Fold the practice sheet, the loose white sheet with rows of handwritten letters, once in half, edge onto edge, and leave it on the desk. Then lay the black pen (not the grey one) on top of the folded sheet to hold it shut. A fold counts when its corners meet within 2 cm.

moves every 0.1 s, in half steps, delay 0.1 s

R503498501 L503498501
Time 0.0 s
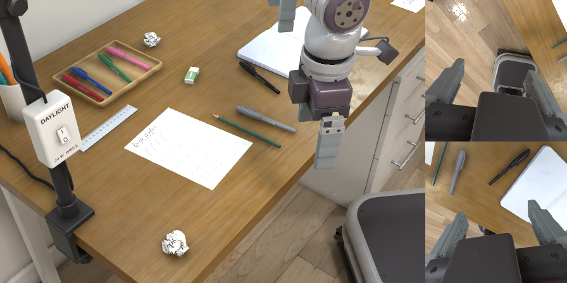C543 R532634487500600500489500599094e570519499 L537635396500600500489500599094e576520407

hold
Re501502502 L501496502e501502502
R501496502e504504503 Le504504503
Re506508503 Le506506503
Re509510504 Le508510502
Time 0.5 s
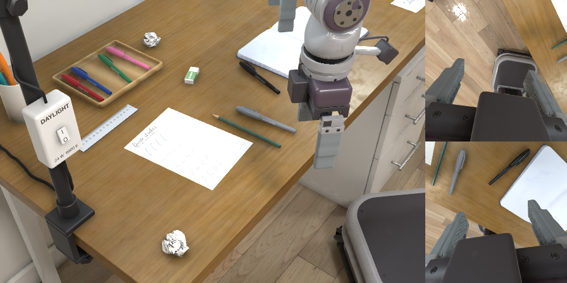C543 R532633487500600500489500599094e571519499 L537634397500600500489500599094e576520407

Re511510503 Le511510503
Re511512503 Le513512502
Re512512505 Le514512504
Re512514505 Le514514504
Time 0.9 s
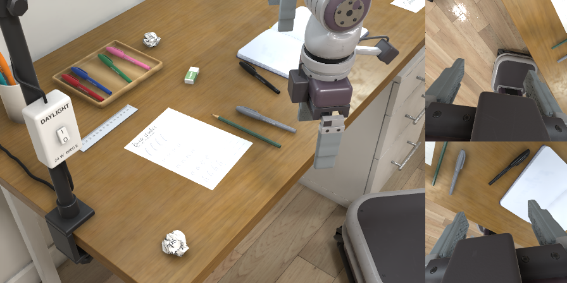C543 R532633487500600500489500599094e573521500 L537634397500600500489500599094e579522408

Re512514505 Le513514502
Re511514503 Le514514504
Re511514503 Le514514504
Re511516503 Le511516503
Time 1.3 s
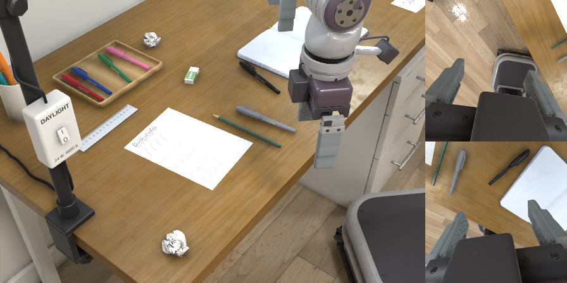C543 R532633487500600500489500599094e576524501 L537634397500600500489500599094e582524409

Re512516505 Le511514503
Re511516503 Le511514503
Re509516504 Le511516503
R503500501e511518503 Le511516503
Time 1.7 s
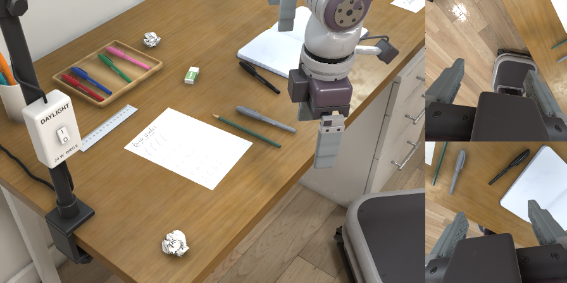C543 R532633487500600500489500599094e579527502 L537634397500600500489500599094e584527409

Re511518503 Le511516503
Re508516502 L503500501e511518503
R501500502e508516502 Le511518503
Re505514502 Le505512502
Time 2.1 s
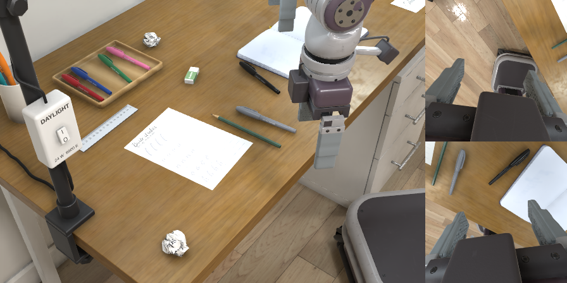C543 R532633487500600500489500599094e581530503 L537635396500600500489500599094e587530410

hold
hold
hold
hold
hold
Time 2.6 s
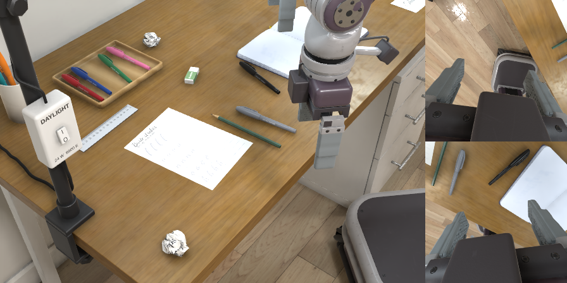C543 R532634487500600500489500599094e582531503 L537635396500600500489500599094e588531410

R503500501 L503500501
R503508501e500510500 L503508501e498510501
R503524501e497524499 L501522502e497524499
R503540501e495536498 L501538502e495536498
R501540502e495536498 L500540500e495538498
R500534500e497534499 L502534499e497534499
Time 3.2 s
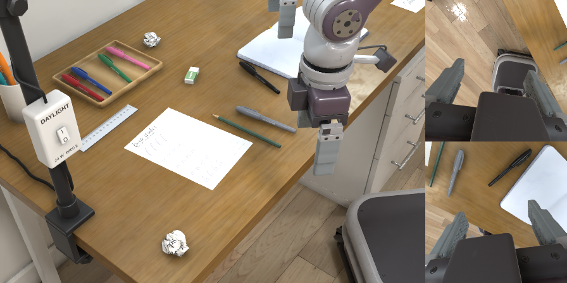C543 R532638487500600500489500599094e582535503 L537639397500600500489500599094e587536410

R503526501e500530500 L503526501e500530500
R503526501e500530500 L504526503e500530500
R501526502e500530500 L501526502e500530500
R501528502e497530499 L501528502e498532501
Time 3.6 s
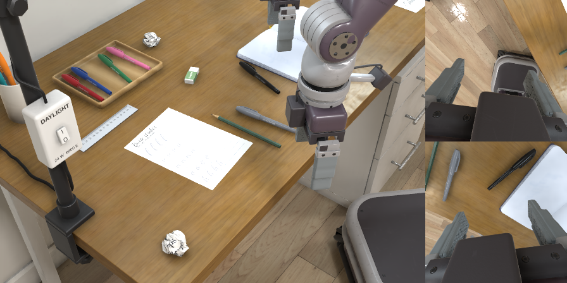C543 R532645487500600500489500599094e582542503 L537646396500600500489500599094e587542410

R503530501e500532500 L501530502e497532499
R503530501e497532499 L503528501e500532500
R500530500e497532499 L503530501e500532500
R500528500e500532500 L502528499e499530498
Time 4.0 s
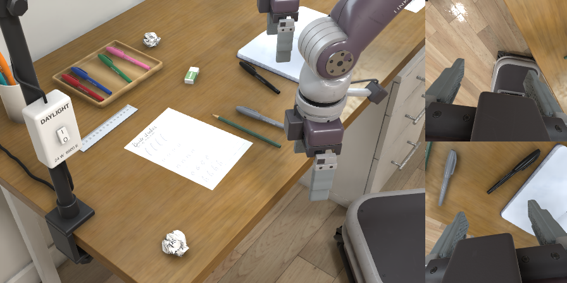C543 R532652487500600500489500599094e582548503 L537653397500600500489500599094e587549410

R501526502e501530502 L503528501e497530499
R503524501e501528502 L501524502e500528500
R503516501e503524501 L501514502e504524503
Re503512501 Le505514502
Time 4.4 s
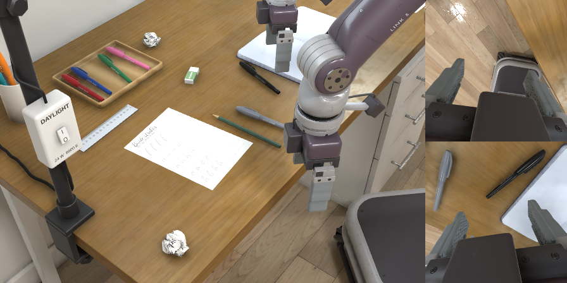C543 R532658487500600500489500599094e582555503 L537659397500600500489500599094e587555410

hold
hold
hold
hold
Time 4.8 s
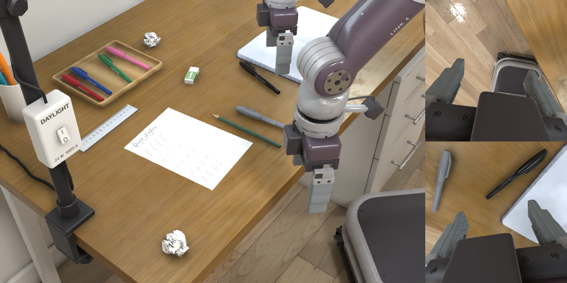C543 R532659487500600500489500599094e582556503 L537659396500600500489500599094e588556410

R500498500
R500498500498502501500 L501500502
R496498497497506499500 L498500501501502502500
R495500496496508497500 L496500502
R493500495496510497500 L495500503499504503500
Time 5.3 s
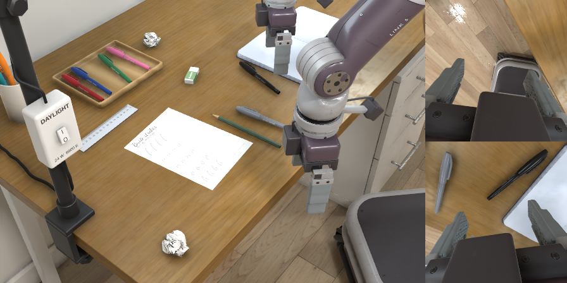C543 R531659486501600499492501600094e582556503 L537660397499600500490499599094e588557410

R490502494496512497496 L496498505499504503500
R486502492494516497500 L496498505500504504500
R484502491493518495500 L493500504502506504500
R480500488491520496500 L491500505502508504500
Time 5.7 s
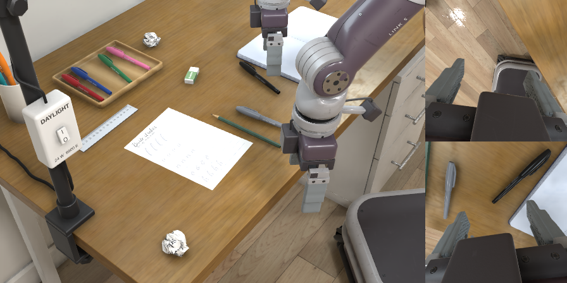C543 R528659484503600495502505600090e579558503 L535660397497600500493499600094e588557411

R477502487491522496496 L488500504500508504500
R474502487490526494500 L488500507501508506500
R471502484487528493497 L486500508501508506500
R470500482487530493500 L486500508501510506500
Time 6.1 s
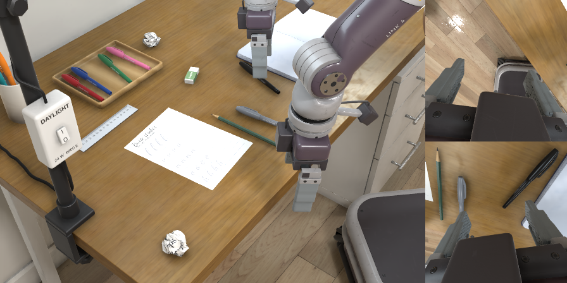C543 R523660482506599488520511597083e575562504 L533660398494600502499498600094e587557411

R470502482487532493497 L484500509501510506500
R468500483487532493500 L484500509502510508500
R468502483487532493497 L484500509502510508500
R469500480487532493500 L486500508502510508500
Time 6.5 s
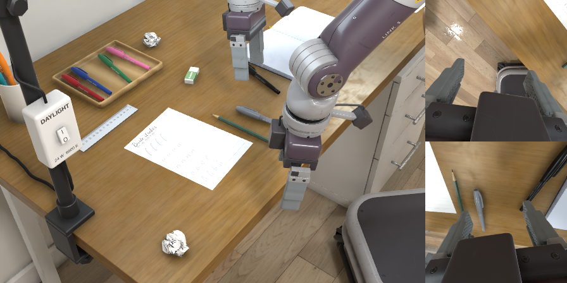C543 R516660478508597477542517589077e570567504 L529661400490599503506497600094e586558411

R471500479485532494500 L484500509502510508500
R470500482485532494500 L483500507501510506500
R470502482487532493495 L485500506501510506500
R470504482487532493500 L486500508501510506500
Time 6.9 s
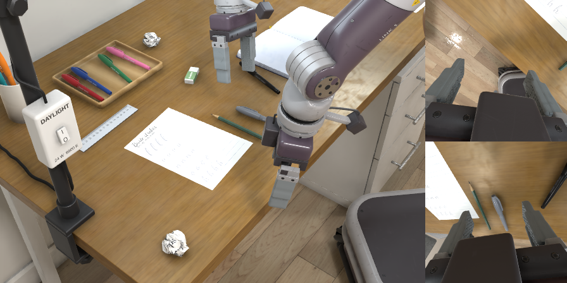C543 R509661474506594467563522575072e566572505 L525661401485599505514497599094e586559411

R469502480488532495497 L486500508502510508500
R469500480488532495500 L486500508502510508500
R470500482487532493497 L486500508502510508500
R470502482485532494500 L484500509501510506500
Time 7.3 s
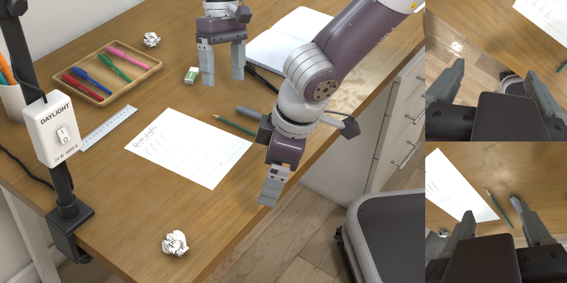C543 R502661470502591458579524556066e562577506 L522662403481598508521496598094e585560411

R470504482485532494500 L484500509501510506500
R469502480487532493500 L483500507502510508500
R471502479487532493495 L485500506502510508500
R471502479487532493500 L485502506502510508500
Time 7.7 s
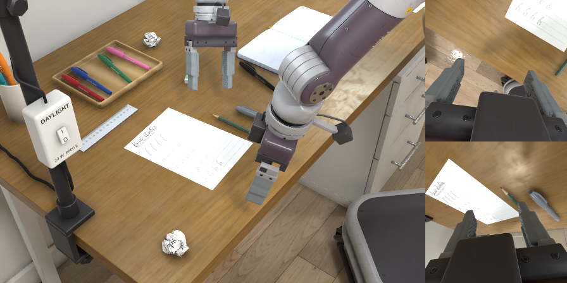C543 R495662466496587450591523534061e559581506 L518662404477597511529496596094e584561411

R470500482487532493497 L486502508501510506500
R468500483487532493500 L486500508501510506500
R471502484487532493497 L484498509502510508500
R470502482485532494500 L484500509502510508500
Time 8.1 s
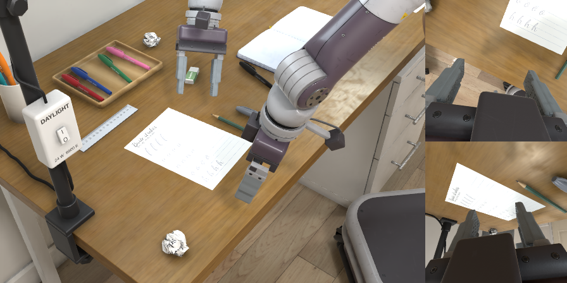C543 R489663462489582444598520510055e557586506 L515663406473595513536497593094e583563411

R469500480485532494497 L484500509501510506500
R468500479487532493500 L484500509501510506500
R468502479487532493500 L486500508502510508500
R470502482487532493500 L485500506502510508500
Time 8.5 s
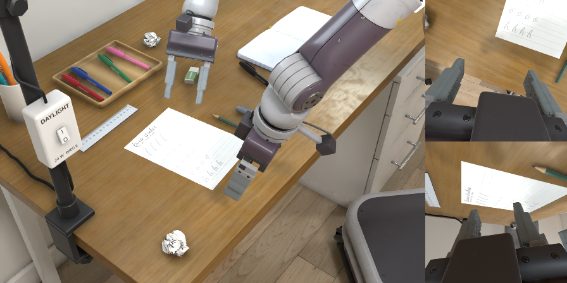C543 R482664457480578440598514485052e556590505 L511663407470594517543498590094e581565410

R473498483488530495496 L485500506501510506500
R475498484490528494500 L488500507501508506500
R478500485491526496500 L490498507501506506500
R482502487491522496500 L492498507501506506500
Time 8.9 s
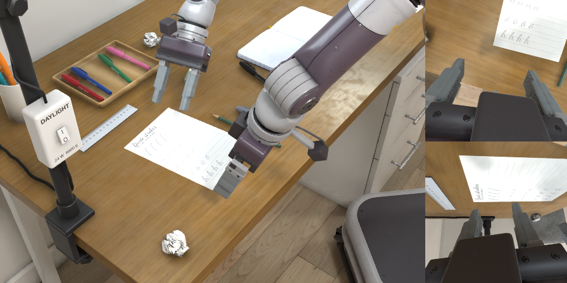C543 R476664454471574439593507464048e555594503 L508664409467592520549499587094e580567410

R484498491492520498497 L492498507502506504500
R485498492494516497500 L494500506502506504500
R487498493495514498500 L494498506
R490498494495512498500 L495498503499504503500
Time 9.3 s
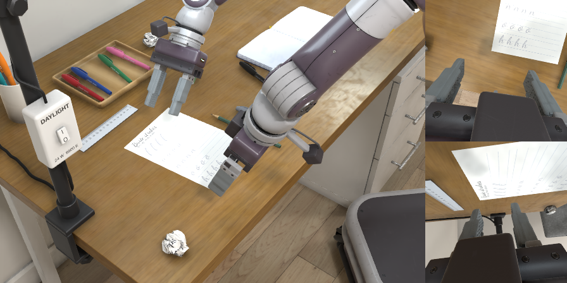C543 R472665452465572440587502452045e555597501 L506664410465591522553499585094e579568410

R495498496497510499500
R499498498497506499500 L499500503501502502500
R500498500
hold
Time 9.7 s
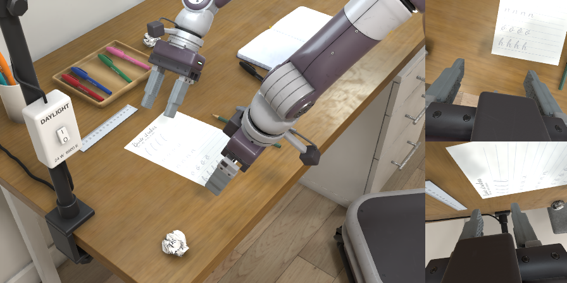C543 R470664451462571440584500446045e555597501 L505664410465591523554500584094e579569410

hold
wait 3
L503496501
R505496502 L504496503
hold
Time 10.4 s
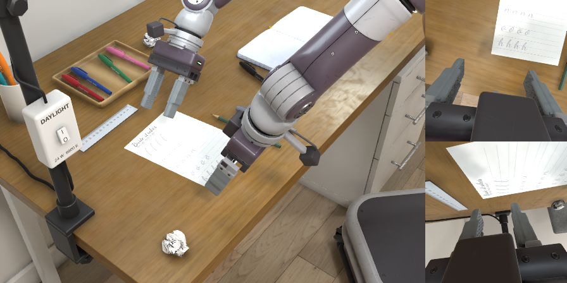C543 R470665451462571440584500446045e555598501 L505664410465591523554500584094e579569410

hold
hold
R503500501
R503504501
R501510502
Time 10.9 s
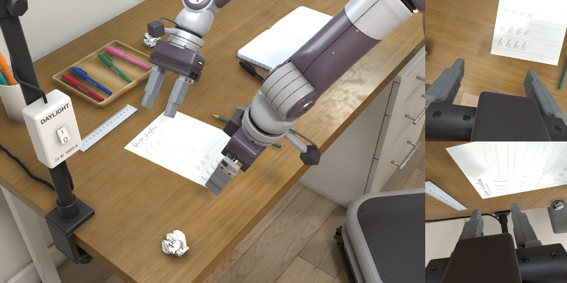C543 R470665451462571440584500446045e555597501 L505664410465591523554500584094e579568410

R501516502500500500505
R501518502
R501518502
R501518502
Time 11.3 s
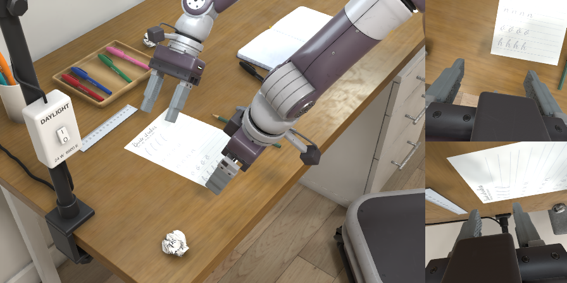C543 R470668451462571440584500446050e555600501 L505664410465591523554500584094e579568410

R499516503
R501518502
R501516502
R501512502
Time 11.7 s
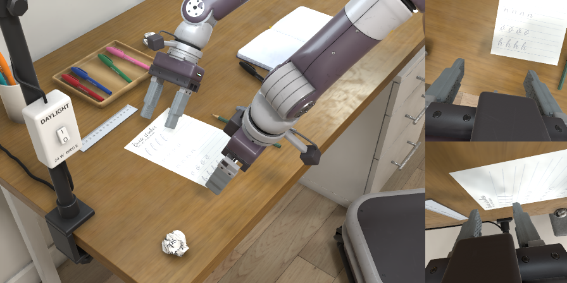C543 R470672451462571440584500446050e554604501 L505664410465591523554500584094e579568410

R501504502
R503500501
hold
R503498501
hold
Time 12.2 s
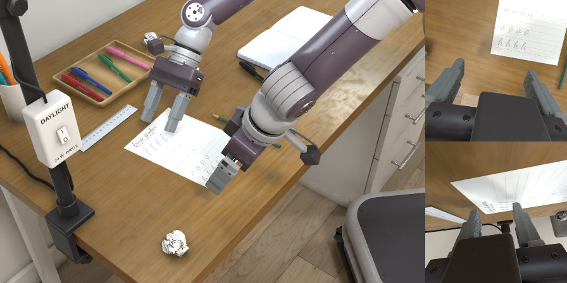C543 R469674451462571440584500446050e554606501 L505664410465591523554500584094e579568410

R503498501
R503500501
R502502499
R503502501
R503502501
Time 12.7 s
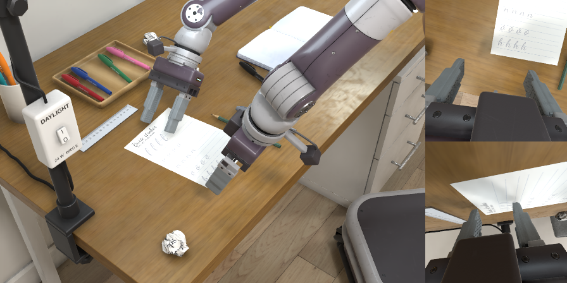C543 R469675451462571440584500446050e554607501 L505664410465591523554500584094e579568410

R503502501
R504502500
hold
hold
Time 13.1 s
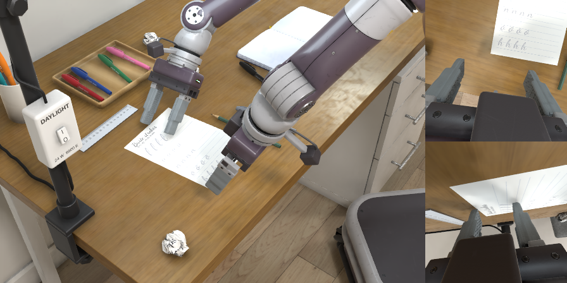C543 R469675451462571440584500446050e554608501 L505664410465591523554500584094e579568410

hold
R503500501
hold
R504502503
hold
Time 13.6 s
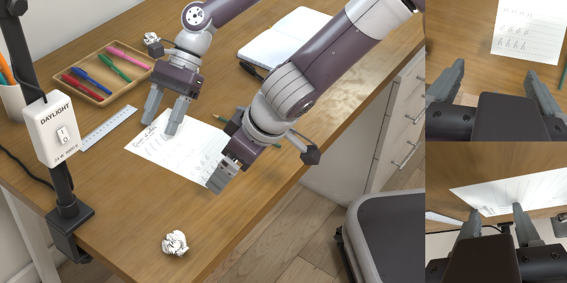C543 R469676451462571440584500446050e554608500 L505664410465591523554500584094e579568410

hold
R503502501500500500497
R504502500500500500504
R507502501
R508502498502500499496
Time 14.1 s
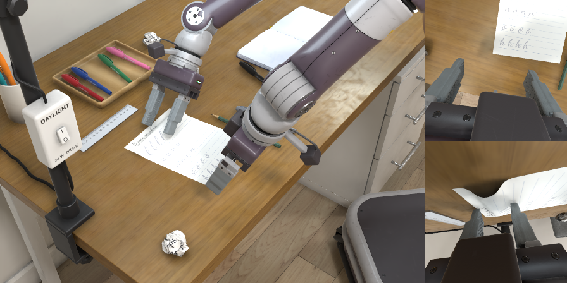C543 R469676451462570440584500446044e554608501 L505664410465591523554500584094e579568410

R508502498
R508502498500500500497
R508502498
R508502498500500500496
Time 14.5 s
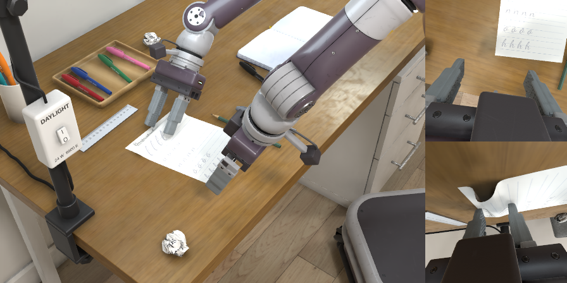C543 R470676450462570440584500446037e554607500 L505664410465591523554500584094e579568410

R508502498
R509502500500500500497
hold
R506502499502500499497
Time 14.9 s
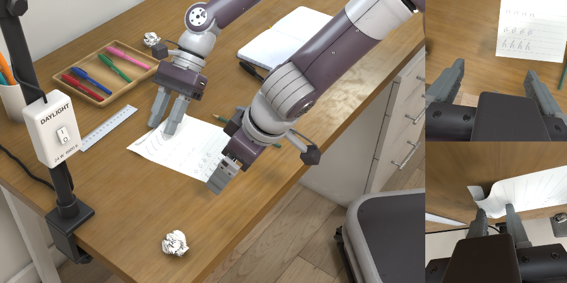C543 R471676450461570440584500446030e554606500 L505664410465591523554500584094e579568410

R506502499
R506502499
hold
hold
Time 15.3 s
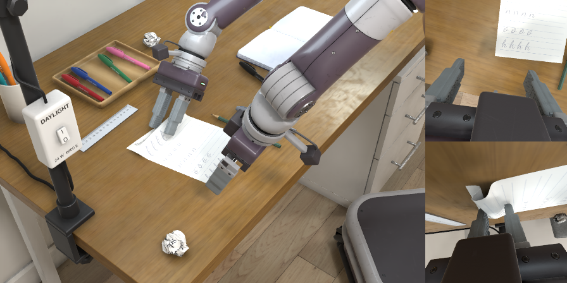C543 R471676449462571441584500446027e555605499 L505664410465591523554500584094e579568410

hold
R505502502500500500497
R505502502500500500494
R505502502
R506502499500500500497
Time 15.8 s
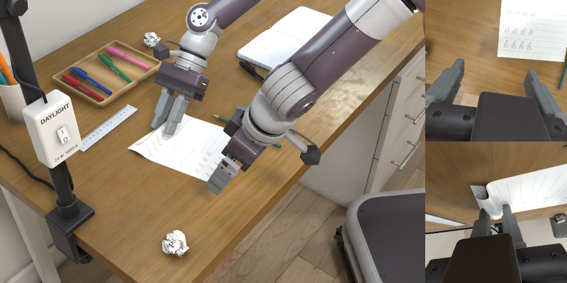C543 R472676449461570440584501446021e555605499 L505664410465591523554500584094e579568410

R508502498
R508502498500500500497
hold
R506502499501500497496
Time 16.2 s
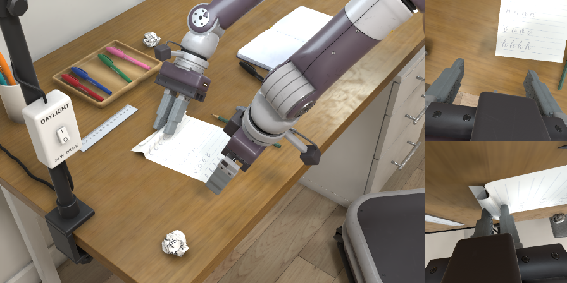C543 R472676449461570440584501446015e555604499 L505664410465591523554500584094e579568410

R508502498
R508502498500500500496
R508502498
R508500498500500500497
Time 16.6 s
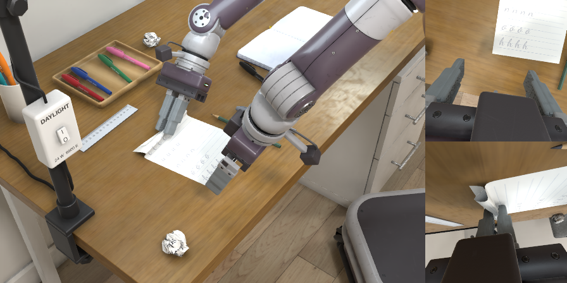C543 R473676448461570440584500446009e555603499 L505664410465591523554500584094e579568410

hold
R506500499500500500504
hold
hold
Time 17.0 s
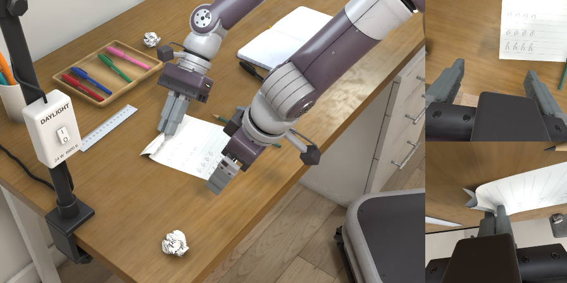C543 R474676448461570440584500446006e555602499 L505664410465591523554500584094e579568410

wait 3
R504500500500500500497
R506500499
R506500499
hold
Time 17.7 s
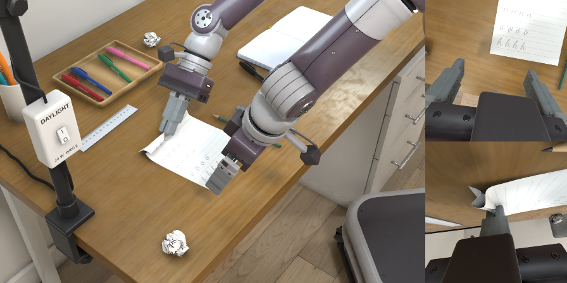C543 R474676448461570440584501446002e556602498 L505664410465591523554500584094e579568410

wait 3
L501498502500500500484
L499498503501500502469
L496502505
L493506508501500502483
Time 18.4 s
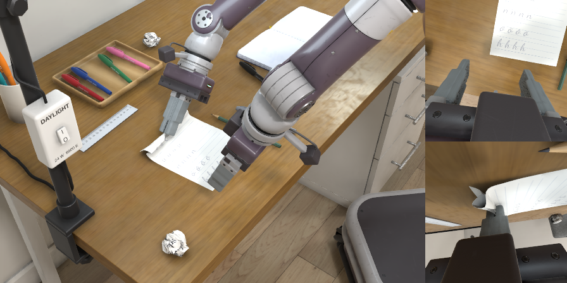C543 R474676447461570440584501446002e556602498 L505664411464590523554500584064e579569410

L488508511502500504500
L486510512502500504484
L488512511502500504500
L488512511503500505484
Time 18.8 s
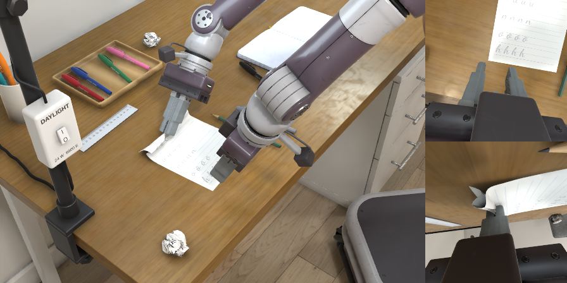C543 R474676447461570440584501446002e556602498 L502666412463590524554500584031e578571410

L490514510
L489514508502500504492
L490514507503500505500
L493516508
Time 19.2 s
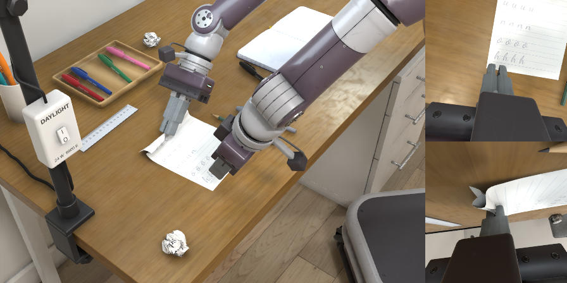C543 R474676447461570440584501446002e556602498 L500669414461588526554500584004e576574411

L494516506500500504500
L492514507500500504500
L494516506
L496516505
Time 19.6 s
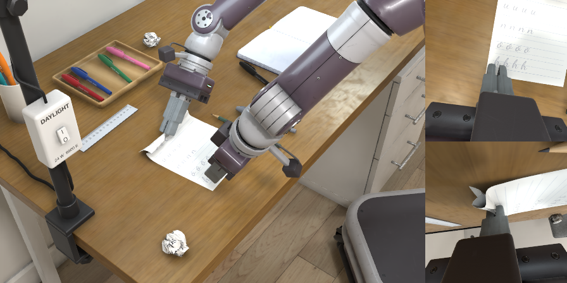C543 R474676447461570440584501446002e556602498 L498672415458587527554500584004e574578411

L497514504
L499512503
L501508502
L503504501
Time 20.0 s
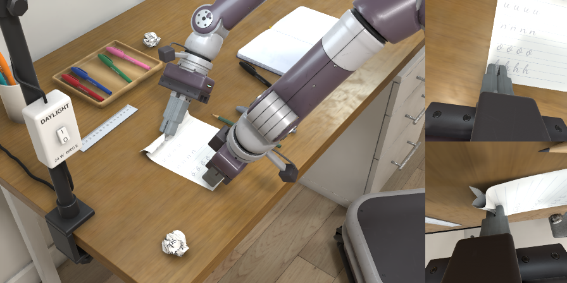C543 R474676447461570440584501446002e556602498 L497676416458587527554500584004e573581411

hold
hold
hold
R504496500
R506494499503500501500
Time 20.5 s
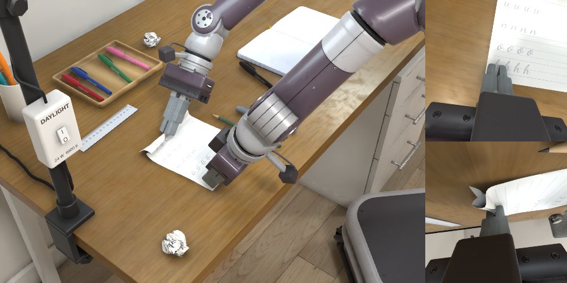C543 R474676447461570440584501446002e556602498 L497676416458587527554501584004e573581411

R505486497506500506500
R507480496506500511500
R511476494507500512500
R513474495508500514500
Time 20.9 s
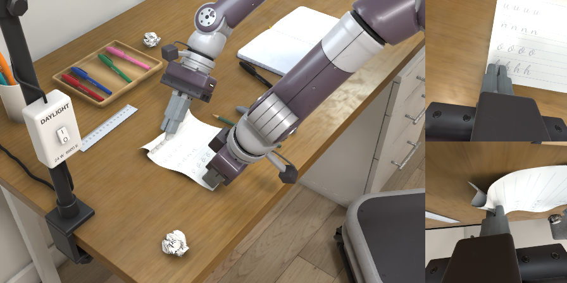C543 R475674447459570442584505446002e557598497 L497676416458587527554500584004e573581411

R515476494510500515500
R515480494510500515500
R515484494509500513500
R514484492509500513500
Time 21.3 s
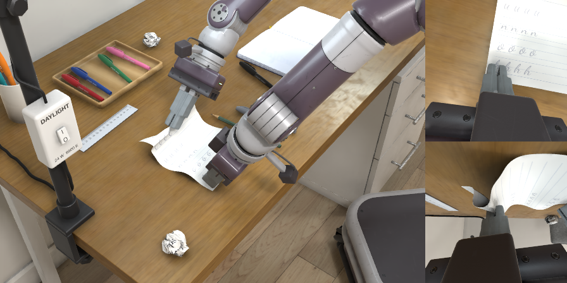C543 R478669445451569447583517447002e561591495 L497676416458587527554500584004e573581411

R514486492510500515500
R517488493509500516500
R517488493509500516500
R515490494510500515500
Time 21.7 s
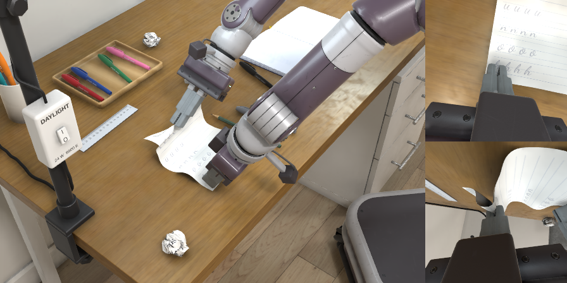C543 R480667444444567452580530448002e566588493 L497676416458587527554500584004e573581411

R512494493509500513500
R511496494507500510500
R510496497504500507500
R506496499
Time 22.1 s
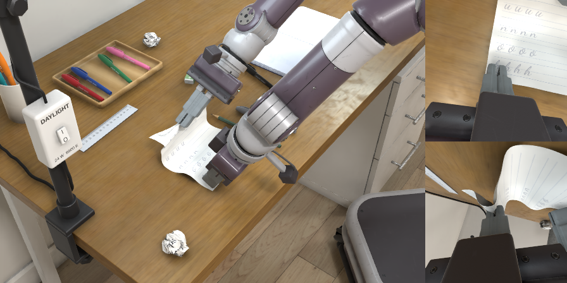C543 R483665442438565456577540451002e572589492 L497676416458586527554500584004e573581411

R504500500501500502500
hold
hold
hold
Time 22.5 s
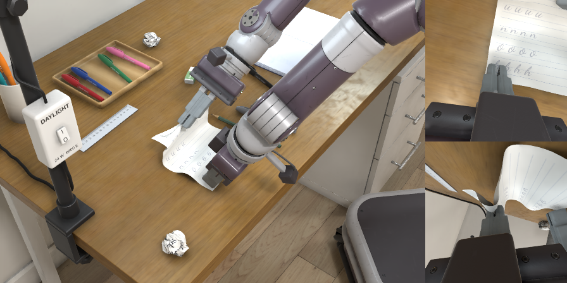C543 R483665442437564457576542451002e573590492 L497676416458586527554500584004e573581411

R503496501501500502500
hold
R503494501502500504500
R504492500504500507500
R506492499506500511500
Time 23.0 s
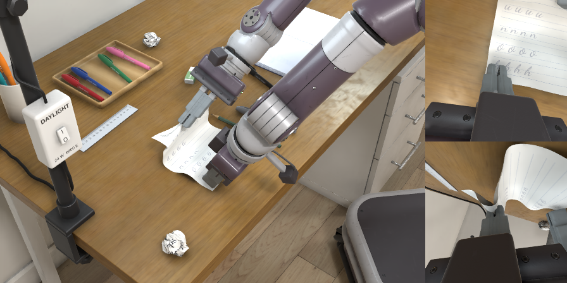C543 R484665442436564457576543451002e574590492 L497676416458586527554500584004e573581411

R505490497507500512500
R507488496508500511500
R507486496509500513500
R510488497509500516500
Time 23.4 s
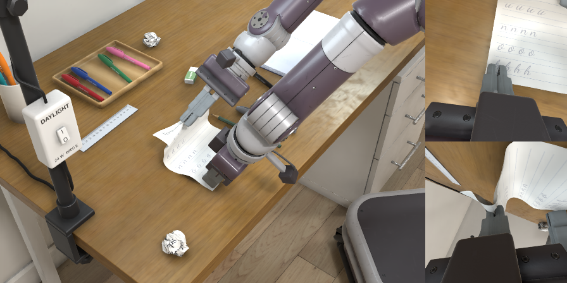C543 R485663441431561460572552454002e578593492 L497676416458587527554500584004e573581411

R513490495509500516500
R513490495509500516500
R514492492510500515500
R514492492509500513500
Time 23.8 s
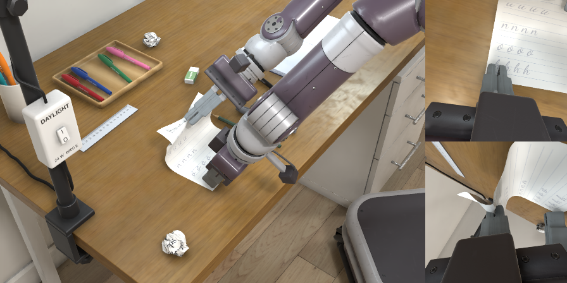C543 R486661440426556464567561457002e584598492 L497676416458587527554500584004e573581411

R517492493508500514500
R519494492509500516500e523518497
R519494490509500516500e518506490
R522496486508500514500
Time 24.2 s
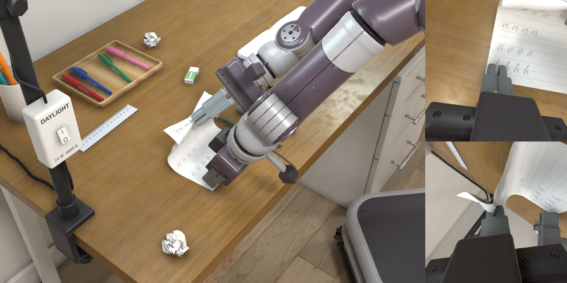C543 R490660438419550468559571463002e590602492 L497676416458587527554500584004e573581411

R524498485506500511500
R526506486504500507500
R525512487503500505500
R521516489501500502500
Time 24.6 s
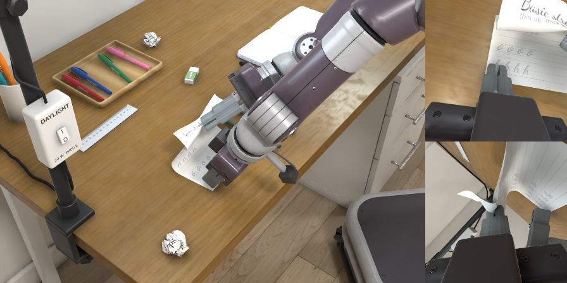C543 R494660435416545470553577466002e593603490 L497676416458586527554500584004e573581411

R514516492498500496500
R509516495496500493500
R508514498496500493500
R504510500497500495500
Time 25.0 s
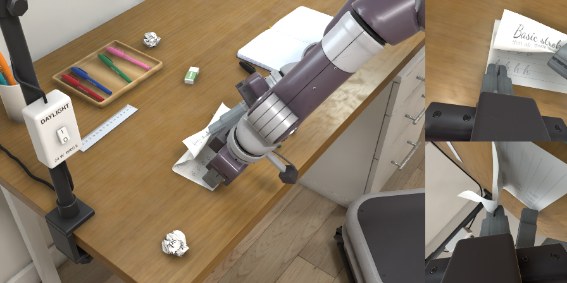C543 R497663433416545470554577466002e594605489 L497676416458586527554500584004e573581411

R502504499
R500500500499500498500
R503498501
hold
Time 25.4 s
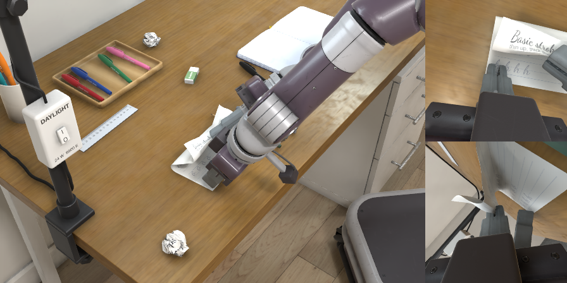C543 R498665433418547469556575464002e594605489 L497676416458586527554500584004e573581411

hold
R500500500
R500502500496500497500
R501504502495500496500e492492498 Le497506499
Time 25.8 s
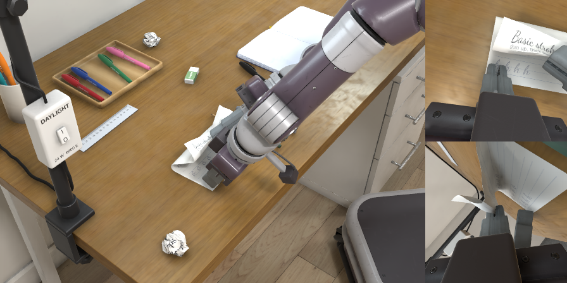C543 R498665433418547469556574464002e594605489 L497676416458586527554500584004e573581411

R502506504496500493500e490488499
R501506502494500489500e490490499 Le497506499
R502508499491500487500e488490499 Le500506500
R502510499490500485500
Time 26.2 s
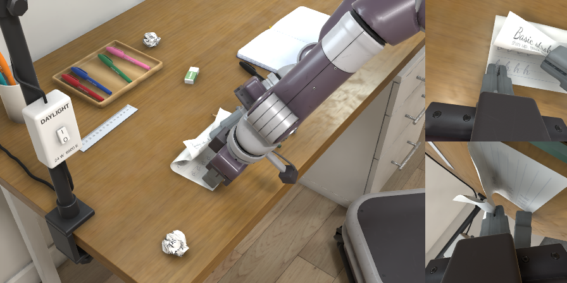C543 R498667433420550467560570462002e592603488 L497676416458586527554500584004e573581411

R501510502490500485500
R501510502492500486500
R504510503492500486500
R501510502490500485500
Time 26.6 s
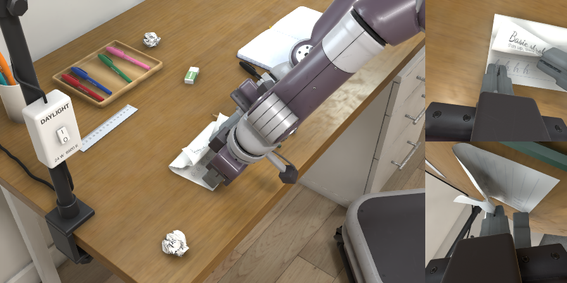C543 R498669432425555464566562457002e589601488 L497676416458586527554500584004e573581411

R501510502490500485500
R501510502492500486500
R502508504492500486500
R500508504490500485500
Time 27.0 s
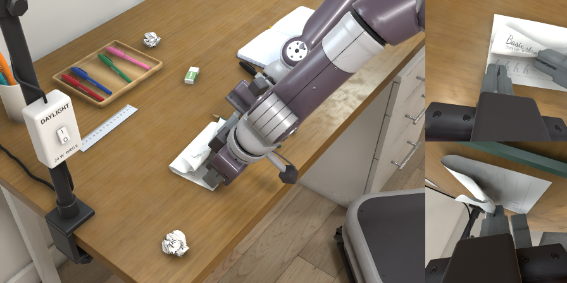C543 R498672432432561460573550453002e587600489 L497676416458586527554500584004e573581411

R501508502490500485500
R501510502493500488500
R501506502495498491500
R501504502496498493500
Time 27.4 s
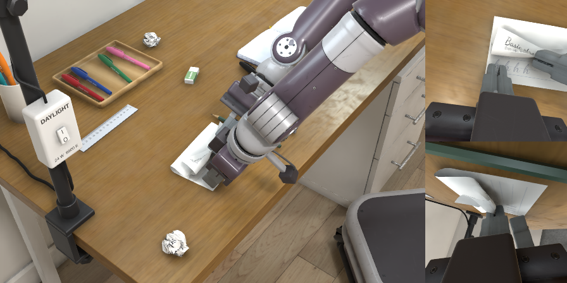C543 R498674433438565456577540450002e584599489 L497676416458586527554500584004e573581411

R501502502497500495500
hold
hold
hold
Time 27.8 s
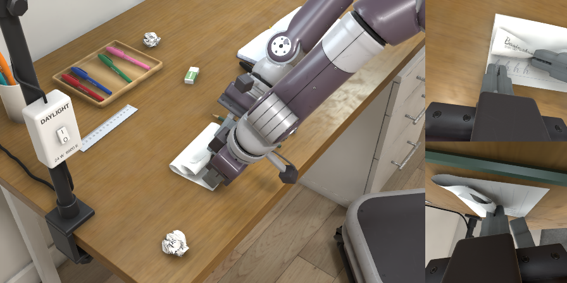C543 R498675433441566454579536450002e582599489 L497676416458586527554500584004e573581411

L502500499
L502496499
L503490501
L501484502
L500478504
L498476505
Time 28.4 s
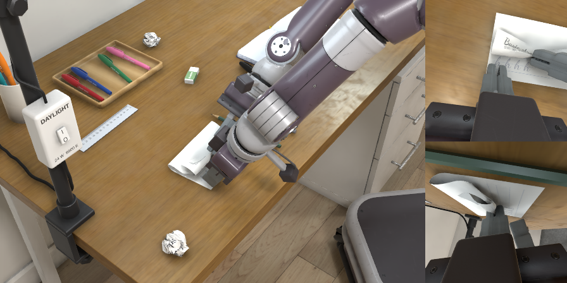C543 R497675433441566454579536450002e582599489 L497675416458587527554500584004e574580411

L496476505
L492480507499500498500
L488484511
L484486516498500496500
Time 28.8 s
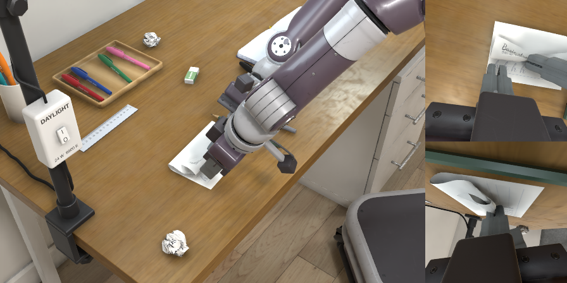C543 R498675433441566454579536450002e582599489 L496671417458587527554500584004e574578412

L479488520498500496500
L475490521498500496500
L475494521498500496500
L475494521
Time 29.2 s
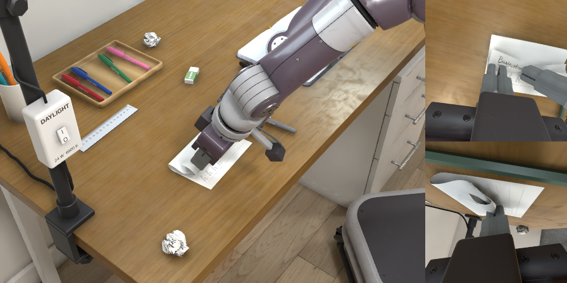C543 R497675433441566454579536450002e582599489 L491669421461588526554500584004e571579414

L476496522497500499500
L477498524
L478502526500500500500
L477504524
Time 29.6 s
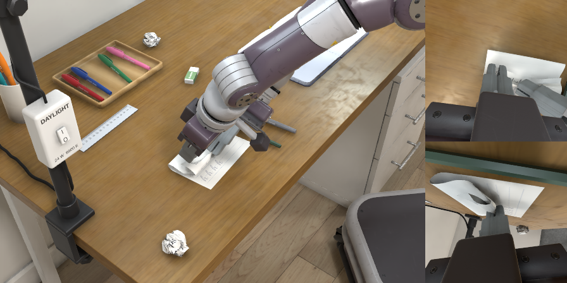C543 R497675433441566454579536450002e582599489 L486668425462589524554500584004e568583417

L479506520
L484508518
L488510511
R503498501 L492514507
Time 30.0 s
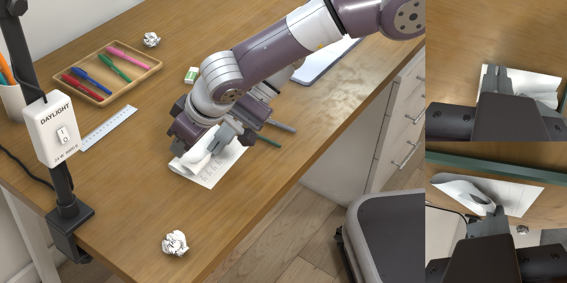C543 R497675433441566454579536450002e582599489 L481670429462589525554500584004e566589420

L497518504
L499518503
L499516503
L501514502
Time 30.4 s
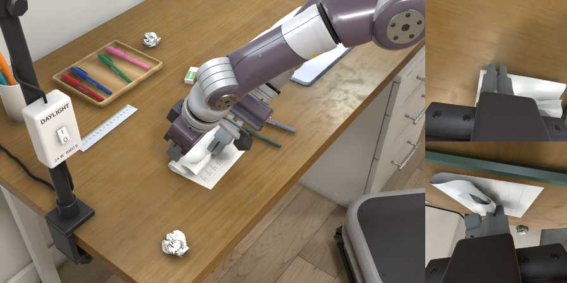C543 R498675433441566454579536450002e582599489 L480674430462589525554500584004e565593420

L503510501
L503506501
hold
hold
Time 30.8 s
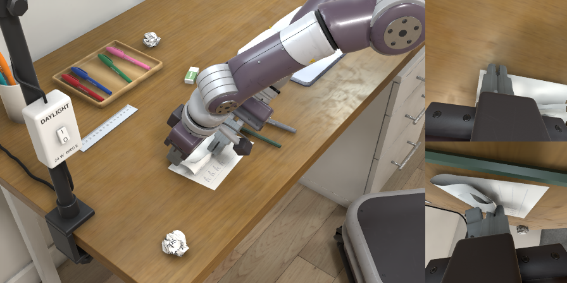C543 R498675433441566454579536450002e582599489 L480676430462589525554500584004e564595420

hold
L503502501
hold
L503504501
hold
L503506501
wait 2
R503496501500500500506
R503494501500500500508
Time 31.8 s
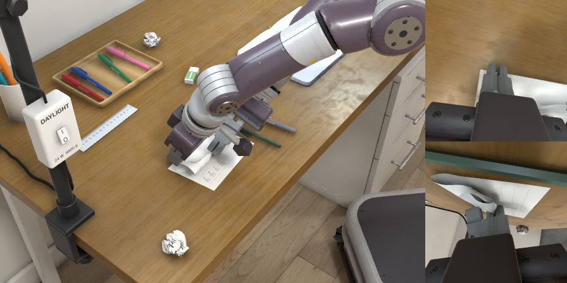C543 R498675433441566454579536450002e582599489 L480677431462589525554500584004e564595420

R504490503
R504486503500500500505
R506482503
R509478504498500501506
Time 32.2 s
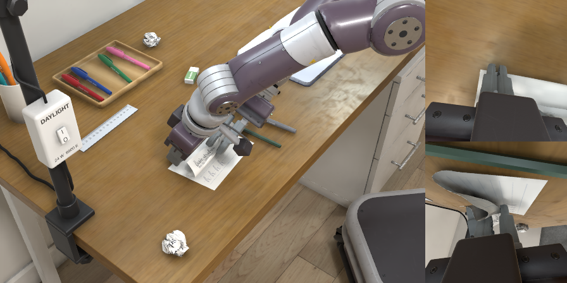C543 R498673433440566454579536450014e583597490 L480677431462589525554500584004e564595420

R511476508499500498500
R512472509499500498506
R514472513499500498500
R516474516499500498506
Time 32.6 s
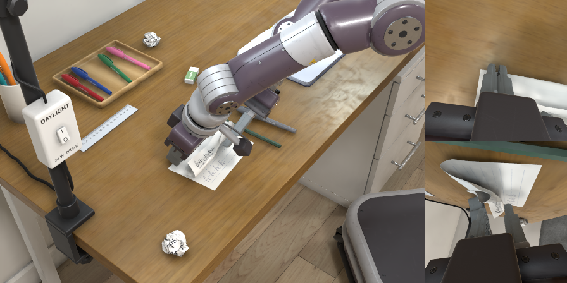C543 R501668435441566454579535450026e585593491 L480677430462589525554500584004e564595420

R516478516
R516480516501500497504
R514482517500500496500
R514482517499502494504
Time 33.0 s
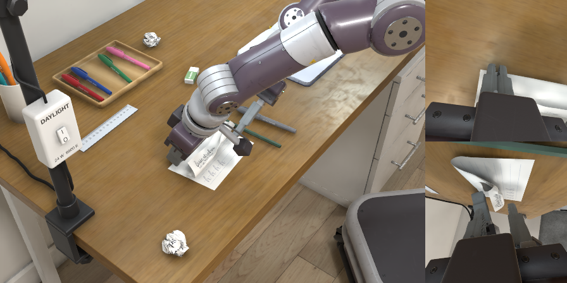C543 R504663438442567454579534450036e588587494 L480677431462589525554500584004e564596420

R513482520499502494500
R513482520501500493500
R514484522501500493500
R515486524
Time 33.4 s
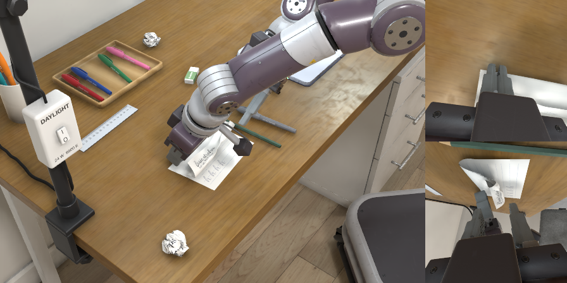C543 R506660442445569454580530449040e589581496 L480677431462589525554500584004e564596420

R513488525500502496500
R512490523500502496500
R510492519500500496500
R509496516
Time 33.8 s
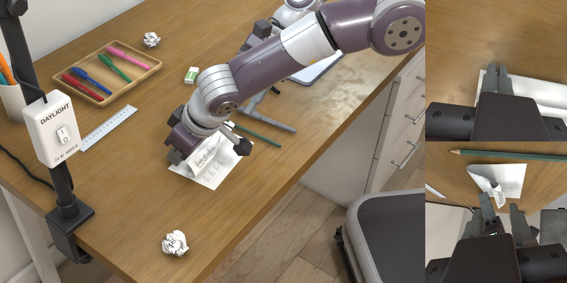C543 R509657447446571454581527448040e591577498 L480677431462589525554500584004e564596420

R506496511501500497500
R504498507
hold
hold
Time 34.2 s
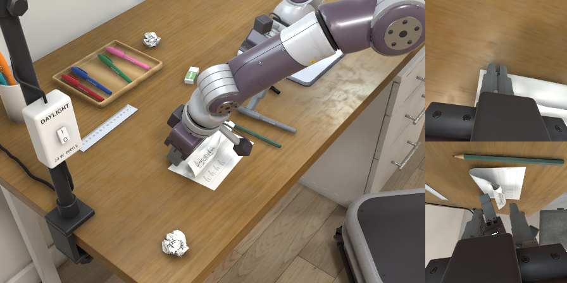C543 R510657449447572454581526448040e592575500 L480677431462589525554500584004e564596420

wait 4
R500498500
hold
hold
R499500498499500498497
R496500500498500496497
R491500500494500494497
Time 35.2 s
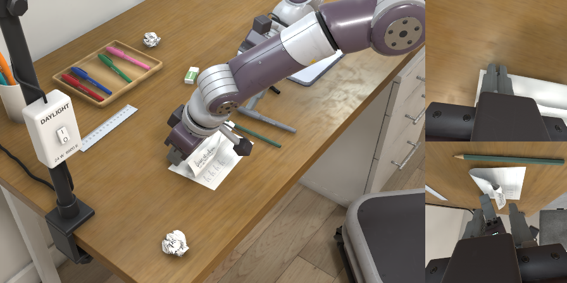C543 R510657448448572454581526448039e591575500 L480677431462589525554500584004e564596420

R487500498493500490497
R481502499489500488497
R477504499488500486497
R476508497487500484497
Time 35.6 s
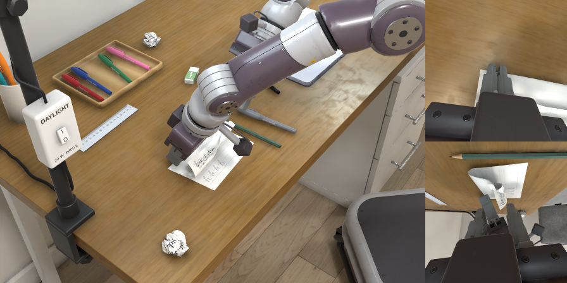C543 R507658448453573450583518447033e586576499 L480677430462589525554500584004e564595420

R475510495486500483497
R477512495486500483497
R477514495486500483497
R478516496484500484497
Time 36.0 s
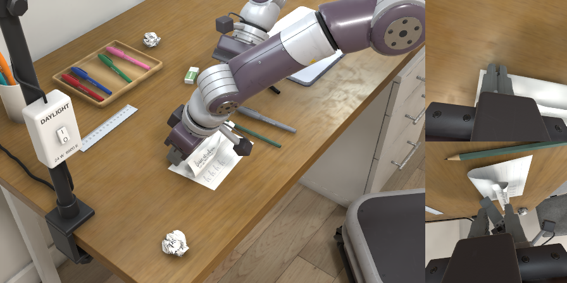C543 R502660447462573443584502446027e578579500 L480677431462589525554500584004e564595420

R477516499484500484497
R477516499484500484497
R478516496486500483497
R477518492487500484497
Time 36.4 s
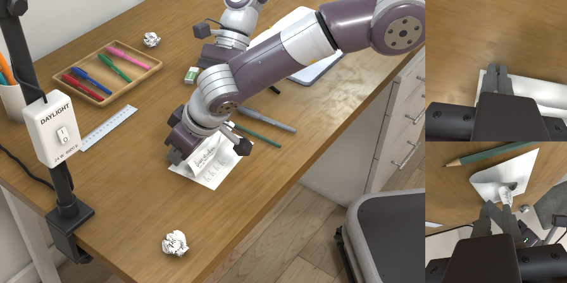C543 R496664446472570434583483447019e570586501 L480677431462589525554500584004e564595420

R478522489490502485497
R481524485491502487497
R485526481491500487497
R488526482492500489497
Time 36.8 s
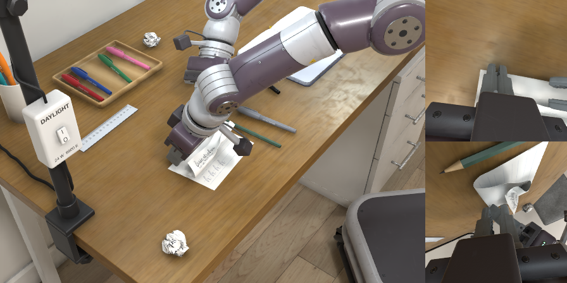C543 R491669444480568429580470449013e563596501 L480677431462589525554500584004e564595420

R491522484493500492497
R494514489495500496497
R496508493496502497500
R500502496497502499497
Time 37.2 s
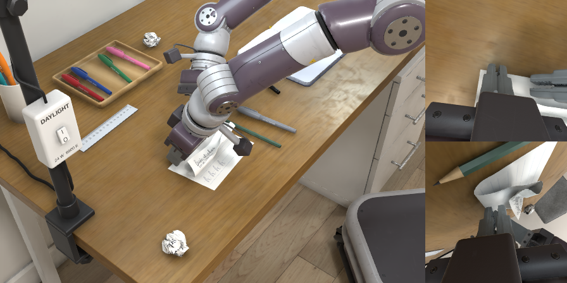C543 R489673441484566427579463450008e559605500 L480677431462589525554500584004e564595420

hold
hold
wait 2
R501500502501500502500
R501500502502500504500
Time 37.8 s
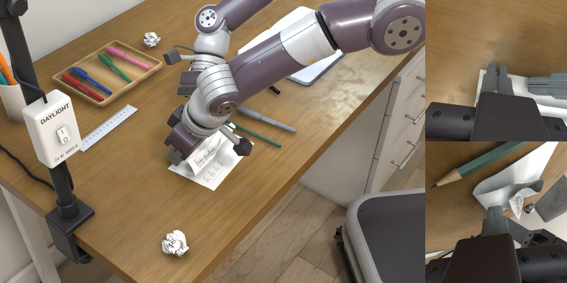C543 R489674440484565426578463450000e559606500 L480677431462589525554500584004e564595420

R502500499503500505500
R502502499504500507500
R504502498507500508500
R503502496507500508500
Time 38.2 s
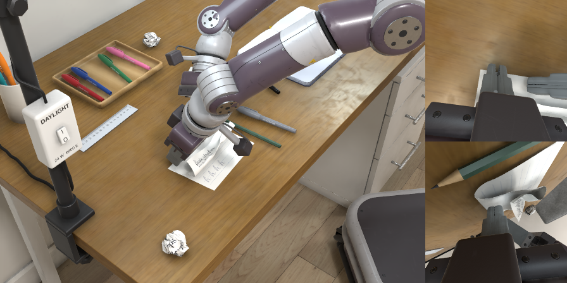C543 R489675440481566428580467449000e560605499 L480677431462589525554500584004e564595420

R502500495505500509500
R502502495505500509500
R503500494504500507500
R504500495506500506500
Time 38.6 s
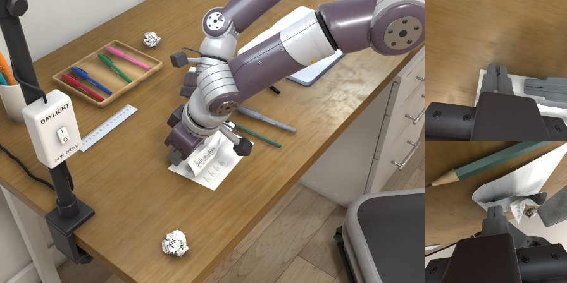C543 R489675439478568430581473448000e561604498 L480677431462589525554500584004e564595420

R503498494506500506500
R505498493504500507500
R512498493
R516498491
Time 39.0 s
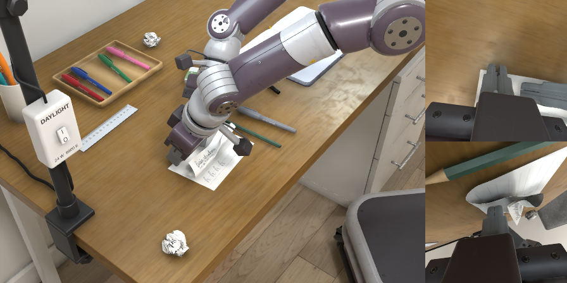C543 R490675438474569432582479447000e563602496 L480677431462589525554500584004e564595420

R518498490499500498500
R518496490
R517494493498500496500
R515490494498500496500
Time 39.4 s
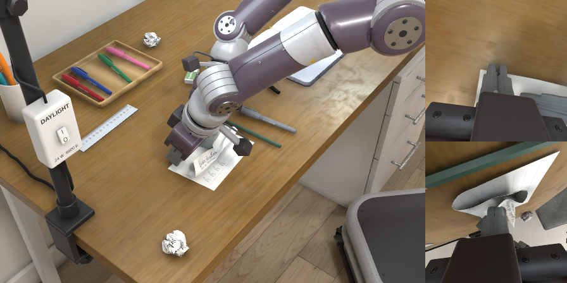C543 R494675436474569432582479447000e564600495 L480677431462589525554500584004e564595420

R512492496498500496500
R506492499
R504496500
hold
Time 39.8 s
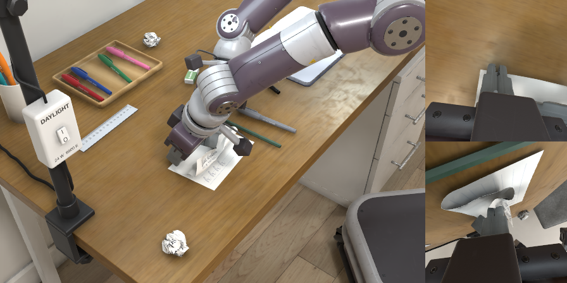C543 R495673435476568431582476447000e565598495 L480677431462589525554500584004e564595420

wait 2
R502496504
R501494506502500504500
R504488512504500507500
R505486513507500510507
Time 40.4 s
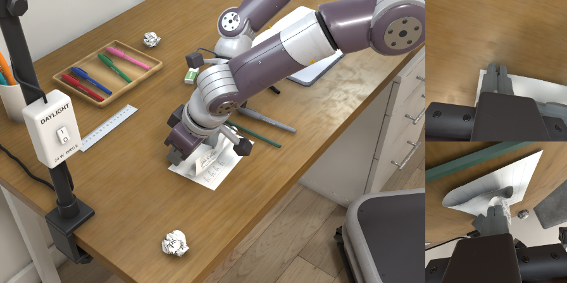C543 R495672436474569432582478447000e566597495 L480677431462589525554500584004e564595420

R507484512508500511500e518482504
R507486510508500511508
R510488506508500511500
R509488504508500511510
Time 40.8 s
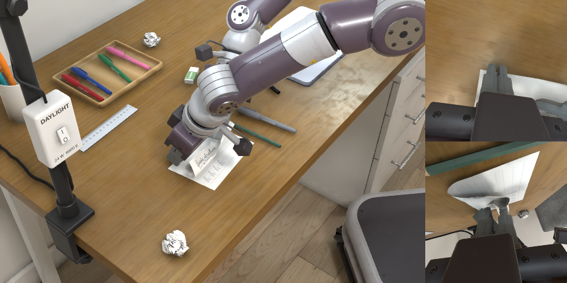C543 R497670438469570436583488446012e570593496 L480677431462589525554500584004e564596420

R512492505507498512500
R512492505507498512504
R511494503507500510500
R507496501
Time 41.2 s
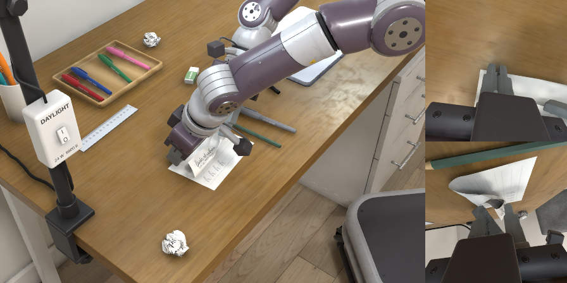C543 R499668439463570439584498446026e574590496 L480677431462589525554500584004e564596420

R504498500501500502500
hold
hold
R499502498499500498500
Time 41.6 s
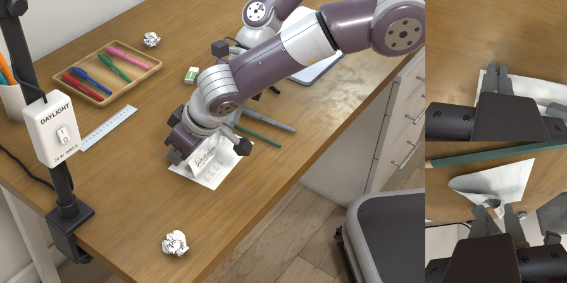C543 R499668439462571440584500446026e575589496 L480677431462589525554500584004e564596420

R498504496497500495503
R493506495494500489500
R489510492490500485497
R488512491490500485500
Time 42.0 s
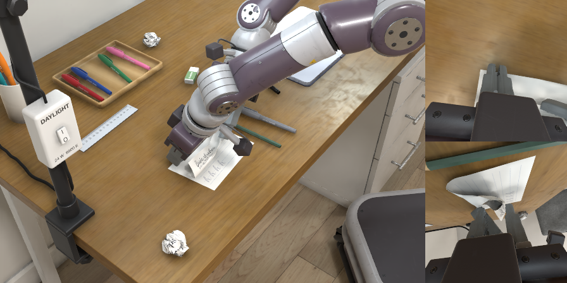C543 R499669438465571439584496446029e573590496 L480677430462589525554500584004e564596420

R488510491490500485497
R488508491490500485497
R489510492490500485500
R492508493492500489500
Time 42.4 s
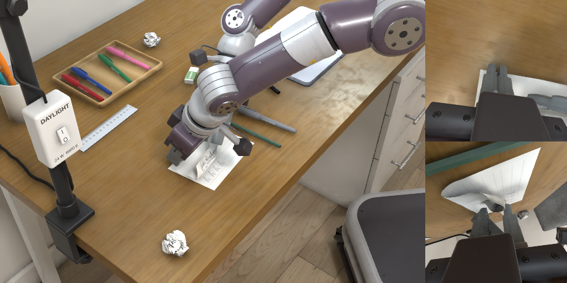C543 R496671436473570434583482447023e567595495 L480677431462589525554500584004e564596420

R495504496493500492497
R499500498
R504498498500500500497
R505496497
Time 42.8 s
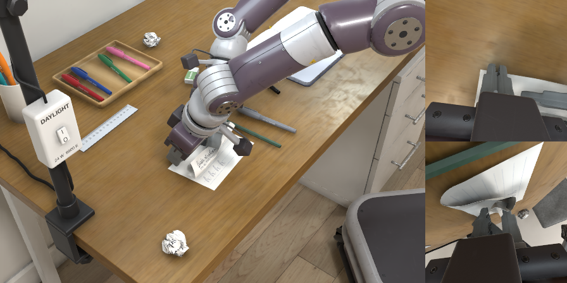C543 R495673435477568430582474448017e564599496 L480677431462589525554500584004e564596420

R505496497500500500497
R506498499
R506498499500500500497
R505498497
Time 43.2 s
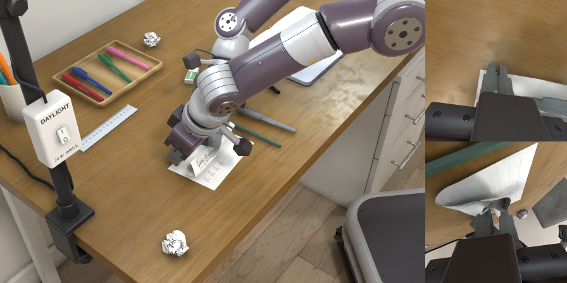C543 R496672434477568431582474448011e565598495 L480677431462589525554500584004e564596420

R505498497500500500497
R505498497
R505498497500500500497
hold
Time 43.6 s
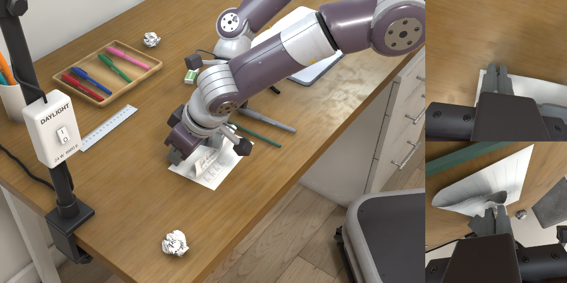C543 R496672434477568431582474448001e566598495 L480677431462589525554500584004e564596420

hold
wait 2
R503498501501500502500
R504498500502500504500
R504496500504500507500
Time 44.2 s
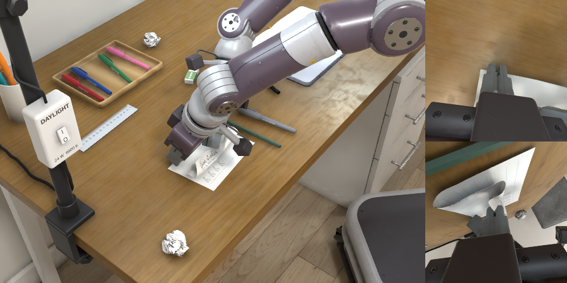C543 R497672434477568431582475448001e566598495 L480677431462589525554500584004e564596420

R504498500505500509500
R505496497508500514500
R507498496511500517500
R507494496513500520500
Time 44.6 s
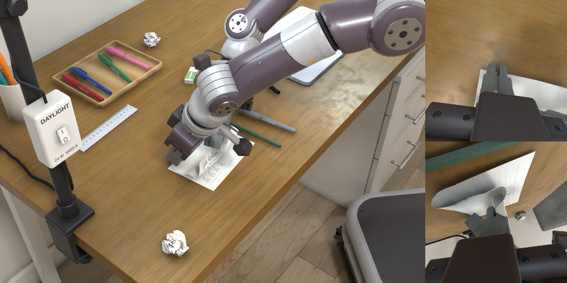C543 R497672433472569433583482447001e568596494 L480677431462589525554500584004e564596420

R509494495514500522500
R509494495515500524500
R509494495516500525500
R509494495516502525500
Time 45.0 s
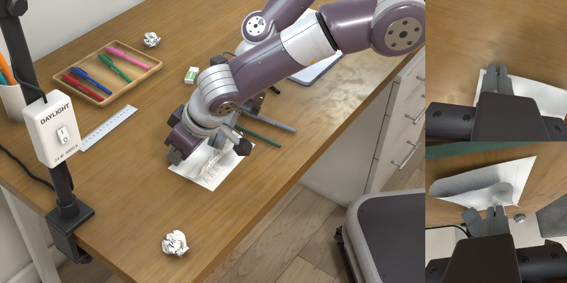C543 R499671432460570441584504447001e574592492 L480677431462589525554500584004e564596420

R511494494516500525500
R511494494516500525500
R510496497515500524500
R511496494515500524500
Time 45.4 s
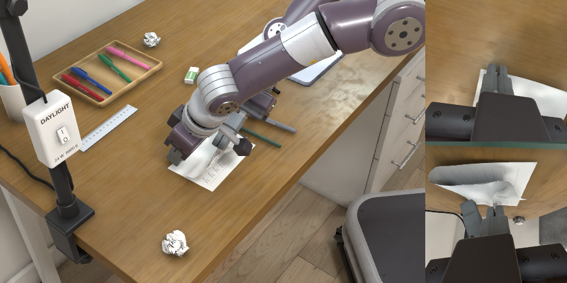C543 R501670431447568450582525448001e581592490 L480677431462589525554500584004e564596420

R511494494516500525500
R509492495516502525500
R509492495516502525500
R509494495515500524500
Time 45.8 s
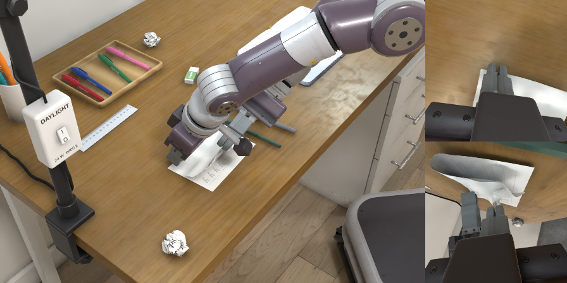C543 R502669430435563458575545452001e587595488 L480677431462589525554500584004e564596420

R508492498516500525500
R508492498516500525500e518510490
R506492499515500524500e512504489
R504492498512500523500e507504487
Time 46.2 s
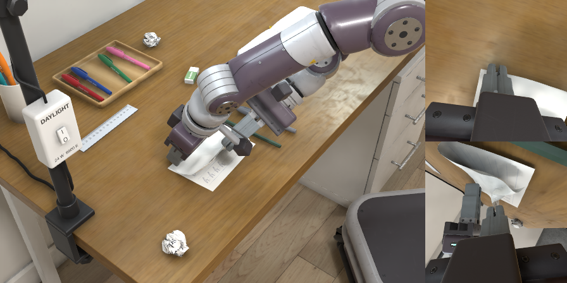C543 R504667429424555464565563459001e592598487 L480677431462589525554500584004e564596420

R504492500510500519500e505502488 Le498508501
R504492500509500516500
R504494500508500511500
R502496499505500509500
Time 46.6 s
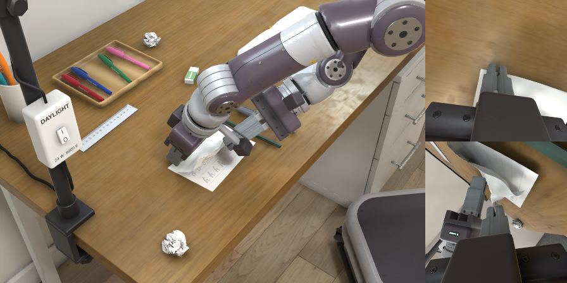C543 R504666429418547468557574464001e594598485 L480677431462589525554500584004e564596420

R500496500503500505500
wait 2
R503498501
hold
R503498501500500500511
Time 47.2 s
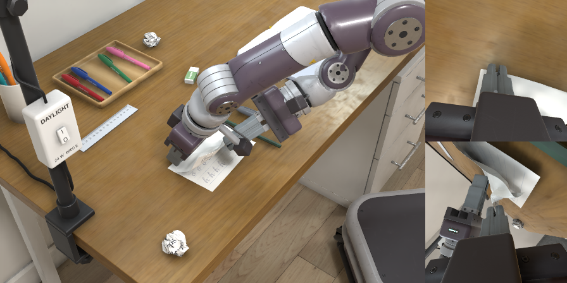C543 R504666429416545469554577466001e594599484 L480677430462589525554500584004e564596420

hold
hold
hold
R501498502500500500504
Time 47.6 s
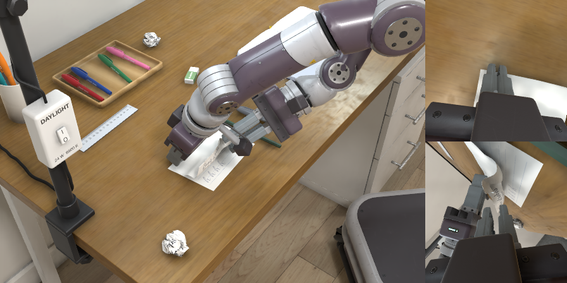C543 R504666429416545469554577466012e594598484 L480677430462589525554500584004e564596420

R504498503
R506496503
R512494505499500498500
R517492507498500496500
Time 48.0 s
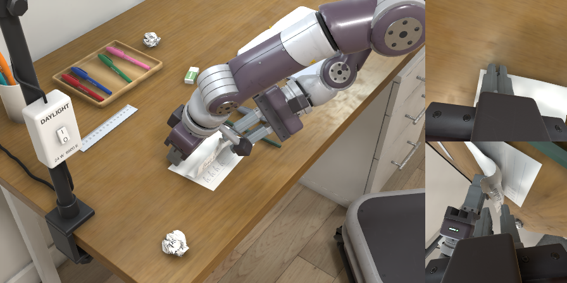C543 R505665429416545469554577466016e594598484 L480677430462589525554500584004e564596420

R523488508497500495500
R521486509494500494500
R517486511493500490500
R514488513492502486500
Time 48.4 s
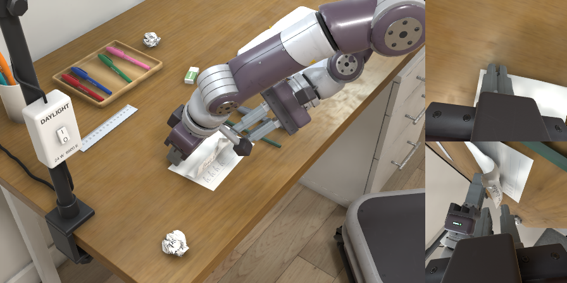C543 R509663430418547468557574464016e597595487 L480677431462589525554500584004e564596420

R512486514492502486500
R510484515491500487500
R510484518490500485500
R508486519491500484500
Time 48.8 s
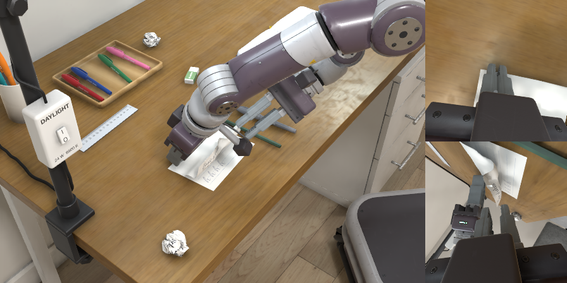C543 R511661433423553465563566459016e599590490 L480677430462589525554500584004e564596420

R506488519492500486500
R504488520492500486500
R503490519493500488500
R503490514494500489500
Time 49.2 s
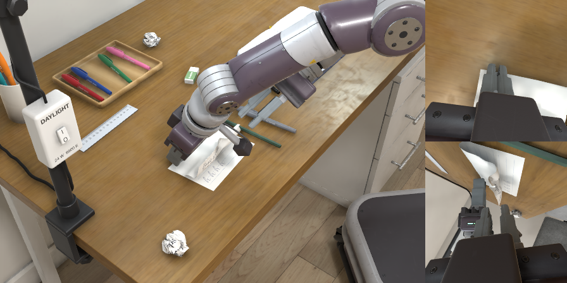C543 R513658437428558462570556455016e600586494 L480677431462589525554500584004e564596420

R501494511496500493500
R499494507497500495500
hold
hold
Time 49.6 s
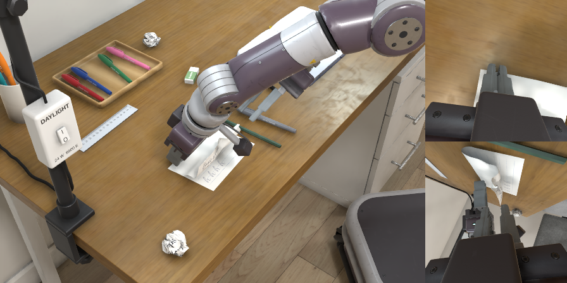C543 R513657439432561460573550453016e600584496 L480677431462589525554500584004e564596420

hold
R499500503499500498503
R497498504497500495500
R494498506497500490497
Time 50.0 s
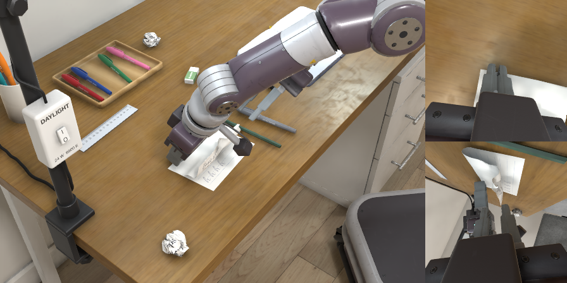C543 R513657440433562459573549453019e599583496 L480677431462589525554500584004e564596420

R488498507494500485500
R482500510491502480497
R480500513489502476500
R478500514489502476500
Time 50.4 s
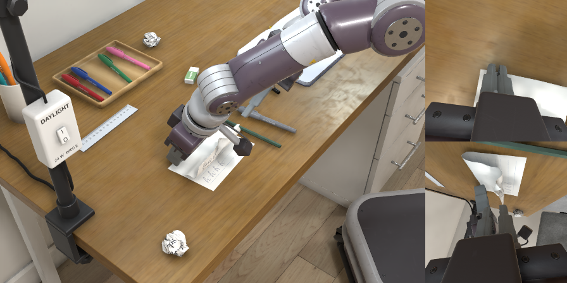C543 R510657441440567457578537450012e595581496 L480677431462589525554500584004e564596420

R476498511489502476497
R475498509488502474500
R476500511488500474497
R474504512489500476500
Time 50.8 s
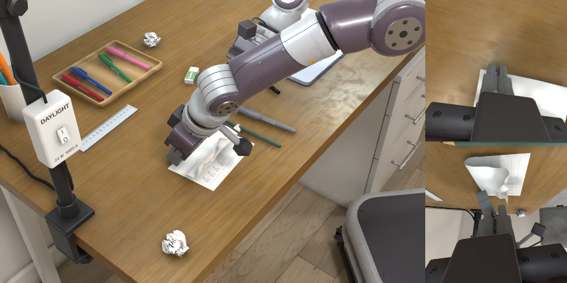C543 R504657443453573451583518447000e586577497 L480677431462589525554500584004e564596420

R472508511489500476506
R472518511491500475500
R473528513491500475497
R474534512493500479500
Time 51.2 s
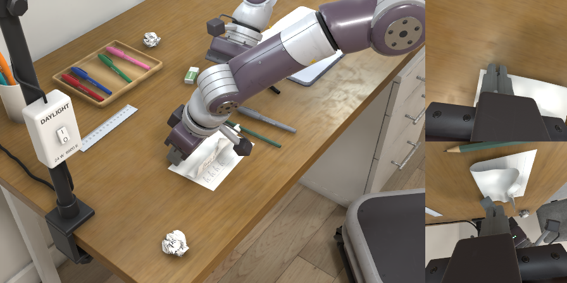C543 R498660446467577446584499446002e576580498 L480677431462589525554500584004e564596420

R478532510493500483500
R485524506494500489500
R491514505496502493500
hold
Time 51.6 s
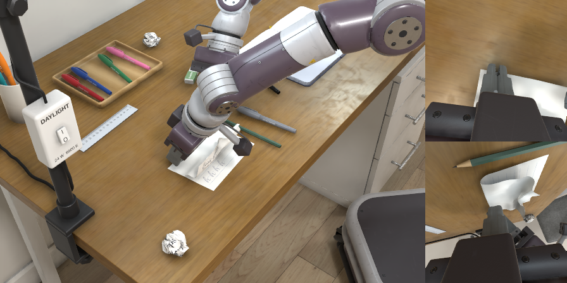C543 R494667447476578442584487447000e567588499 L480677431462589525554500584004e564595420

hold
hold
hold
hold
hold
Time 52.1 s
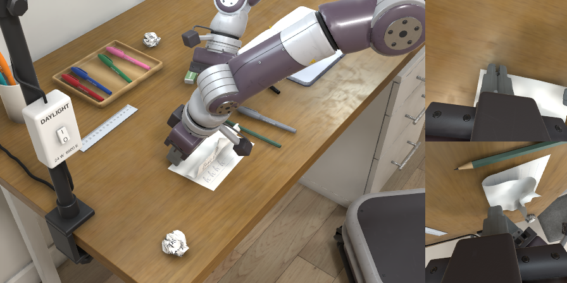C543 R494667448476578442583486446000e567589499 L480677431462589525554500584004e564595420

hold
hold
hold
R500502500501500502500
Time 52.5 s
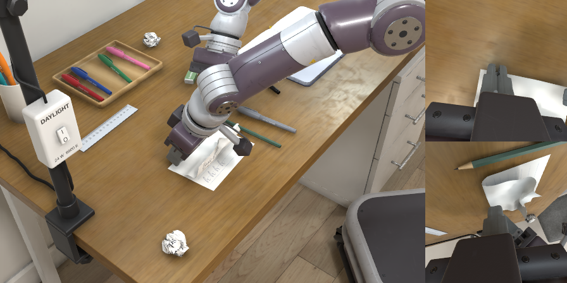C543 R494667448476578442583486446000e567589499 L480677431462589525554500584004e564595420

R502508499502500504500
R502514499503500505500
R500518500504500507500
R501520502505500509500
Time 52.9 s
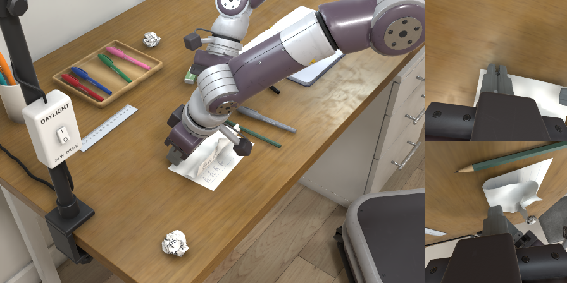C543 R494668447475578443583488446000e567590499 L480677431462589525554500584004e564595420

R501522502507500510500
R499520503507500508500
R502522504505500509500
R501516502504500507500
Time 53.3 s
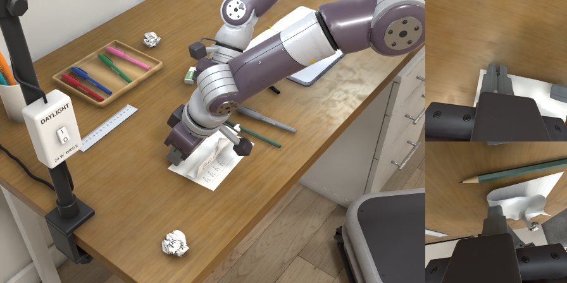C543 R494673448470579447584496446000e568592498 L480677431462589525554500584004e564596420

R500510500503500505500
R500506500
R503502501
hold
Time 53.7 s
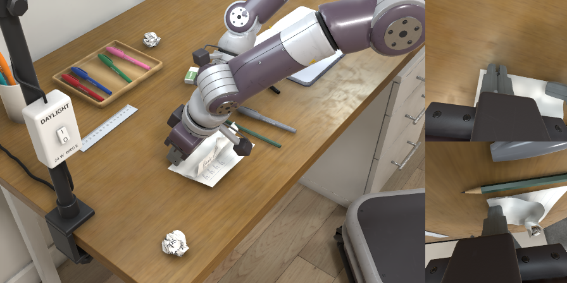C543 R494676448467579448584500446000e568593497 L480677431462589525554500584004e564596420

R504498498
R505494497
R507490496
R509490495
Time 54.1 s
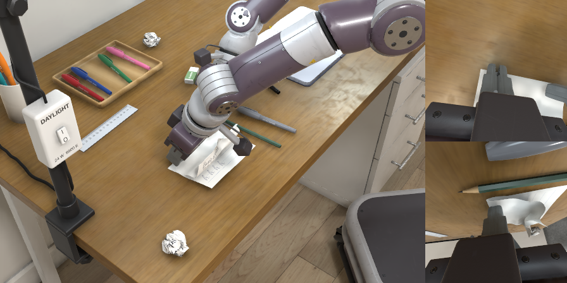C543 R494675447467579448584500446000e569593497 L480677431462589525554500584004e564596420

R511494494
R512496493
R512500493
R512500493
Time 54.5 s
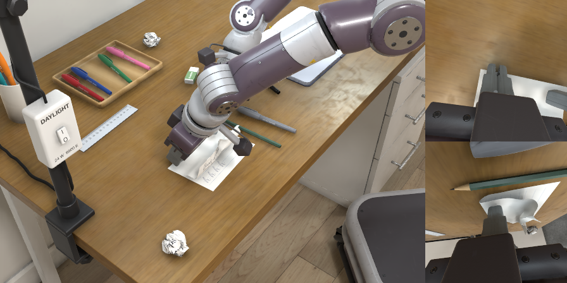C543 R496675446467579448584500446000e570591496 L480677431462589525554500584004e564596420

R512500493
R514500492
R514500492
R514498492
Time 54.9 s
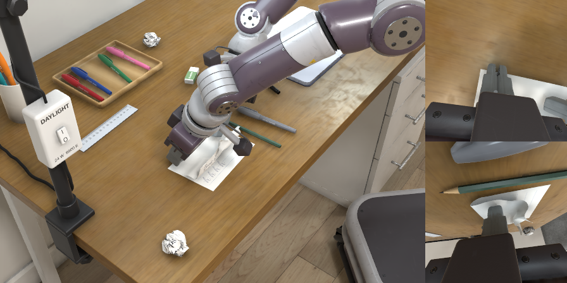C543 R499675444467579448584500446000e571590496 L480677431462589525554500584004e564596420

R514498492
R514498492
R514500492
R514500492501500502500
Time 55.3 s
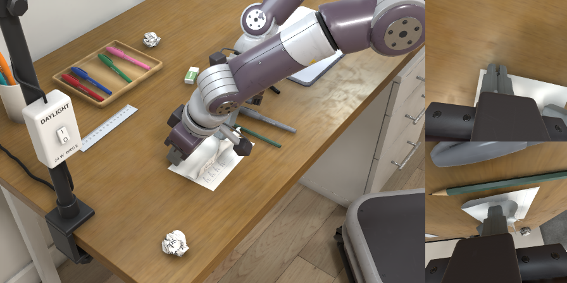C543 R501675443467579448584500446000e573589495 L480677431462589525554500584004e564596420

R514500492
R513498491502500504500
R514498492
R514498492501500502500
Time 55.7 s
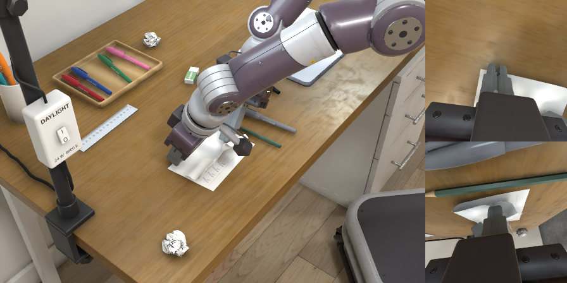C543 R504675441465579449584502446000e575588494 L480677431462589525554500584004e564596420

R514498492502500504500
R514498492
R514498492501500502500
R514500492503500501500
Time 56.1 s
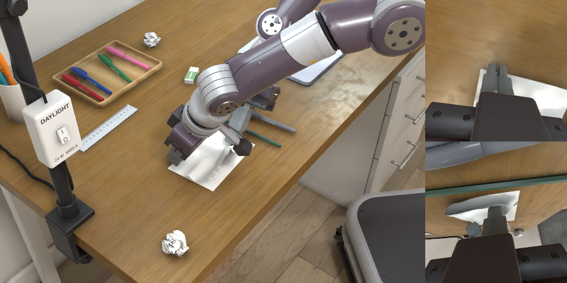C543 R507675439464579450584504446000e577587493 L480677431462589525554500584004e564596420

R514500492504500503500
R512498493
R512498493501500502500
R511502494
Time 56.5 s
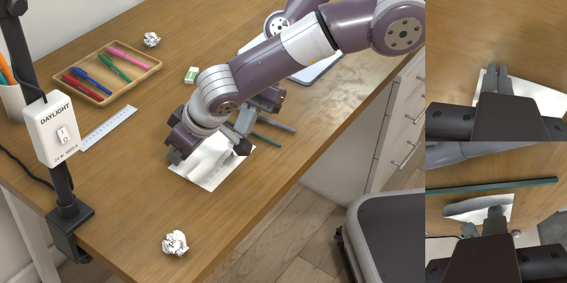C543 R509675438463579451584506446000e579586491 L480677431462589525554500584004e564596420

R509506495
R506506499
R504502500
hold
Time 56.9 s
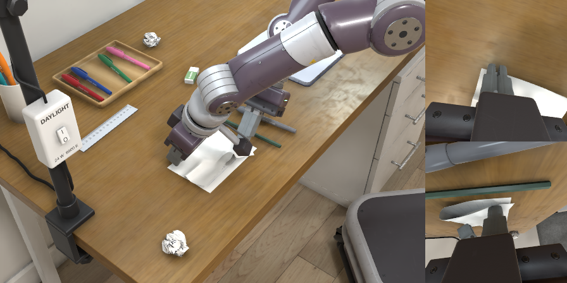C543 R511676437462579452584507446000e580587491 L480677431462589525554500584004e564596420

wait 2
L503502501
L503500501
L504494500
L504486498
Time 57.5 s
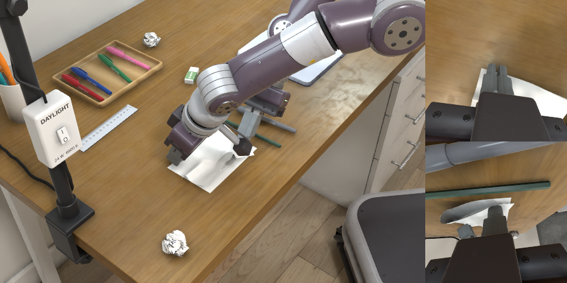C543 R511676437462579451584507446000e580587491 L480677431462589525554500584004e564595420

L505478497
L507474496
L510474493
L512476489499502498500
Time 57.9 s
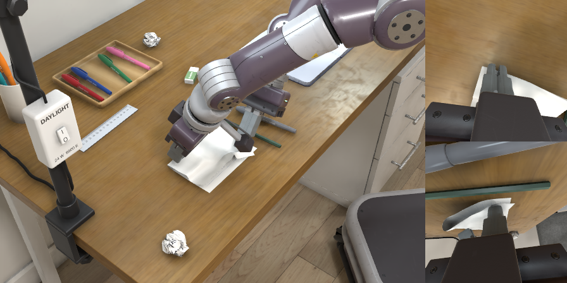C543 R511676437462579451584507446000e580587491 L480673430462589525554500584004e565592420

L515478485499506498500
L520480482498506496500
L525484479498506496500
L526488477499506498500
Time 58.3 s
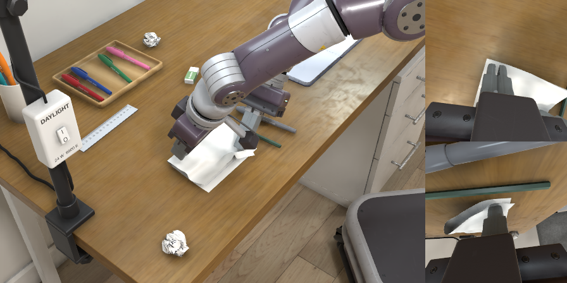C543 R511676437463579451584507446000e580587491 L483669427464590525556500583004e567587418

L525492475499506498500
L524494473
L524500473499502498500
L525504475
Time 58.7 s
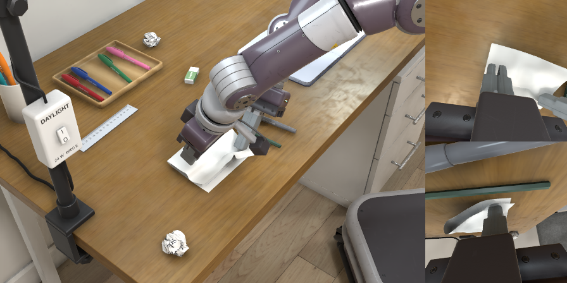C543 R511676437462579451584507446000e580587491 L488667421465590526559500580004e569583415

L524508478
L521512480
L516516487
L511520492
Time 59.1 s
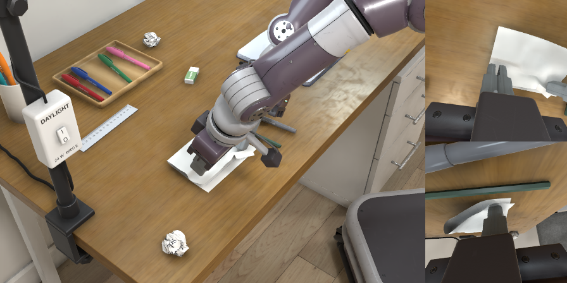C543 R511676437462579451584507446000e580587491 L492669417466590526560500580004e571581412

L507522496
L506522499
L504520500
L504516500498500501500
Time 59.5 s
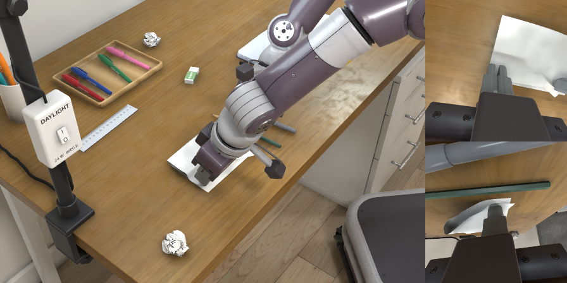C543 R511676437462579452584507446000e580587491 L494674415466591526560499580004e570583411

L503512501
L501508502
hold
hold
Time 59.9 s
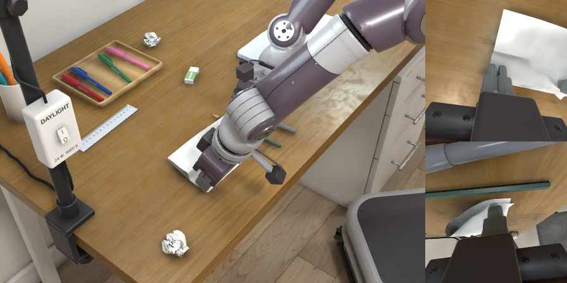C543 R511676437462579452584507446000e580587491 L494677415466591525560500580004e570585411

hold
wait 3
R501496502498502501500
R501490502498504501500
R500484500498508501500
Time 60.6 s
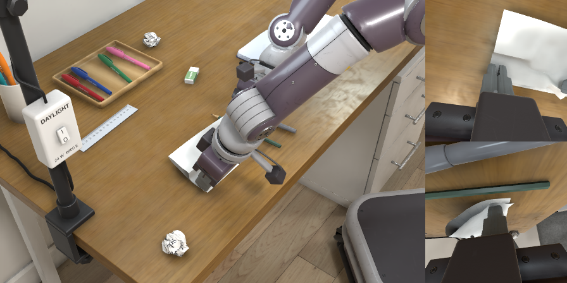C543 R511676437462579451583507445000e580587491 L494677415466591525560500580004e570585411

R498478501498510501500
R498478501497512499500
R495476498497512499500
R490474499496510500500
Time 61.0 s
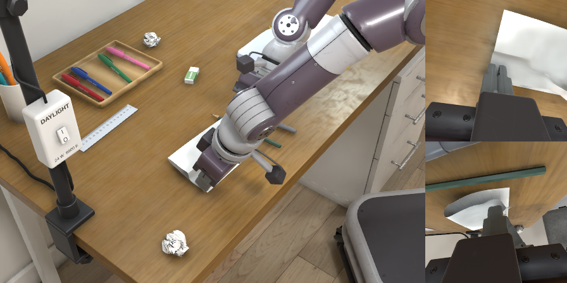C543 R510672437458578453579505439000e582584491 L494677415466591525560500580004e570585411

R484474495496506500500
R476476490493504499500
R471478488493500499500
R467480489494500501500
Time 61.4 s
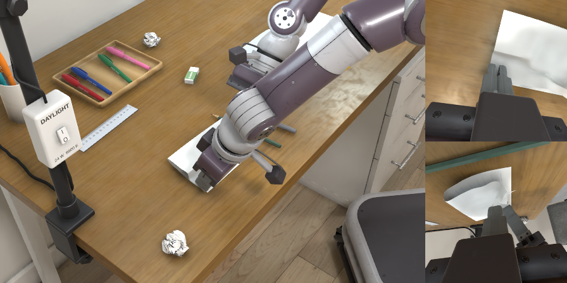C543 R506667435456576452576503435000e580581490 L494677415466591525560500580004e570585411

R465482485494500501500
R467488481494500501500
R468496479494500501500
R470502478495500503500
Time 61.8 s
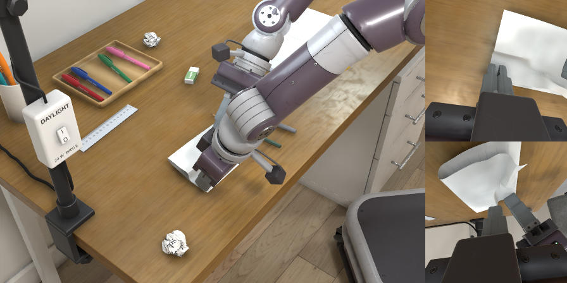C543 R500664432457574449577501436000e576583489 L494677415466591525560500580004e570585411

R471508477
R472508479497500504500
R477512483497500504500e487540493 Le497504499
R482512487495500503500e491538496
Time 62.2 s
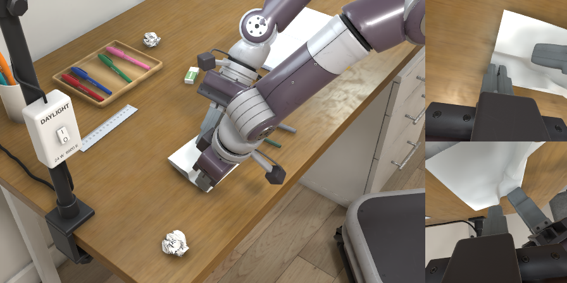C543 R492666427455572447577500436000e571588486 L494677415466591525560500580004e570585411

R487518493e491534496 Le497504499
R490524499e492530498 Le497502499
R494528501e492530498
R496528502e495530498 Le497504499
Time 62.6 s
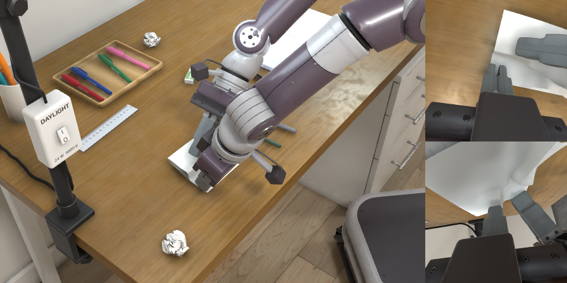C543 R490670425455571446577499436000e569595486 L494677415466591525560500580004e570585411

R497524504e497528499 Le497502499
R497518504
R502516504
R502508504
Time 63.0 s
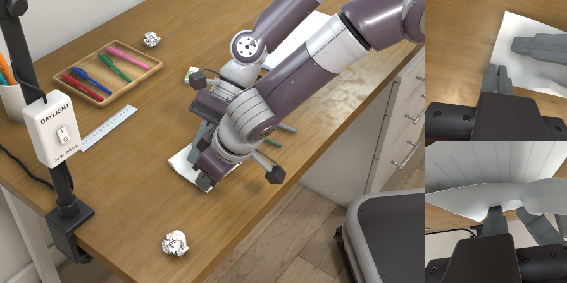C543 R489676426455571446577499436000e568600486 L494677415466591525560500580004e569584411

hold
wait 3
R504500503
R504496503
R505490504
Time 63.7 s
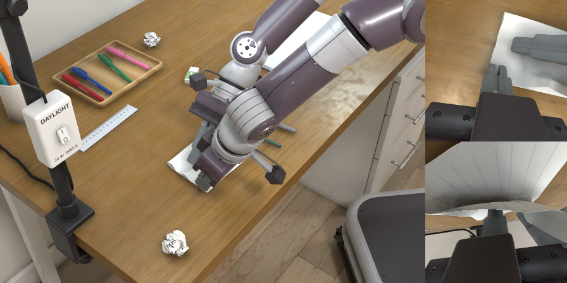C543 R489676426455570445577500436000e569601486 L494677415466590525560500580004e569584411

R506482506500500500514
R508474507500500500506
R509468509503500501497
R513466516506496499500
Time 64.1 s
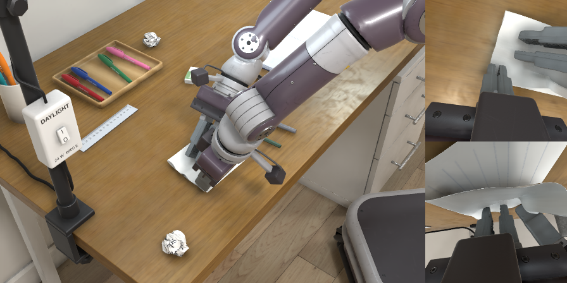C543 R490673427455571446577500436005e570598487 L494677415466591525560500580004e569584411

R516464521509492500497
R521460527516486500500
R530460534522482499500
R536458542524480498500
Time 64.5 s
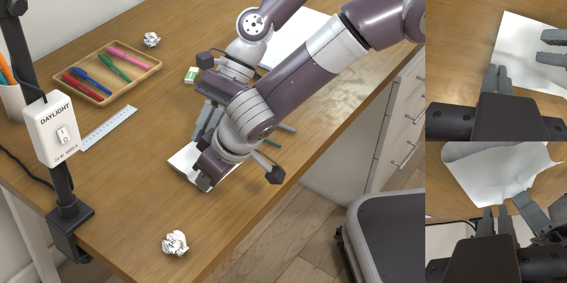C543 R493665431457574448580504440011e571588488 L494677415466591525560500580004e569584411

R540458549526478497506
R543462554529478498500
R541470555529478498500
R538480554529478498500
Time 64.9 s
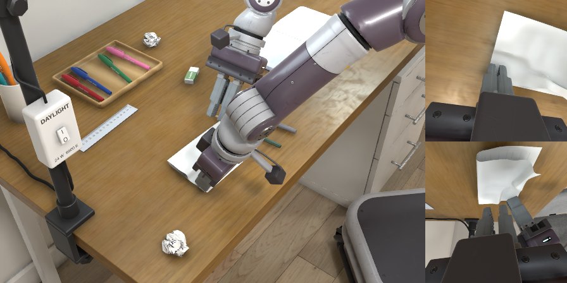C543 R499658438464582455587512452012e575574491 L494677415466591525560500580004e569584411

R535486552526478497505
R531492549529478498500
R528496548529476498503
R527498547529476498500
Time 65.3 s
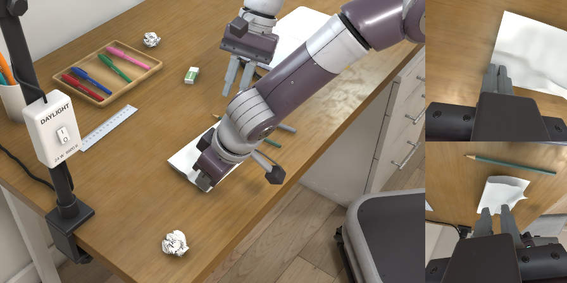C543 R508654450471590468594520472017e579566494 L494677415466591525560500580004e569584411

R526500547529478498500
R525502546529478498500
R524502544529478498505
R524502544530476500500
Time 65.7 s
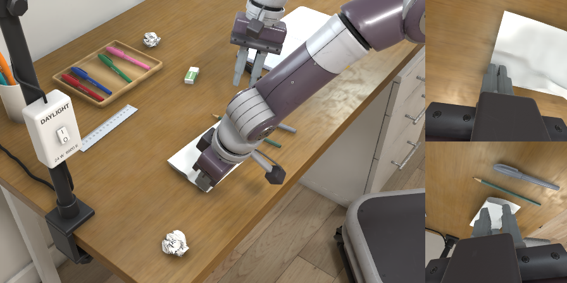C543 R513654459476595480597522490020e581563495 L494677415466591525560500580004e569584411

R524504544530476500503
R525506546529478498500
R524506544529478498500
R523506542529476498500
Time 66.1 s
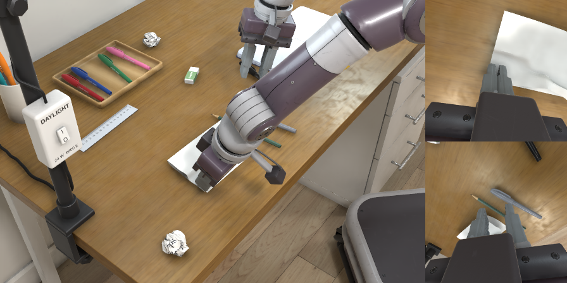C543 R518655469479598498597522513028e583561495 L494677415466591525560500580004e569584411

R521508543530476500505
R520510541530478500500
R520512541529478498503
R517514541529478498500
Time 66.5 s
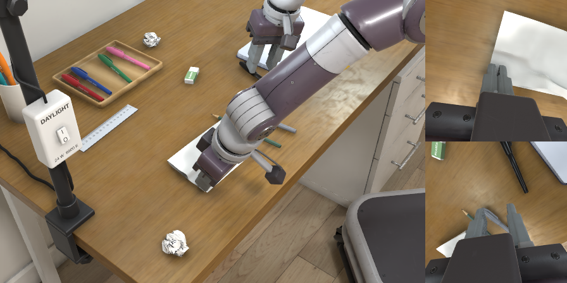C543 R522657477478597514593516533033e585560495 L494677415466591525560500580004e569584411

R514516538527480499500
R512518535523482501500
R510518531521484500503
R510516527518486499500
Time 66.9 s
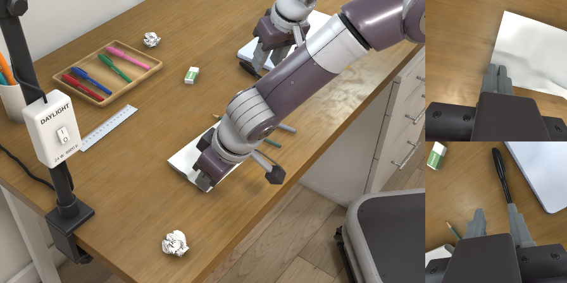C543 R525661485476593528587508549036e586562494 L494677415466591525560500580004e569584411

R507514521513488500500
R505510518512490501500
R503508514509492500500
R503506510507496501500
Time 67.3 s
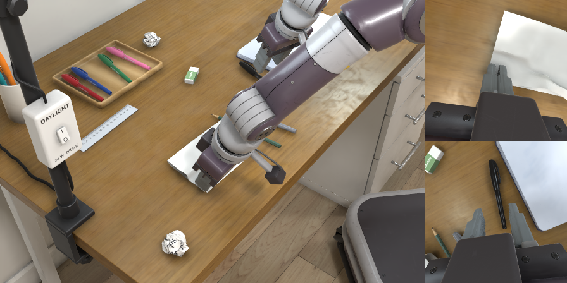C543 R527664490473590536582502557039e586564493 L494677415466591525560500580004e569584411

R504504507504498500500
R502500504
hold
hold
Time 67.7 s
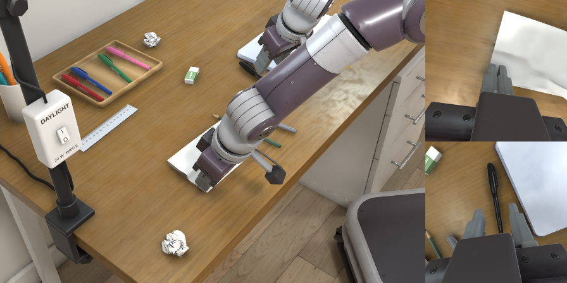C543 R527665491473588538581500559039e585564493 L494677415466591525560500580004e569584411

hold
R501502502
R497504504500500500503
R495512507
R494518510500500500495
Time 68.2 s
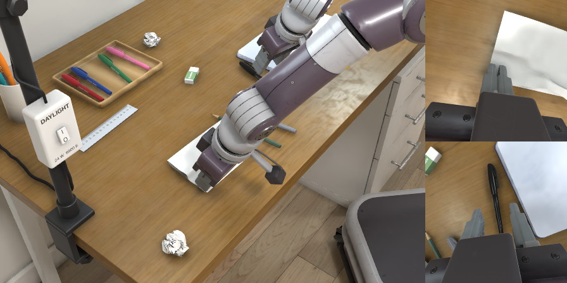C543 R527666491473588538581499559042e585565493 L494677415466591525560500580004e569584411

R493520513
R492520514498500501495
R492520514
R493520513
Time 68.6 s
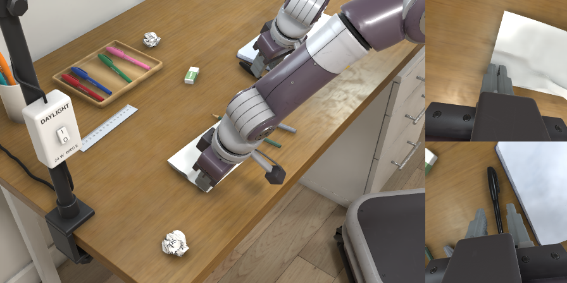C543 R525670494473588538581500559033e582568493 L494677415466591525560500580004e569584411

R493520513
R493520513501498502497
R496516509
R498510505500500500500
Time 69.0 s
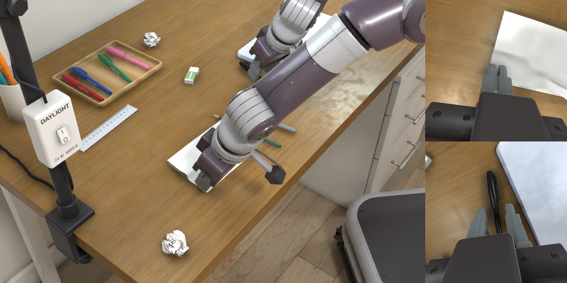C543 R523675497472588538580500559030e580571494 L494677415466591525560500580004e569584411

R499502503
hold
R500498500
R500498500500500500495
hold
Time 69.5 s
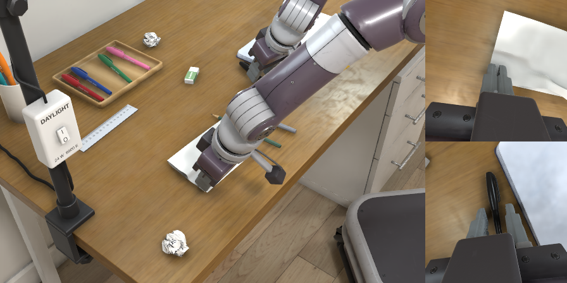C543 R523676497473588538581500559030e579572494 L494677415466591525560500580004e569584411

hold
R503500501500500500495
hold
R500498500500500500495
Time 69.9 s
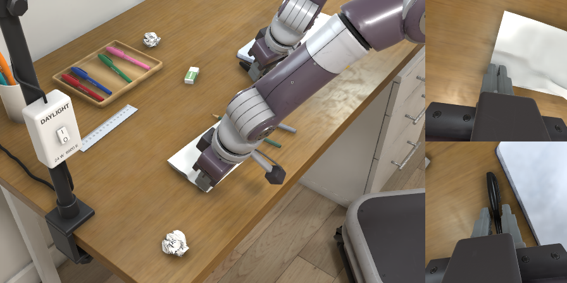C543 R523676497473588538581500559020e579572494 L494677415466591525560500580004e569584411

R500498500
hold
R503500501500500500495
hold
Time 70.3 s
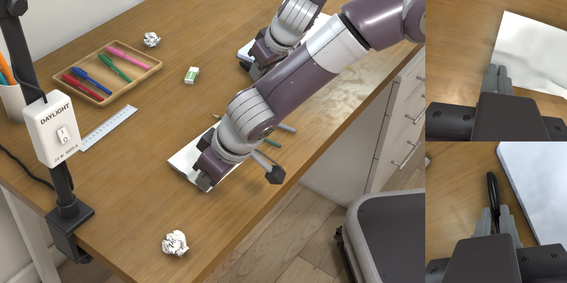C543 R523676497473588538581499559015e579572494 L494677415466591525560500580004e569584411

R501498502500500500497
hold
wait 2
R500496500500498500500
R500494500500496500500
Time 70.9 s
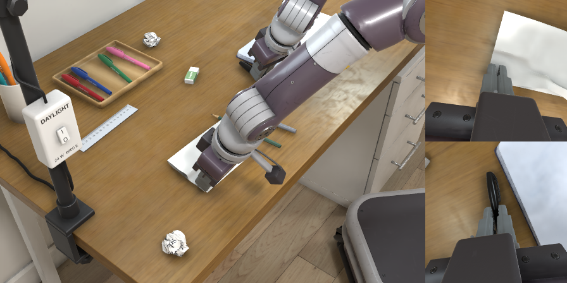C543 R523676497473588538581499559010e579572494 L494677415466591525560500580004e569584411

R499488498501494502500
R499482498501492502500
R499476498498488501500
R500472496500484500500
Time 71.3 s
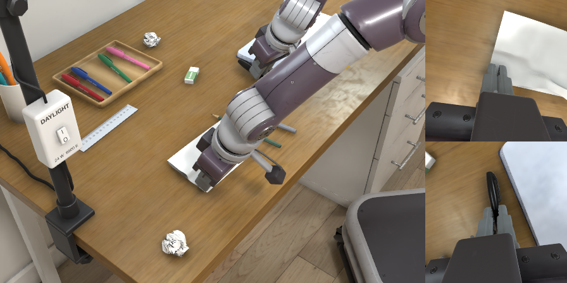C543 R522674497471588537578500562010e580570494 L494677415466591525560500580004e569584411

R497470495500482500500
R493472492500478500500
R493478490500474500500
R491484487500472500500
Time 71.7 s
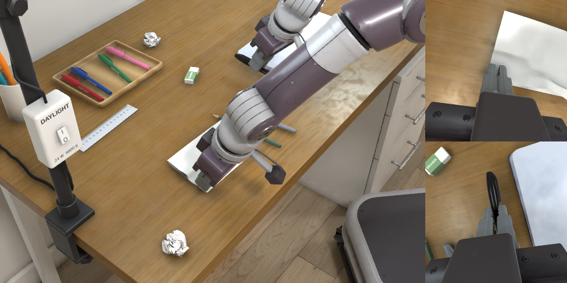C543 R521668495466588533569500572010e583566496 L494677415466591525560500580004e569584411

R490488481500470500500
R487488475500468500500
R486490469500468500500
R485492465500468500500
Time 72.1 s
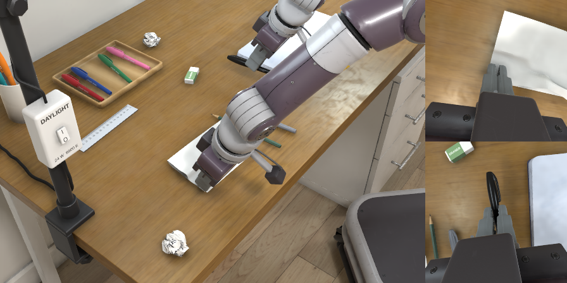C543 R519665491460588525551500586010e585563497 L494677415466591525560500580004e569584411

R485492460500466500500
R486490458499466498500
R483490452497468499500
R482492450498468501500
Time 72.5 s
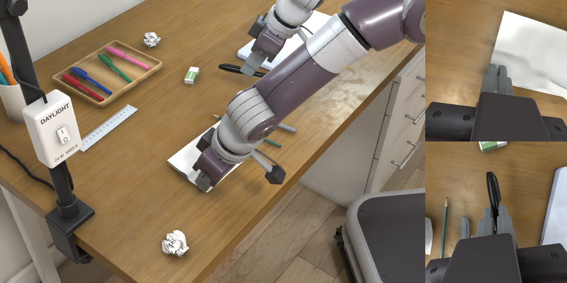C543 R515664483456588514529499596010e584562496 L494677415466591525560500580004e569584411

R481492449498466501500
R482492446500466500500
R481494444500468500500
R480496442498468501500
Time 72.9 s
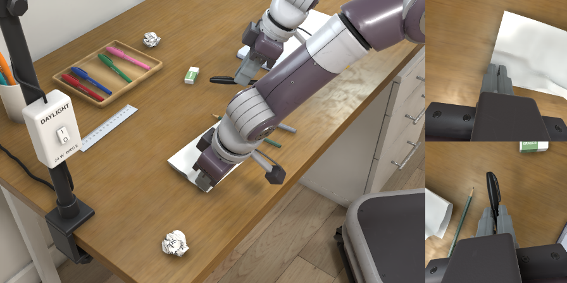C543 R511662472454589503506499600010e582562493 L494677415466591525560500580004e569584411

R479496445498468501500
R479496445498466501500
R479496445498466501500
R480496447498466501500
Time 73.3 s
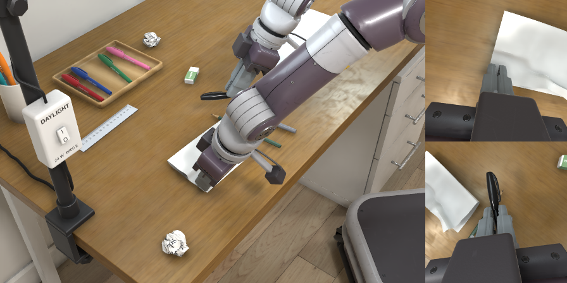C543 R507662462454589494485500599010e578564489 L494677415466591525560500580004e569584411

R480494450500468500500
R480494450500468500500
R481496451500466500500
R482498455498466501500
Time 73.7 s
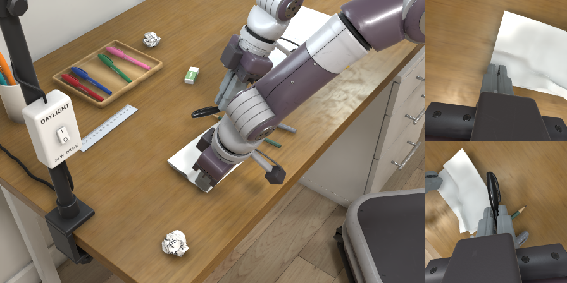C543 R502661450457589483462499593010e574567487 L494677415466591525560500580004e569584411

R484498458498468501500
R485498465498470501500
R487502473498472501500
R490508478498476501500
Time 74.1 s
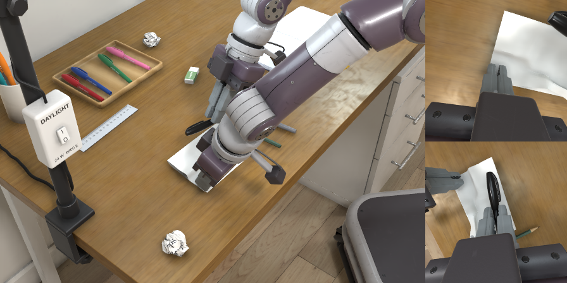C543 R498661440463589472440500580010e571573485 L494677415466591525560500580004e569584411

R492514481498480501500
R492518486500482500500
R495518491500486500500
R496514493498490501500
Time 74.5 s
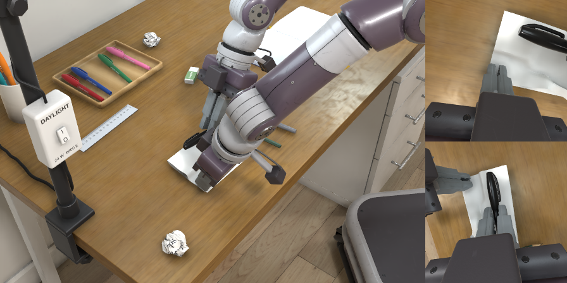C543 R496664436468589467428500569010e568579484 L494677415466590525560500580004e569584411

R498508496498492501500
R499504498
hold
hold
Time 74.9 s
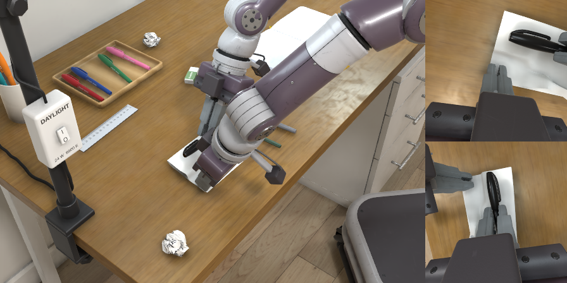C543 R495667435470588464424500565010e566582484 L494677415466591525560500580004e569584411

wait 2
R501500502
R501502502
R503506501
R503510501
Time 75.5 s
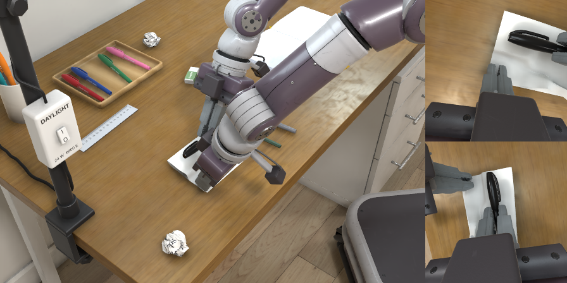C543 R495667434469588464424500565010e566582484 L494677415466590525560500580004e569584411

R503514501
R501514502
R501514502
R501514502
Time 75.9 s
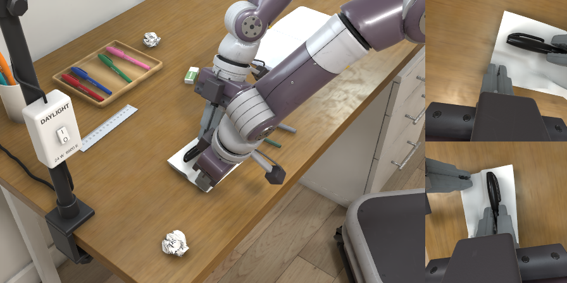C543 R495670434470588464424500565010e566584484 L494677415466590525560500580004e569584411

R501514502
R501512502
R501512502
R501512502
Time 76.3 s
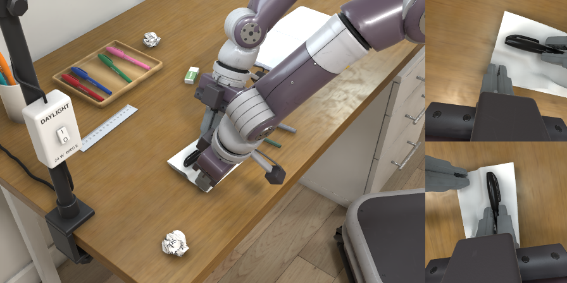C543 R495673434469588464424500565010e565586483 L494677415466590525560500580004e569584411

R501510502
R503504501
R503502501
hold
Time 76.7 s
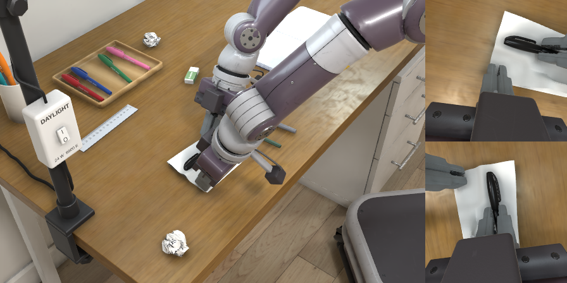C543 R495675434469588464424500565010e565587483 L494677415466591525560500580004e569584411

hold
R501498502
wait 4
L504500503
L503496501
L501490502
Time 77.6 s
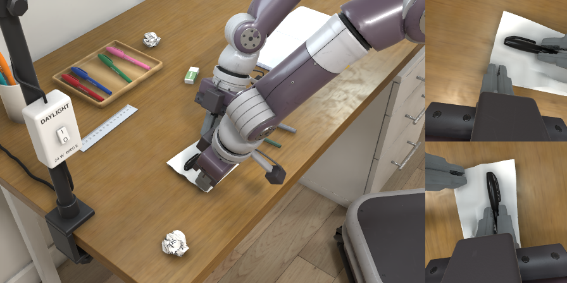C543 R495676435469588464424500565010e565588483 L494677415466591525560500580004e569584411

L499484503
L496480505
L494476506
L490476507
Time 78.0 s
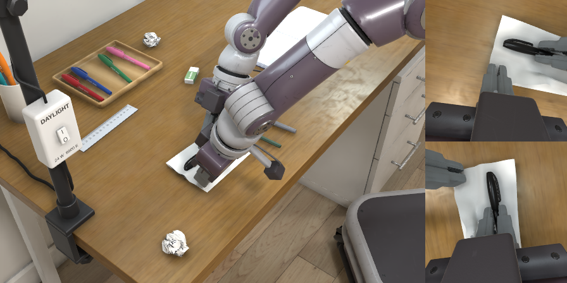C543 R495676435469588464424500565010e565587483 L493674415466591525560500580004e570583411

L487476509500502500500
L483480514501504502500
L480480518502506504500
L477482521502506504500
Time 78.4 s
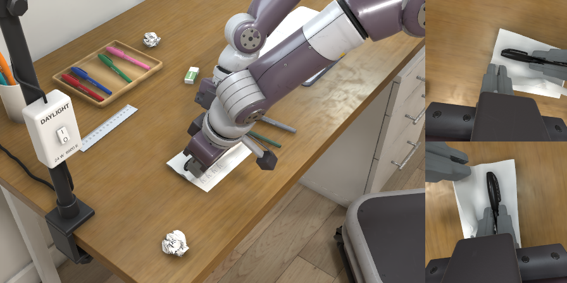C543 R495676435469588464424500565010e565587483 L490670417466590526561500579004e569582412

L478484523502506504500
L477490524
L477496524501502502500
L478500526503502501500
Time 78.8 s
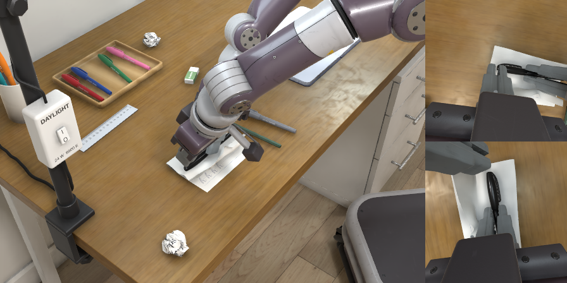C543 R495676435469588464424500565010e565587483 L485667422465589528564500577004e567585414

L479506528
L479510525
L483514523
L489516517
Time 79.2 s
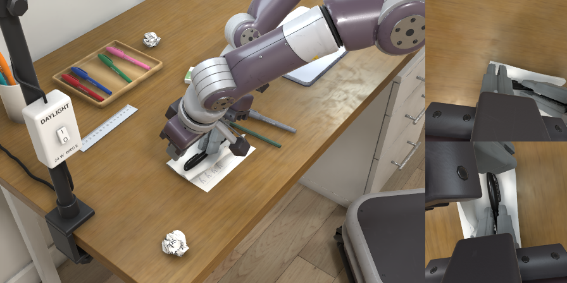C543 R495676435469588464424500565010e565587483 L480669427466589530565499576004e565592416

L494518510
L497520504
L499522503
L499520503
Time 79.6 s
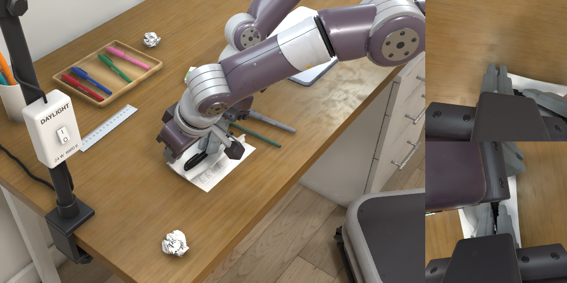C543 R495676435469588464424500565010e565587483 L478673429466589530565499576004e563598418

L501518502
L503510501
L503506501
hold
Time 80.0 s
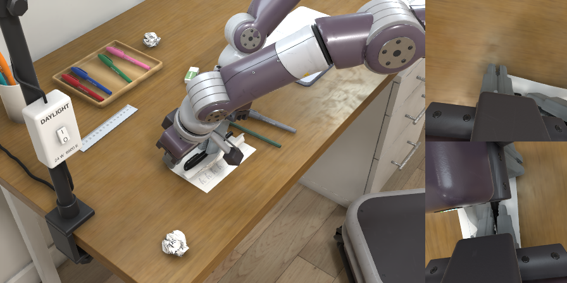C543 R495676435469588464424500565010e565587483 L478677429465589530565500576004e563601418

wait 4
R503498501
R504496498
R504494498
R505492497
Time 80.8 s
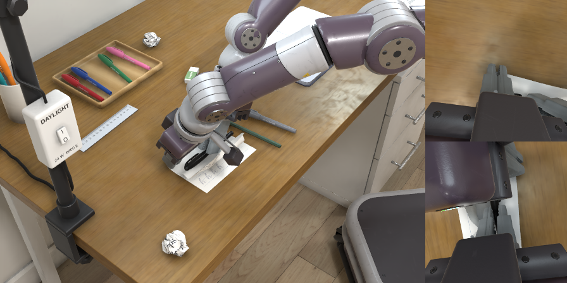C543 R495675434469588464424500565010e565587483 L478677429465589530565500576004e563602418

R505494497
R507496496
R509498495
R511498494
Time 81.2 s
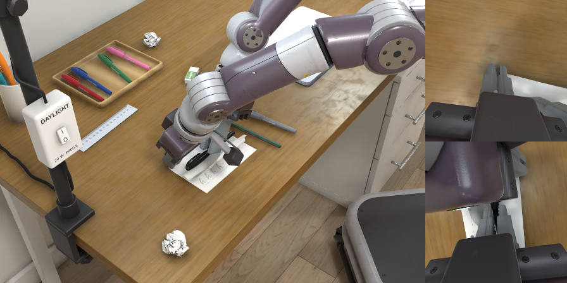C543 R496675434469588464424500565010e565586483 L478677429465589530565500576004e563602418

R511498494
R511496494
R511496494
R511498494
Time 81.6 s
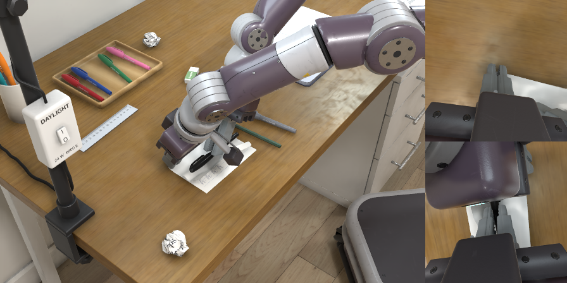C543 R498674432469588464424500565010e566585482 L478677429465589530565500576004e563602418

R511500494
R510500493
R510498493
R510498493
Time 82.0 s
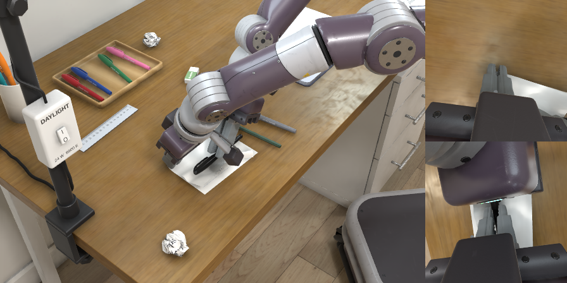C543 R500675431469588464424500565010e567585481 L478677429465589530565500576004e563602418

R511498494
R511498494
R511500494
R511500494
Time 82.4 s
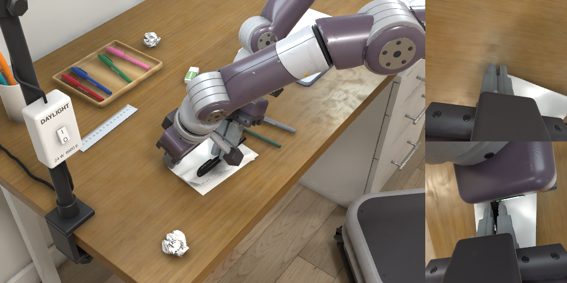C543 R502674429469588464424500565010e568584480 L478677429465589530565500576004e563602418

R509500495
R507500496
R505500497
hold
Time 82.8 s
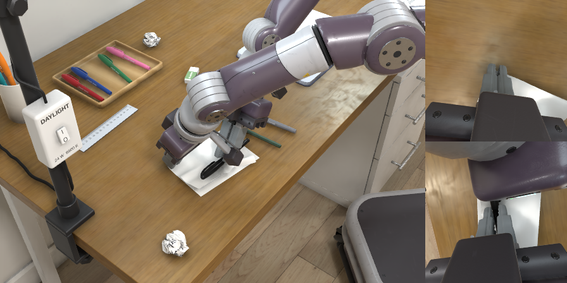C543 R503675428469588464424500565010e569583479 L478677429465589530565500576004e563602418

hold
R503498501 L503504501
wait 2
R500498500
R500496500
R499492498500502500500
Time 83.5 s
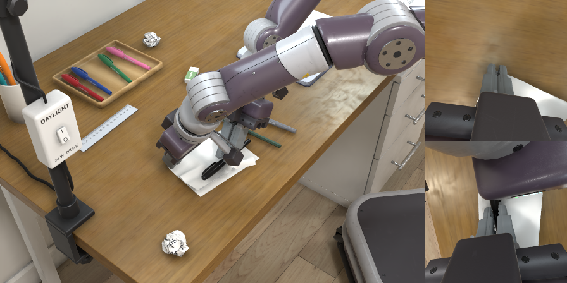C543 R504674428469588464424500565010e569583479 L478677429465589530565500576004e563602418

R498488496500504500500
R499488494500506500500
R499488494500506500500
R499492494500506500500
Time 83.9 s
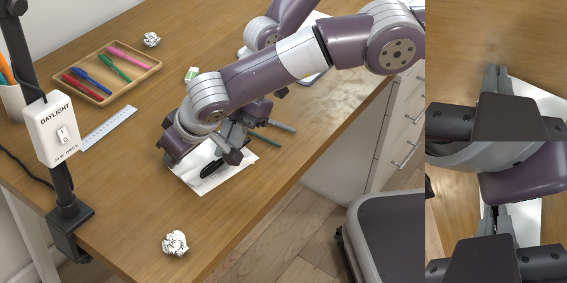C543 R503673427468588465426500567010e570583479 L478677429465589530565500576004e563602418

R496496493500506500500
R498498492500506500500
R499498489500508500500
R501498488500508500500
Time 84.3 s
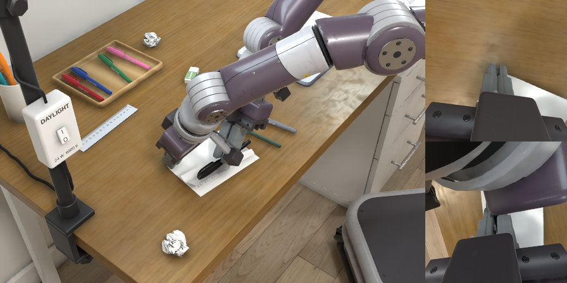C543 R502672425467588467429500571010e570583477 L478677429465589530565500576004e563602418

R501498488500506500500
R501498490498506501500
R501498490498506501500
R502498495500504500500
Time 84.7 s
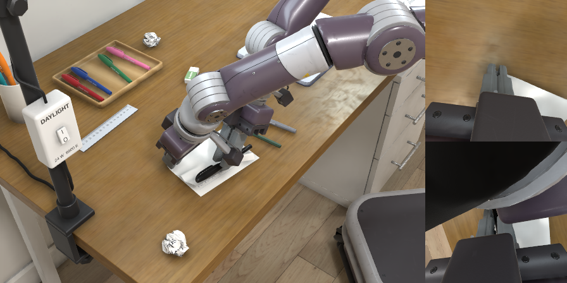C543 R502672422465588468433500574010e570584475 L478677429465589530565500576004e563602418

R501498497500504500500
R502502499
R504506500
R506508503
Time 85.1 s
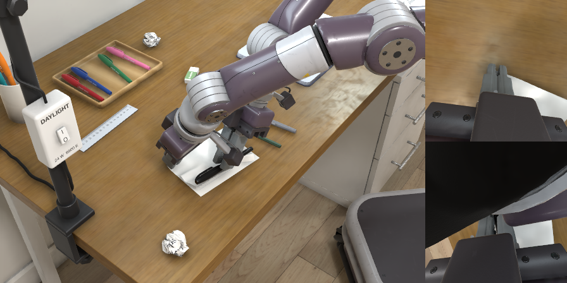C543 R502672421465588469435500576010e571585474 L478677429465589530565500576004e563602418

R505508504
R506512506
R506512506
R505508504
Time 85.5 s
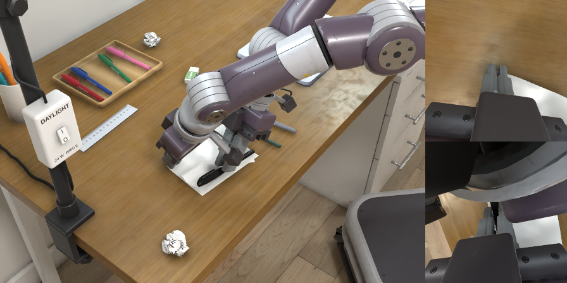C543 R503675422465588469435500576010e571586474 L478677429465589530565500576004e563602418

R504504503
hold
R501500502
hold
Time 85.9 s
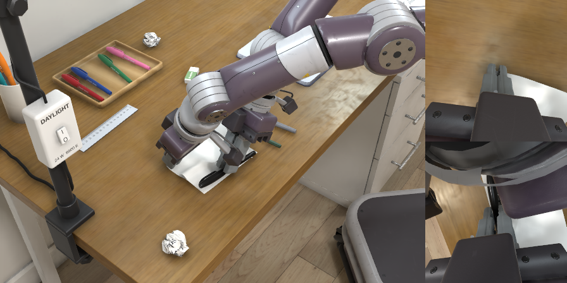C543 R504676422465588469435500576010e571586474 L478677429465589530565500576004e563602418

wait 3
R503496501
R504494503
R506490503 L504504500498500501497
R508484502
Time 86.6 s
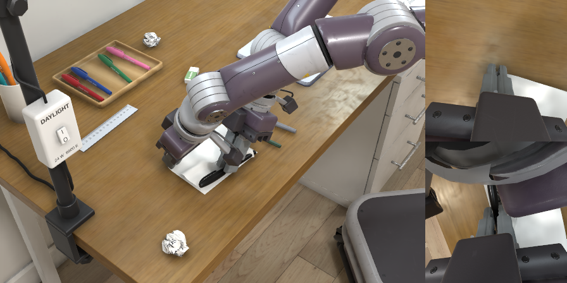C543 R504675422465588469435500576010e571585474 L478677429465589530565500576004e563602418

R513480502 L505504502499500498507
R515478503
R519476506
R521474509 L504504503
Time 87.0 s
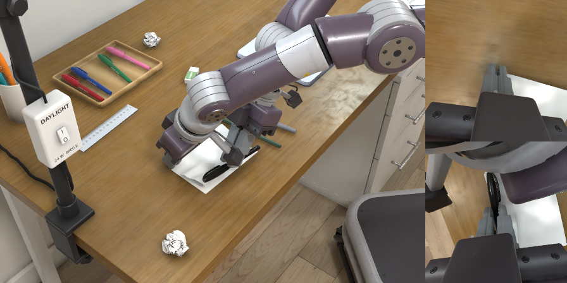C543 R506673423465588469435500576010e573581475 L478677429465589529564500576004e563602418

R524474514
R522474520502500499500
R521476525 L504504503500500500500
R517478527
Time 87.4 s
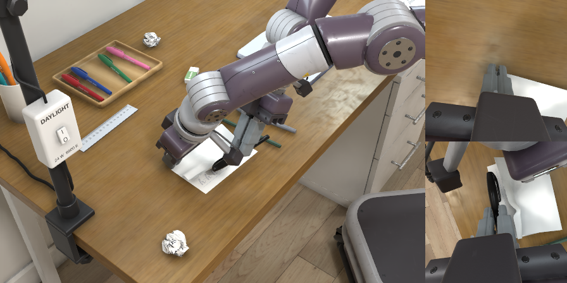C543 R510668425464588469435500576010e576574477 L478677429465589529564500576004e563602418

R513484527
R508488527
R503490526500496500500
R496492527500492500500
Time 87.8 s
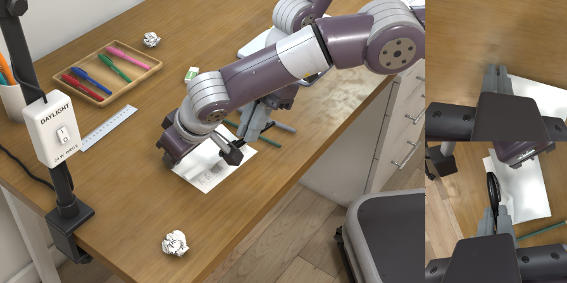C543 R513663431465588469435500576010e578568480 L478677429465589529564500576004e563602418

R493496529500490500500
R488496529500490500500
R487496530500492500500
R486498528500492500500
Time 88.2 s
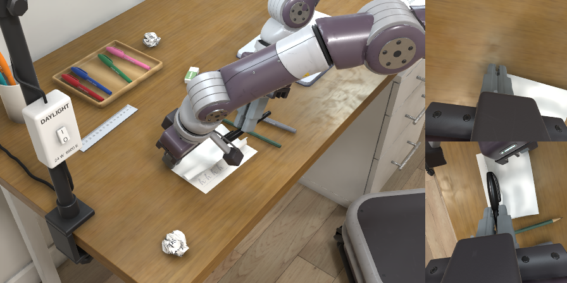C543 R512662436466588467430500571010e577567484 L478677429465589529564500576004e563602418

R486498524500494500500
R488498520500496500500
R492498514500498500500
R495498507500498500500
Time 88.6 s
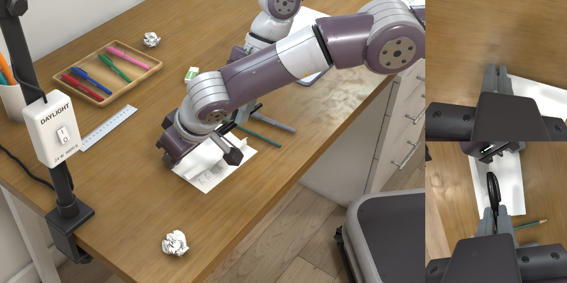C543 R509662441468588466427500568010e575567488 L478677429465589529564500576004e563602418

R497498504
hold
R501498502
hold
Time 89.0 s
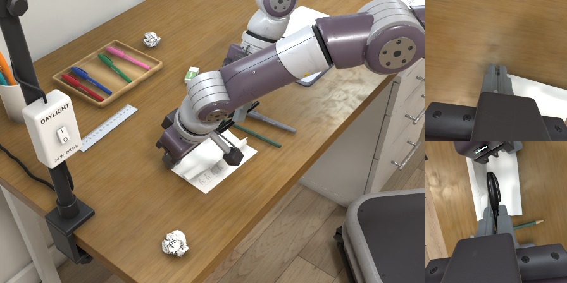C543 R508662442468588465426500567010e574568488 L478677429465589529564500576004e563602418

hold
R500500500
R499504498
R498508496
R497512495
R493516495
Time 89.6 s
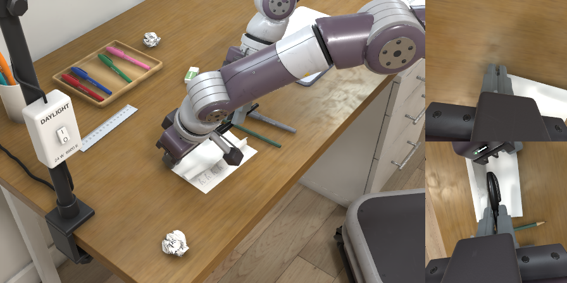C543 R507664442469588465426500567010e574569488 L478677429465589529564500576004e563602418

R489520492
R488518491500502500500
R489512488
R487508484
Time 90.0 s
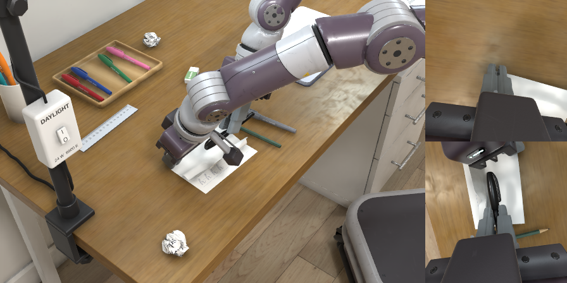C543 R505668440469589466427500568010e571573486 L478677429465589529564500576004e563602418

R485510481
R481506478
R481504478
R482504480
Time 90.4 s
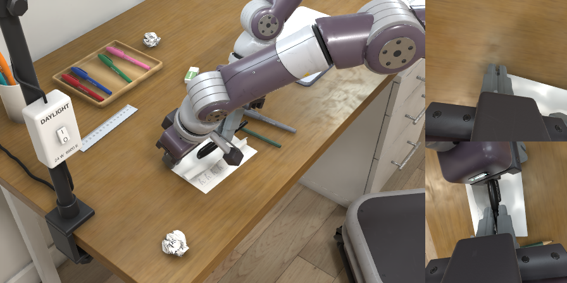C543 R501670435469589466427500568010e569578484 L478677429465589529564500576004e563602418

R486506483
R491510487
R495512491
R497514495
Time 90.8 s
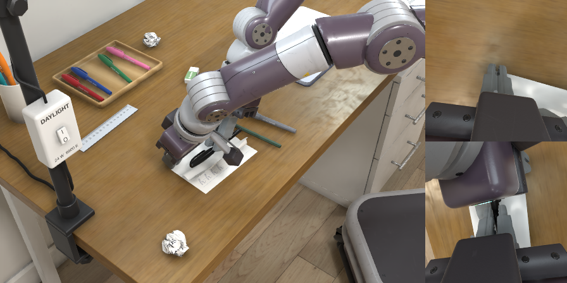C543 R498672432469589466427500568010e568583482 L478677429465589529564500576004e563602418

R499514498
R500510500
R503506501
hold
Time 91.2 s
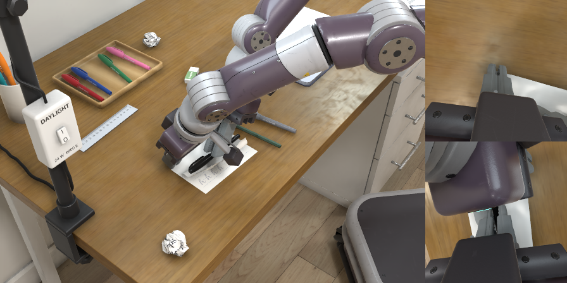C543 R498674431468588466427500568010e567586481 L478677429465589529564500576004e563602418

R504500498
R505498497500502500500
R507498496500504500500
R508498493500506500500
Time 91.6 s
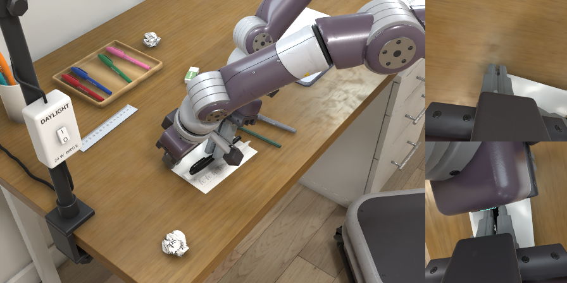C543 R499675431468589466427500569010e567586481 L478677429465589529564500576004e563602418

R508500493
R506500494500504500500
R506498494500504500500
R506498494500504500500
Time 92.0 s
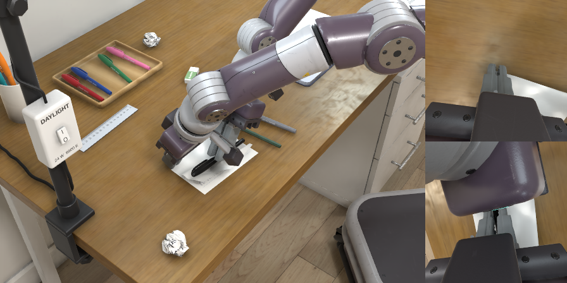C543 R500675429467589467430500571010e568585479 L478677429465589529564500576004e563602418

R506496494500504500500
R506498494500504500500
R508498493498506501500
R508500493
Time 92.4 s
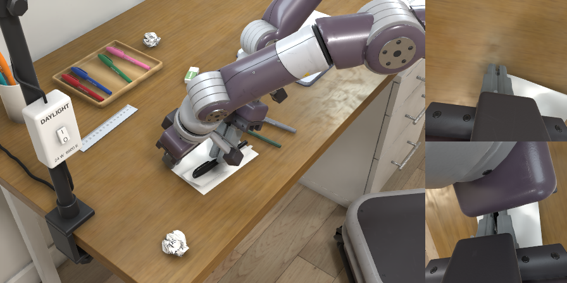C543 R501675428466589468432500573010e569585478 L478677429465589529564500576004e563602418

R506500494500504500500
R506500494500504500500
R508500493500504500500
R508498493500504500500
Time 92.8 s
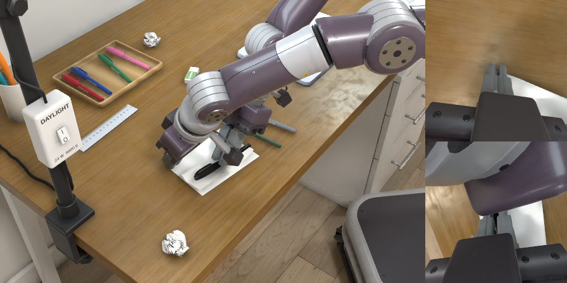C543 R502675426465588469434500575010e570585477 L478677429465589529564500576004e563602418

R506498494500504500500
R504498495500504500500
R504500498
hold
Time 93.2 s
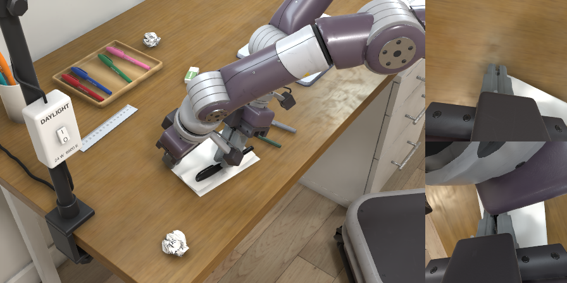C543 R503675425464588470436500577010e571585476 L478677429465589529564500576004e563602418

R503500501
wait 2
R502498499
R504498498500502500500
R505498497
R506500494
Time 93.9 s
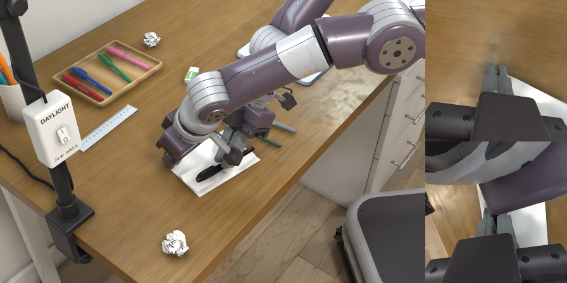C543 R503675425464588470437500577010e571585475 L478677429465589529564500576004e563602418

R506500494499502498500
R504500495
R504500495500502500500
R506500494
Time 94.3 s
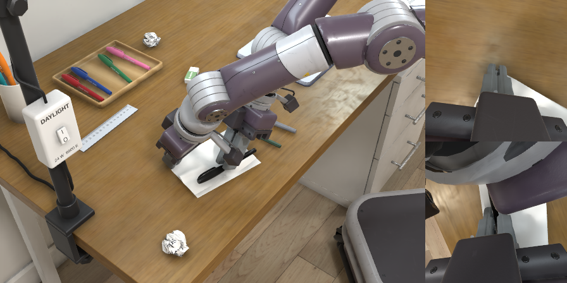C543 R504675423463588471438500578010e571585475 L478677429465589529564500576004e563602418

R506502494
R505502497500502500500
R504502498
R504504498
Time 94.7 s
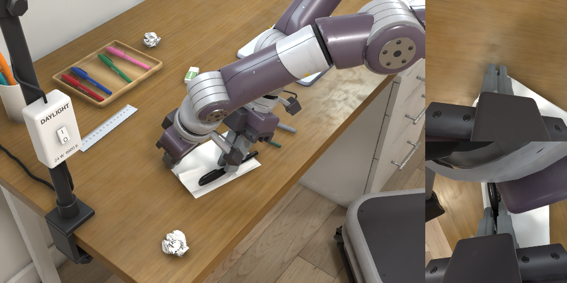C543 R504675422463588472439500579010e572585474 L478677429465589529564500576004e563602418

R504504498
R504504498
hold
hold
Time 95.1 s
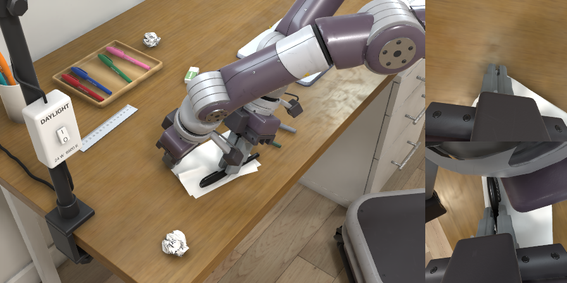C543 R505676422463588472439500579010e572585473 L478677429465589529564500576004e563602418

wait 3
L504502503
L503498501
L500488500
L498478496
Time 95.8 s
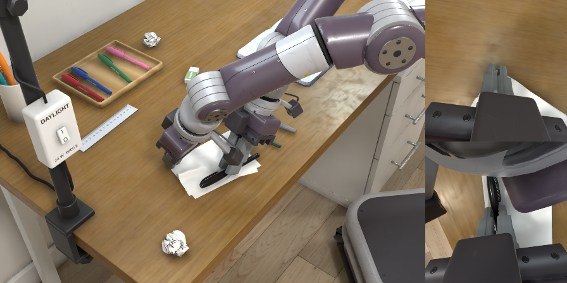C543 R505676422463588472439500579010e572586473 L478676429465589529565500576004e563602418

L496470493
L497468490
L500470484
L505472477500500500506
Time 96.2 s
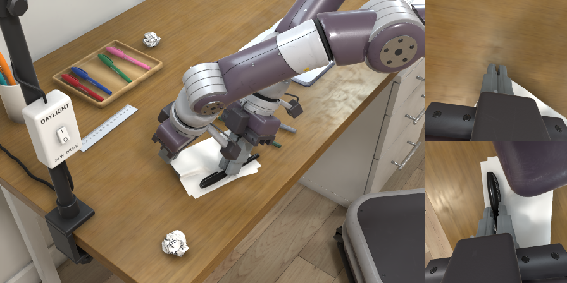C543 R505676422463588472439500579010e572585473 L476671427465589529564500576004e563601417

L508472468
L509474461500500500515
L510478456
L512482455500500500520
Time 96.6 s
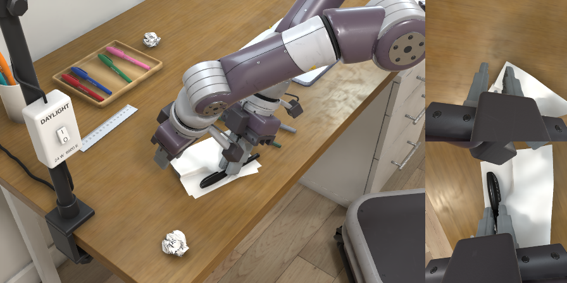C543 R505676422463588472439500579010e572585473 L477666419465589529564500576025e564597413

L515486460499502498500
L511492478
hold
L504500503
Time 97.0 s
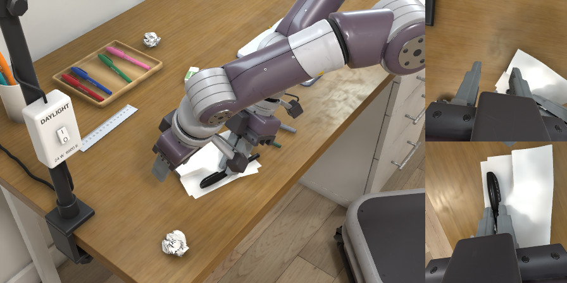C543 R505676421463588472439500579010e572585473 L479664412466589529565500576045e565596409

hold
hold
L506496499498500501506
L511496494499500503510
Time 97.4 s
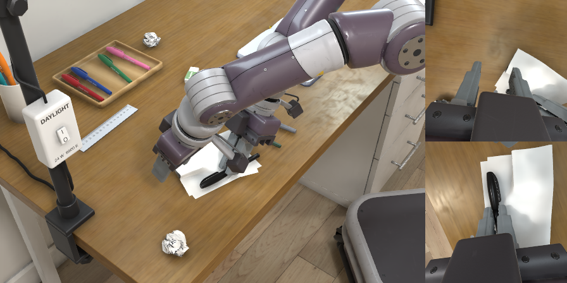C543 R505676421463588472439500579010e572585473 L479664412466589529565500576045e565596409

L514494488501500502500
L517494482500498500510
L522494477500498500500
L523494476501498502509
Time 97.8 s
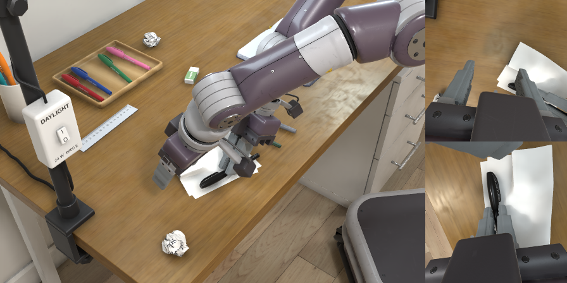C543 R505676421463588472439500579010e572585473 L482663409465589529564501576065e566591408

L524496478
L524494478500498500509
L523494476500496500500
L523496476500496500508
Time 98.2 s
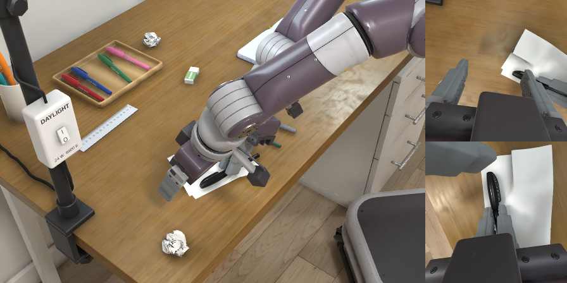C543 R505676422463588472439500579010e572585473 L486662404464589529563501577083e569586405

L523496479
L521496480500498500503
L517496486
L511496492
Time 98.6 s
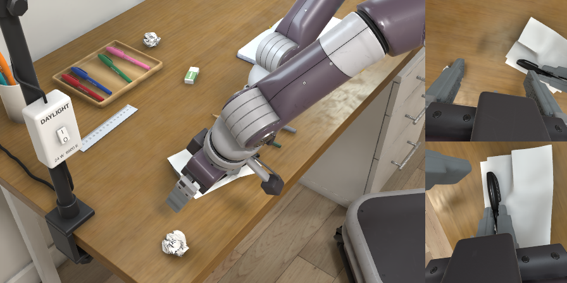C543 R505676421463588472439500579010e572585473 L491662399463588529562501579094e572582402

Le498488496
Le496490497
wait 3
R501498502500500500505
R501496502500500500506
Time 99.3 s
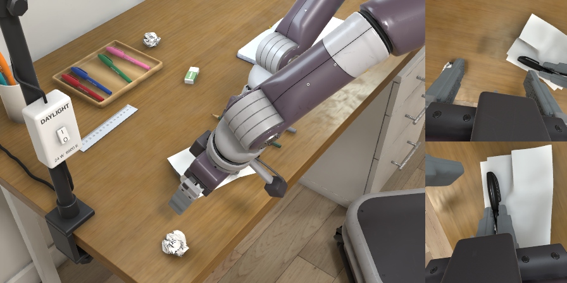C543 R505676421463588472439500579010e572585473 L491662398463588529562500579094e572581401

hold
R499494503
R499494503
R501492502
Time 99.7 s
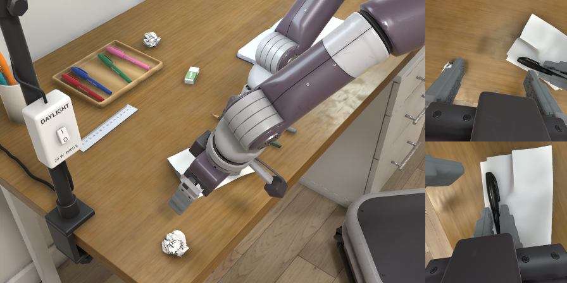C543 R505676422463588472439500579016e572585473 L491662398463588529562500579094e572581401

R501490502500500500505
R503492501
R501494502
hold
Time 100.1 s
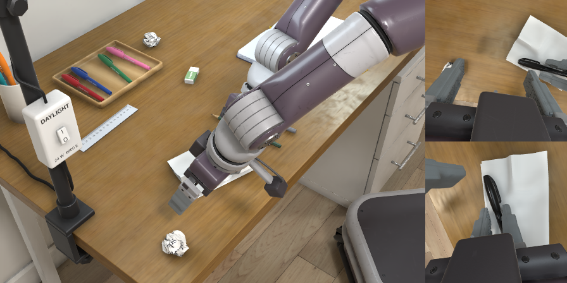C543 R505674421463588472439500579021e572585473 L491662398463588529562500579094e572581401

hold
hold
R504498503500500500503
hold
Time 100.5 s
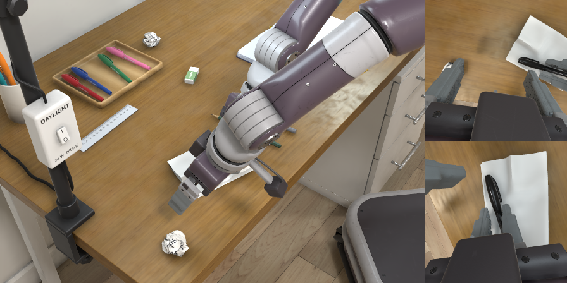C543 R505674422463589472439500579021e572585473 L491662398463588529562500579094e572581402

R501498502498500501495
hold
hold
hold
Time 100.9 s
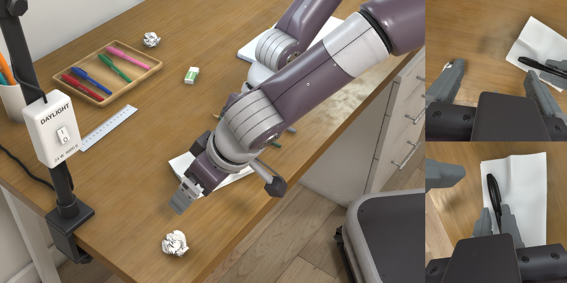C543 R505674422463588471439500579019e572584474 L491662398463588529562500579094e572581401

hold
hold
hold
R504496503
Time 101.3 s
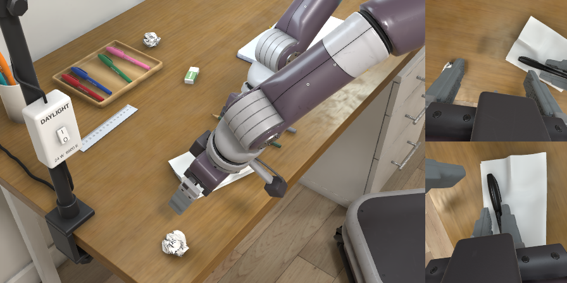C543 R505674422463588471439500579019e572584474 L491662398463588529562500579094e572581401

hold
hold
R501498502
hold
hold
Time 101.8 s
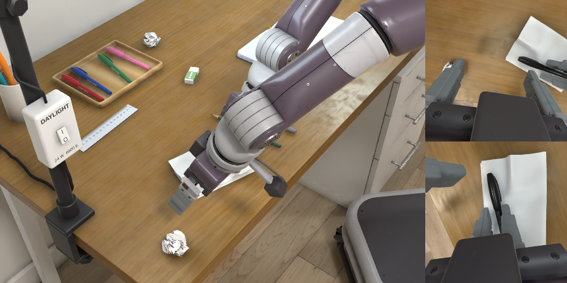C543 R505674422463588471439500579019e572584474 L491662398463588529562500579094e572581401

hold
R502500504
R502504504500500500497
R501504502500500500507
R501504502
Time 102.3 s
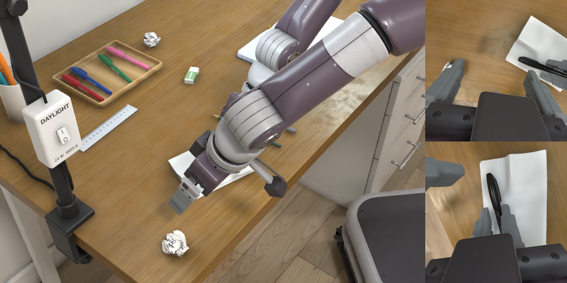C543 R505675422463588471439500579016e572584474 L491662398463588529562500579094e572581401

hold
hold
R501498502500500500495
hold
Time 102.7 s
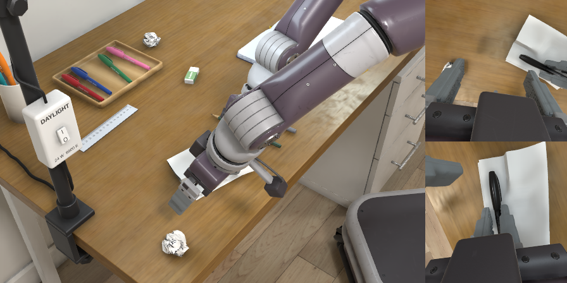C543 R505675422463588472439500579016e572585473 L491662398463588529562500579094e572581401

R503498501500500500497
hold
hold
hold
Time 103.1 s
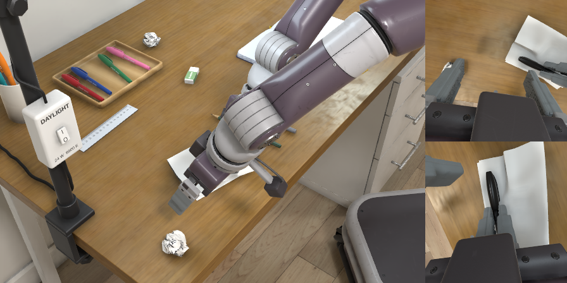C543 R505675422463588472439500579010e572585473 L491662398463588529562500579094e572581402

R501498502500500500497
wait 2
R502494504
R503488505
R501478506
R500470509
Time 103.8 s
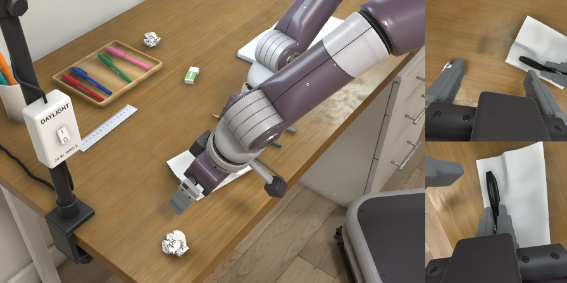C543 R505675422463588472439500579009e572584474 L491662398463588529562500579094e572581401

R499466512
R501466515
R509466520
R519472526
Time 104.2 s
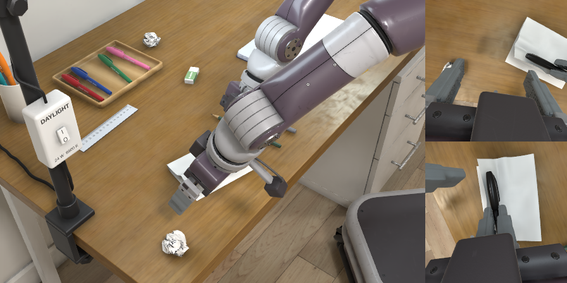C543 R505668424463588472439500579009e573579476 L491662398463588529562500579094e572581401

R533474532
R545478537
R555480543
R559482546
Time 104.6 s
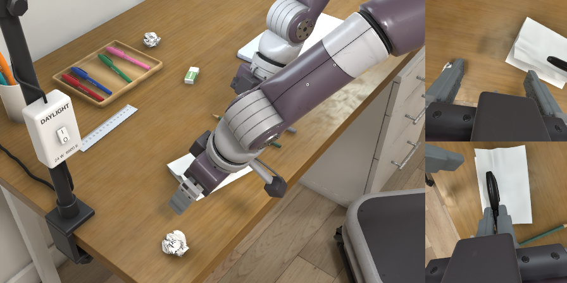C543 R511663430463588471439500579009e577570479 L491662398463588529562500579094e572581401

R558486544
R555490543
R551496543
R546498543500496500500
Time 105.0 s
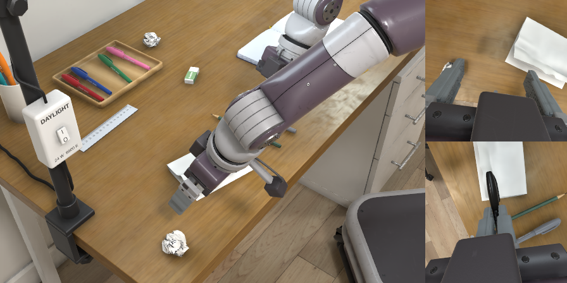C543 R522660439462588471439500579009e584560484 L491662398463588529562500579094e572581401

R543500542500494500500
R544500544501494497500
R544500547501494497500
R542500548500494500500
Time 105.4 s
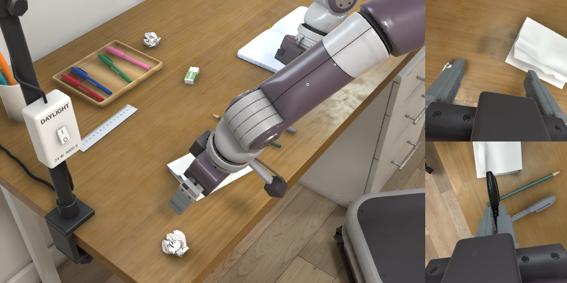C543 R532660447463588470437500577009e590556490 L491662398463588529562500579094e572581401

R543500550500494500500
R542502548502494499500
R536502542502496499500
R530502538502496499500
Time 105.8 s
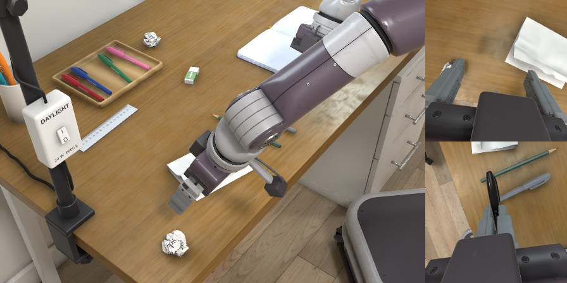C543 R540660457465588469433500574009e600557499 L491662398463588529562500579094e572581401

R524502532499496498500
R521504525
R514502517500498500500
R510500510e498494501 Le500504500
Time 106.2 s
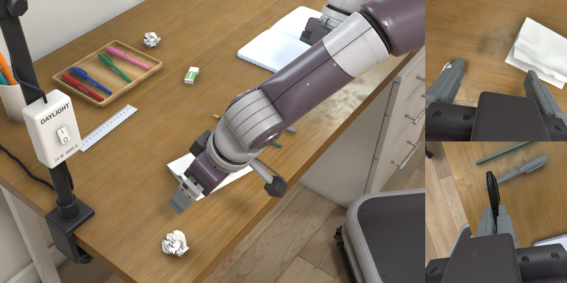C543 R546661463466588467431500573009e606559505 L491662398463588529562500579094e572581401

R506500506e494492497
Re494498497
hold
hold
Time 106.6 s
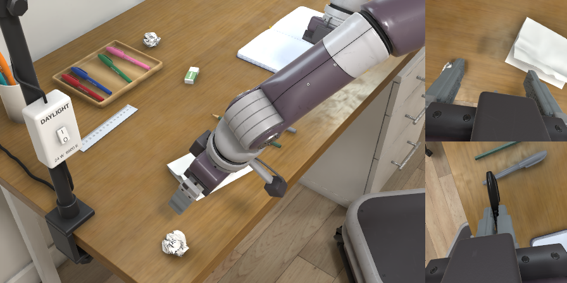C543 R547661465466588468431500572009e606558505 L491662398463588529562500579094e572581401

L502498504500498500491
L501498506500496500481
L504498512499494498500
L506498515501492497491
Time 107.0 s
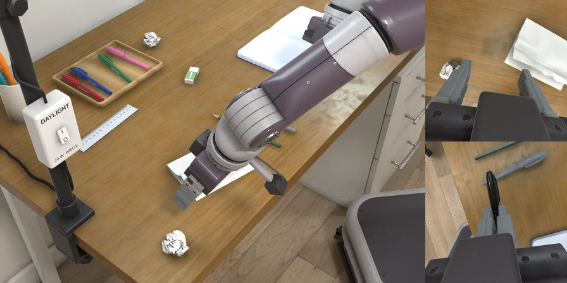C543 R547661465466588468431500572009e606558505 L491662399463588528560500580075e572581402

L507498521500490496500
L507498526500488496490
L509498529501484493500
L510498531501480493491
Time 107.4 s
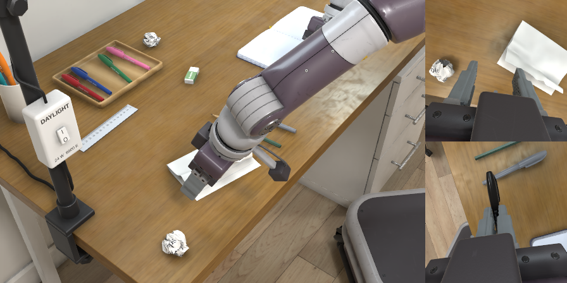C543 R547661465466588468431500572009e606558505 L493662403463590525554498584056e573578405

L512498535500478491500
L513498536499476489491
L514498538501474488500
L514498538501474488490
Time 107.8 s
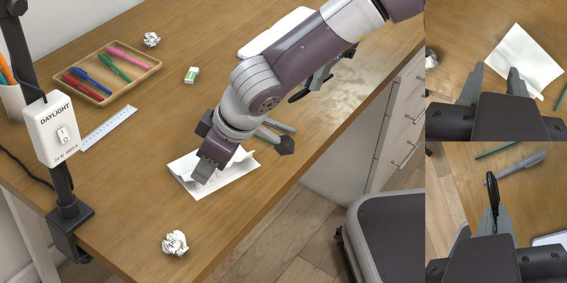C543 R547661465466588468431500572009e606558505 L495662410466592519538495592038e573575410

L516500537501474488500
L514500538499474489491
L515498535499472489500
L514496534501472488491
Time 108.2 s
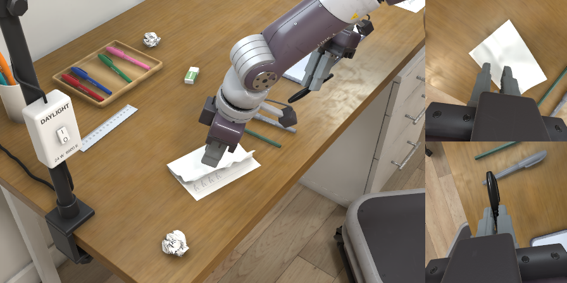C543 R547661465466588468431500572009e606558505 L497663418470595512519493598019e574572417

L514498531501472488500
L514500526501474488490
L514500522501474488500
L514500522501474488500
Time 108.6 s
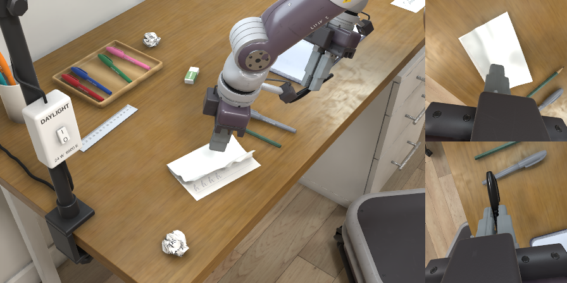C543 R547661465466588468431500572009e606558505 L500663424476597507499492600000e573571422

L513500520501472488500
L512500518501472488500
L513500516499474489500
L514502513499474489500
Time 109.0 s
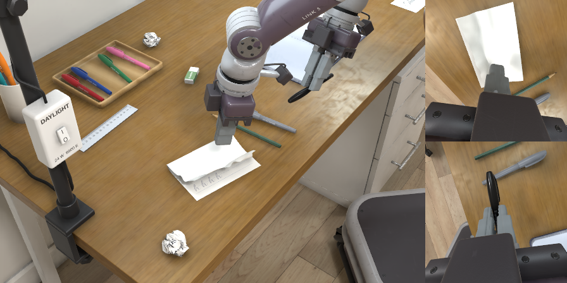C543 R547661465466588468431500572009e606558505 L503663428484599503478493597000e573572425

L516502512501474488500
L516504509501474488500
L518508508501472488500
L517514507501472490500
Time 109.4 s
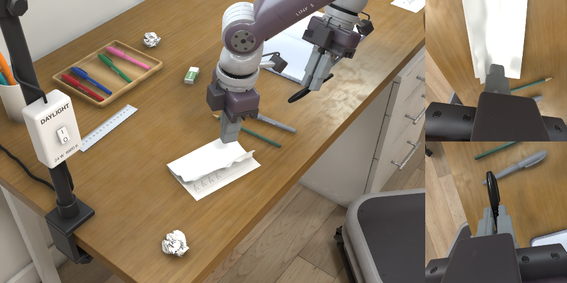C543 R547661465466588468431500572009e606558505 L506664430491600500459496591000e572573427

L515520506501474490500
L514526504500476491500
L513528502499484494500
L511528499500492496500
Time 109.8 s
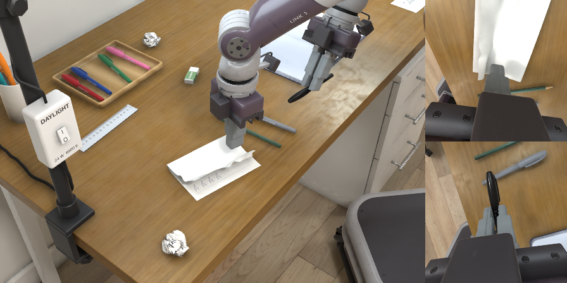C543 R547661465466588468431500572009e606558505 L508669431498600500443499582000e570577428

L507526496
L504526495500498500500
L505524497
L505520497
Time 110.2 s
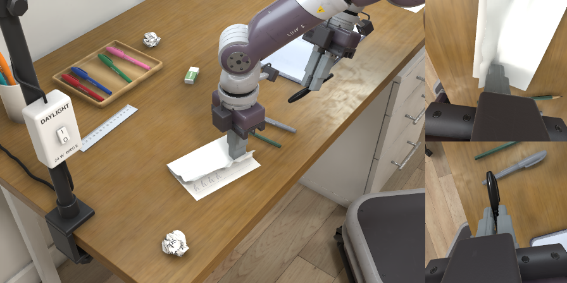C543 R547661465466588468431500572009e606558505 L509674430500600500441500581000e569580428

L504514498
L502508499500500500514
L502502499496500497507
L503500496492500493500
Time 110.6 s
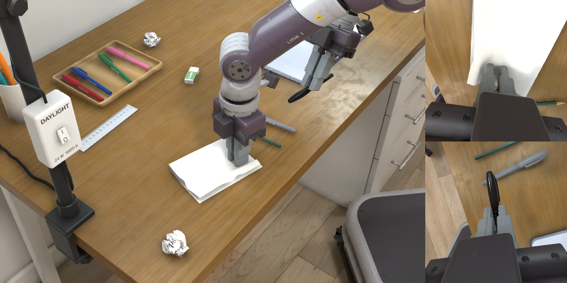C543 R547661465466588468431500572009e606558505 L510678430500600499441501580009e568582428

L504498495490500494505
L504498495494500497510
L506498494
L506500494500500500505
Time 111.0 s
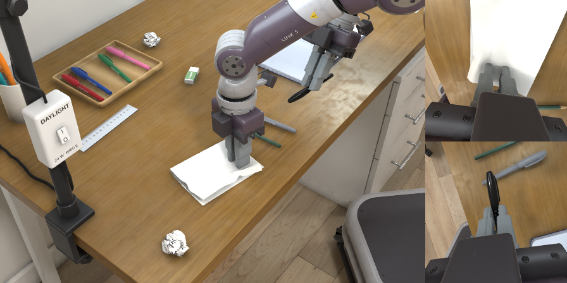C543 R547661465466588468431500572009e606558505 L510678429504600494441507580014e567584429

L506500494
L504498495500500500505
L504500495503500501500
L504500495505500504500
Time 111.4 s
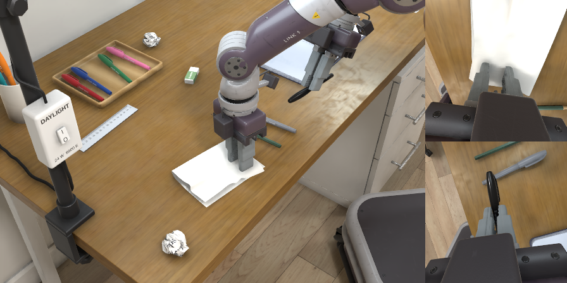C543 R547661465466588468431500572009e606558505 L511678428503600494441507580023e567583429

L505500497507500505500
L504500500507500505500
L502500499505500504500
hold
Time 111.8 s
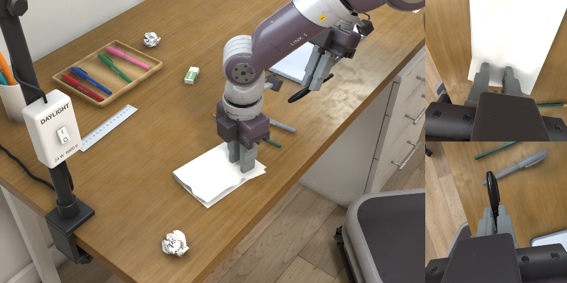C543 R547661465466588468431500572009e606558505 L512678428500600499441501580023e568581427

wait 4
L503500501
hold
hold
L502502499
hold
hold
L504504498
L507504496500496500500
L510504493500494500500
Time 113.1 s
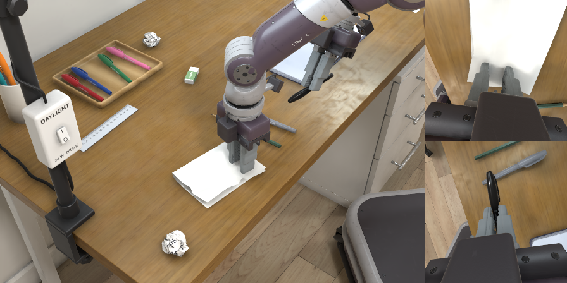C543 R547661465466588468431500572009e606558505 L511678427499600500441500581023e569581427

L512504489500494500500
L516504487500492500500
L519504485500490500500
L519506485500490500500
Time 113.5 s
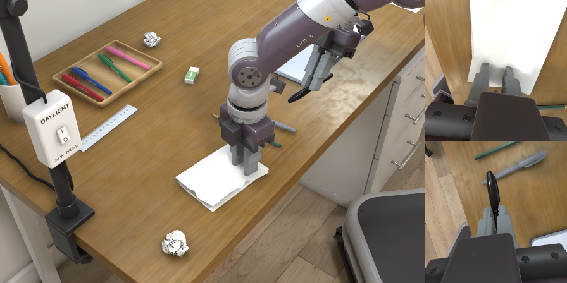C543 R547661465466588467431500572009e606558505 L513678425499600500437500578023e569579425

L518506483500490500500
L521506484499488498500
L520504482499488498500
L518504483500490500500
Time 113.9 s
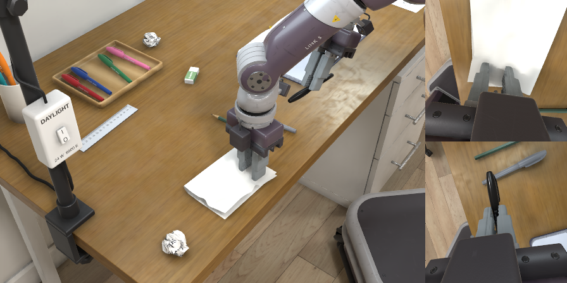C543 R547661465466588467431500572009e606558505 L517678422499600499431500572023e571577424

L518504483500490500500
L521504484500488500500
L521504484500488500500
L521504484500490500500
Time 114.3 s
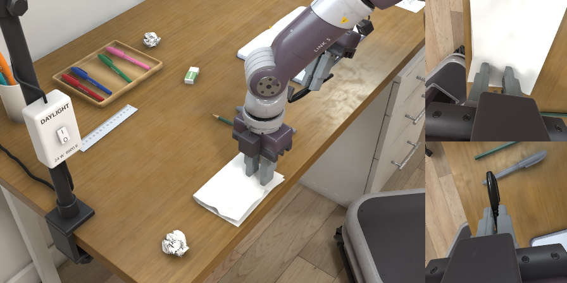C543 R547661465466588467431500572009e606558505 L520678419499600500425500567023e572575422

L518504483500494500500
L518504483500496500500
L516504484
L516502487
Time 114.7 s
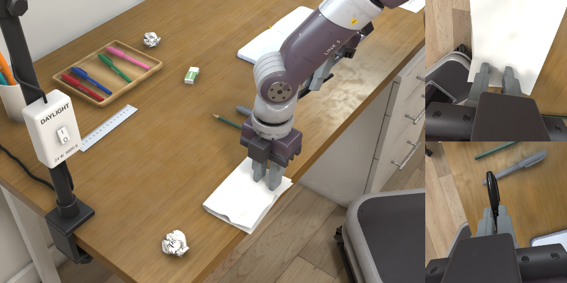C543 R547661465466588467431500572009e606558505 L523678416499600500422499563023e574573420

L514502488
L510502490
L508502493
L507502496
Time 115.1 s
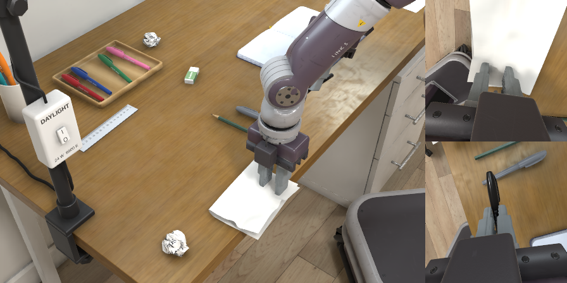C543 R547661465466588468431500572009e606558505 L526678413499600500422499562023e575571418

hold
hold
L502502499
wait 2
L503502501501500502500
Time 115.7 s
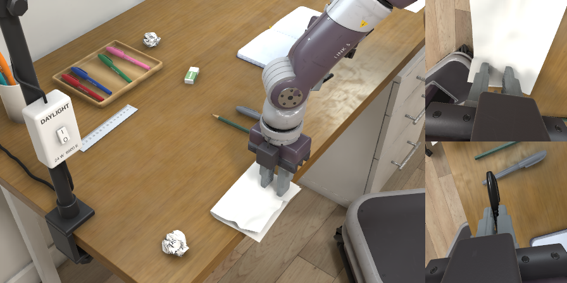C543 R547661465466588468431500572009e606558505 L526678413499600500422499562024e575571418

L503504501504500503505
L503504501507500508500
L502506499509500513497
L502506499513500516500
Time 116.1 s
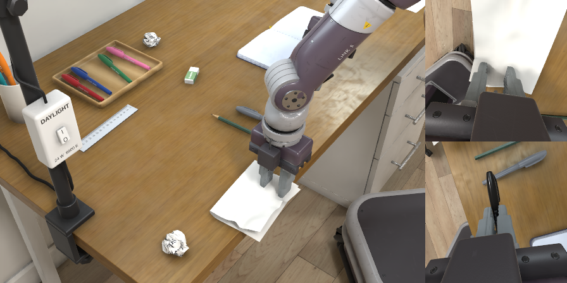C543 R547661465466588468431500572009e606558505 L526678413496600503422496562028e576570417

L504506498514500517503
L504506498515500519500
L504506498516500521504
L502506499516500521500
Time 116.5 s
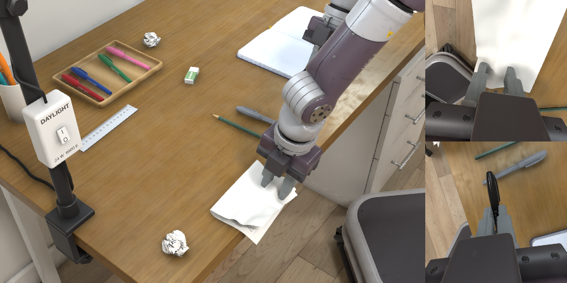C543 R547661465466588468431500572009e606558505 L526679413486598511423482562029e579568413

L502506499515500519500
L503506501515500519500
L501506502515500519500
L501506502514500517500e514516483
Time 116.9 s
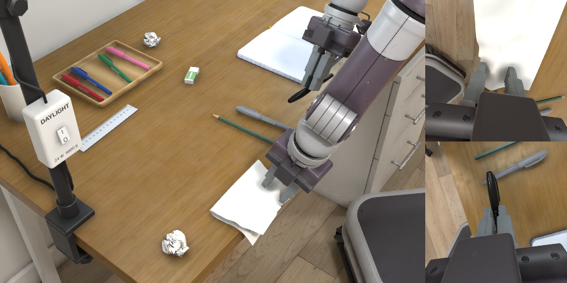C543 R547661465466588467431500572009e606558505 L527680412470593523428462558031e583570409

L501506502510500515500
L501506502508500511500
L501504502506500506500
hold
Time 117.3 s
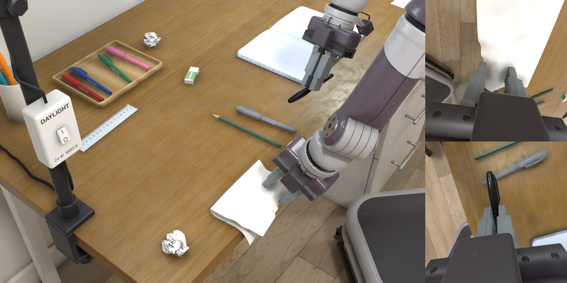C543 R547661465466588468431500572009e606558505 L527680413460586531433450554031e586573406

L501504502500500500500
hold
hold
hold
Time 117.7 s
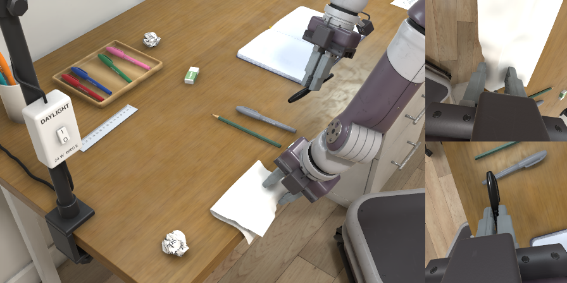C543 R547661465466588468431500572009e606558505 L526680413459585532433448553032e586573406

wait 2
L503502501496500497500
L503502501493500492500
L503502501490500485500
L503502501485500481497
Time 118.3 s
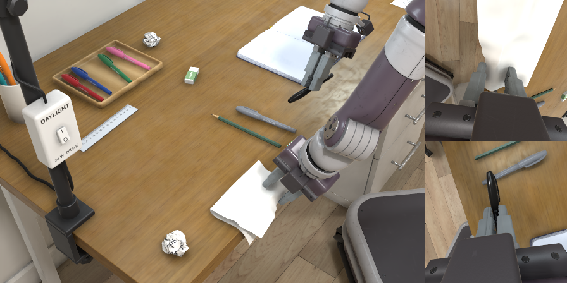C543 R547661465466588468431500572009e606558505 L527680413462587530432452555032e586572406

L504500503480500476509
L503502501479500473500
L501500502479500473497
L501500502479500473500
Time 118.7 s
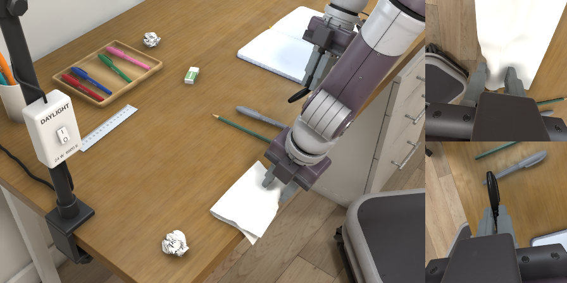C543 R547661465466588468431500572009e606558505 L527679412475595520426468559031e580568410

L503500501478500471500
L503500501476500472500
L501498502476500472500
L501498502478500471500
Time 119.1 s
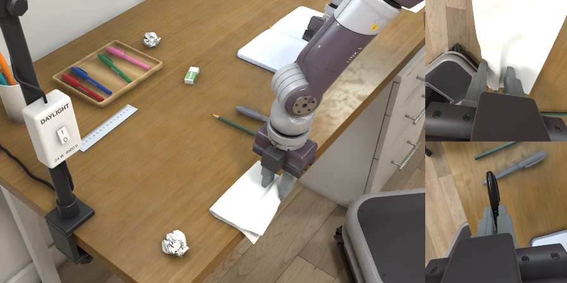C543 R547661465466588468431500572009e606558505 L527678413494600505422492562028e576569416

L500498500479498475500
L502498499481500478500
L502500499485500485500
L502502499490500490500
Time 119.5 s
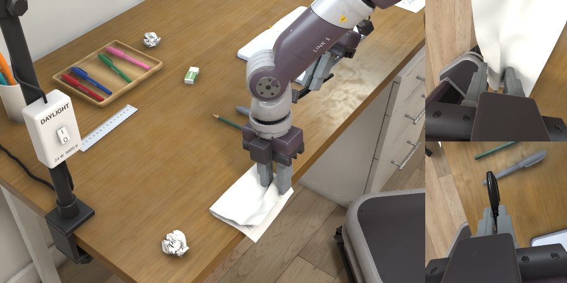C543 R547661465466588468431500572009e606558505 L527677413512599490423516562028e571574421

L503502501
hold
L502504499499500498500
hold
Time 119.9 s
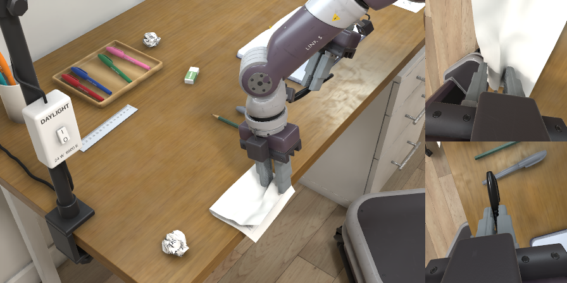C543 R547661465466588468431500572009e606558505 L527677413515598487423520561028e570576422

hold
L504504498500500500503
L505504497500500500512
L507504496
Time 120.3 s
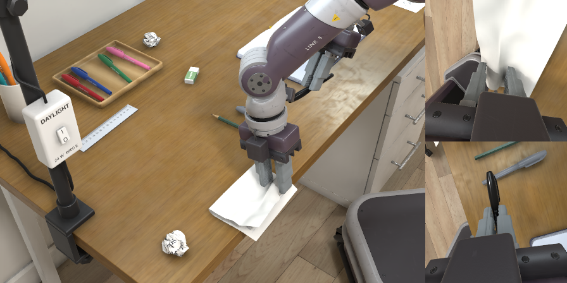C543 R547661465466588468431500572009e606558505 L527677412515598487424520561039e570576422

L509504495501500502509
L512504493
L512504493501500502509
L512504493
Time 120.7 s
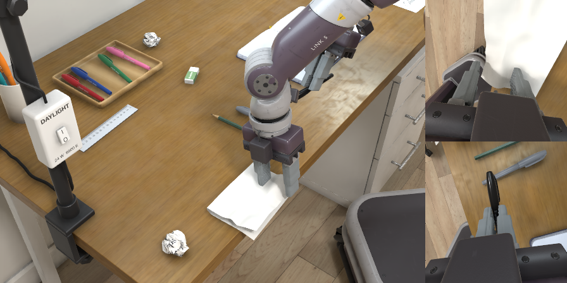C543 R547661465466588468431500572009e606558505 L528677412514598488423518561049e571574421

L512504493501500502509
L514504492
L512504493500500500503
L511504494
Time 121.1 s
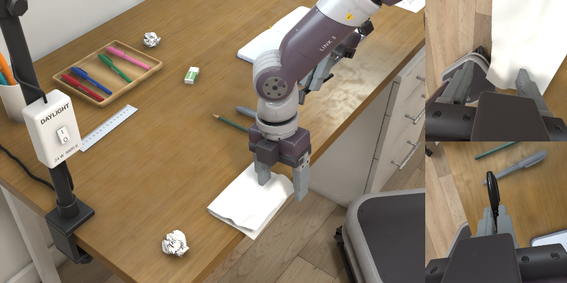C543 R547661465466588468431500572009e606558505 L530676410512599490423516562070e573572420

L507504496500500500500
hold
hold
hold
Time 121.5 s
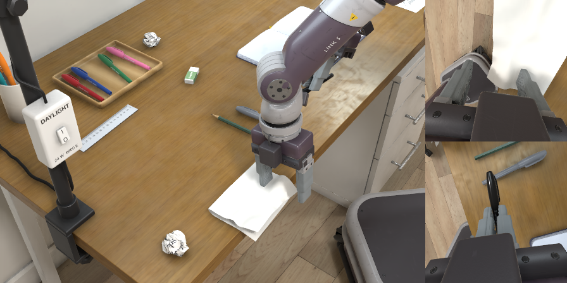C543 R547661465466588468431500572009e606558505 L530677410511599490423514562070e573571419

hold
L504504498
L502506499
L501506502
L497506504
L492506507499500498500
L488506511
L486506512500500500500
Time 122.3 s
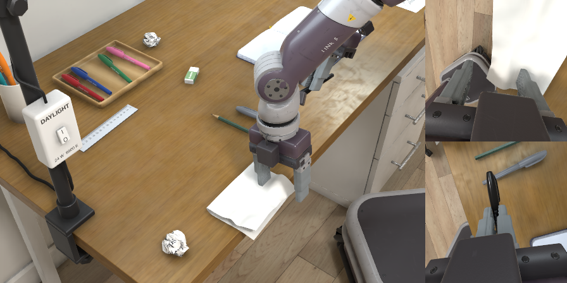C543 R547661465466588468431500572009e606558505 L529677410511599491423514562069e573572420

L484506513
L483506514500500500500
L482508517500500500500
L480508518501500502500
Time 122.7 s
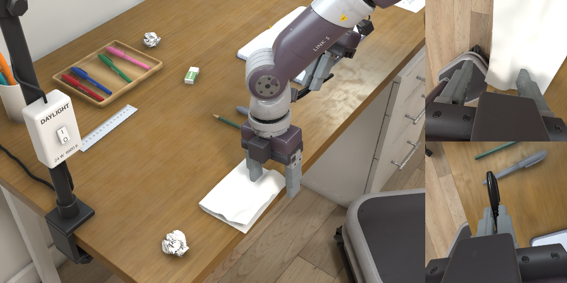C543 R547661465466588468431500572009e606558505 L525677413510599492423513562069e571574421

L482508517
L482508517500500500500
L483508518500500500500
L483508518
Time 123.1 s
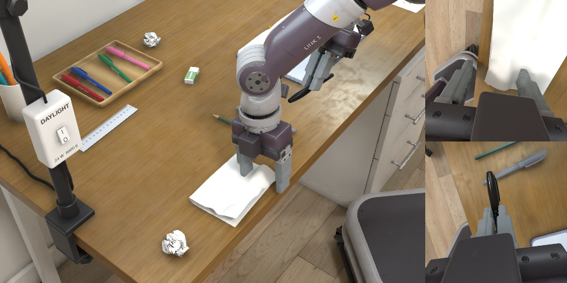C543 R547661465466588468431500572009e606558505 L522677416509599493422512562069e570576422

L483506518500500500500
L483506518
L483506518501500502500
L484508518
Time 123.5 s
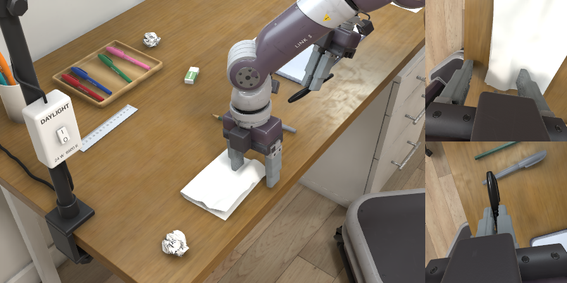C543 R547661465466588468431500572009e606558505 L517677420508599493422510562069e569579424

L484506516
L485506515500500500500
L486506512
L491506509
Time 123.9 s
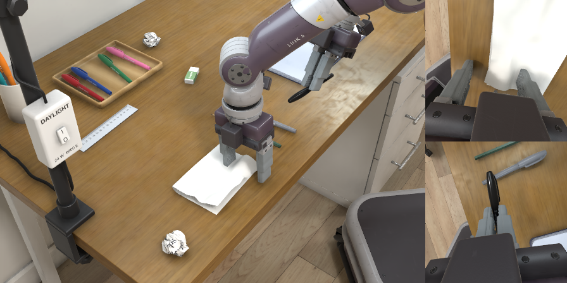C543 R547661465466588468431500572009e606558505 L513677423506600494422508562069e567582426

L495506507
L498508505
hold
hold
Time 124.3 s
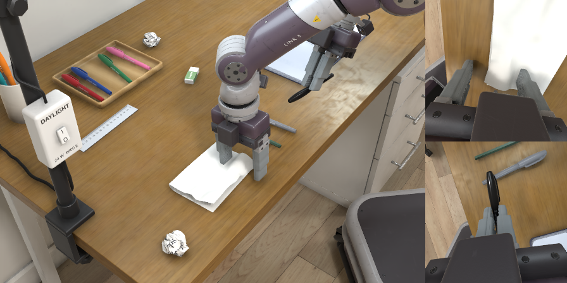C543 R547661465466588468431500572009e606558505 L512677424506600495422508562069e567583426

hold
L503504501500502500500
L504498498498504501505
L505488497498508501500
L507478496499512503500
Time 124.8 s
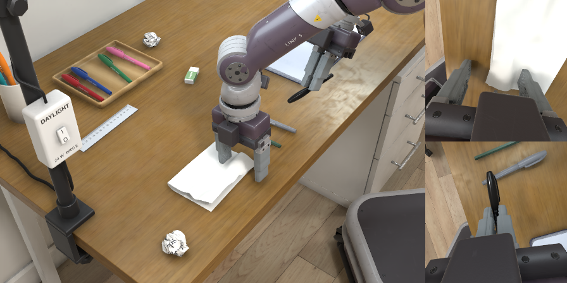C543 R547662465466588468431500572009e606558505 L512677424505600494423508564074e567582426

L506468494500516504500
L506466490498520505500
L504468486499524507500
L501472481500528509505
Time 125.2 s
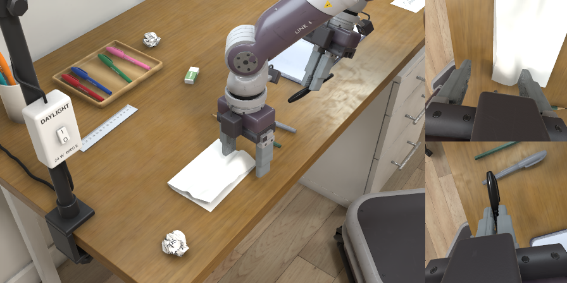C543 R547661465466588468431500572009e606558505 L513672423502600494430506571074e570576426

L500476475500532509500
L500480470499532512500
L499482469499532512500
L499482469499534512500
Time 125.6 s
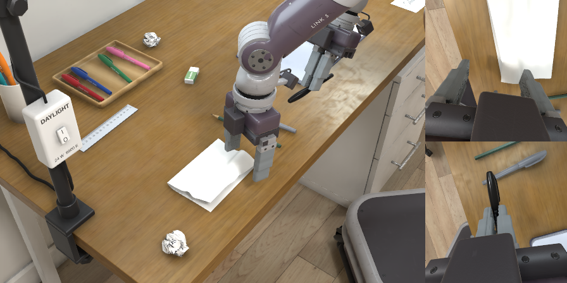C543 R547661465466588468431500572009e606558505 L513667418493600495447501585079e573570423

L496484468501534511500
L495484466500532509506
L495486466499532510500
L495488469499534512500
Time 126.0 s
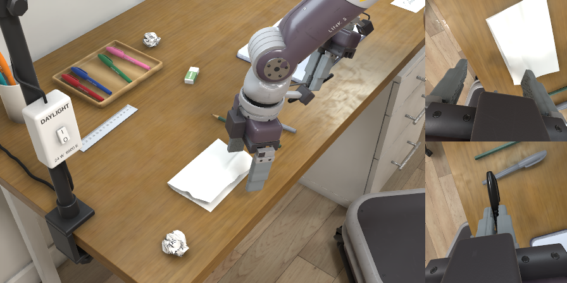C543 R547661465466588468431500572009e606558505 L512664410484599498473497596085e576566418

L493488470499534512500
L493488470499534512500
L494492472499534512500
L494492472499534512506
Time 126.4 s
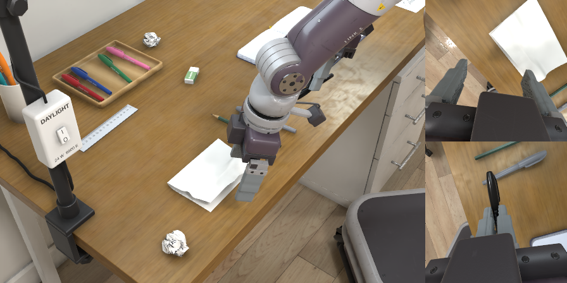C543 R547661465466588468431500572009e606558505 L510662404476597504498496600085e578564413

L494492472501532511500
L492492473501532511500
L490492473499534512500
L490492473499534512500
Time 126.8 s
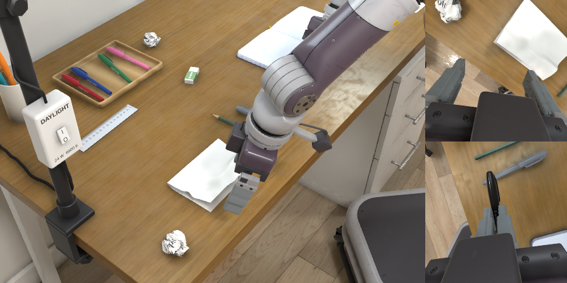C543 R547661465466588468431500572009e606558505 L508661398470595511522496597091e579565408

L493494474499532512500
L492496477501530511500
L492496481500526509500
L494496485499522507500
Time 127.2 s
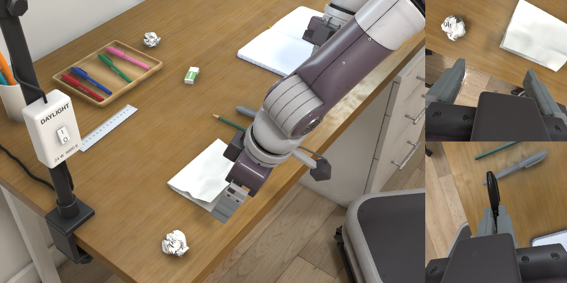C543 R547661465466588468431500572009e606558505 L506660392466592519544498590091e579567402

L496496488499518507500
L497498490500514504500
L498498492500508504500
L499498494499504503500
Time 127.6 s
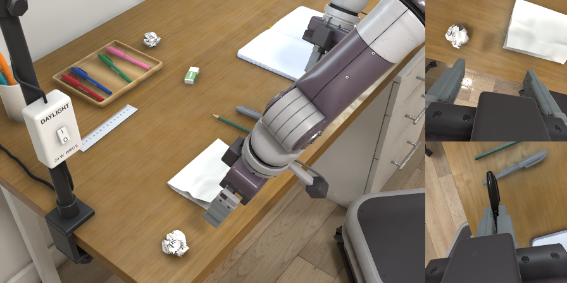C543 R547661465466588468431500572009e606558505 L504660390465591523555500584091e579570399

hold
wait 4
L501496502
hold
hold
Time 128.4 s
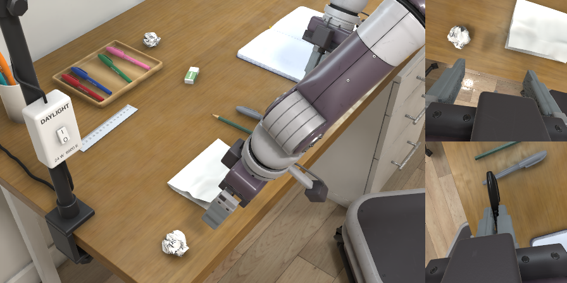C543 R547661465466588468431500572009e606558505 L504660389465591523556501583091e579570398

hold
R499498498
R495498496500498500500
R489498492
R484498488500496500500
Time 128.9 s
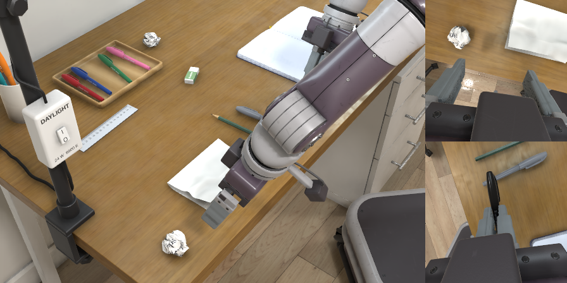C543 R546661464466588467431500572009e605558505 L504659389465591523556501583091e579570398

R479498482500494500500
R472498479500494500500
R467498472500494500500
R462498468498492501500
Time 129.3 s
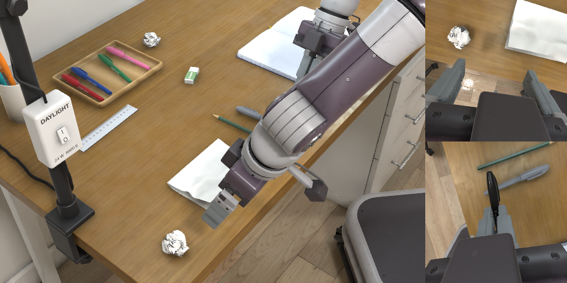C543 R541661460468589467428500570009e601558502 L504659389465591523556501583091e579570398

R460498465498490501500
R459498463498490501500
R458498461501490502500e458512473 Le499504498
R458498461501490502500e458516473
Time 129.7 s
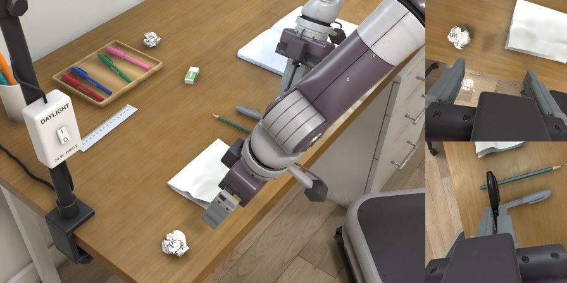C543 R533662453470589464424501565009e593561498 L504659389464591523556501583091e579570398

R459500463498488501500e463524477
R459502463498488501500 L502498504
R460502460498490501500
R462500459498490501500
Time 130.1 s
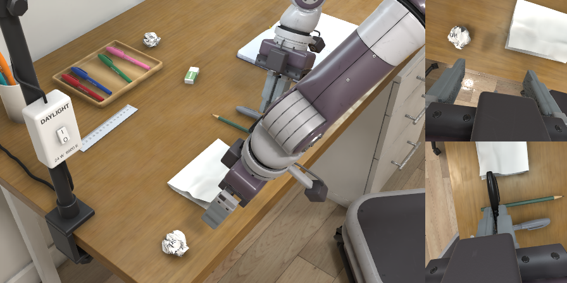C543 R524662445473589462419500558009e585565493 L504659389464591523556501583091e579570399

R463498461498490501500
R466498462498490501500
R466500459499490503500
R466500459499490503500
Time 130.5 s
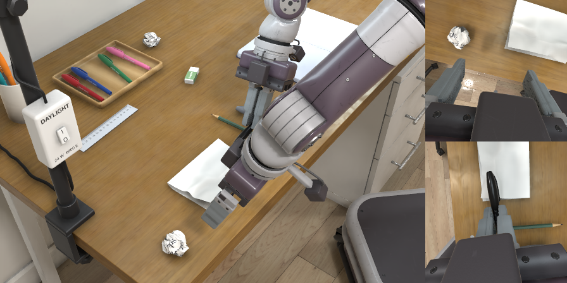C543 R515663437476589460415501552009e578572488 L504660389464591523556501583091e579570399

R465502460498490501500
R465504460498490501500
R466508459498492501500
R467512456
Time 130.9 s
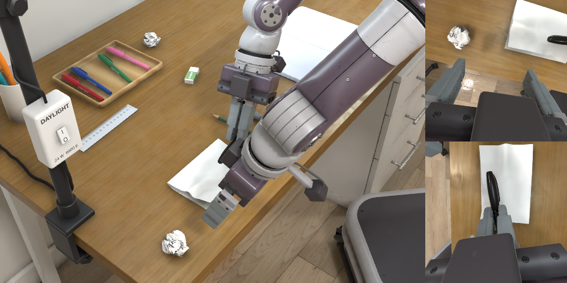C543 R508664428479589459411500546009e572580484 L504660389464591523556501583091e579570399

R470518457
R476524463
R486528478
R495528491
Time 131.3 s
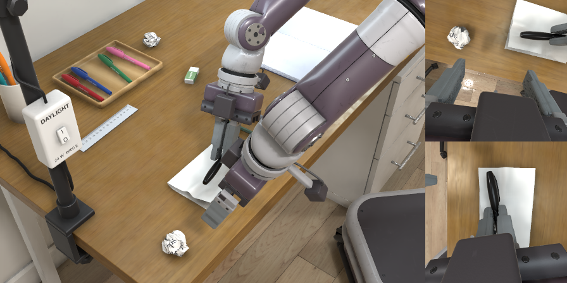C543 R501668419480589459410500544009e568593478 L504660389464591523556501583091e579570399

R501524497
R503520501
R501512502
R501508502
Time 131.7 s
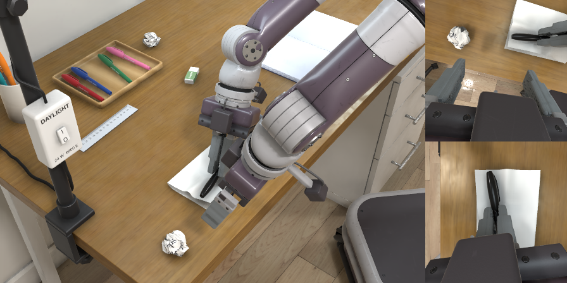C543 R500674418480589458410500544009e567599477 L504659389465591523556501583091e579570399

hold
hold
hold
hold
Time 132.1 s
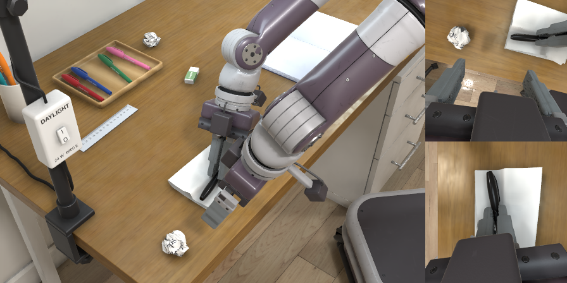C543 R500675418479588458410500544009e567600477 L504660389465591523556501583091e579570399

R502498504500500500506
hold
R502498504500500500508
hold
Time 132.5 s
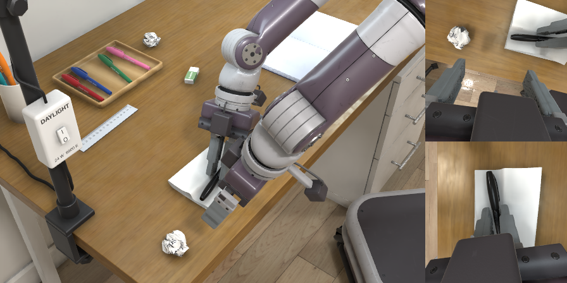C543 R500676418480588458410500544017e567600477 L504660389465591523556501583091e579570399

R501496502500500500505
R501494502
hold
R504496503
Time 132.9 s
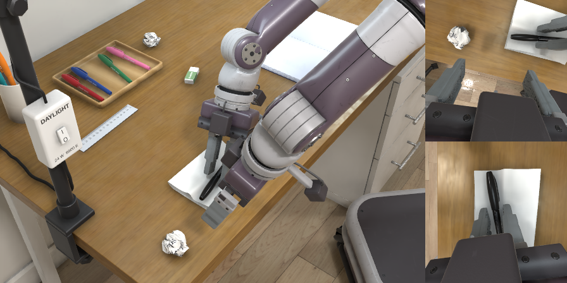C543 R500675418480589458410500544022e567600477 L504660389465591523556501583091e579570399

hold
R504494503
R504492503500500500506
R505486504
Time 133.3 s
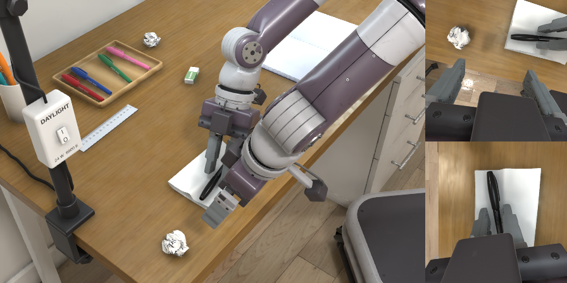C543 R500675418480589458410500544022e567599478 L504660389465591523556501583091e579570399

R506480506
R507472508
R508470511500500500508
R510468515500502500500
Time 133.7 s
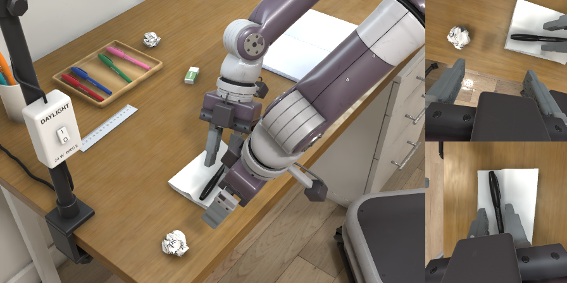C543 R501670419479588458410500544037e567595478 L504660389465591523556501583091e579570399

R512470518502506499512
R516472521502506499500
R519474522502506499512
R518474524502508499500
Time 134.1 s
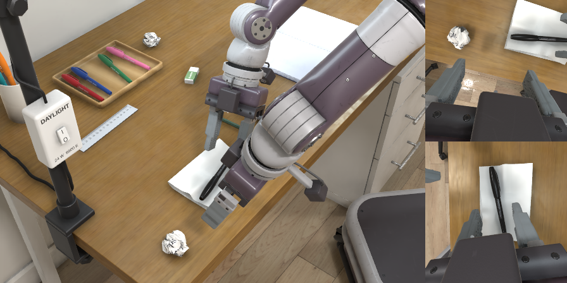C543 R503665422478589459412500547048e570587480 L504660389465591523556500583091e579570399

R521474527504508498512
R522478529504506498500
R523480531502506499512
R525482534502506499500
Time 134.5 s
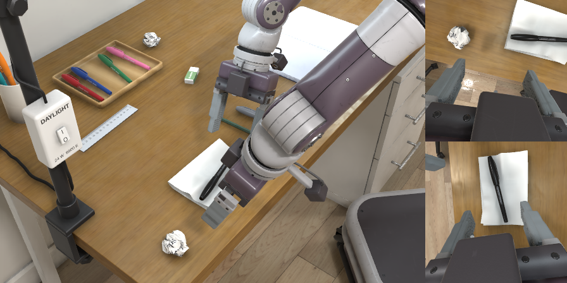C543 R508660427477589462415500552084e573578482 L504660389465591523556500583091e579570399

R528484535503506496510
R529488537503506496500
R531490536504506498500
R527492533502506499500
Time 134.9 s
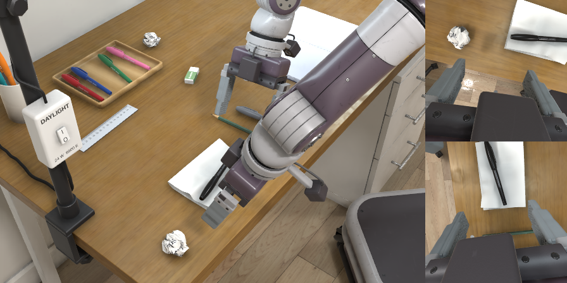C543 R513657435476590464417500556094e578571486 L504660389465591523556500583091e579570399

R524494528502506499500
R516496521
R512498514
hold
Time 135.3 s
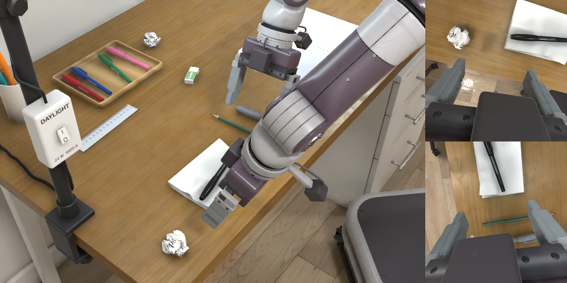C543 R517656439475590466419500559094e581566489 L504659389465591523556501583091e579570399

hold
hold
hold
R502498504
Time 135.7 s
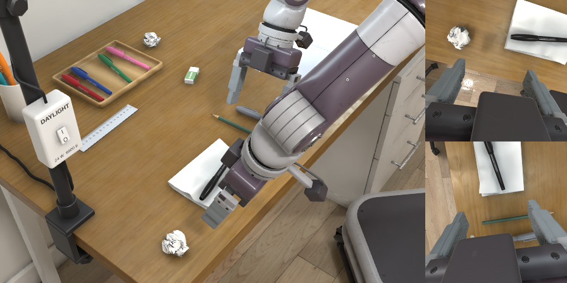C543 R518657440475591466419500559094e582565489 L504660389465591523556501583091e579570399

hold
hold
hold
hold
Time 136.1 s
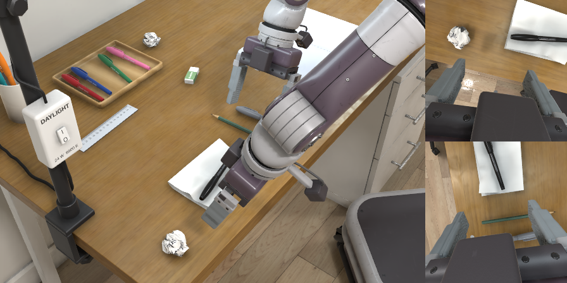C543 R518657440475591466419500559094e582565489 L504659389465591523556501583091e579570399

hold
hold
hold
hold
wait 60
done
